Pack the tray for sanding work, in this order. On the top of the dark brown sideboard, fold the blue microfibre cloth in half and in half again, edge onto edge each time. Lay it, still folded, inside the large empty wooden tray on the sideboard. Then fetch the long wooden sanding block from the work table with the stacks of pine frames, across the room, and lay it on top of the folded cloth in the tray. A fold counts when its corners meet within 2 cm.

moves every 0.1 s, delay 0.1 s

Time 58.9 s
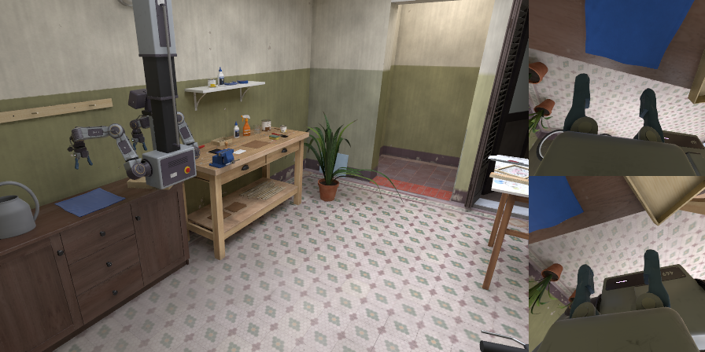C521 R291660785500600500559500581072e353607807 L220669735500600500559500581072e280613736

hold
R500498500 L500498500
R500492500e500492500 L500492500e500492500
R500483500e500483500 L500483500e500483500
R500474500e500475499 L500474500e500475499
R500467500e501472497 L500467500e500471495
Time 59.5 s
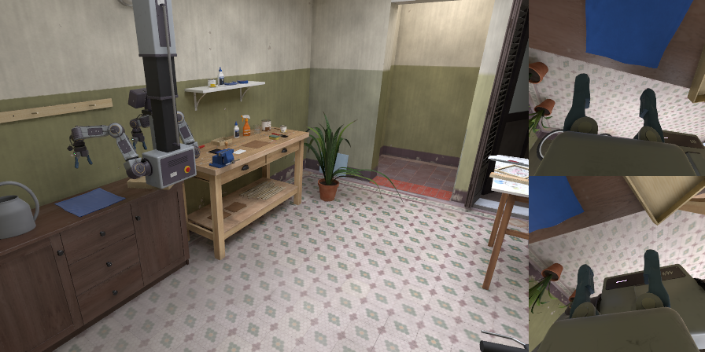C521 R291657785500600500559500581072e353603806 L221666735500600500559500581072e280609735

R500468500e501472498 L500468500e500471496
R500470500e501472499 L500470500e500472497
R500472500e500473500 L500472500e500472499
R500473500e500473500 L500473500e500473500
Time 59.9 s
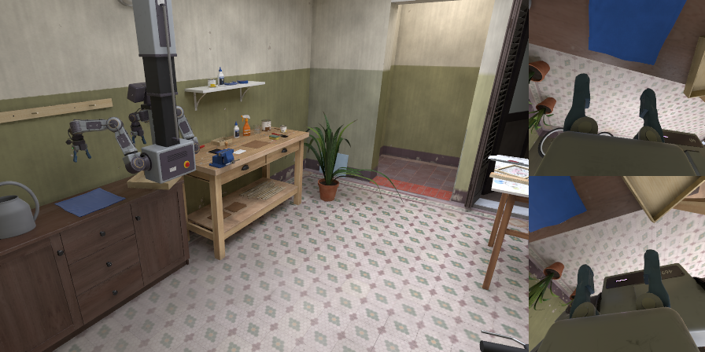C521 R291647785500600500559500581072e354594806 L221656735500600500559500581072e280600734

R500473500e500473500 L500473500e500473500
R500476500e499473501 L500475500e500474502
R500481500e498474503 L500480500e499476506
R500489500 Le499484506
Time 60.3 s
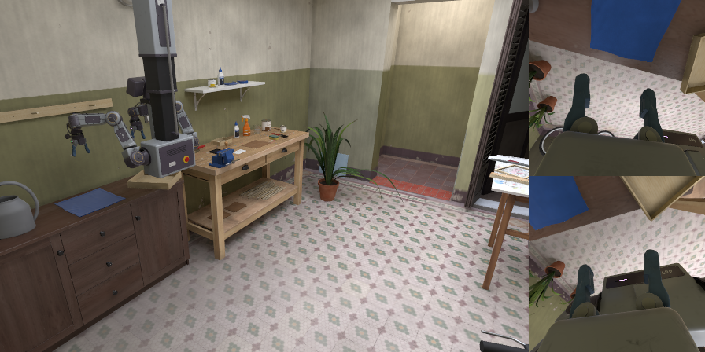C521 R291639785500600500559500581072e354588806 L221648735500600500559500581072e280593734

hold
L500499500
hold
R500499500
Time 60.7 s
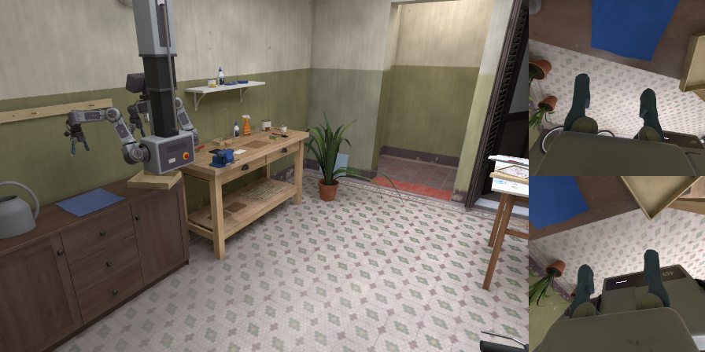C521 R291636785500600500559500581072e353583807 L221645735500600500559500581072e279589736

hold
hold
B500500504
B501500515
B502499530
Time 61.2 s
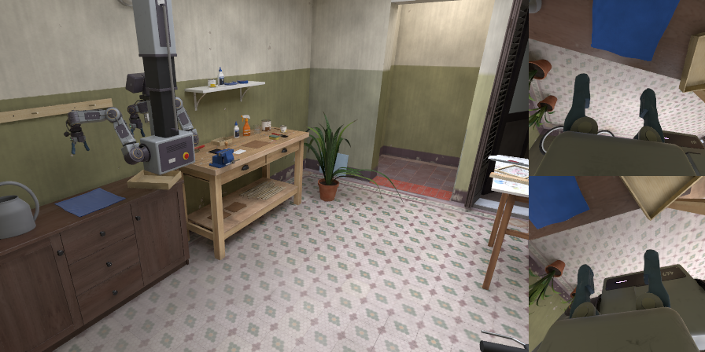C521 R291636784500600500557500582072e352583807 L221645733500600500557500582072e280589735

B502499544
B503498555
B503498564
B503498570
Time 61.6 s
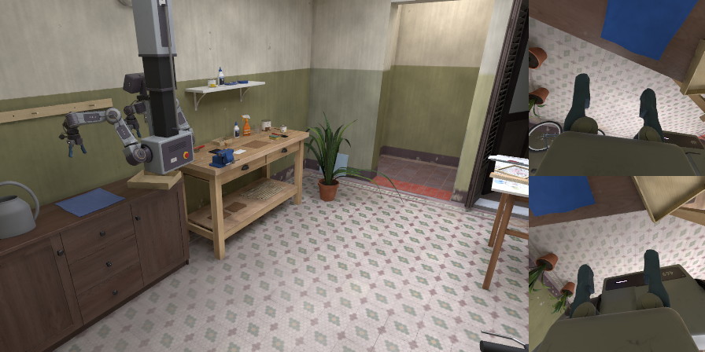C521 R287636777500600500546500589072e346583808 L225645717500600500546500589072e282589728

B504499572
B504499571
B504498567
B503498559
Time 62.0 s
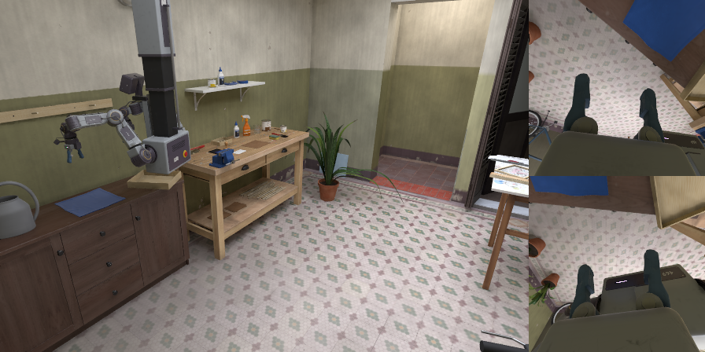C521 R283636764500600500523500597072e332583807 L237645690500600500523500597072e291589714

B502499549
B502499537
B501499523
hold
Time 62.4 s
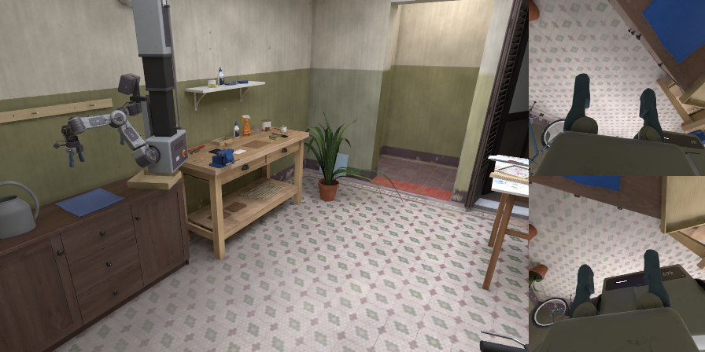C521 R282636757500600500512500599072e326583806 L245645678500600500511500599072e296589708

hold
hold
hold
hold
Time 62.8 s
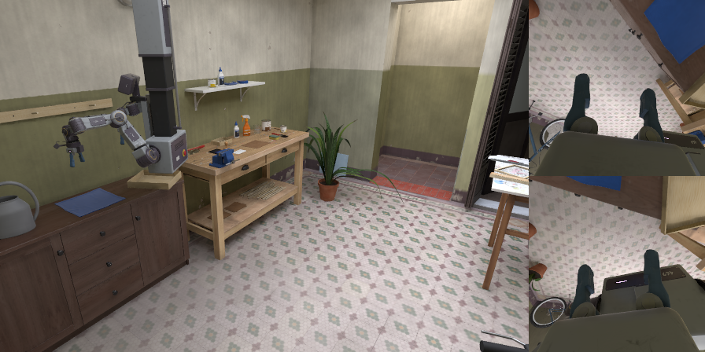C521 R282636757500600500512500599072e326583806 L245645678500600500511500599072e296589708

R497511501500502500497 L497510504500502501497
R493524501500504500492 L492522508501504502492
R488541503500507501500 L487537515502507504500
R484552503500509501489 L483547519502509505490
R482560504500510501500 L481553521502510506500
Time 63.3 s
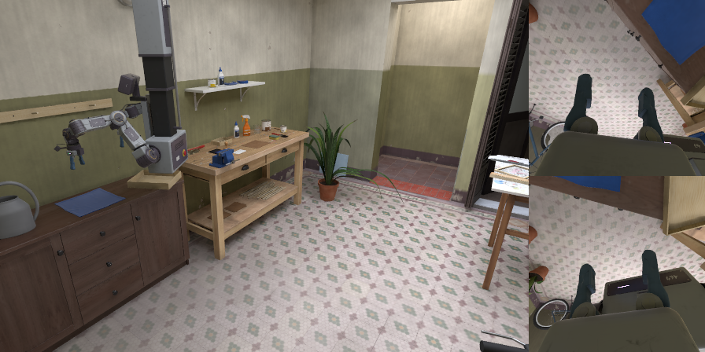C521 R280645757500600500517500599062e320585807 L242653681497600502516499599063e291593714

R481563504500511501495 L480556522502511507494
R480564504500511502500 L480557523502511507500
R480564504500511502494 L480558523502511507494
R481565504500511502500 L480558523502511507500
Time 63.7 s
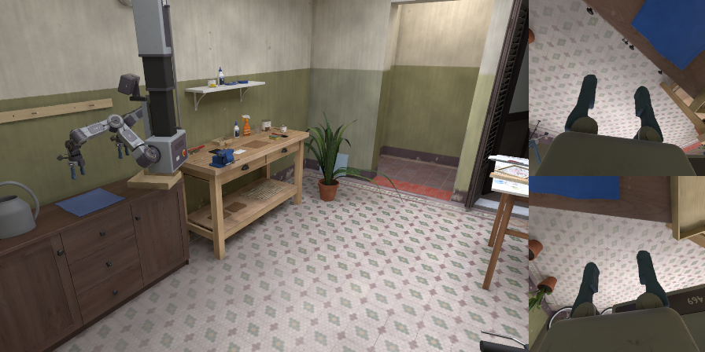C521 R273665759499600501529499596053e308591806 L236671689491600505528498596053e284600720

R481565504500511502494 L479558523502511507494
R481565503500511502500 L480558524503511507500
R480565504500511502494 L480558524503511507494
R480565504500511502500 L480558524503511507500e479536506
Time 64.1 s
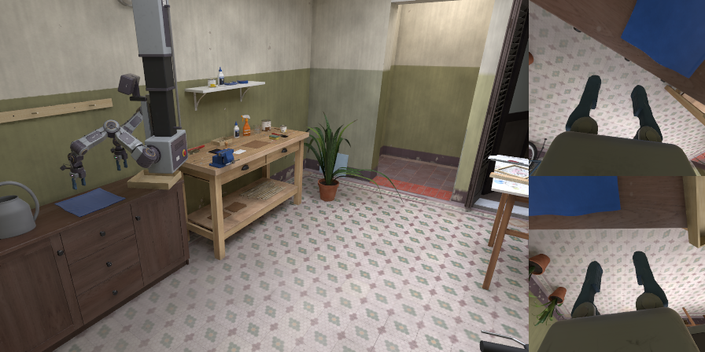C521 R268684760498600502539499592044e300598803 L230687695486599508538498592044e279607723

R480565504500511502494 L479558524502511507494e480537504
R481564504500511502500e471547490 L479559524502511507500e482535498
R481564504500510502497e471553495 L480559523502511507497e483535494
R482565504500509502500e472559499 L482559520502509507500
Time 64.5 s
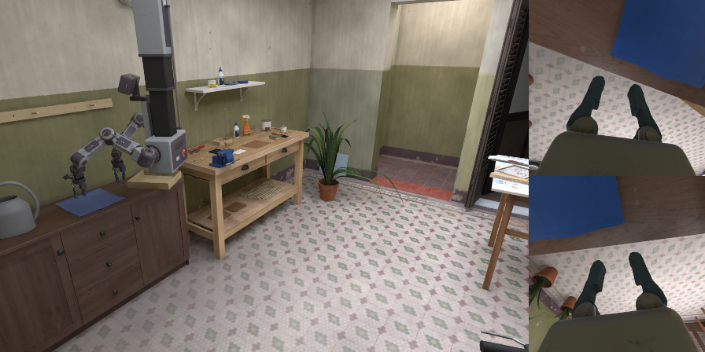C521 R260707761497600503552499586033e287616798 L222709704480597513551499586033e270622723

R484564505500507502500e476561501 L484559518502507505500
R487557506e482556503 L487553513
R491546505 L491544509
R495530504 L495529505
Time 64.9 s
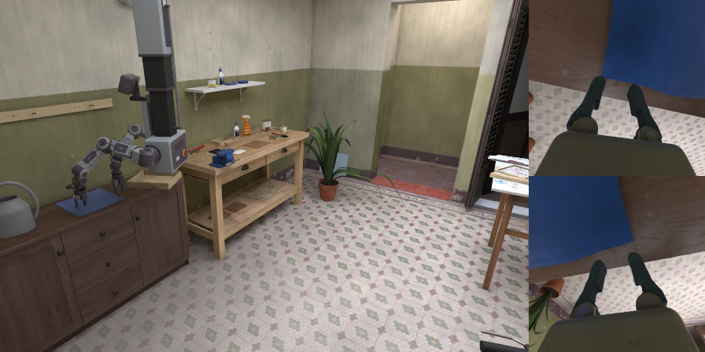C521 R255727763496600503558500582032e281634798 L217727709477596517558500582032e266635720

L497515502
hold
hold
hold
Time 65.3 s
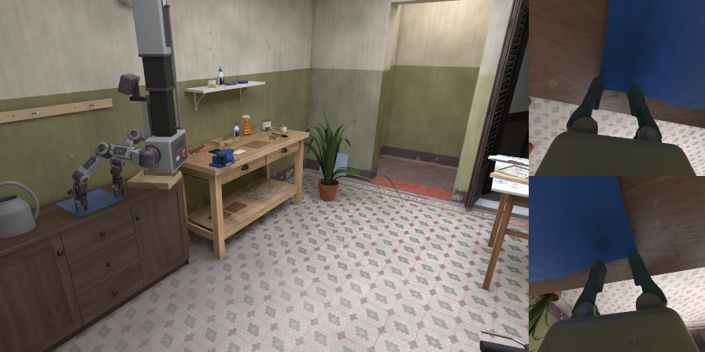C521 R255733764496600503558500582032e280637798 L216733710476596517558500582032e266638720

hold
R499506502500499500500 L500505500500499501500
R499515506500498500500 L501513498500498501500
R499519507500497500500 L502517498500497501500
R500515506 L502514499
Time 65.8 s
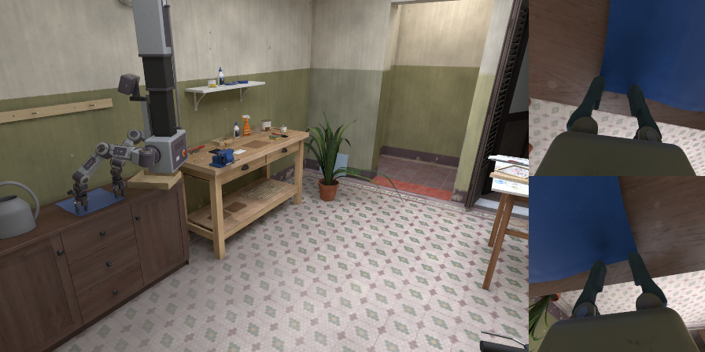C521 R254735765496600503557500582032e280639799 L216735710475596517557500582032e265640719

R500509503
R500505501 L499504500
L499503500
R500503500
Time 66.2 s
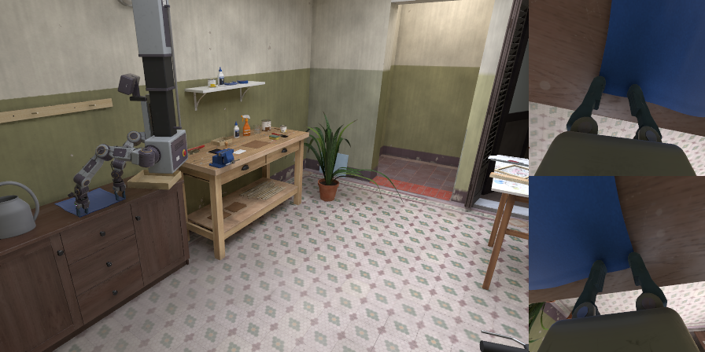C521 R254738765496600503555500583032e280641799 L217738710475595516555501583032e265641719

R500503500500500500490 L500502500500500500490
R499502499500500500490 L501502501500500500490
R499502498500500500490 L501502502500500500490
R499502498 L502501502500500500490
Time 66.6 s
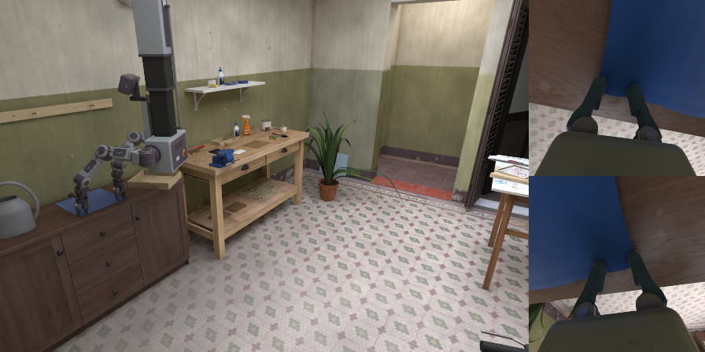C521 R254738765495600502555500583030e280641798 L217738710475595516555500583024e265641719

R500502499500500499490 L502501501500500500490
R500502500500500499490 L501502501500500500491
R501502500500500499491 L501502501500500500493
R501502500500500500493 L500502500500500500495
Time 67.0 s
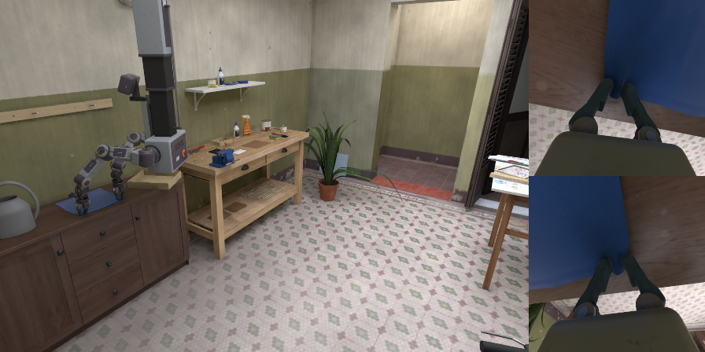C521 R254739765496600502555500583013e280641798 L217738710475595517555500583011e265641720

R501502500501500500495
R502502501501500500495
hold
R502501502
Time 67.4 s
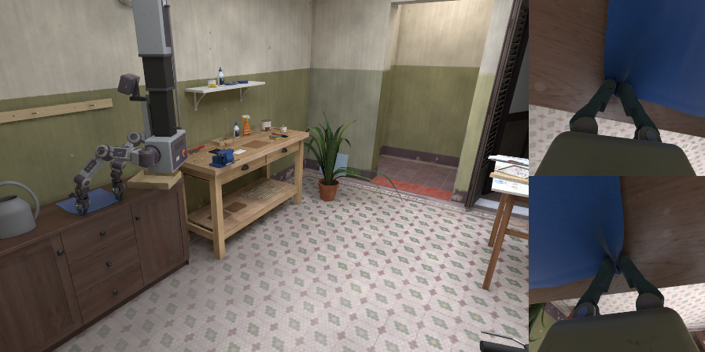C521 R253739764495600502555501583004e280642798 L217738711475595517556500583005e265641720

L500501499499500500490
hold
R502501502500500499490
hold
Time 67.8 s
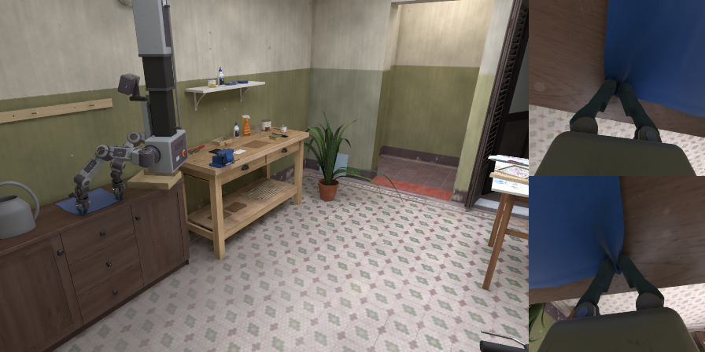C521 R253739764495600502555501583004e280642798 L217738711475595517556500583004e265641720

hold
hold
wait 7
R502489502e499495505 L500489499
R503476501e499486508 L500475499
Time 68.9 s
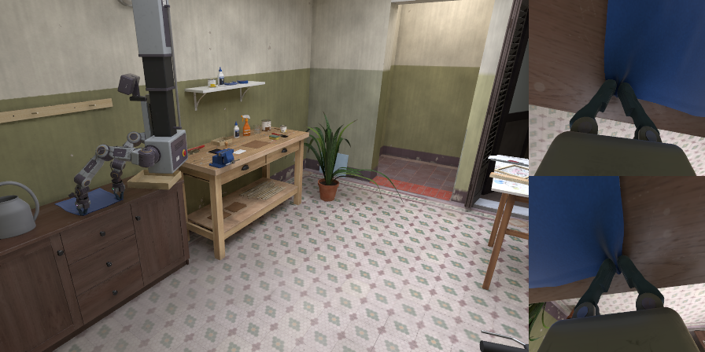C521 R253739764496600502555501583004e280641798 L217738711475595517556500583004e265641720

R505458501501501500500e500472512 L502456499499500500500
R508445499 L503442498499501499500
R513437498502502499500 L507434498498502498500e515447505
R517435497502503499500 L510432499498503497500e520445504
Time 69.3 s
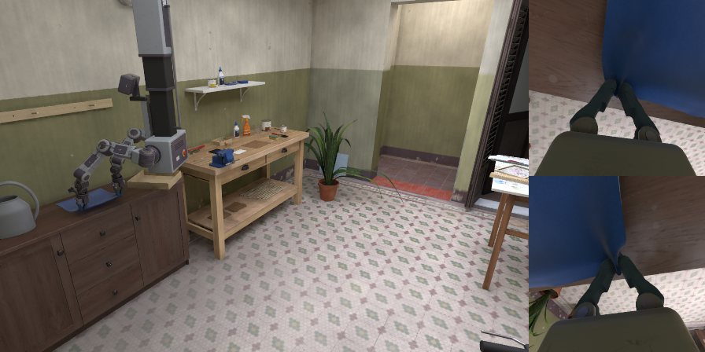C521 R254728764495600502556502583004e280634802 L218727711475595516556500583004e267632722

R519435497502504499500 L513431499497503497500e524444500
R519435497501504498500 L514431499497503497500
R518434496 L512430497498502497500e530450497
R515434495 L511430495498502497500e531454493
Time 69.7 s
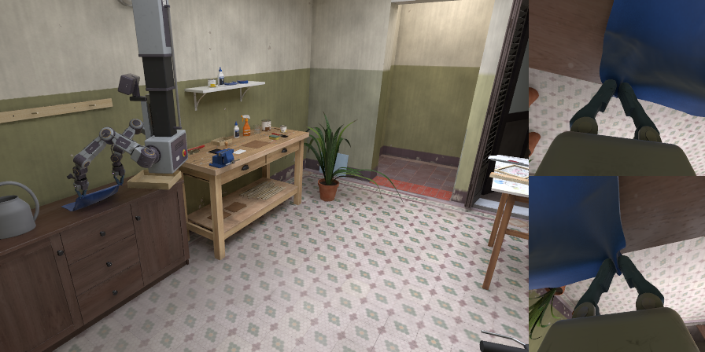C521 R260704762495600502559501581004e285616806 L222702711478597515559501581004e277610724

R512434494500500497500 L510430494498501497500e532458491
R511434494500500497500 L509430493e531464491
R511433494499500497500 L509429493498500498500
R510434495 L508430493498500498500
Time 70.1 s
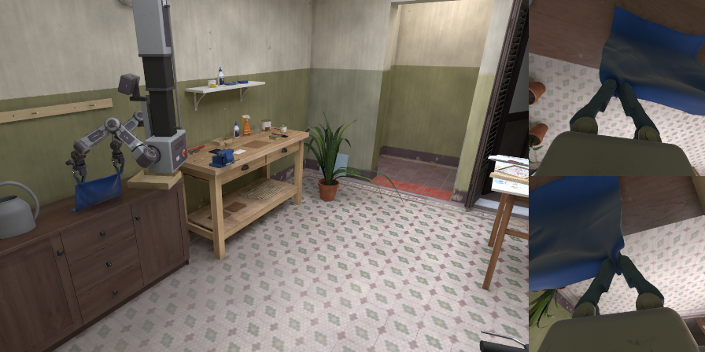C521 R264683760497600502560500580004e292605807 L226680709481597513560501580004e287598721

R507438496499500497500 L506434495498500497500
R502446500 L500442499
R487468511 L485465509
R472493522 L470491520
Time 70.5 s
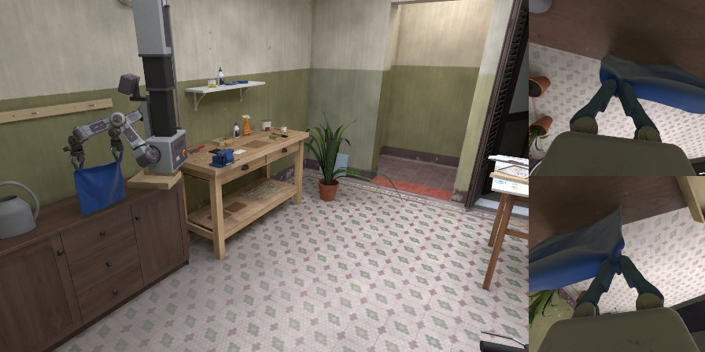C521 R265663759499600500559500580004e299597806 L227660709484598511560501580004e293592717

R464520528502500502500 L462519526502500502500
R463538529504501504500 L461538527504500506500
R464549528506500507500 L462548526505500508500
R464552529506500508500 L462551526505500509500
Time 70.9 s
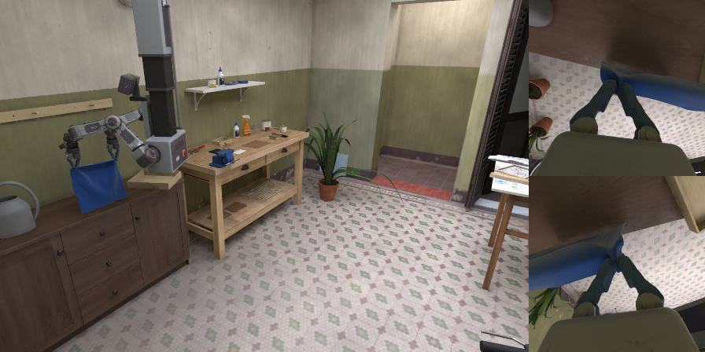C521 R256667766499600501560500580004e296600807 L217663716483598513560500580004e286597716

R462551530506500508500 L460551528505500509500
R460549531506500509500 L459550529506500510500
R460548531506500509500 L458550529506499510500
R460547531507500509500 L458550528506499510500
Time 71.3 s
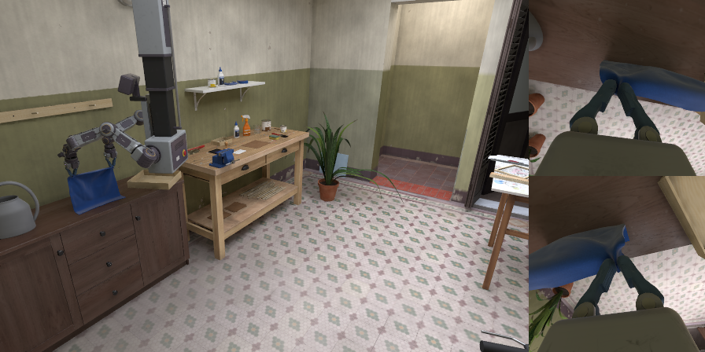C521 R242685777490599509560499580004e288610808 L203682726474595520560500580004e274612717

R462546530507500509500 L460551527506499510500
R464546528507500509500 L463552525506500510500
R473550522505500508500 L472557519505500508500
R485553514 L483560510
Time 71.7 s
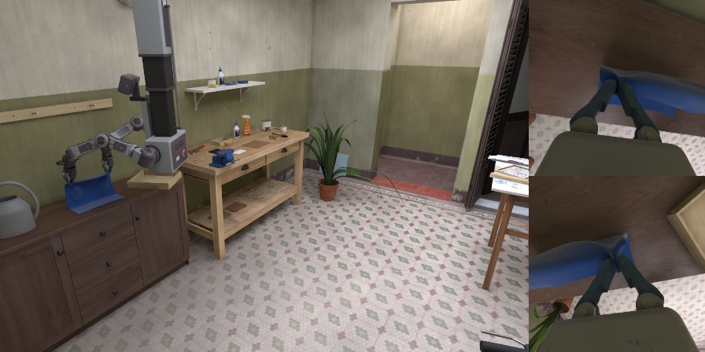C521 R229701786481597515560499580004e283621806 L191699735466591525560500580004e266630717

R504552500499500499500 L502558496499499500500
R521547487494500492500 L518551484494499493500
R532539479491500487500 L529541476490499487500
R536532476489500484500 L533532473487500484500
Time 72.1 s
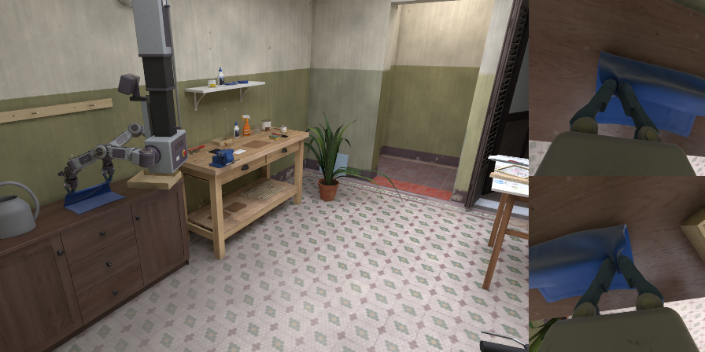C521 R231717786483598513560500580003e280630806 L192717734468591524560500580004e265640716

R534526477489500484500 L533526474486500482500
R531521479489500484500 L531521476486500481500
R526517482490500486500 L526516480487499483500
R522513486492500488500 L521513483488499485500
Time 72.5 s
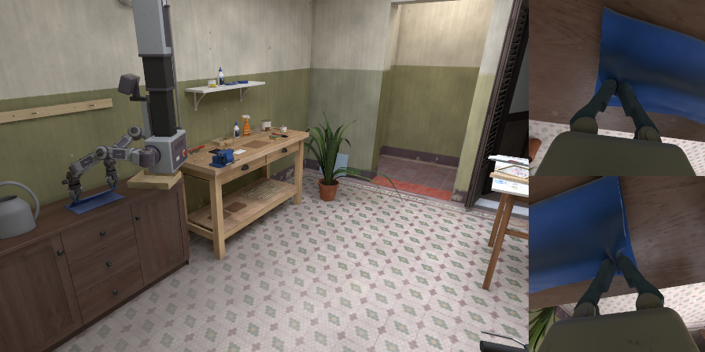C521 R241725778499600501560500580003e278635808 L202725727486598511560500580004e265642717

R517510489494500491500 L515510487491500489500
R513507492496500493500 L511507490493500492500
R508505495
hold
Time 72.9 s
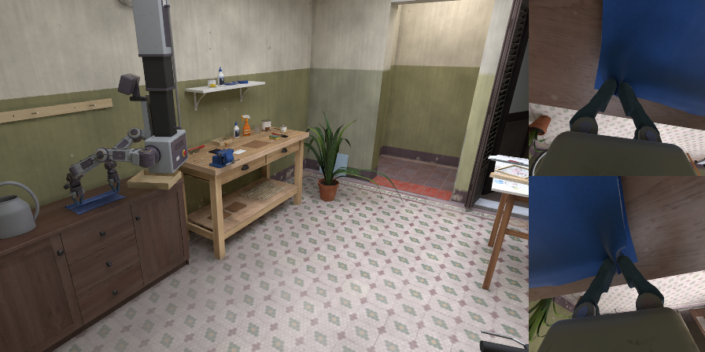C521 R246728774509599494560500580003e278638808 L208728723498600501560500580004e265645717

R502501500499500499500 L501500498499500499500
hold
hold
hold
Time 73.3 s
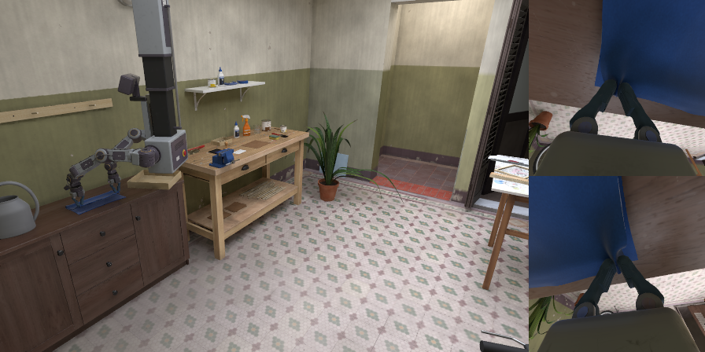C521 R246729774510599493560500580003e278638809 L208729722500600500560500580004e265645717

hold
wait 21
R503500500502500501500 L501500499501500503500
R506501500503501503500 L503501498503500505500
R509502499504501505500 L506501497506501509500
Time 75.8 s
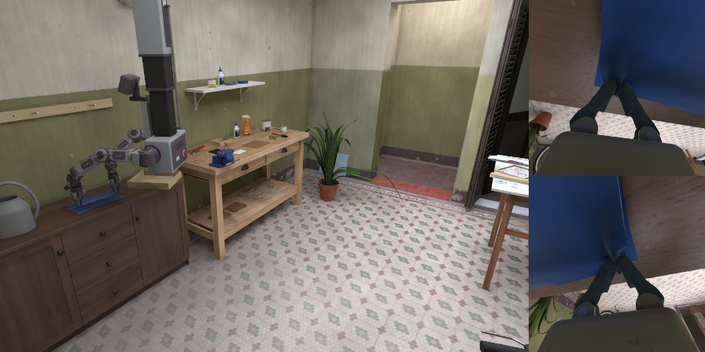C521 R247729773508599494560500580003e278638809 L209729722498600501560500580004e265643718

R511502498505501506500 L508501496508501512500
R511501498505501506500 L508500496509501512500
R509501498504500505500 L507499496507500510500
R506501500 L504499497505500507500
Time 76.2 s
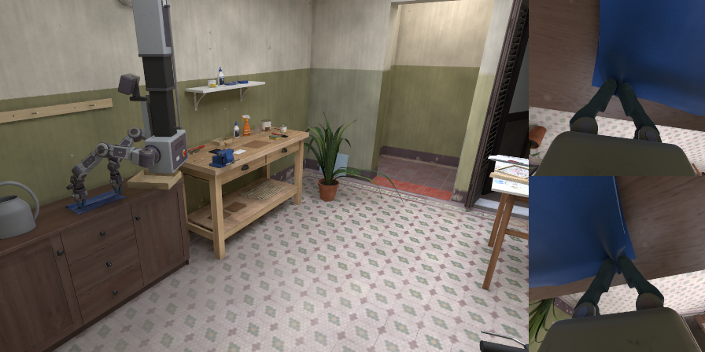C521 R250729772502600499561500580003e278636808 L211729722486598511561500580004e266636720

R504500501502500501540 L501499498502500504540
R502500501501500500540 L500499498501500502540
R501500501501500500540 L499500498500500501540
R501500501500500500540 L500500499500500500540
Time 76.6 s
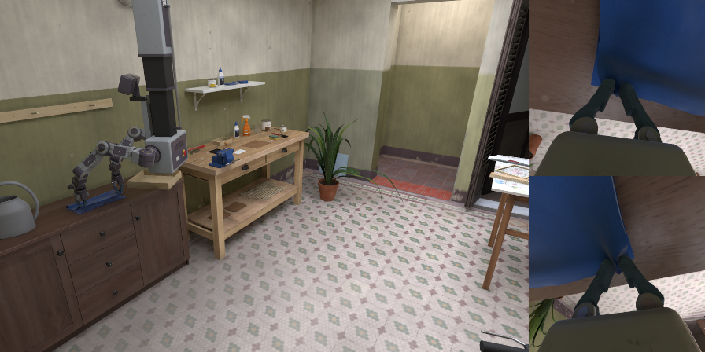C521 R251729773500600500560500580008e278636808 L212729721483598513560500580010e266635720

R500500500500500500540 L500500500500500500537
hold
hold
hold
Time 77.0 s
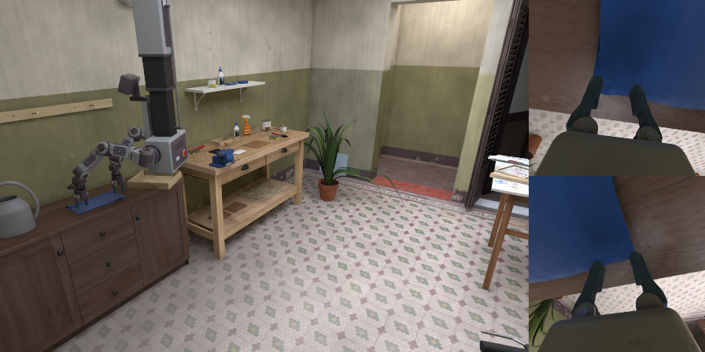C521 R251730773500600500560500580045e278636808 L212729721483598513560500580047e266635720

hold
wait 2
R501500501 L499500499
R502500502 L498500498
hold
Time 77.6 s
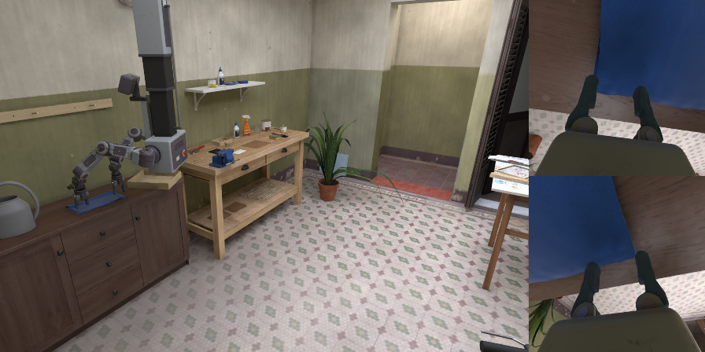C521 R251730773501600500560500580051e278636808 L212729721483598513560500580050e266635720

hold
hold
hold
R500488501e500494505 L500492500e503495506
R501476502 L501483502e503489506
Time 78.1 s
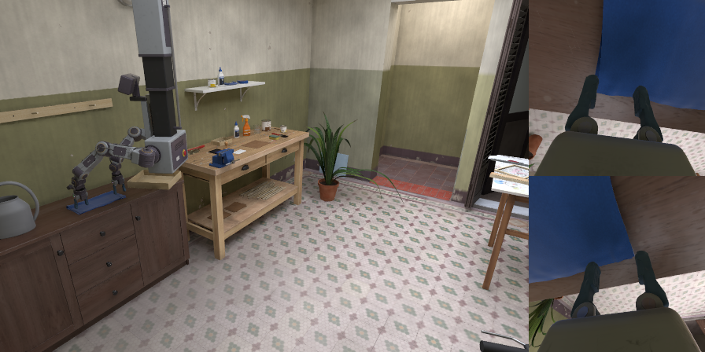C521 R251729773501600500560500580051e278635809 L211729721483598513560500580050e266635720

R505468507500495500500 L502479509499500499500
R510468513500490500504 L504481517498500497500
R516473519500484500500 L507489526497500495500
R520479524500480500506 L509496534496500494500
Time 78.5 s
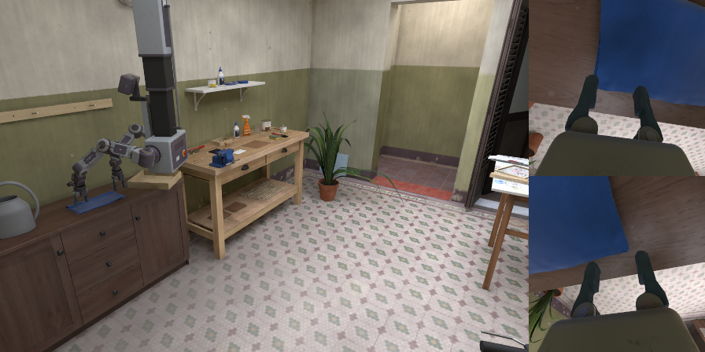C521 R253720776500600500555500583051e280627815 L212723724484598512560500580050e268631724

R523484527501478500500 L510501538495500494500
R524486529501476499500 L511503539495500494500
R524487529501476499500 L511504539495500494500e504504514
R524487529500476499505 L511504539496500494500
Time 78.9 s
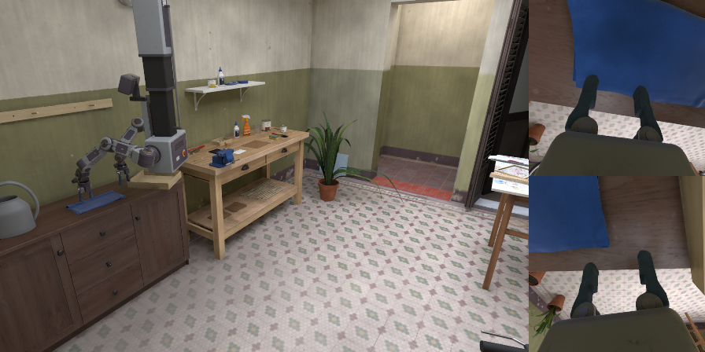C521 R260714784499600500533500594057e283619823 L216723736491599506560501580050e270632730

R524487528500476499500 L511505539496500493500
R523486527500477499500 L510506537496499494500
R518485522500482500500 L508511529497499495500
R512486516500488500500 L506514520498500497500
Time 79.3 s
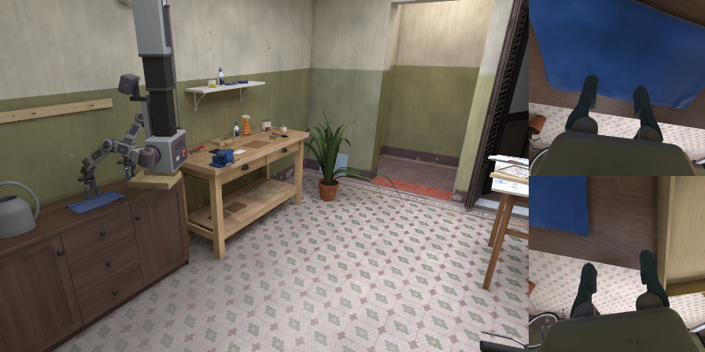C521 R268710793500600500507500600062e288612831 L219725748498600501560500580050e271636734

R507490509 L503512511
R503494504501497499500
L500502502500500500500
hold
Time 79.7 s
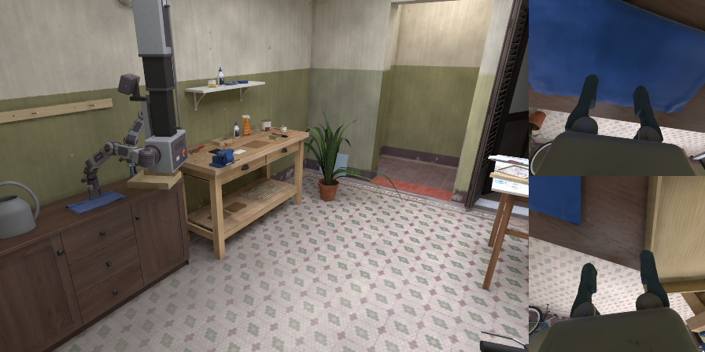C521 R270706796500600500500500600062e290610833 L220728752500600500560500580050e271639735

L500500500
hold
L500505500
L500513500
L500521500
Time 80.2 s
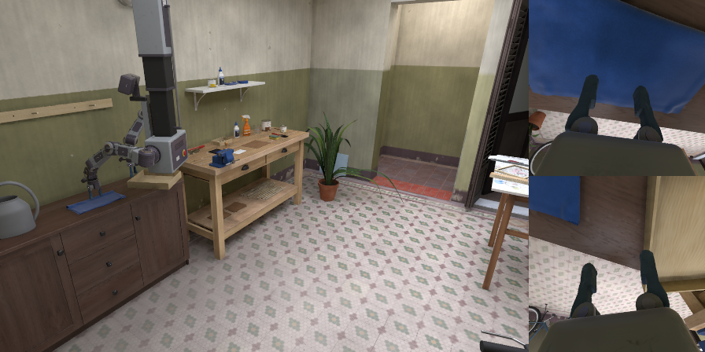C521 R270706796500600501499499600062e290610833 L220729752500600500560500580050e270640735

L500526500
L500524500
L500517500
L500510500
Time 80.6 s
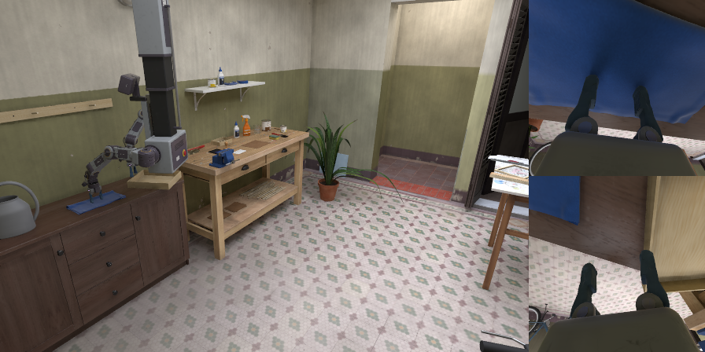C521 R270706796500600501499499600062e290610833 L220737752500600500560500580050e270647734

L500506500
L501504500500499500500
hold
L501503500500500500490
R501500500 L501502500500500500490
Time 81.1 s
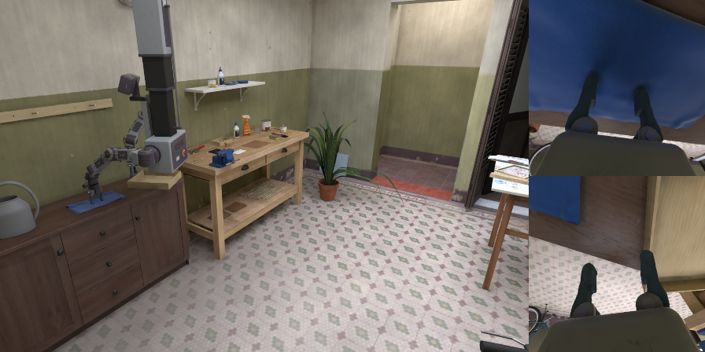C521 R270706796500600501499499600062e290610833 L220738752500600500560500580050e270648734

L501502500500500500490
L501503500
L501503500500500500490
L501503500500500500490
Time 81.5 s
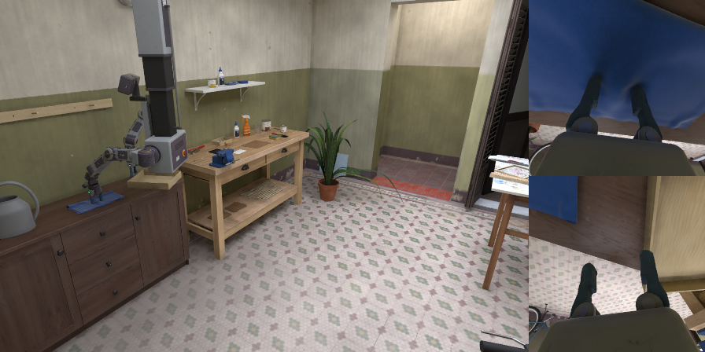C521 R270706796500600501499499600062e290610833 L220738752500600500560500580038e270648734

L501503500500500500490
L502503500500500500490
L502503500500500500490
L502503500500500500490
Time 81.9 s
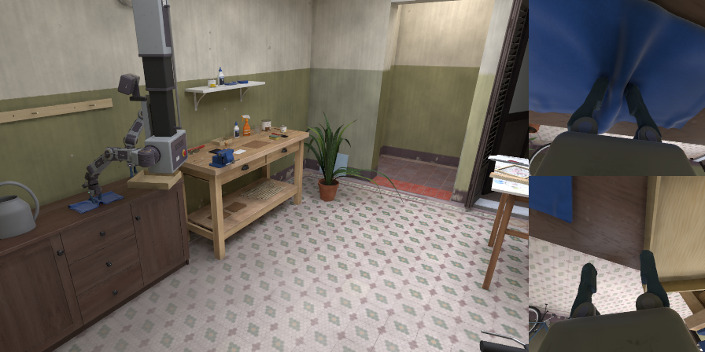C521 R270706796500600501499499600062e290610833 L220738752499600500560500580019e270648734

L501502499500500499490
L501502499500500499492
L501503499500500500494
hold
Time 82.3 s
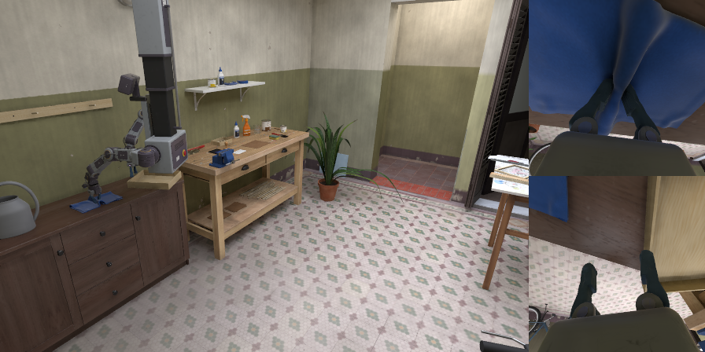C521 R270706796500600501499499600062e290610833 L220738752500600500560500580008e270648733

hold
hold
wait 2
L501491499
L500478498
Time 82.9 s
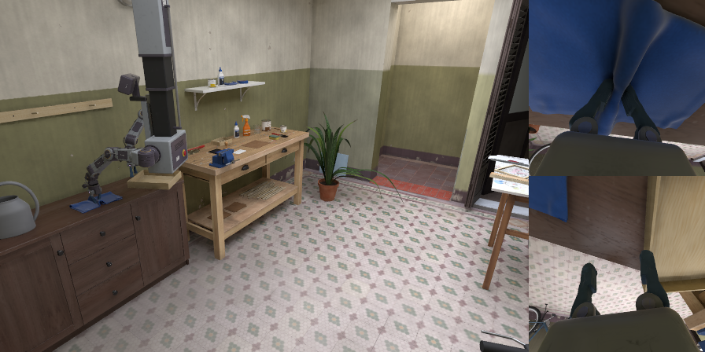C521 R270706796500600501499499600062e290610833 L220738752499600500560500580008e270647734

L497461496
L494448493499500500500
L487444484496500502500
L481446475492500504500
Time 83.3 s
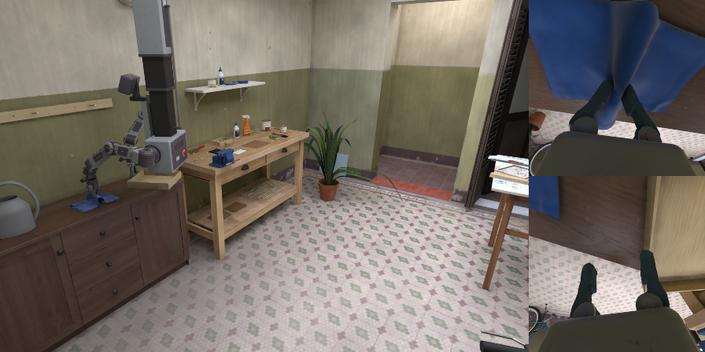C521 R270706796500600501499499600062e290610833 L219726750499600500560501580008e270639734

L476450466489500506500
L472452462487500508500
L470453460486500509500
L472457462486500509500
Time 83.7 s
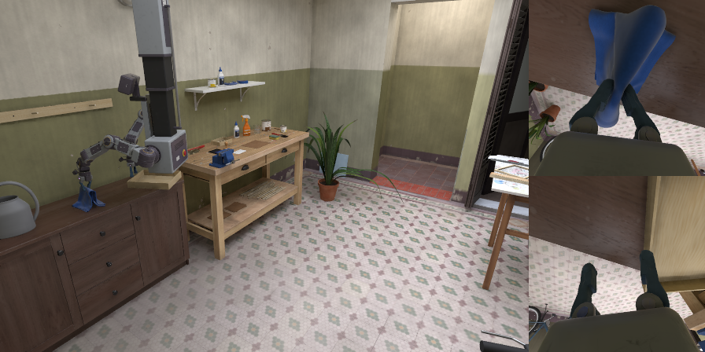C521 R270706796500600501499499600062e290610833 L210708738490599487559516579008e272628733

L481475474489500507500
L493497490492500505500
L507516511495500503500e507503515
L520525528e509499516
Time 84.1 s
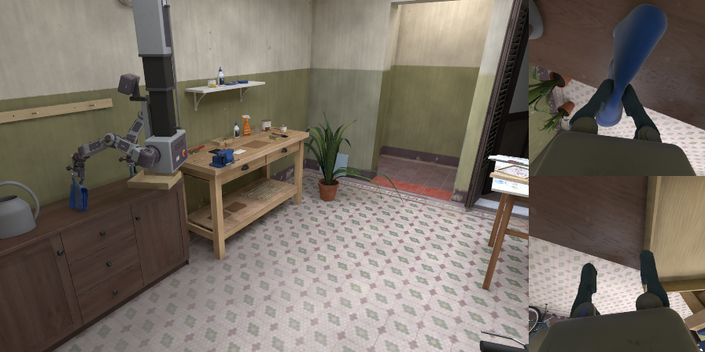C521 R270706796500600501499499600062e290610833 L205702732484596477558527577007e273626733

L529525540499500501500e510495515
L535524546e508497512
L537526547501500499500e504504510
L536531546502500498500e501513508
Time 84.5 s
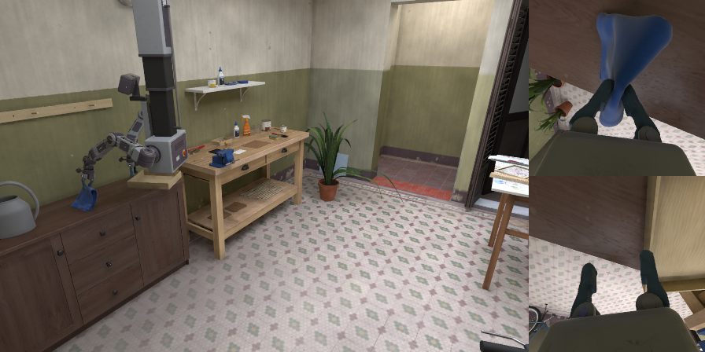C521 R270706796500600501499499600062e290610833 L216712746483596477557528577007e276626739

L533539542504500496500e498523507
L529543538505500496500e495531504
L524543531506500495500
L519538524506500496500
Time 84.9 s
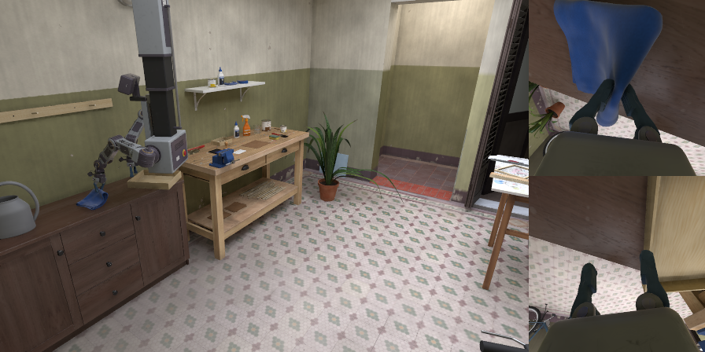C521 R270706796500600501499499600062e290610833 L226725759488598482559522578007e275635741

L513530517505500497500
L509523512
L505514507502500499500
Le498509498
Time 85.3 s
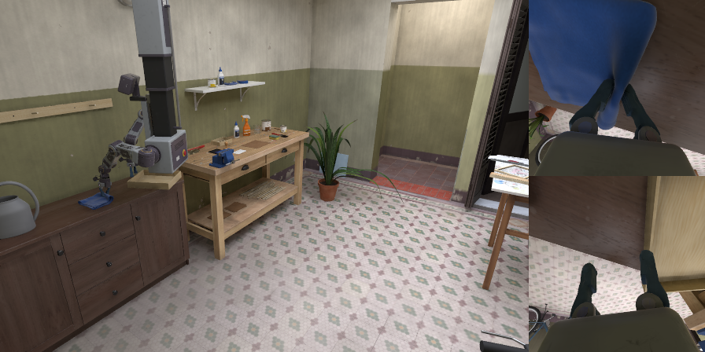C521 R270706796500600501499499600062e290610833 L229733764490598485559517579007e274642742

hold
hold
L500500500
hold
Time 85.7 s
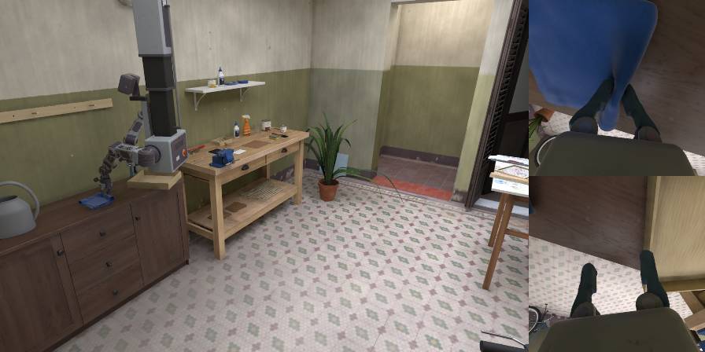C521 R270706796500600501499499600062e290610833 L229734764490599486559517579007e274643741

hold
L500500500501500499523
hold
hold
L500500500500500500500
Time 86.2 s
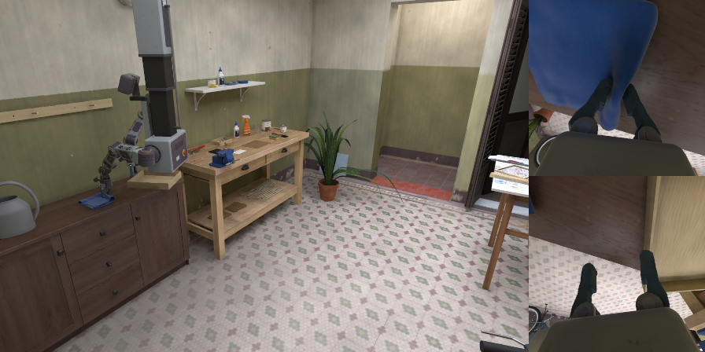C521 R270706796500600501499499600062e290610833 L229734764491599487559516579020e274643741

hold
hold
L500494500500500500505
L500482500501500500500
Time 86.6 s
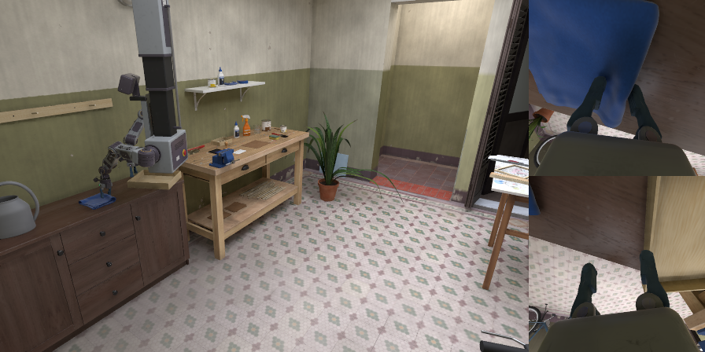C521 R270706796500600501499499600062e290610833 L230734764491599486559516579035e274643741

R495502496500502500500 L500472493503501500506
R487504490499507500500 L500467481506504499500
R476507481499512500500 L501471465509508498500
R466510473499517500500 L502479450511512498500
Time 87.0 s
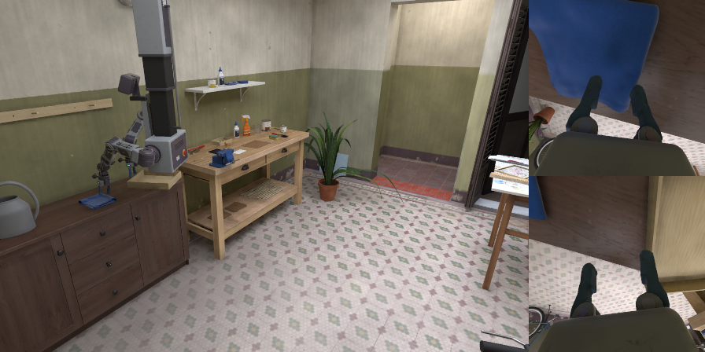C521 R267707794500600500506500600062e288611831 L229725759491599492562512577041e271631734

R459513468499521501500 L504489441513515498504
R455517465498523501500 L505497438513517499500
R453520463495523502500 L506504440512519500511
R451523462492522504500 L505510444510520502500
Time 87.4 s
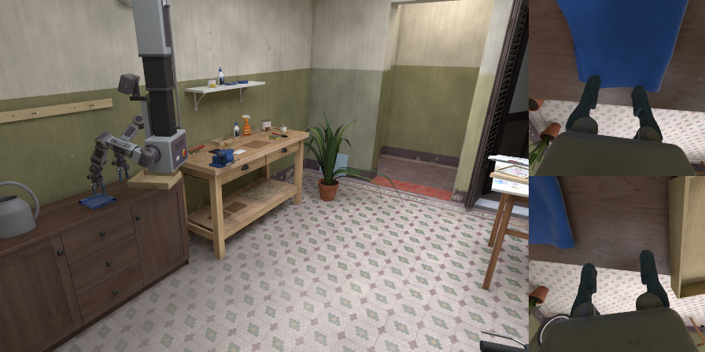C521 R253712783500600498529502596062e282620820 L230722740492599507576502565049e268622713

R450526461490521505500 L504515447509520503517
R448528460490521506500 L504518449508520504500
R452526463490520506500 L503518453507519504512
R459522468491517506500 L503515460506516504500
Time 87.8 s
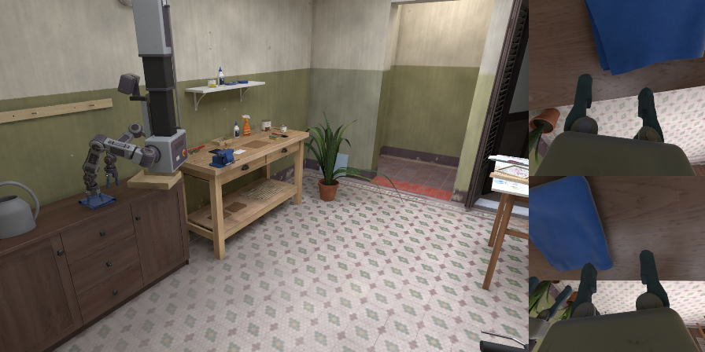C521 R238720772495599490548512587062e279630812 L231727725491598517587499549067e268622702

R471516477493512505500 L502511471505512503500
R483509487
L501503493
hold
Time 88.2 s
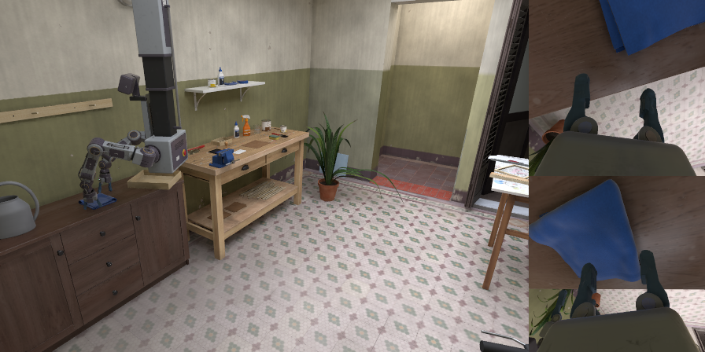C521 R229725765489598484558520579062e278641804 L232730716491597523593500537072e268625693

R498500500
hold
hold
R500502500500500500496
R501508499500499500500
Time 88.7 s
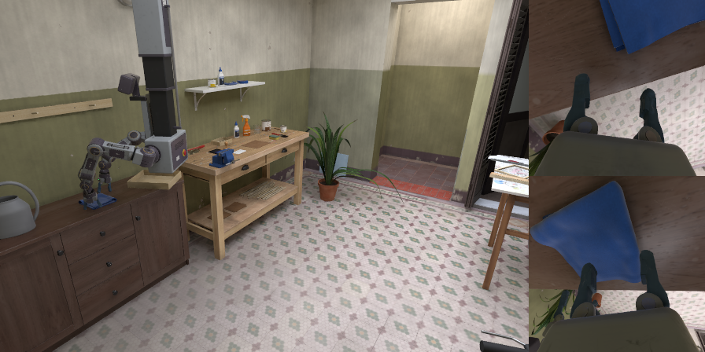C521 R229725765488598484558520579062e278641804 L232730716491597524593500537072e268625693

R502516498500497500500
R503522498499496501500
R503524498499496501500
R503525498499496501500
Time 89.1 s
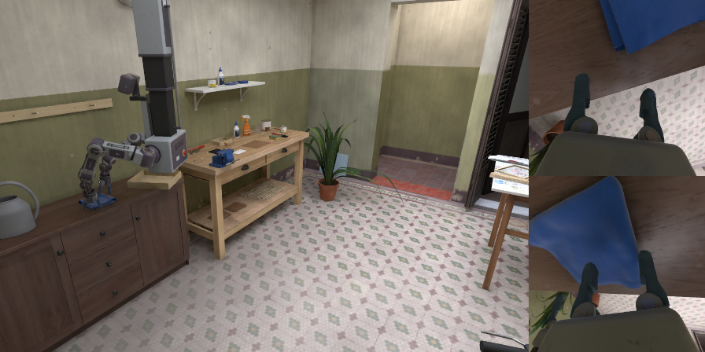C521 R229731764488598483555521581058e278645803 L232730716491597524593500537072e268625693

R502523498499496501500
R501518499
R500511500
R499506500500499500500
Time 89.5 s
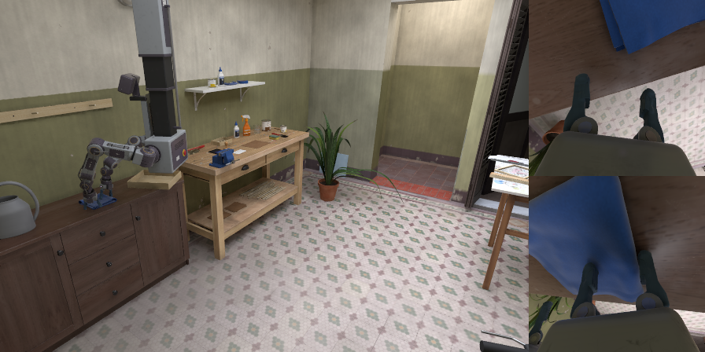C521 R230737764488598481553522582058e279650802 L232730716491597524593500537072e268625693

R499505499
hold
R499504499500500500490
R498503497500500501490
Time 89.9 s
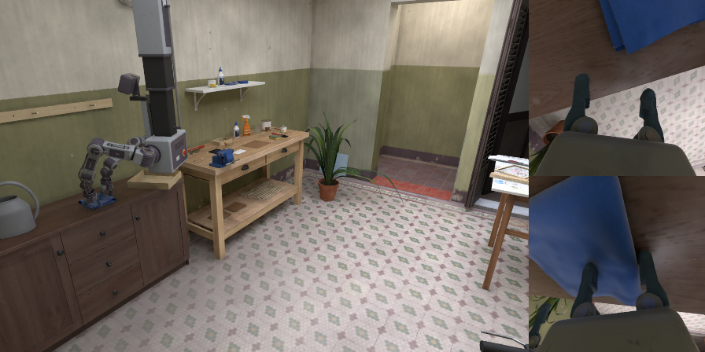C521 R230737764489598482552521582058e279651801 L232730716491597524593500537072e268625693

R497502495500500501490
R495501492499500501490
R494500490499500501490
R495500491499500501490
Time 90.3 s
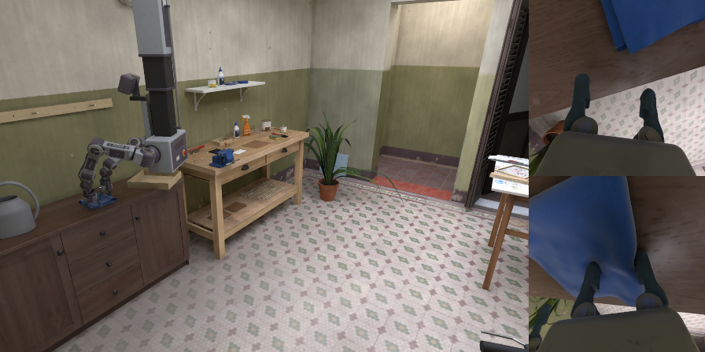C521 R229738762489598482553521582048e280652799 L232730716491597524593500537072e268625693

R495500492499500501490
R495500491
R495500492
R497500494500500500490
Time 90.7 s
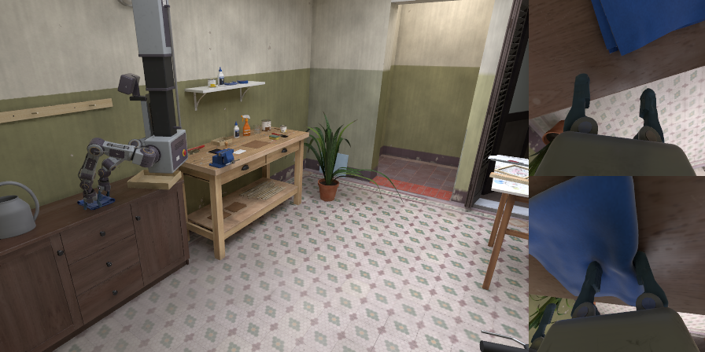C521 R227737759488598481552522582038e281655795 L232730716491597523593500537072e268625693

R499501497500500500490
R500501500500500500490
R501502500500500500490
R501501501501500500490
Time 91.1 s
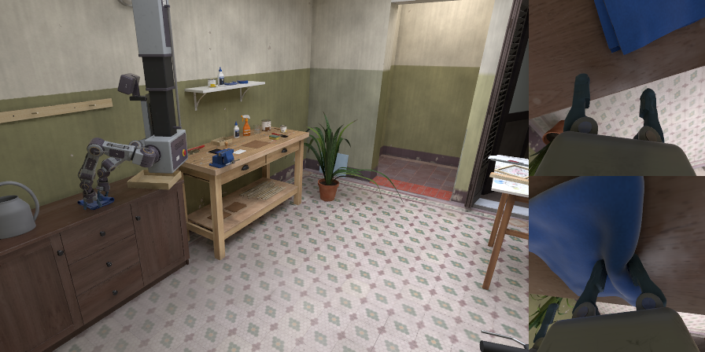C521 R226737759488597481552522582022e282656794 L232730716491597524593500537072e268625693

R501501501501500499490
R501501501501500499491
R501502501500500500492
R501502501500500500493
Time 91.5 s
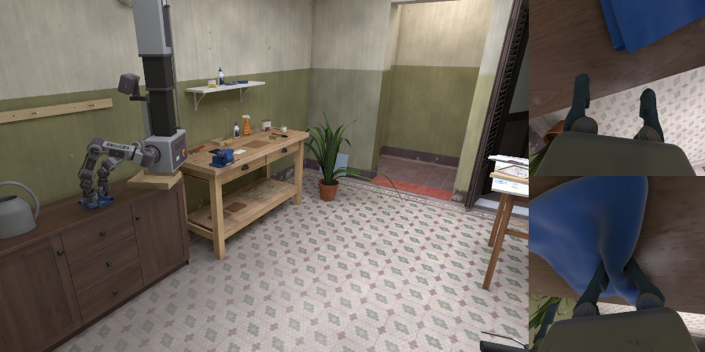C521 R226737759488598482552522583013e282656794 L232730716491597524593500537072e268625693

R501501501500500500494
R501501501500500500494
R501501501500500500494
hold
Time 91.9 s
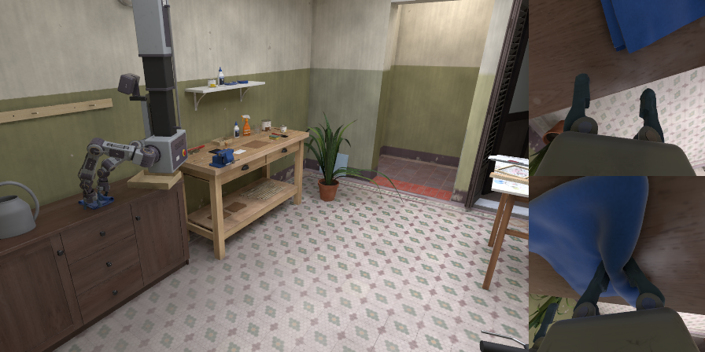C521 R226737759488597481552522583012e282656794 L232730716491597524593500537072e268625693

hold
R502497503e495489505
R504492507e492482512
R509490514
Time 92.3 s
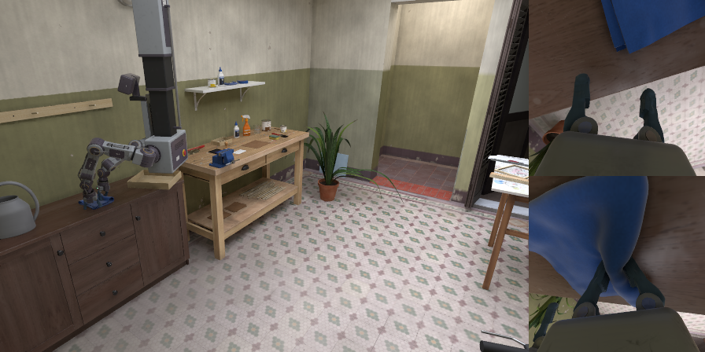C521 R227736759488598482552522583012e281653796 L232730716491597524593500537072e268625693

R512491520
R513494521
R512496518
R508498512
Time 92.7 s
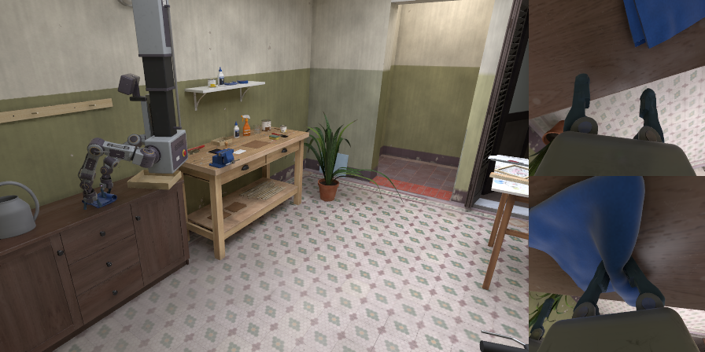C521 R231734765488598482552522583012e278646805 L232730716491597524593500537072e268625693

hold
hold
hold
hold
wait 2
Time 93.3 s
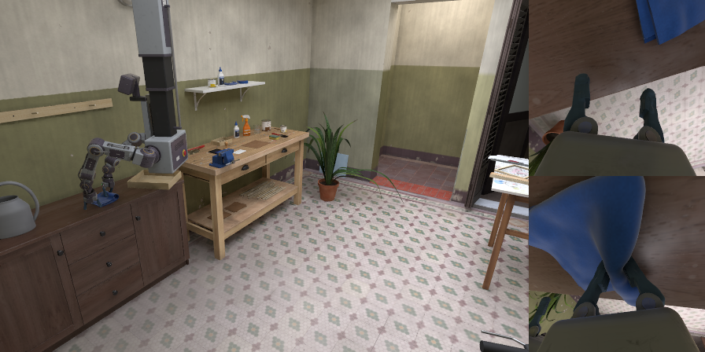C521 R232734767488598481552522583012e278644807 L232730716491597524593500537072e268625693

R502490503 L500488500
R505479506 L500475500
R509466512500499500500 L500459500
R515459517499497500500 L502451500500499499500
R522457523498493500500 L506452501499493498500
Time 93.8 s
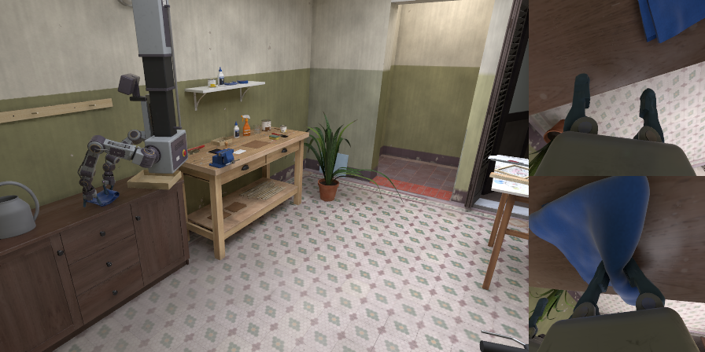C521 R234727769488597481551522583012e278636812 L232722716490597524593500537072e272617692

R529459527498489500500 L511459502498487497500
R536465529497487500500 L516468503497482496500
R542471529497486500500 L519473503496479495500
R547480528497485500500 L520476502496478495500
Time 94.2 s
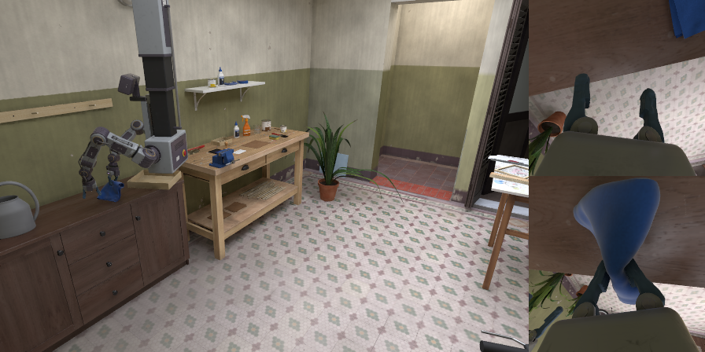C521 R243714778489597478542525587012e282622827 L235709717490597520587498550072e279606692

R551487527497484500500 L520476502496478495500
R554492526498484500500 L520476503496478495500
R555495526498485500500 L521477503496478495500e518482499
R551498531498487500500 L521477503496478495500e518483499
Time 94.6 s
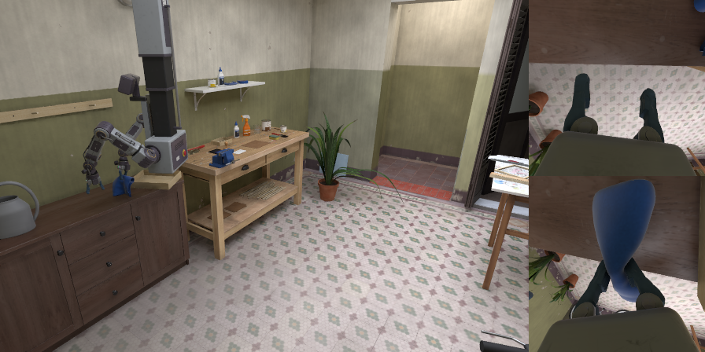C521 R259710787492596474527528592012e289615840 L242701717491599514571497570072e285599692

R545501536498489499500 L521477503496478495500e519484500
R536505543499491499500 L521476503496478495500e519484502
R529508548499493499500 L521477503496477495500e520484502
R522509545500495500500 L520477503496477495500
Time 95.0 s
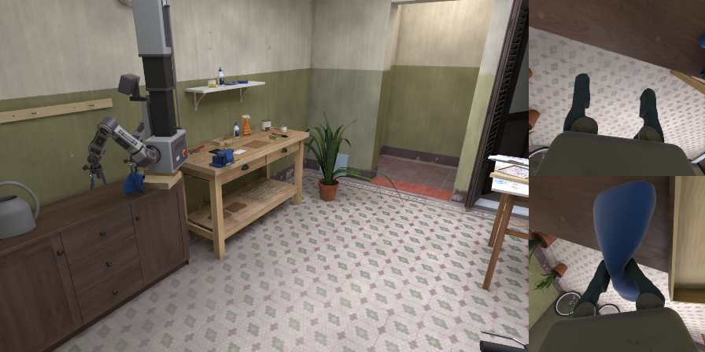C521 R273710799495596471516529594011e298614853 L249693718493599508552497585072e291594692

R517508538 L521477503496478495500
R511505524 L521476503497478495500
R506503512 L520477503497478495500
L518480502497480495500
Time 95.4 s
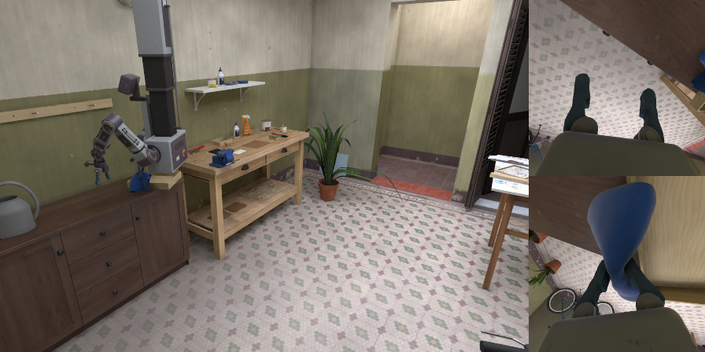C521 R278712810496596471513529595011e304616860 L256685719496600503529498596072e298590692

R500501501500499500500 L514484502497484496500
L509490501
R500500500 L505495501
R500500500500499500500
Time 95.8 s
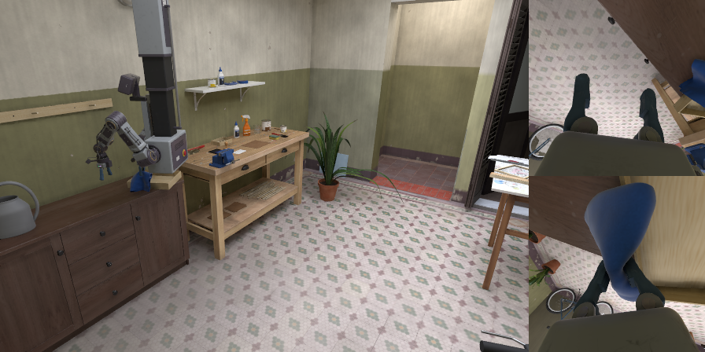C521 R279713810496596471513529595011e304616860 L260680720500600500513500599072e301588692

L500499500500499500500
hold
L500500500
hold
R501501505500499500500
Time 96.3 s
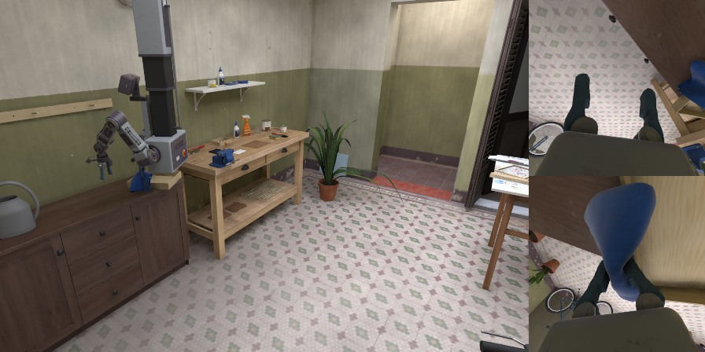C521 R279713810496596471513529595011e304616860 L260680720500600500512500599072e302588692

R502504514
R503507526
R505512538501499500500
R506516546503499500500
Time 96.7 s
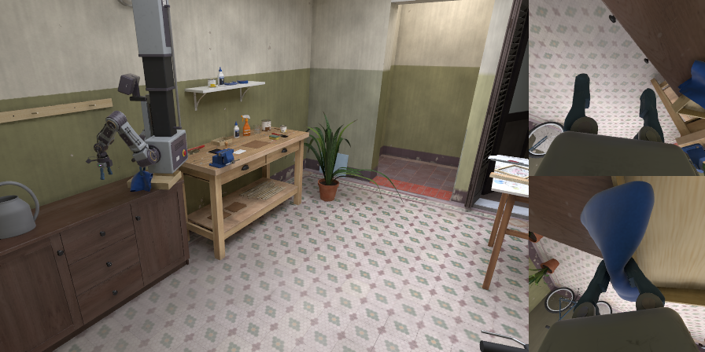C521 R279714816496596471512529595011e307617864 L260680720500600500512500599072e302588692

R507520550505499500500
R507523550507499500500e514513515
R507526550508499499500
R507527550510500499500
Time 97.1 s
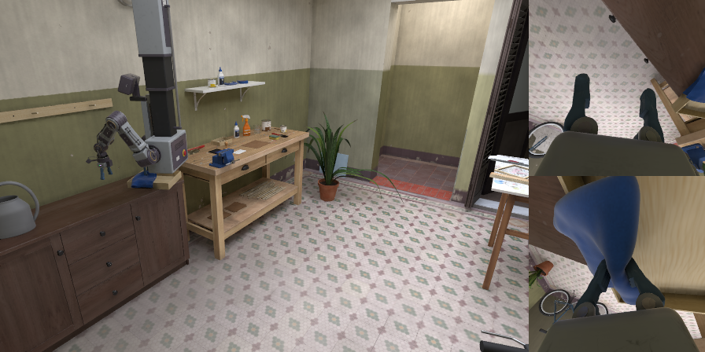C521 R281721831497597475512525596011e313621870 L260680720500600500512500599072e302588692

R507528550513500499500
R506526547514500499500
R505523541513500499500
R504518533510500499500
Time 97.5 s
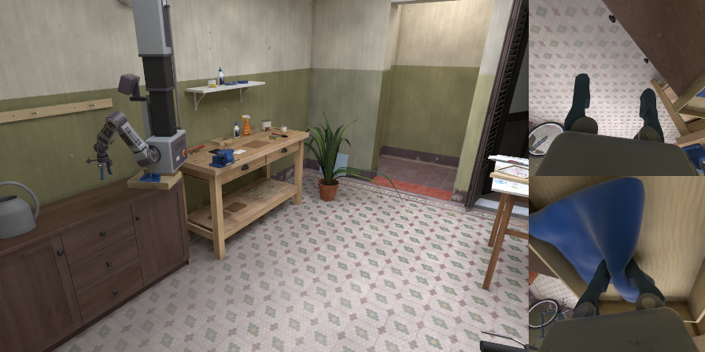C521 R284730847498599488512512599011e312625871 L260680720500600500512500599072e302588692

R503513525508500499500
R502508517
hold
R500502506502500500517
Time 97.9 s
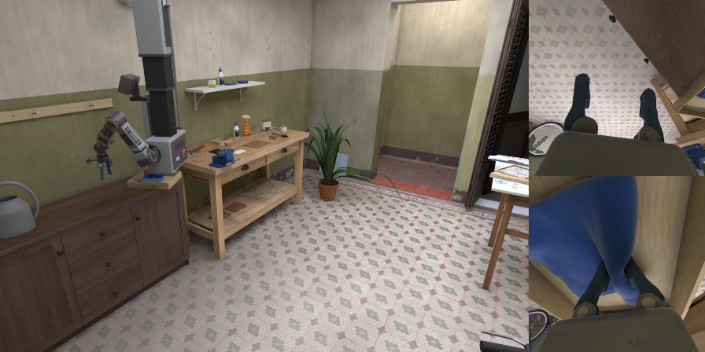C521 R285734855500600495512505599011e311626870 L260680720500600500512500599072e302588692

R500501505
R501501506501500500531
R501500507
R501500507500500500534
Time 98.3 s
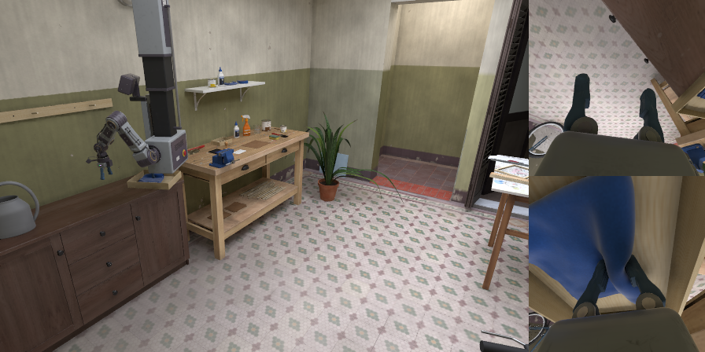C521 R285734856499600497512503599021e311626871 L260680720500600500512500599072e302588692

R501499506
R500498504
hold
R500499501
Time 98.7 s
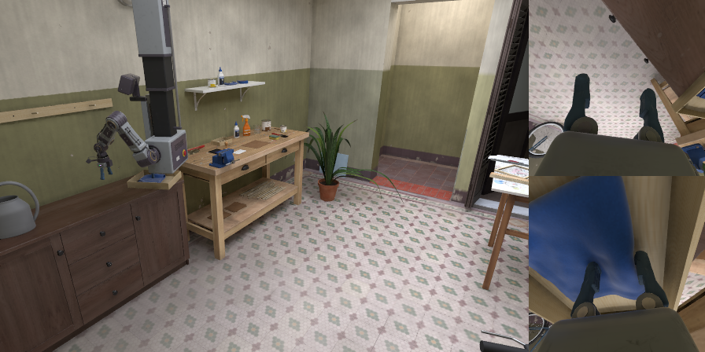C521 R285734859499600497512504599055e312626871 L260680720500600500512500599072e302588692

hold
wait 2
R500489501500500500503
R500477500500501500508
R499465497501504500500e517478500
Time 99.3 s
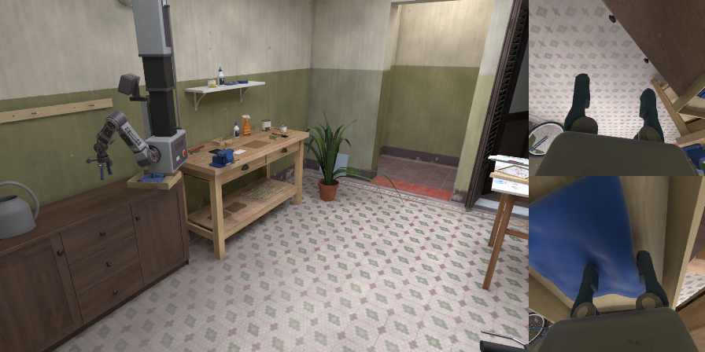C521 R285732859499600497512503599056e314624871 L260680720500600500512500599072e302588692

R498460491501508500509
R496462482502513499500
R495466475502517499505
R494471470502520499500
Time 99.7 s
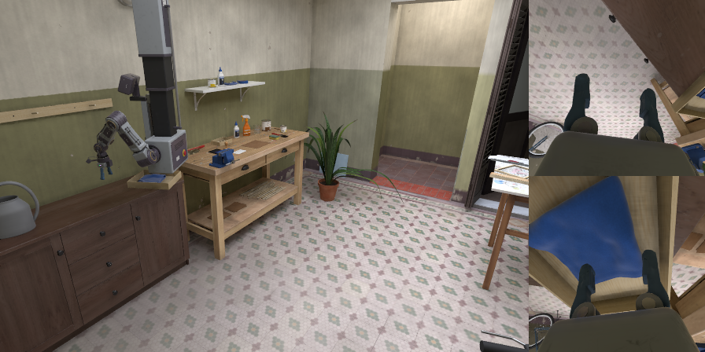C521 R284720856499600498522502598069e317616870 L260680720500600500512500599072e302588692

R494476468502522499500
R494482468501522499500
R494489467501522499500
R494494467500522499500
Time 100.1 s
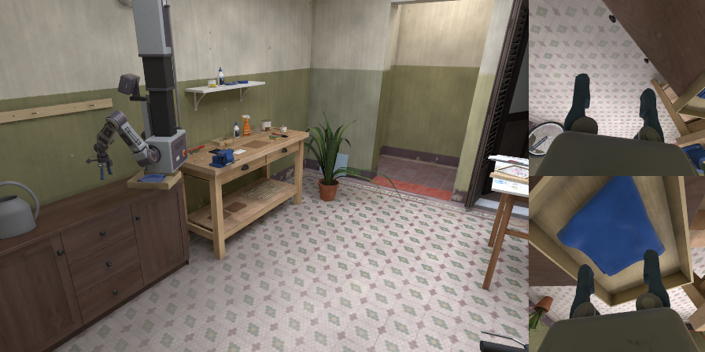C521 R282712845500600500544500590072e314611865 L260680720500600500512500599072e302588692

R494497468500522500500
R494498468499522500500
R494498468499522500500
R493498468499522500500
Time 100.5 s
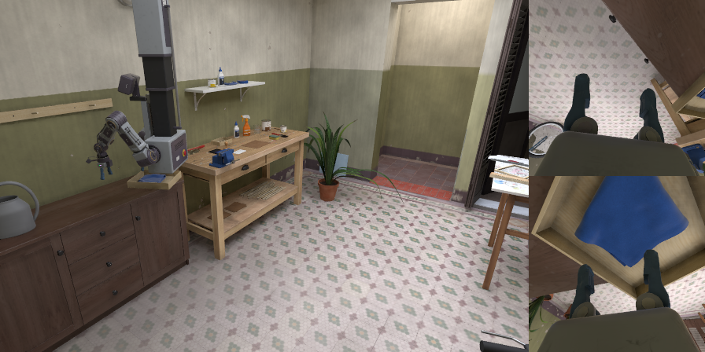C521 R280711835500600501565500576072e307610859 L260680720500600500512500599072e302588692

R493499468500522500500
R493499468500522500500
R494499468500522500500
R495499472499519500500
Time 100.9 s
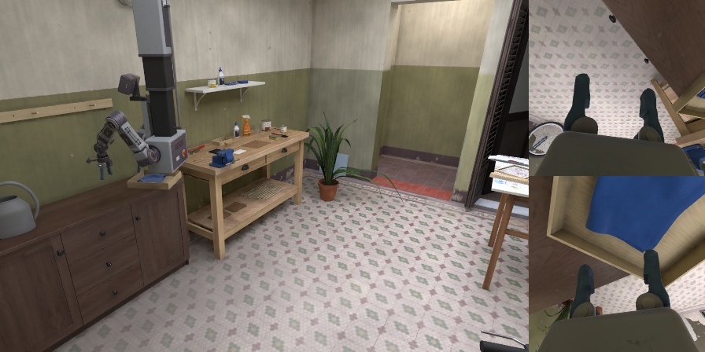C521 R278710824500600501582499557072e301610853 L260680720500600500512500599072e302588692

R496499478499515500500
R497499486500510500500
hold
R499500497
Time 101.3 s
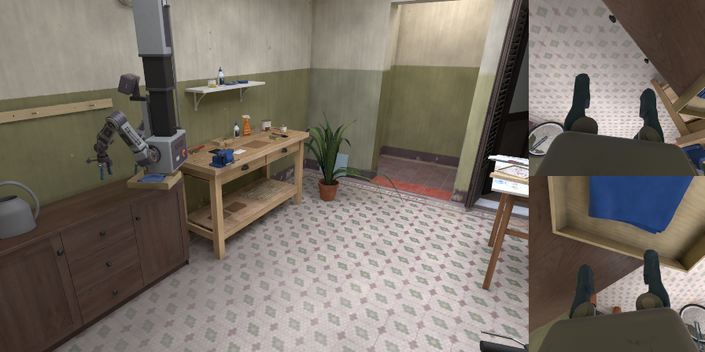C521 R276710818500600501590499543072e298610849 L260680720500600500512500599072e302588692

hold
hold
hold
B497499499
B488496497
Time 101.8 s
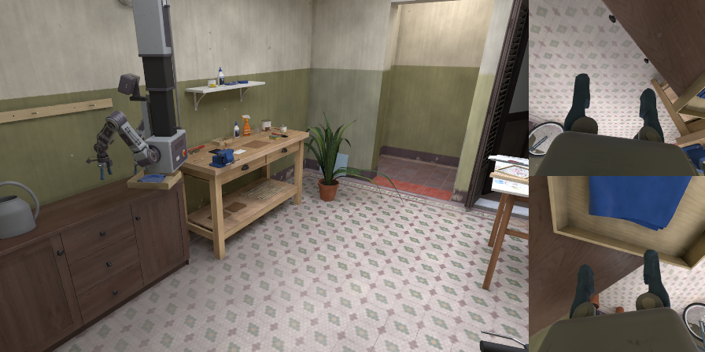C521 R276710817500600501591499542072e298610849 L260680720500600500512500599072e302588692

B475492495
B463488493
B453485490
B446483488
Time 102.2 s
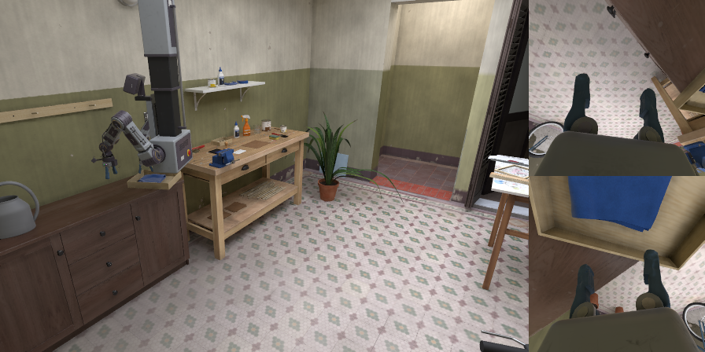C521 R290710821500600501591499541072e315610852 L272680724500600500513500599072e316588696

B442482488
B441482488
B444483489
B451485490
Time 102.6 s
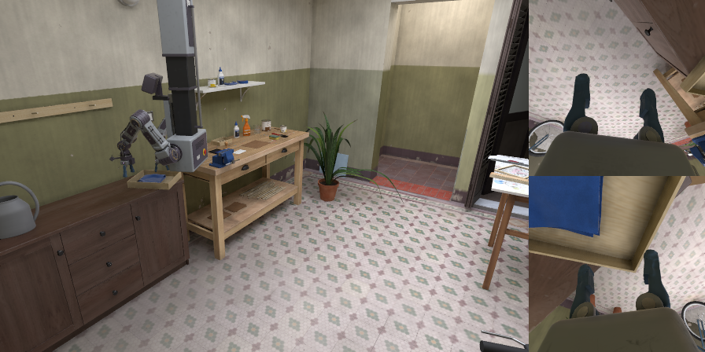C521 R318710828500600501593499537072e345610858 L297680731500600500517500599072e339588702

B460487492
B470491494
B482495496
hold
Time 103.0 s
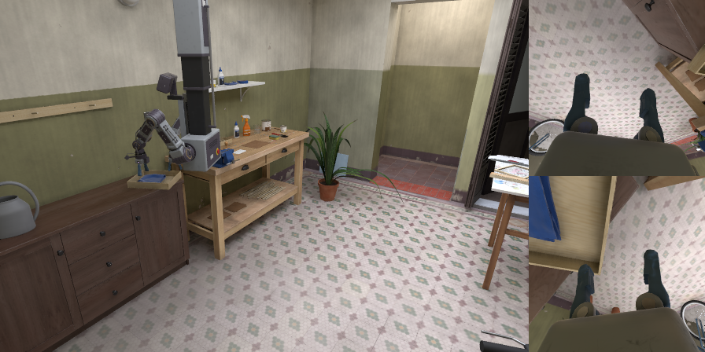C521 R337710831500600501594499535072e361610861 L313680735500600500519500598072e353588705

hold
hold
hold
hold
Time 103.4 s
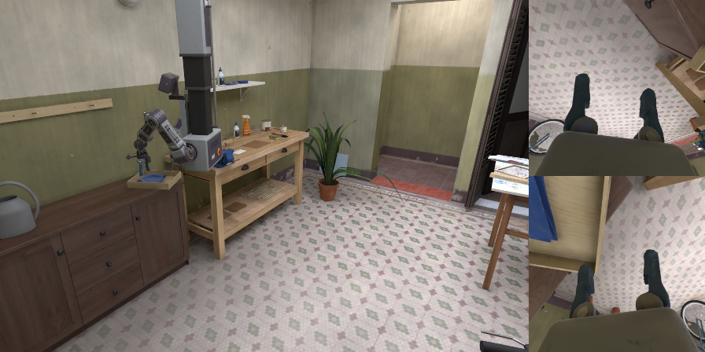C521 R337710831500600501594499535072e361610861 L313680735500600500519500598072e352588704

hold
R491500499500504500460
R482501498500508500460
R469502496500513500460
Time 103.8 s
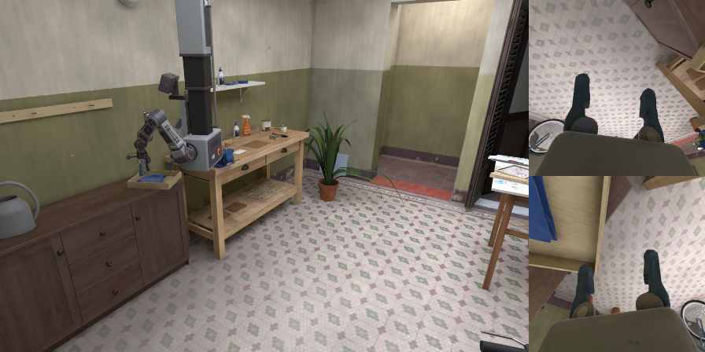C521 R336710831501600501594499533072e360610860 L313680735500600500519500598072e352588705

R459503495500517501460
R453503494500520501460
R451503494500521501460
R450503494499521501460
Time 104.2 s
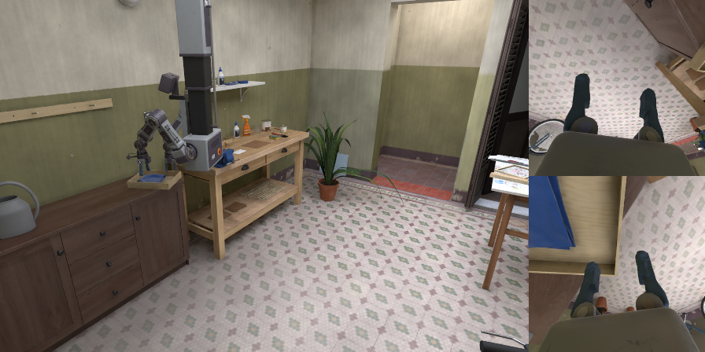C521 R323711830501600501599499515042e354614855 L313680735500600500519500598072e352588705

R450505493499521501462
R451511493499518501500
R453519494500514501500
R456530494
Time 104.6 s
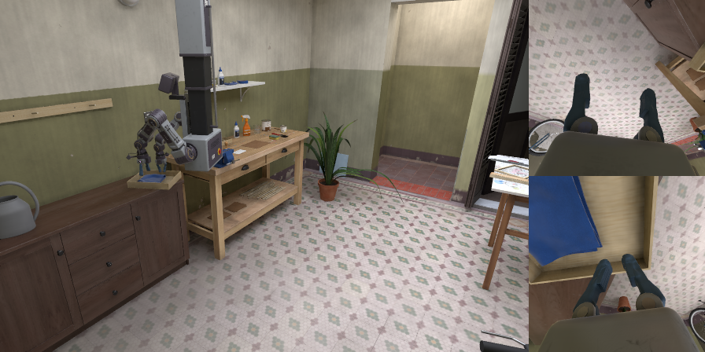C521 R307714828501600500600499493006e346621847 L313680735500600500519500598072e352588705

R461539495500504501500
R471541496
R481539497
R490532499
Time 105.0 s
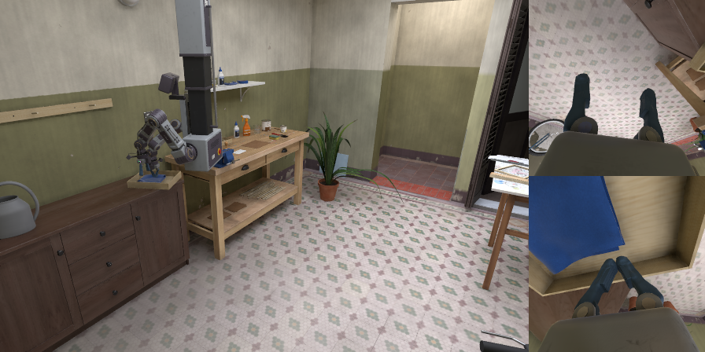C521 R295725826501600500599499487000e340634839 L313680735500600500519500598072e352588705

R495526500
R498520500
R500516501
R500513500
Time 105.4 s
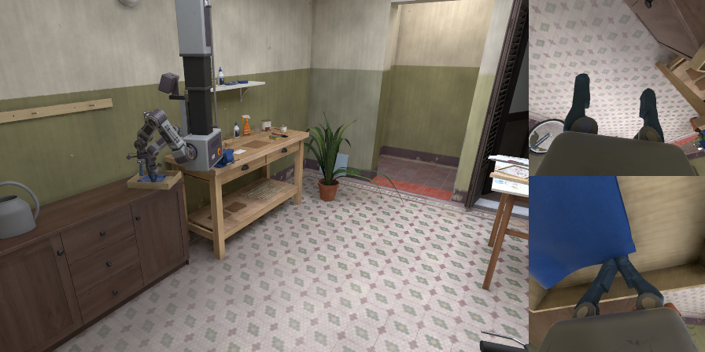C521 R293734826500600500599499487000e339641837 L313680735500600500519500598072e352588705

R500510500
hold
R500503500
R502502500
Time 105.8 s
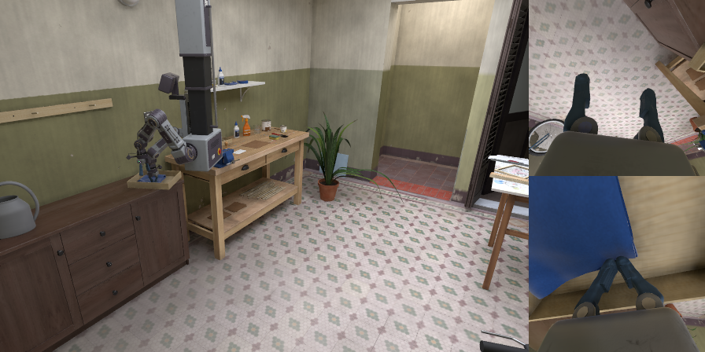C521 R293736826500600500599500487000e339642837 L313680735500600500519500598072e352588705

R503502500
R505501500
R506501500
hold
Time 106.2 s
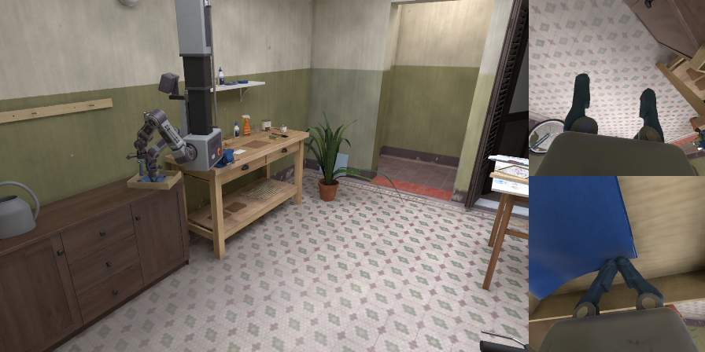C521 R294737826500600500599500487000e339642838 L313680735500600500519500598072e352588704

R503500500
R502495500
R501486500500500500516
R501472501
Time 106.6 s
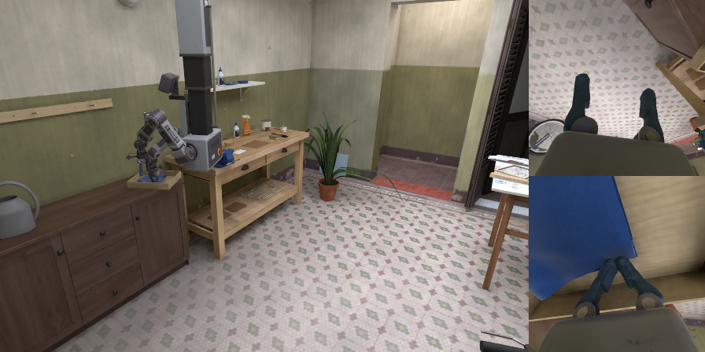C521 R295736826500600500599500487000e339641838 L313680735500600500519500598072e352588704

R500458501500499500540
R503450500500494500540
R507446499500488499540
R513446497500484499540
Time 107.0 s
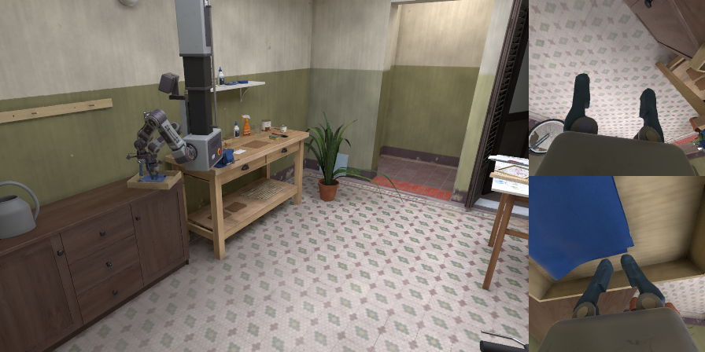C521 R295723826499600500600501491021e342628841 L313680735500600500519500598072e352588704

R520447496500482499540
R528449494500482499538
R534450493500482499500
R541451492500482499500
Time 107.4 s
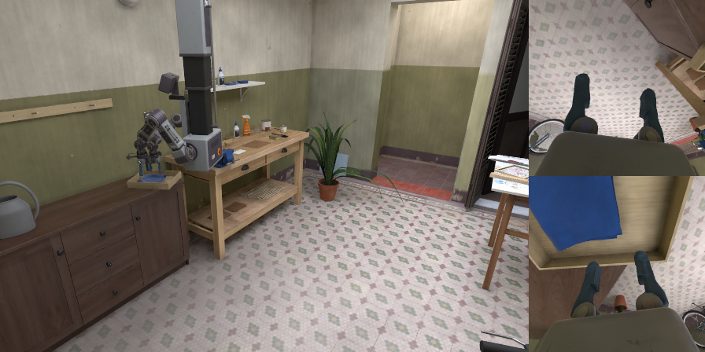C521 R302706825499600500600501510057e349614844 L313680735500600500519500598072e352588704

R546453491500483499500
R552455490500483499500
R555457489500484499500
R554462489501486499500
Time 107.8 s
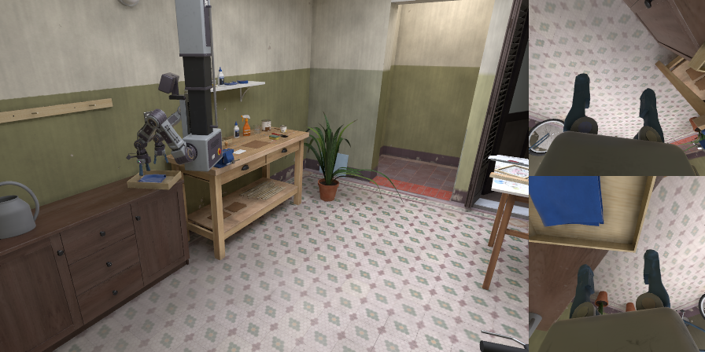C521 R317690822499600499596501529072e362600849 L313680735500600500519500598072e352588704

R547469491501488499500
R532480494
R518489497e512495506
hold
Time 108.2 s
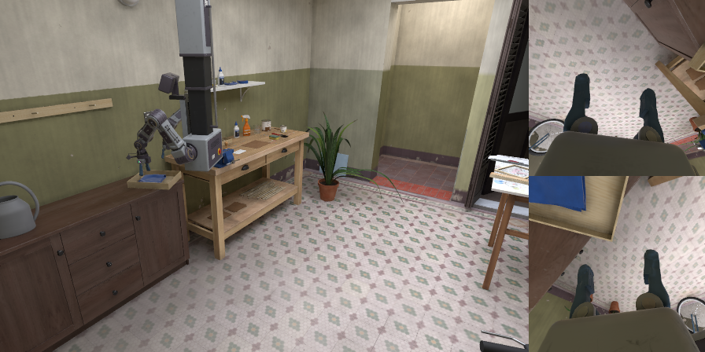C521 R330681819499600500592501540072e371594851 L313680735500600500519500598072e352588704

hold
hold
hold
B499499498
B494495493
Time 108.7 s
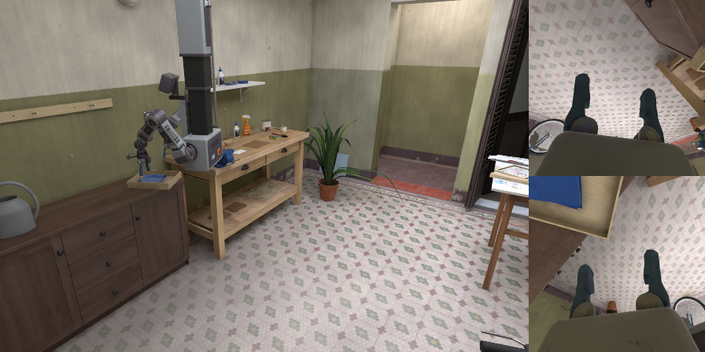C521 R331680819499600500591500541072e372595852 L313680735500600500519500598072e352588705

B485489485
B477483477
B470478469
B463473463
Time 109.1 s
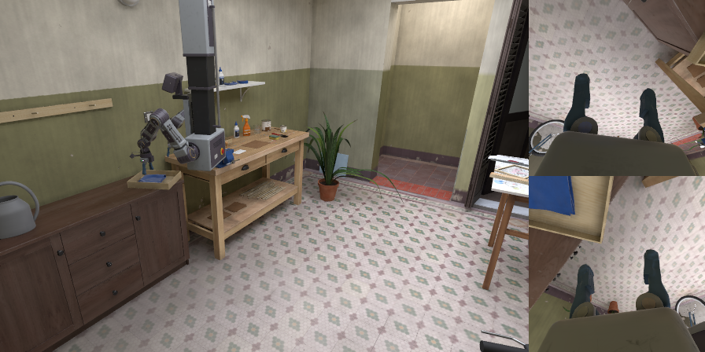C521 R342680826500600500593500536072e387595859 L320680744500600500525500597072e359588713

B457469457
B452466452
B448464448
B446463446
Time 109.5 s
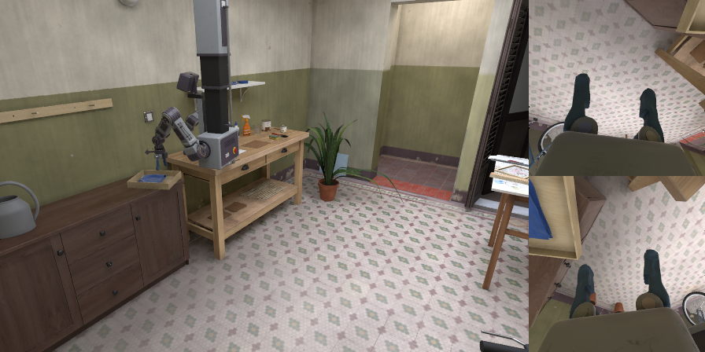C521 R373680843500600500597500523072e424595869 L339680764500600500538500593072e374588729

B444462444
B444462444
B445462445
B447463447
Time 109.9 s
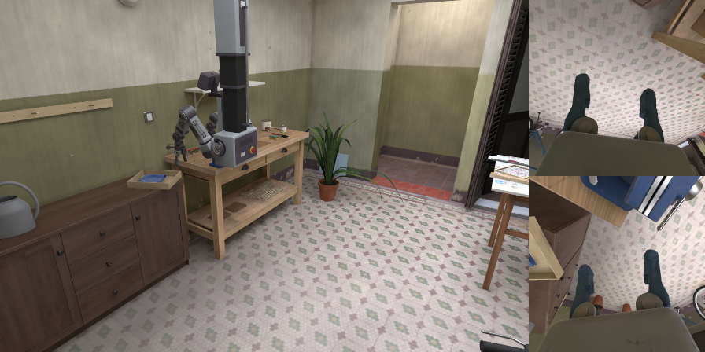C521 R413680857500600500600500506072e468595875 L367680786500600500553500585072e395588745

R499500499 B450465449
B454468454
B460472459
B466476466
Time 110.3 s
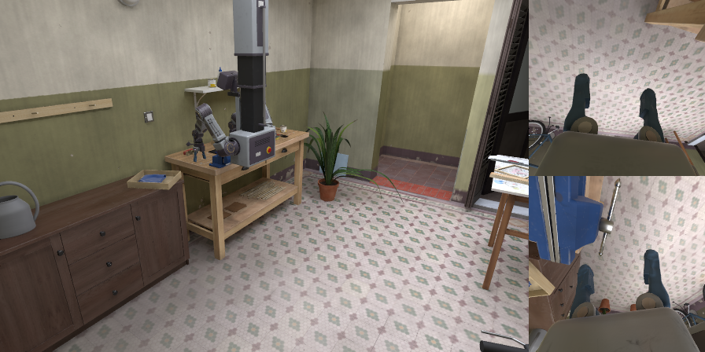C521 R447680864500600500600500493072e498595874 L391680799500600500564500577072e411588754

B473480473
B481485480
B489491487
B495496494
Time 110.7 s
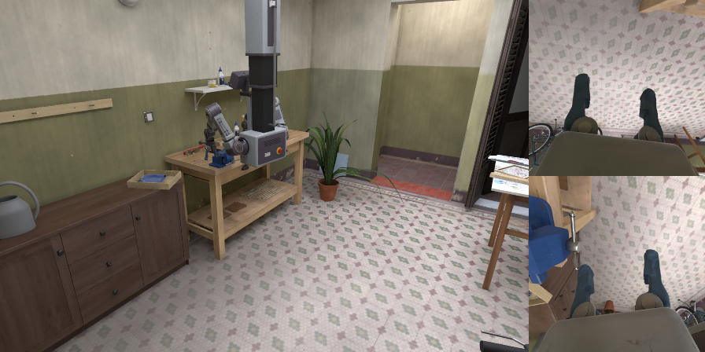C521 R470680866500600500599500484072e522595871 L409680806500600500570500571072e425588759

B498495495
B496487489
B492477481
B489468473
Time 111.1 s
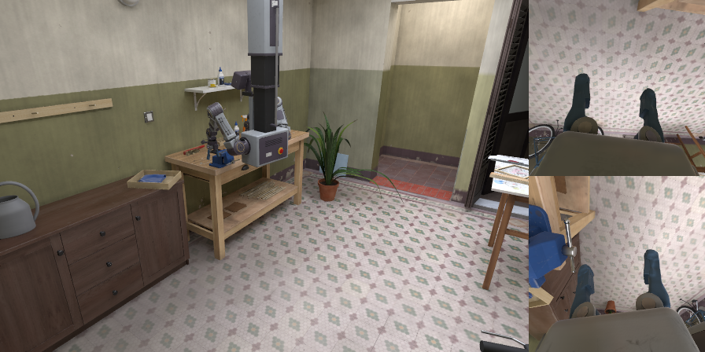C521 R475680868500600500598501481072e530595873 L413680810500600500572500569072e429588764

B486460465
B482453459
B480447454
B478442451
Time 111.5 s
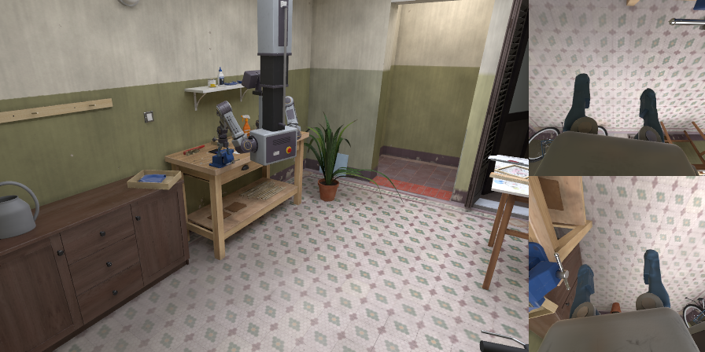C521 R498680877500600500596500472072e551595876 L430680825500600500578500562072e441588776

B477439447
B476437445
B476437444
B476437445
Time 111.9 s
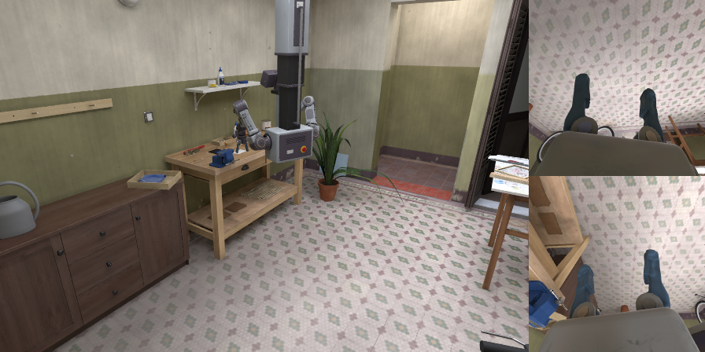C521 R545680888500600500589500455072e601595877 L469680849500600500588500547072e473588802

B476439447
B477442449
B480446453
B482452458
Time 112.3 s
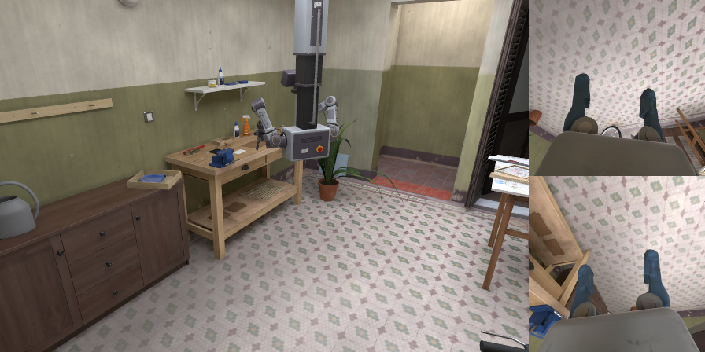C521 R587680890500600500581500441072e640595871 L506680864500600500595500532072e502588816

B485458463
B488465470
B491474477
B494483485
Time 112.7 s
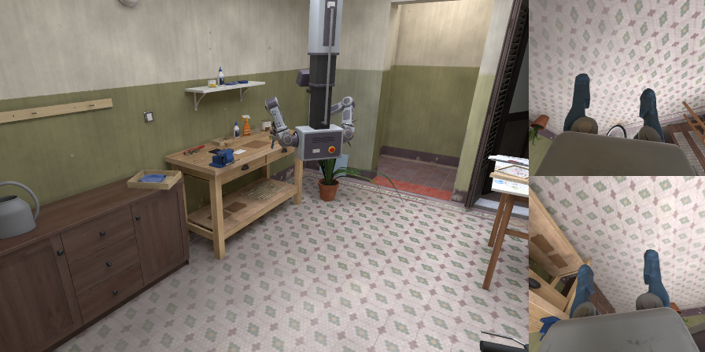C521 R614680888500600501574500433072e663595864 L531680870500600500597500522072e520588823

B497492493
B500495496
B503490491
B506480483
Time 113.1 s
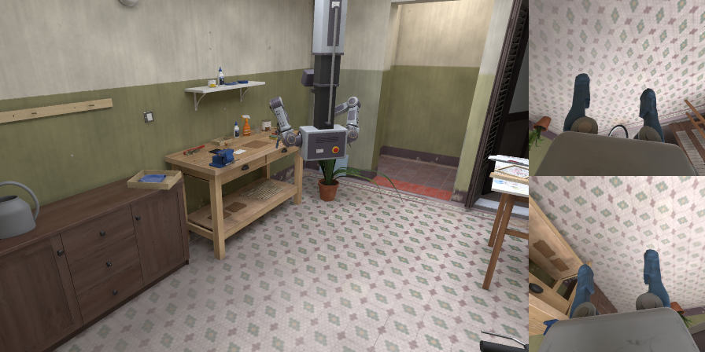C521 R619680887500600500573500432072e666595863 L536680871500600500598500520072e523588824

B508470476
B509462469
B511454462
B513447456
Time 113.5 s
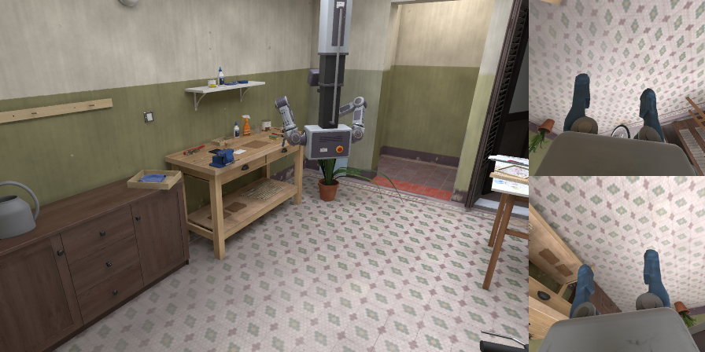C521 R640680891500600501567500426072e687595864 L555680883500600500599500512072e541588839

B514442452
B514438449
B514436446
B515434445
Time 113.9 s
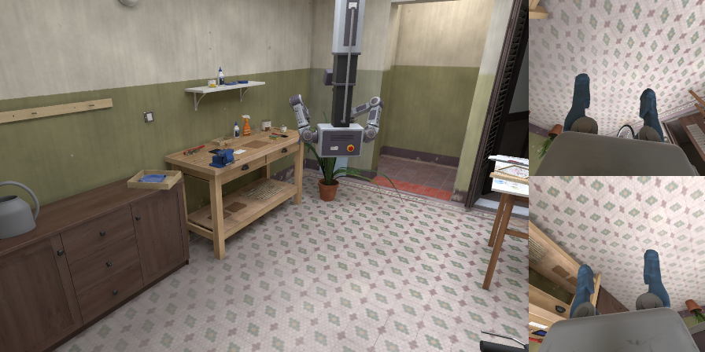C521 R677680895500600501555500417072e721595860 L592680899500600500600500497072e573588858

B515434445
B515435446
B514438448
B514442452
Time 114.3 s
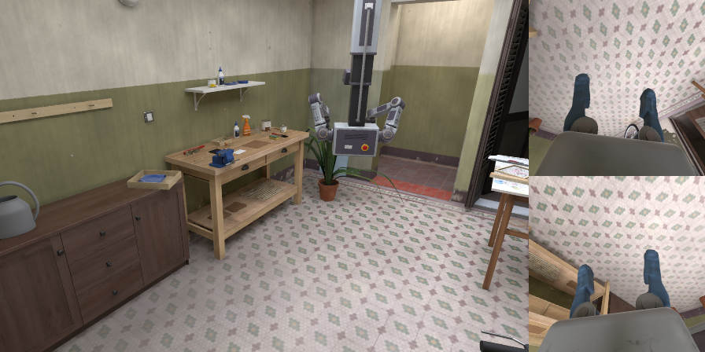C521 R719680892500600501541500409072e756595851 L635680911500600500598500480072e609588873

B513447456
B511453461
B509461467
B508470474
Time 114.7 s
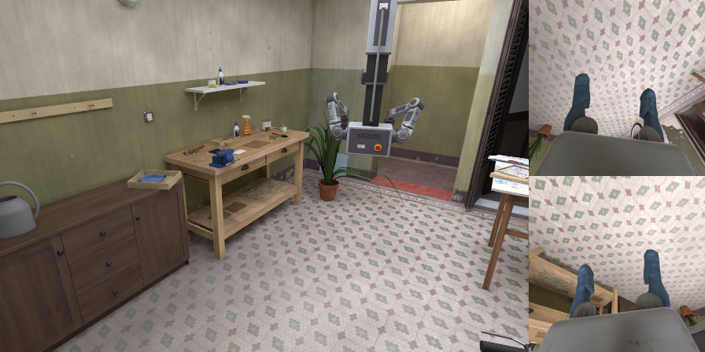C521 R751680886500600501528500404072e780595840 L670680914500600500595500468072e637588880

B506479482
B503488490
B502495496
B506495494
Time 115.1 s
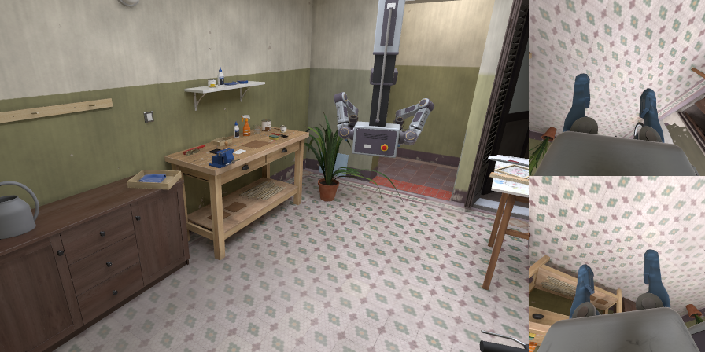C521 R762680882500600500524500403072e787595837 L683680914500600500593500463072e646588882

B512490487
B520482478
B527475471
B533469464
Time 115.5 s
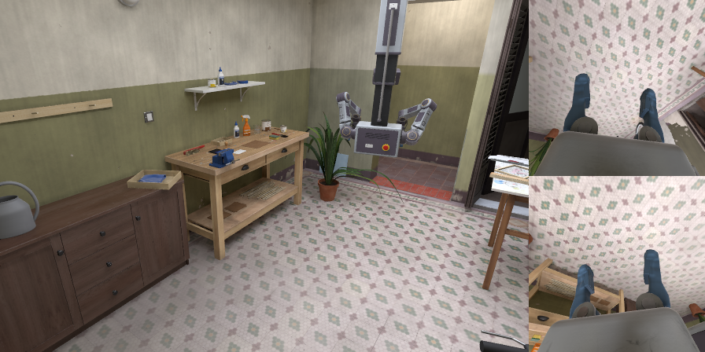C521 R771680883500600500519500402072e797595836 L694680919500600500591500459072e659588890

B538465459
B542461454
R501500500 B545457449
B547454446
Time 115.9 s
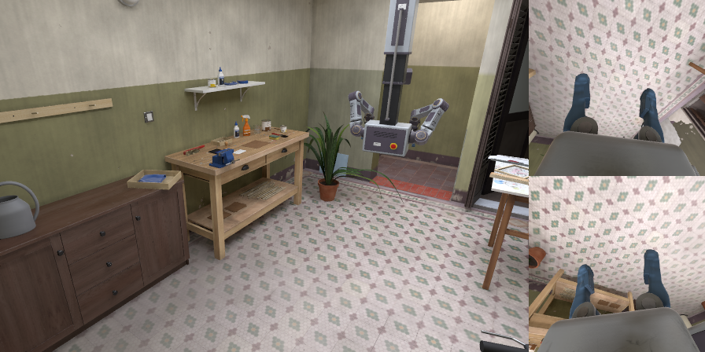C521 R800680882500600501506501400072e821595832 L728680929500600500585500448072e691588904

B548453445
B549452445
B548453445
B547455447
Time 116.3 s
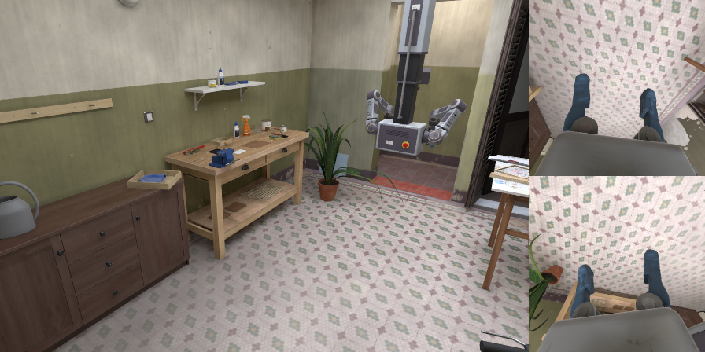C521 R832680877500600500491500400072e842595826 L768680933500600500576500436072e722588914

B544458450
B541461454
B536466459
B531471465
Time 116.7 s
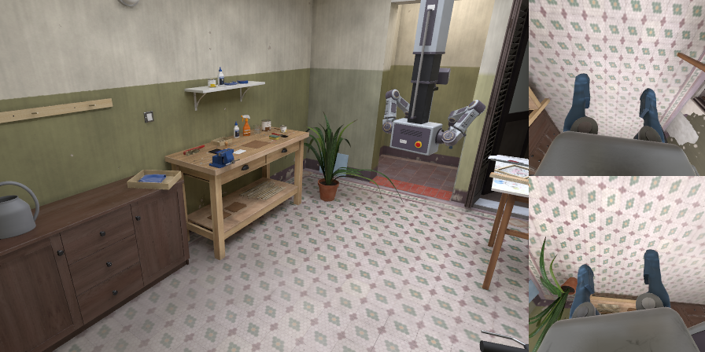C521 R867680865500600500475500403072e870595812 L813680931500600500564500424072e769588920

B525477472
B519483480
B512489487
hold
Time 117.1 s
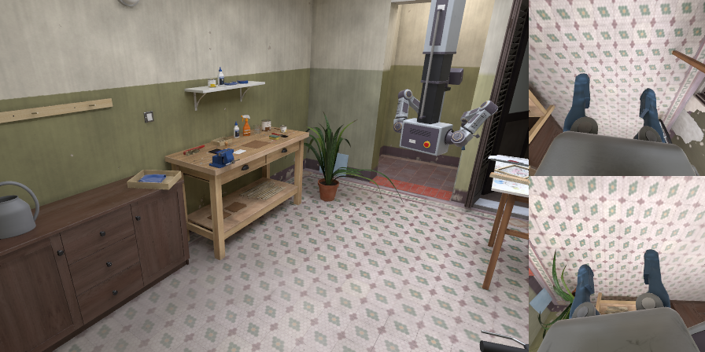C521 R883680858500600500467500405072e880595805 L834680928500600500558500419072e786588920

hold
hold
hold
hold
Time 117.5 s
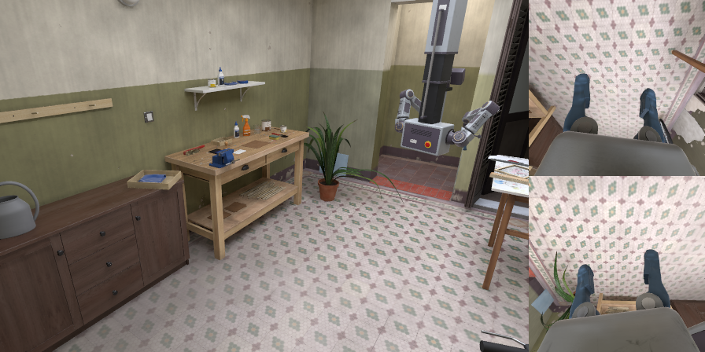C521 R883680857500600500467500406072e880595805 L835680928500600500558500419072e786588920

hold
hold
R512503497500502500500
R525507494500504500500
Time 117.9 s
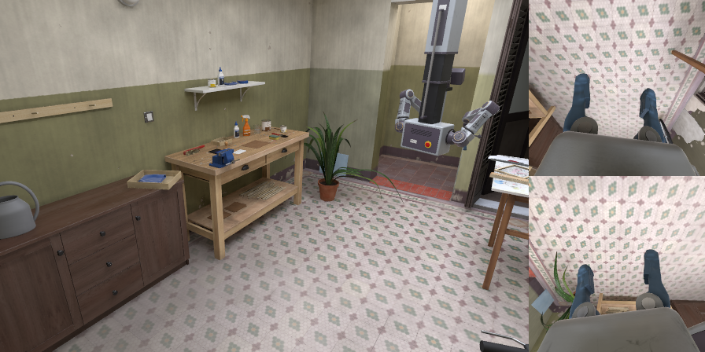C521 R884680857500600500467500406072e880595805 L835680928500600500558500419072e786588920

R542513490500507500500
R554516486500510500500
R561519480500511500500
R564519474500511499500
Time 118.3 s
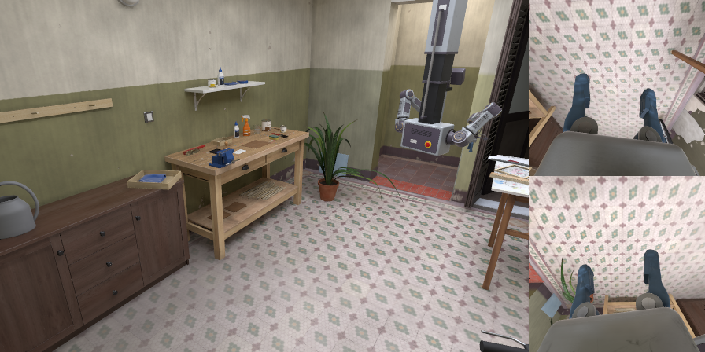C521 R896684854500600500459500409072e883597804 L835680928500600500558500419072e786588920

R563519469500511499500
R561519465500511499500
R559518461500511499500
R557518457499511499500
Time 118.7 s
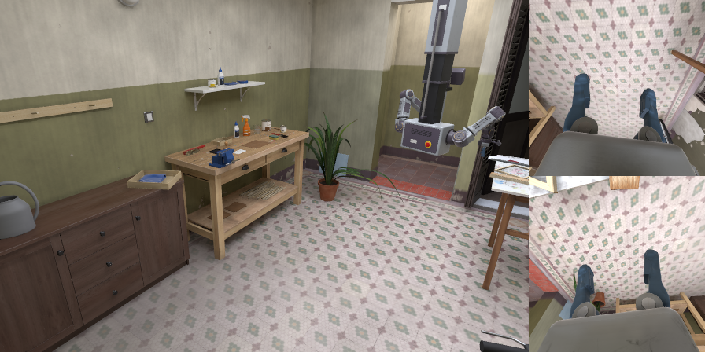C521 R919691843499600501447500415072e890604800 L835680928500600500558500419072e786588920

R554518454499510499500
R551518451499510499500
R547518448500510499500
R543520447500510499500
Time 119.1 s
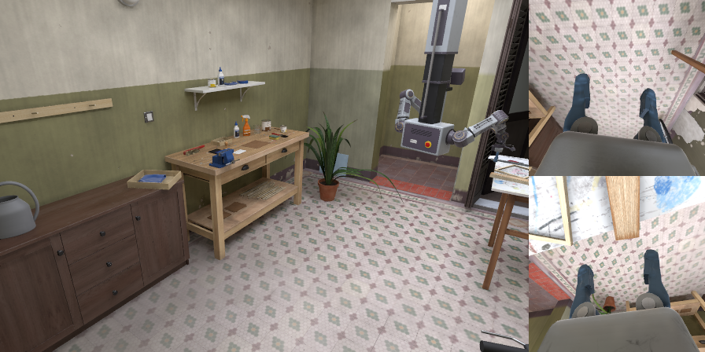C521 R934696829499600500439500421072e893609798 L835680928500600500558500419072e786588920

R538528449500508499500
R531536454
R524539463
R517536472
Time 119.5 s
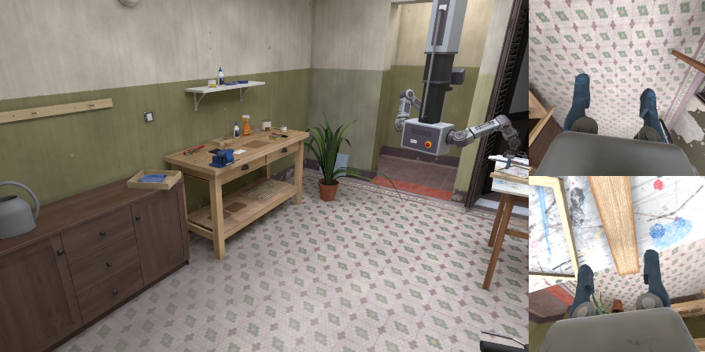C521 R946707812499600500433500426072e898619794 L835680928500600500558500419072e786588920

R510525483
hold
hold
hold
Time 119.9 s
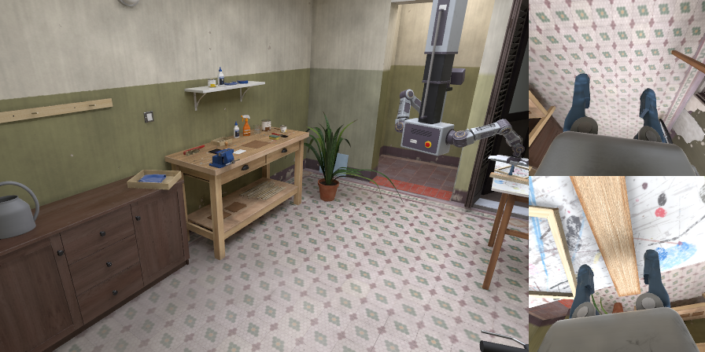C521 R949713808500600500433500426072e900624793 L835680928500600500558500419072e786588920

hold
hold
R499509501500502500500
R498519502500503500500
R497527502
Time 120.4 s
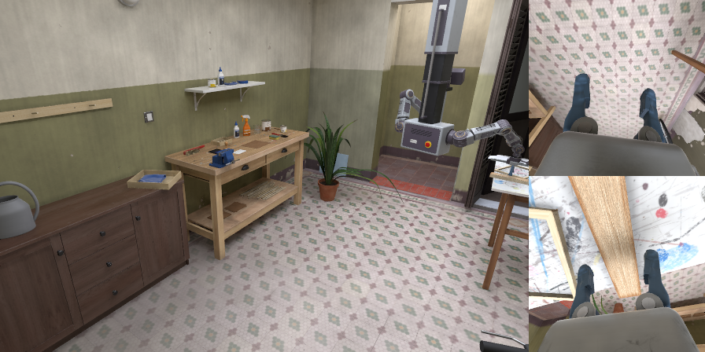C521 R948716808500600500431500427072e901625793 L835680928500600500558500419072e786588920

R498528502
R499520500
R500511500
hold
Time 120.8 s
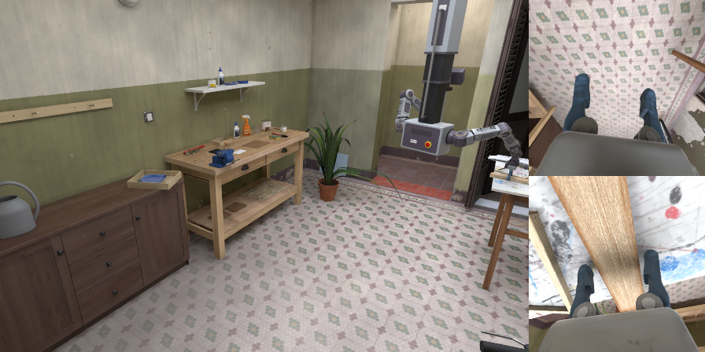C521 R948723808500600500431500428072e902630794 L835680928500600500558500419072e786588920

hold
hold
R500500500500500500472
hold
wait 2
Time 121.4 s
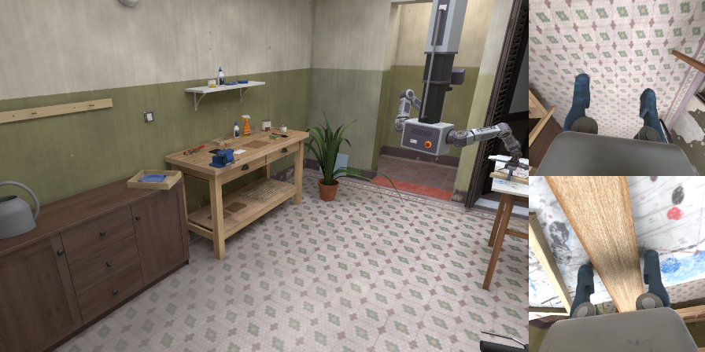C521 R948723808500600500431500428070e902630794 L835680928500600500558500419072e786588920

hold
hold
hold
hold
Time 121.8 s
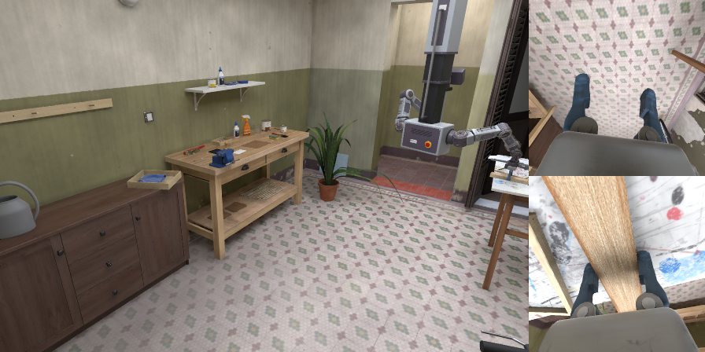C521 R948723808500600500431500428054e902630794 L835680928500600500558500419072e786588920

hold
hold
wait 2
R500488500
R499473501
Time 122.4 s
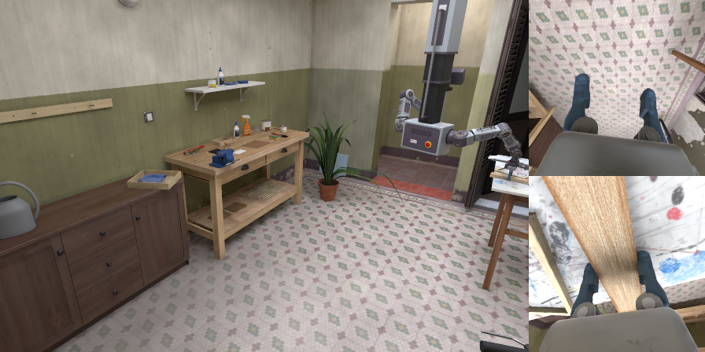C521 R948723808500600500431500428054e902630794 L835680928500600500558500419072e786588920

R496455501500497500500
R491442503500493500500
R484437504499487500500
R477437505499483501500
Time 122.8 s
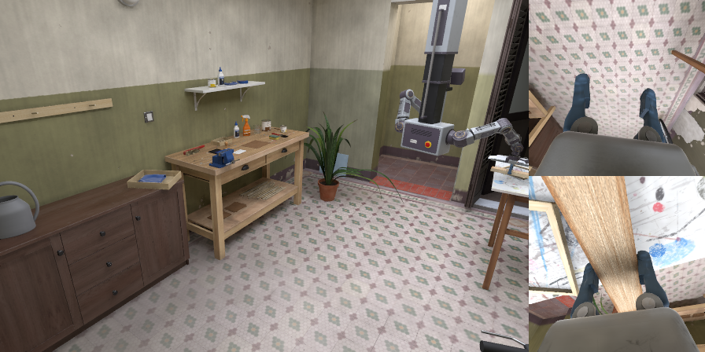C521 R946709809501600501434501425054e899621792 L835680928500600500558500419072e786588920

R472446506499479501500e475462488
R469456506499477501500
R468467506499476501500
R468474506499475501500
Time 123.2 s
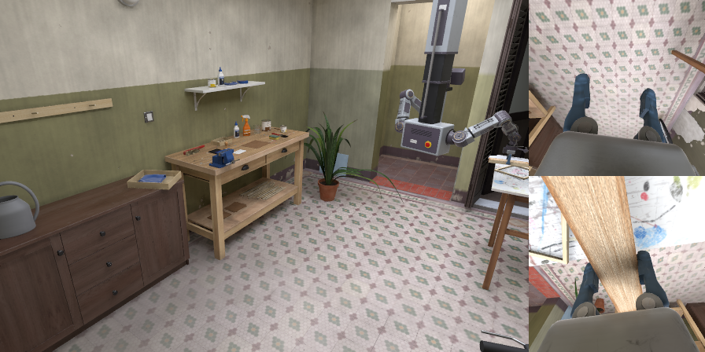C521 R936690811501600500456500410054e889606787 L835680928500600500558500419072e786588920

R468479505500475501500
R468481505500475501500
R468481504500476501500
R467481504499476501500
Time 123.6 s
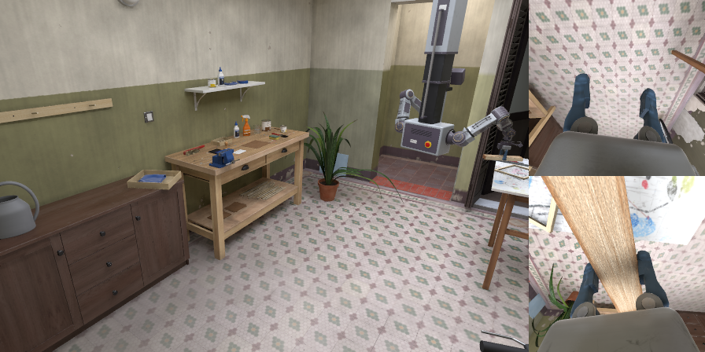C521 R927685813501600500479500402054e884601784 L835680928500600500558500419072e786588920

R467481504499476501500
R467482504500475501500e481490486
R468482504500475501500e498514467
R469482502500476501500e506525462
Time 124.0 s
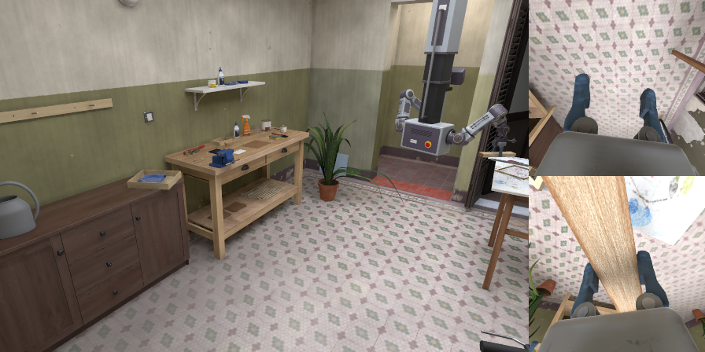C521 R915678815501600500510500400054e876597778 L835680928500600500558500419072e786588920

R473483500500479500500e509527467
R479485499499483500500e507520479
R487491500499489500500
hold
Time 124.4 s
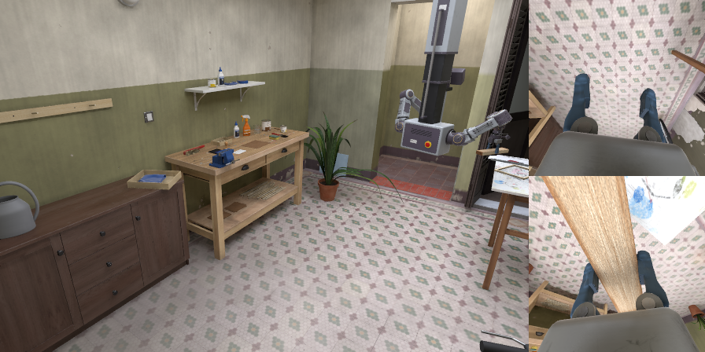C521 R908673815501600500530500404054e878604769 L835680928500600500558500419072e786588920

hold
hold
hold
B499501501
B496504505
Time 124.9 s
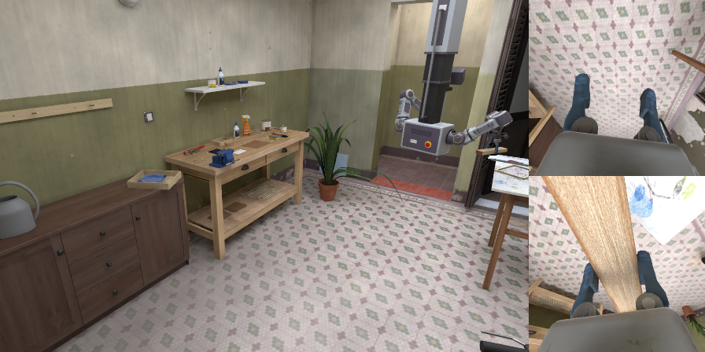C521 R907673815501600499531499405054e879604769 L835680928500600500558500419072e786588920

B491509512
B484516520
B476523529
B470529537
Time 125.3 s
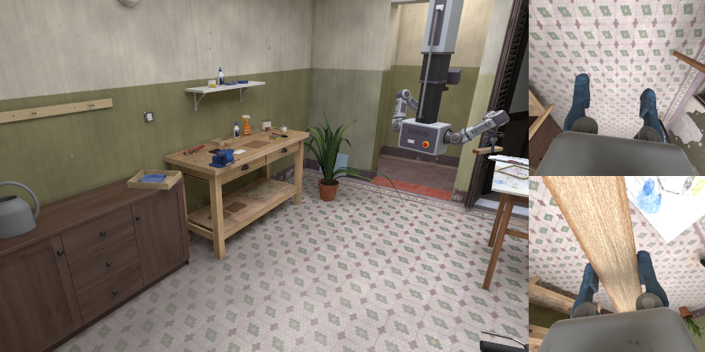C521 R900673823501600499537499407054e873604775 L821680931500600500563500422072e772588921

R498500500 B464533544
B460537550
B456541554
B453544558
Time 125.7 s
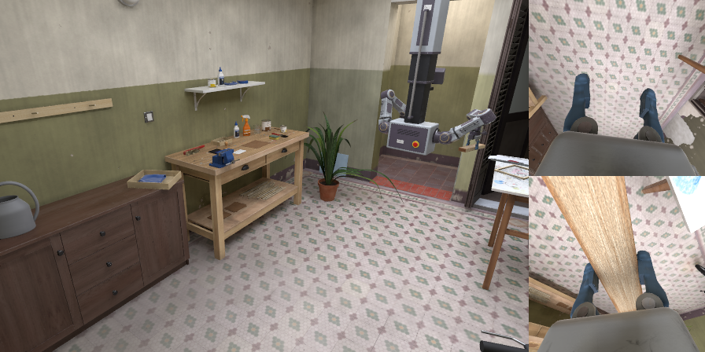C521 R878673840501600499550499414054e859604789 L784680936500600500573500432072e737588919

B450545561
B449546562
B449546562
B450545560
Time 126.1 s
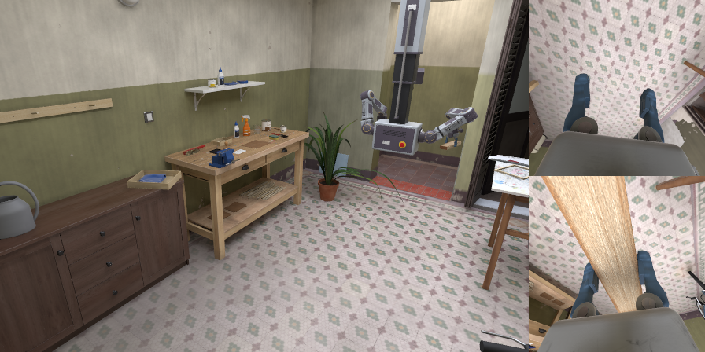C521 R846673858501600500565499424054e838604804 L736680934500600500585500447072e694588908

B453543558
B456540554
B460537550
B465533544
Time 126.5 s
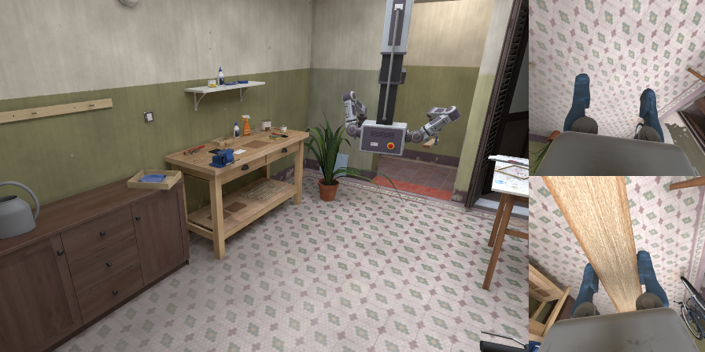C521 R816673868501600500577499436054e817604814 L695680925500600500592500462072e657588892

B471528537
B477522529
B483516521
B490509512
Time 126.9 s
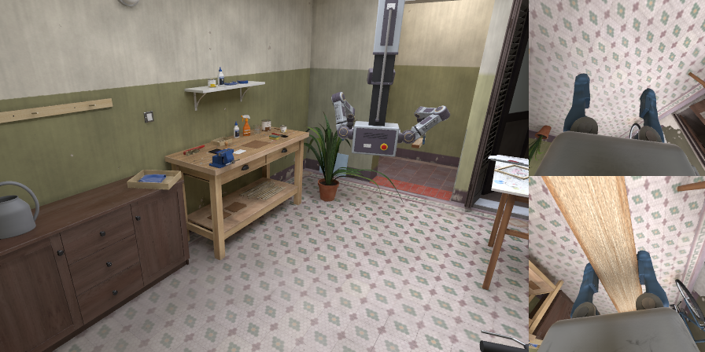C521 R799673871501600500583499444054e805604817 L673680916500600500596500471072e639588881

B497504505
B500506506
B499515513
B496525522
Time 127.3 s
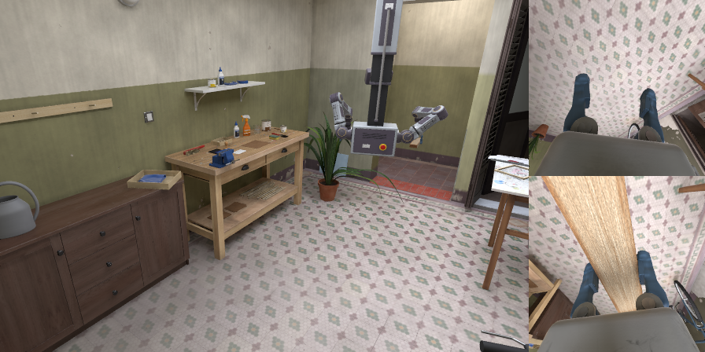C521 R795673874501600500584499446054e801604820 L668680916500600500596500473072e634588879

B495534531
B493542539
B492549545
B491555551
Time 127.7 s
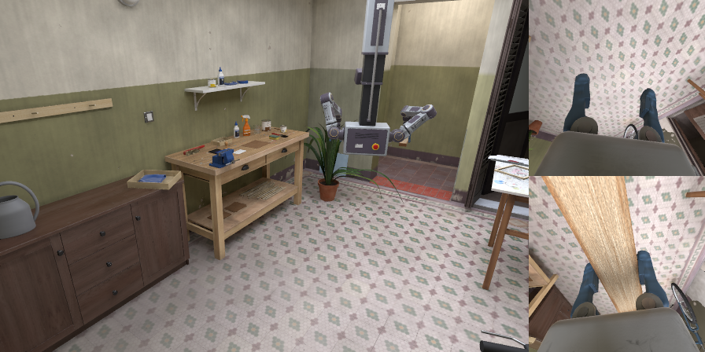C521 R771673887501600500590499456054e783604834 L640680914500600500599500484072e610588874

B490560556
B489564559
B488566561
B488567563
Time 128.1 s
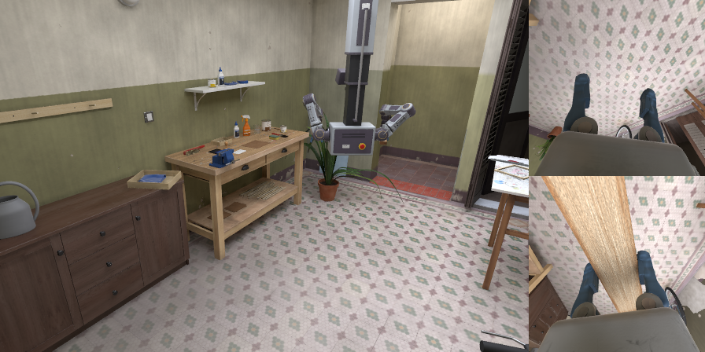C521 R731673902501600500596499472054e753604852 L597680905500600500600500502072e575588861

B488567563
B488566561
B489563558
B490559555
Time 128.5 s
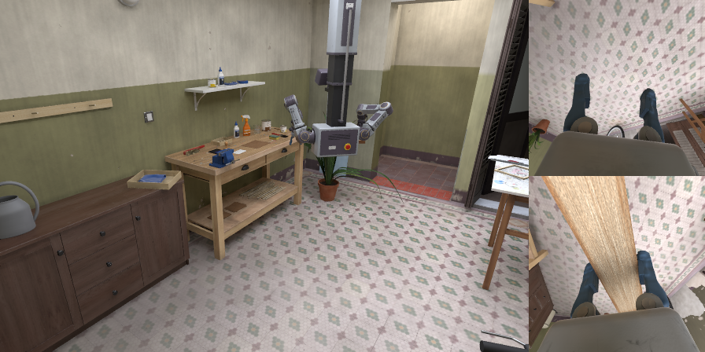C521 R686673909501600500600499491054e717604864 L554680888500600500598500520072e541588840

B491554550
B492547544
B494540538
B496532530
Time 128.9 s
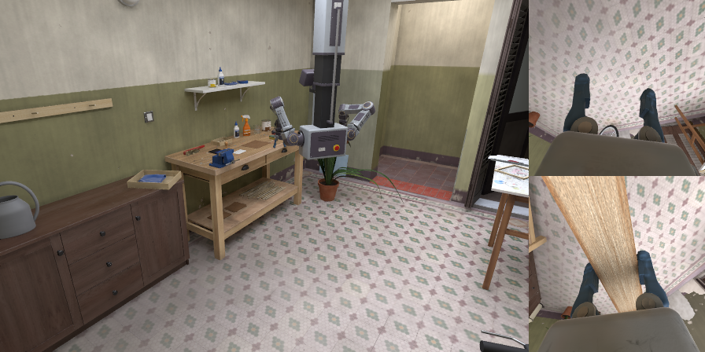C521 R654673909501600500600499504054e691604869 L526680869500600500594500534072e519588820

B497523522
B498514513
B500506506
B503505506
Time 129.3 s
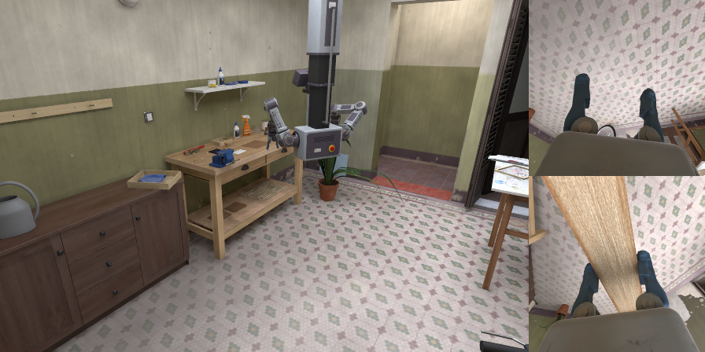C521 R643673908501600500600499509054e682604869 L517680863500600500593500538072e513588814

B508512513
B513521524
B517530533
B521537541
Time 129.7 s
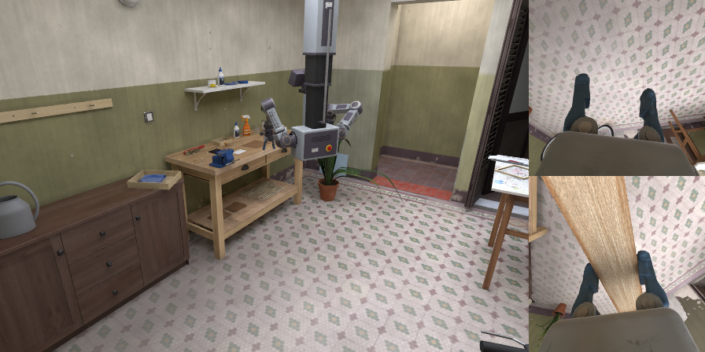C521 R627673913501600500599499516054e668604877 L504680859500600500590500544072e503588810

B525544549
B528549555
B530554560
B531557563
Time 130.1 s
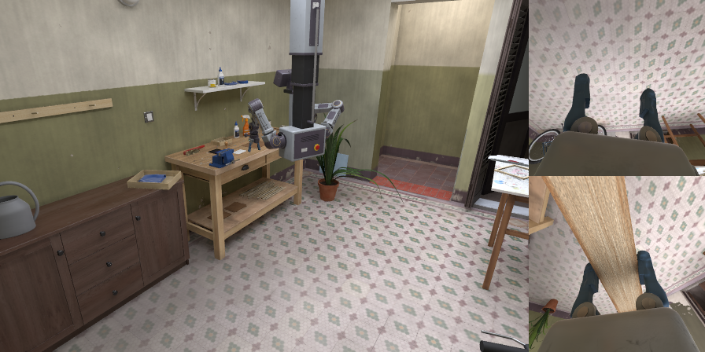C521 R586673919501600501595499531054e632604890 L473680847500600500581500558072e480588797

B532559566
B533560567
B532559566
B531557564
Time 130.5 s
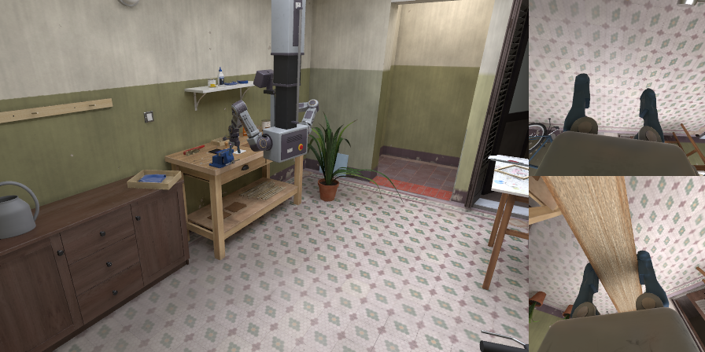C521 R534673917501600501587499550054e585604898 L438680824500600500568500573072e455588777

B530555561
B529551557
B526545551
B522538544
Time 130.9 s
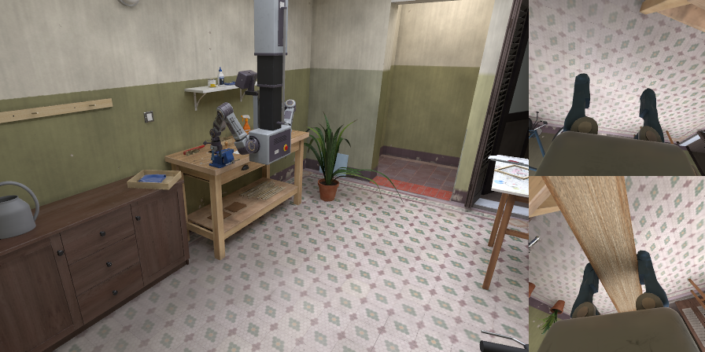C521 R490673907500600501577499564054e544604898 L412680798500600500554500584072e437588755

B518531536
B514524528
B510516518
B505508509
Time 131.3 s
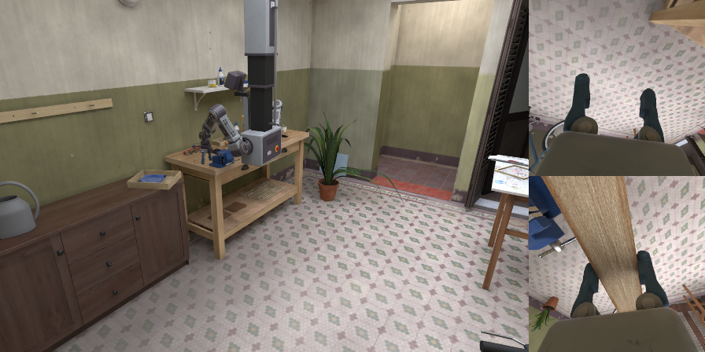C521 R469673899500600501571499571054e523604895 L401680784500600500547500588072e430588744

B504503505
B509503509
B519506517
B528510526
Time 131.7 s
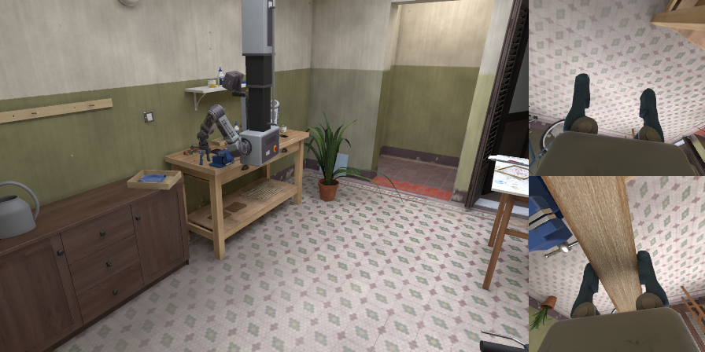C521 R462673899500600501569499573054e516605896 L397680782500600500544500590072e426588742

B536514533
B543518540
B550520546
B555522552
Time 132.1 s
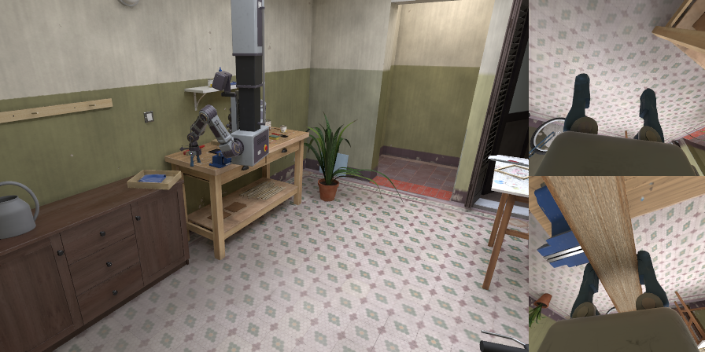C521 R429673896500600501559499580054e484604899 L379680772500600500533500594072e413588736

B559524556
B561526558
B563526559
B563526560
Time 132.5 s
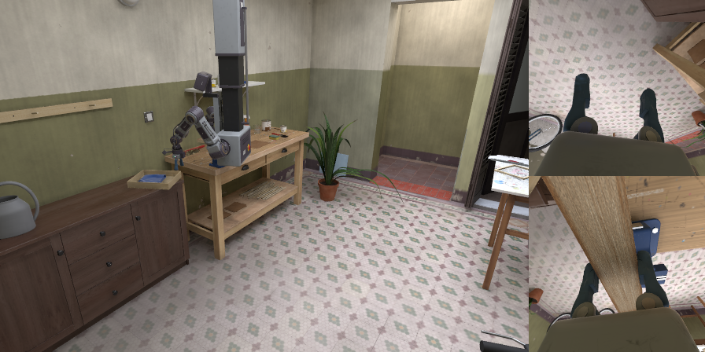C521 R383673885500600501545499590054e436604897 L355680754500600500516500599072e395588724

B562526560
B561526558
B558524554
B553521550
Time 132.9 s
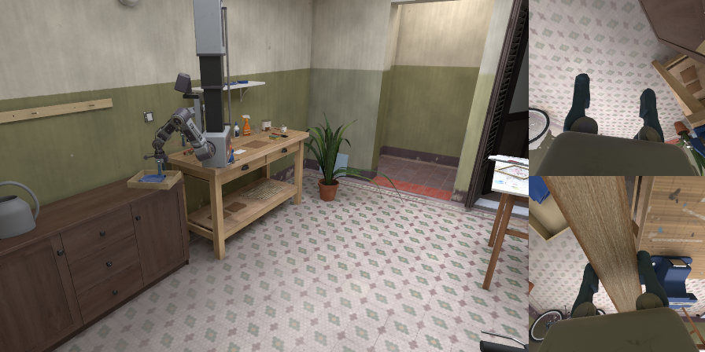C521 R339673865500600501528499596054e389604887 L335680731500600500499500600072e380588709

B547519545
B541516539
B534513532
B525510524
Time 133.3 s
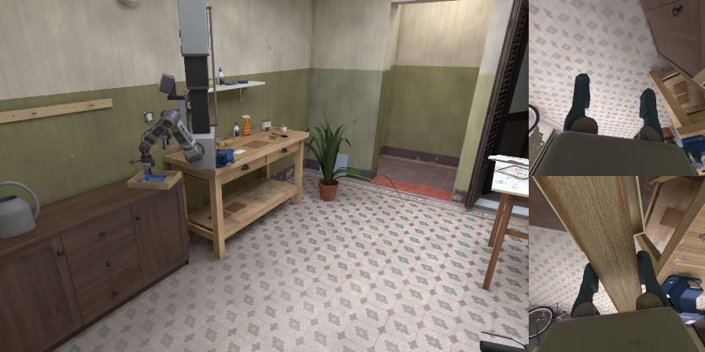C521 R311673847500600501516499599054e359604875 L323680714500600500486500599072e371588698

B517506516
B508503508
hold
hold
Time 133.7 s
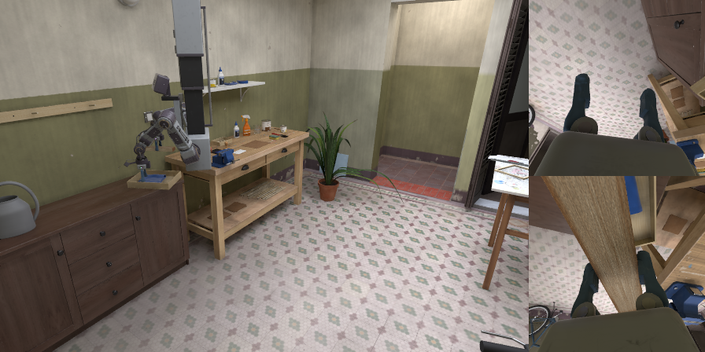C521 R305673843500600501513499599054e351604872 L321680710500600500483500599072e369588695

hold
hold
hold
hold
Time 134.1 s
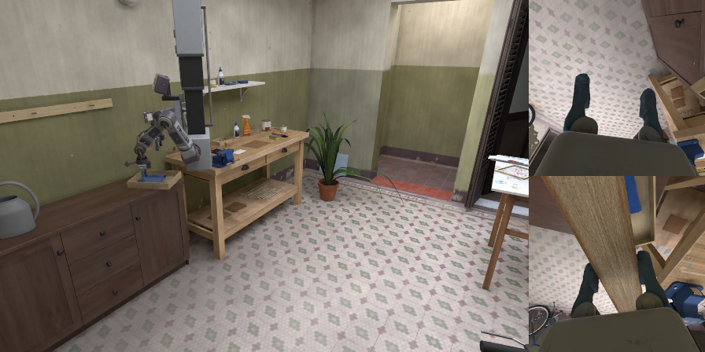C521 R306673843500600501513499599054e352604872 L322680710500600500483500599072e369588695

R494510501
R487521501
R478536501
R472547502
R468555502
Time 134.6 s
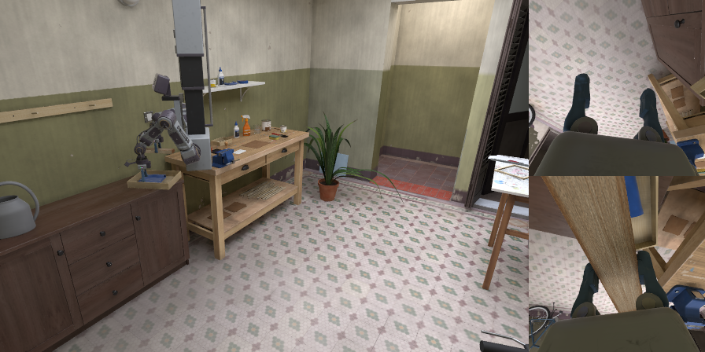C521 R301681843500600501513499599054e345607870 L321680710500600500483500599072e369588695

R467558503499499501500
R470559503
R474561503
R481563502
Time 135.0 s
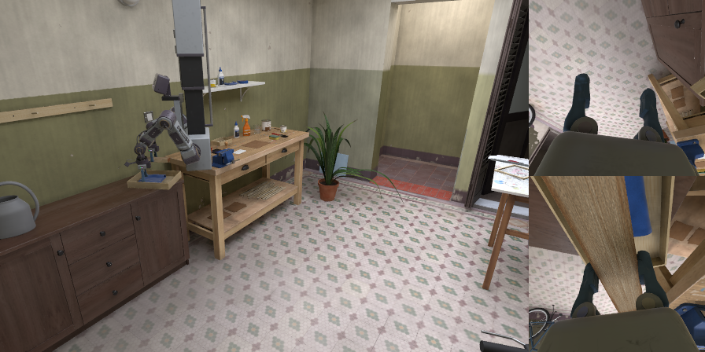C521 R291699844501600500512500599054e332614866 L321680710500600500483500599072e369588695

R488563501
R494557500
R498549500
R499538500
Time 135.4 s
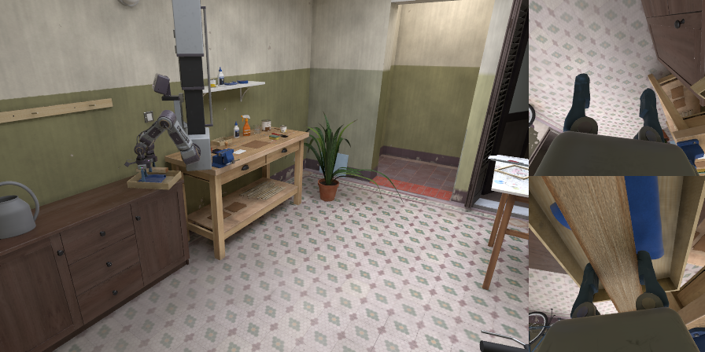C521 R287717844501600500512500599054e325622863 L321680710500600500483500599072e369588695

R499528500
R499516500
R500508500
hold
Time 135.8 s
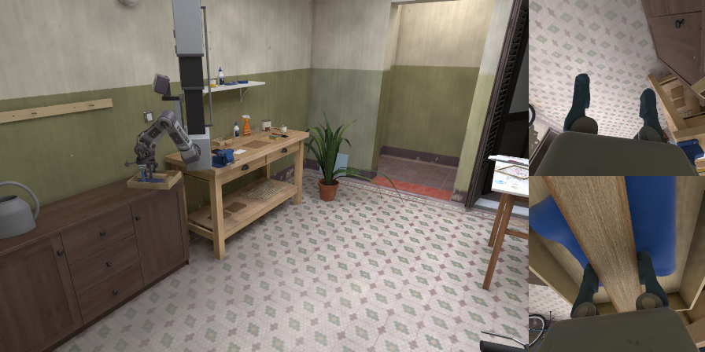C521 R287728844500600500512500599054e321628862 L321680710500600500483500599072e369588695

hold
hold
hold
R500501500
R500503500
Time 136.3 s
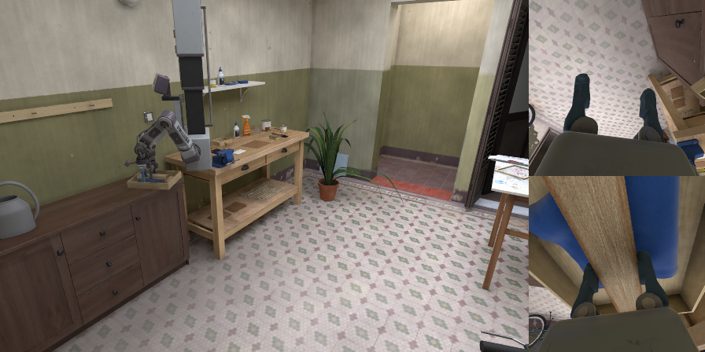C521 R287729844500600500512500599054e321629862 L321680710500600500483500599072e369588695

R500505500500501500500
R500507500
R500507500e498507500
R500507500e498508500
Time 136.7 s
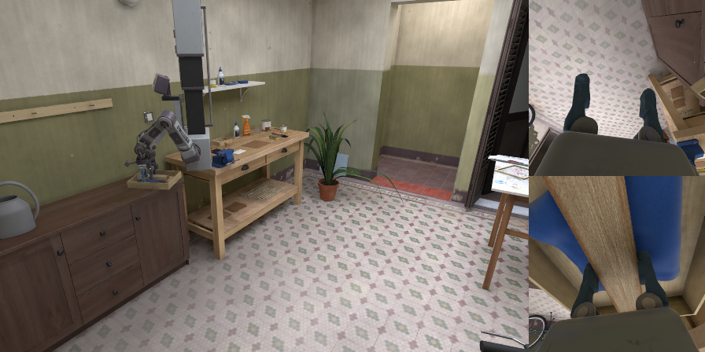C521 R287731844500600500513500599054e321630862 L321680710500600500483500599072e369588695

R500507501
R500507501
R500507500
R500499500
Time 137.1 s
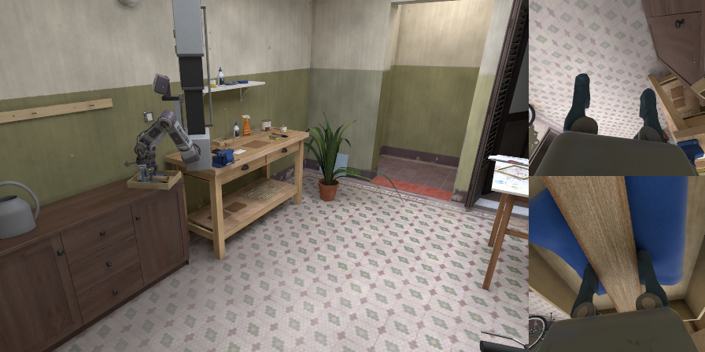C521 R287733844500600500513500599054e320632862 L321680710500600500483500599072e369588695

hold
hold
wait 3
R500500501500500500519
hold
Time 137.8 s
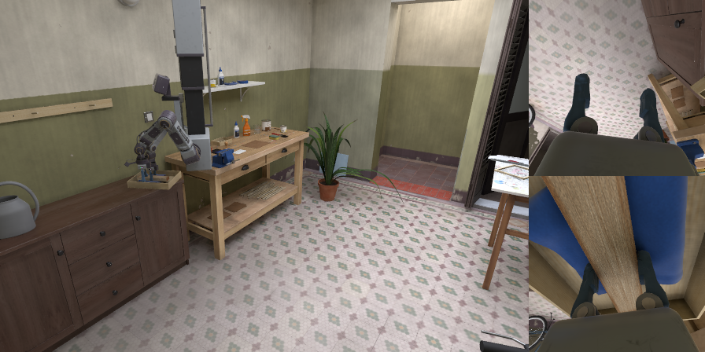C521 R287732844500600500513500599054e321631862 L321680710500600500483500599072e369588695

hold
hold
hold
hold
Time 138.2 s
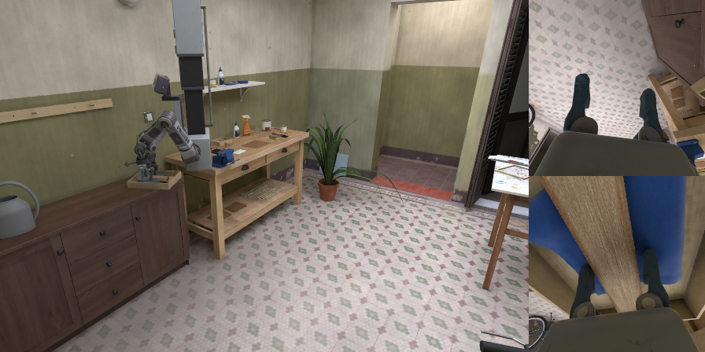C521 R287732845500600500513500599072e321631862 L321680710500600500483500599072e369588695

R500496500
R500485500
R501471499
R505456495
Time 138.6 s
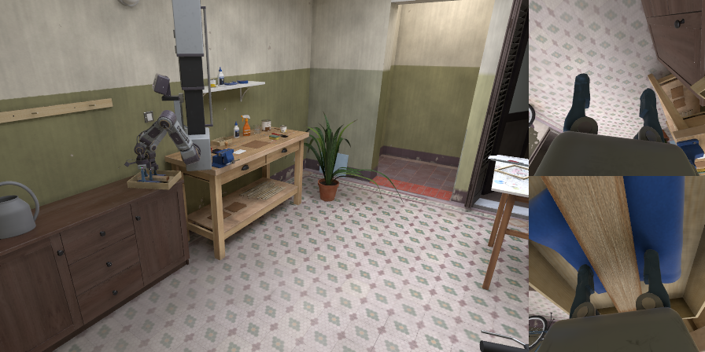C521 R287730844500600500513500599072e322629863 L321680710500600500483500599072e369588695

R512448489
R523448479500500499500
R533453470
R540457464
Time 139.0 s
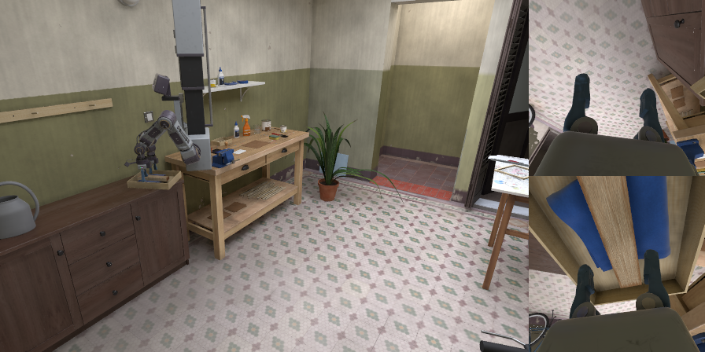C521 R291714840499600500513501599072e329619865 L321680710500600500483500599072e369588695

R542461463
R538467467
R530475474
R519485484
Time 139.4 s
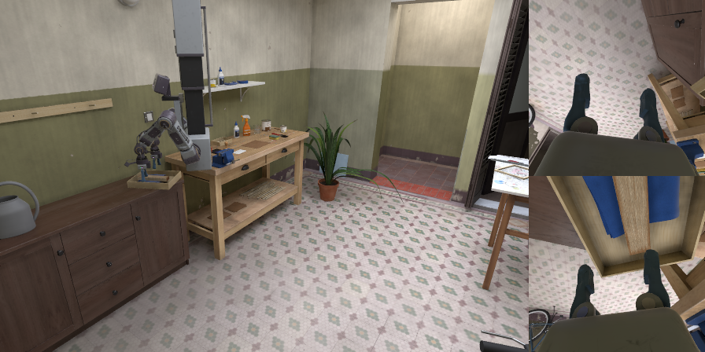C521 R304701828499600500513500599072e334611865 L321680710500600500483500599072e369588695

hold
hold
hold
R500499500
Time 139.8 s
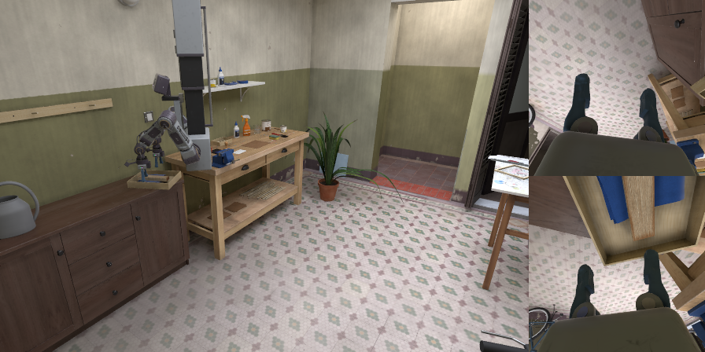C521 R307699826500600500513500599072e334610864 L321680710500600500483500599072e369588695

hold
hold
R500500500
hold
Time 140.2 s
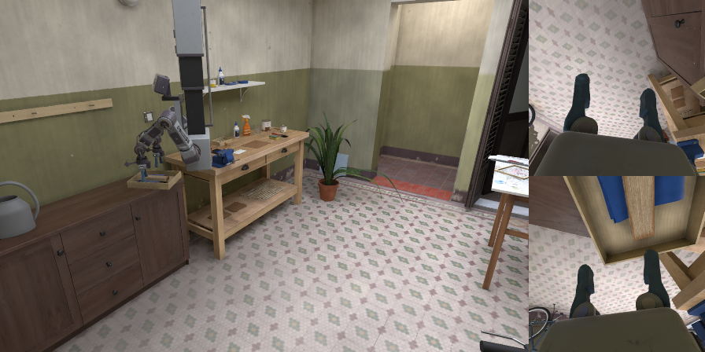C521 R307699826500600500513500599072e334610864 L321680710500600500483500599072e369588695

hold
hold
hold
hold
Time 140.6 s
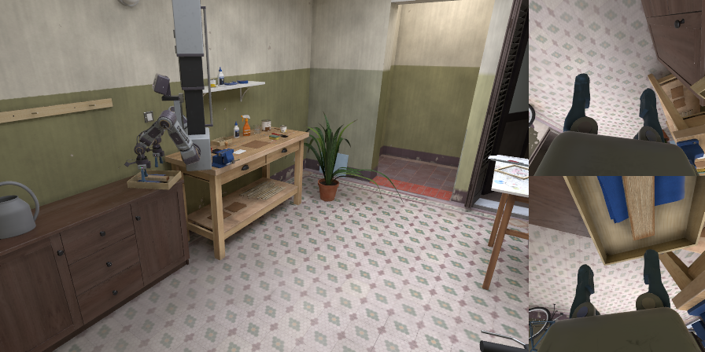C521 R307699826500600500513500599072e334610864 L321680710500600500483500599072e369588695

done
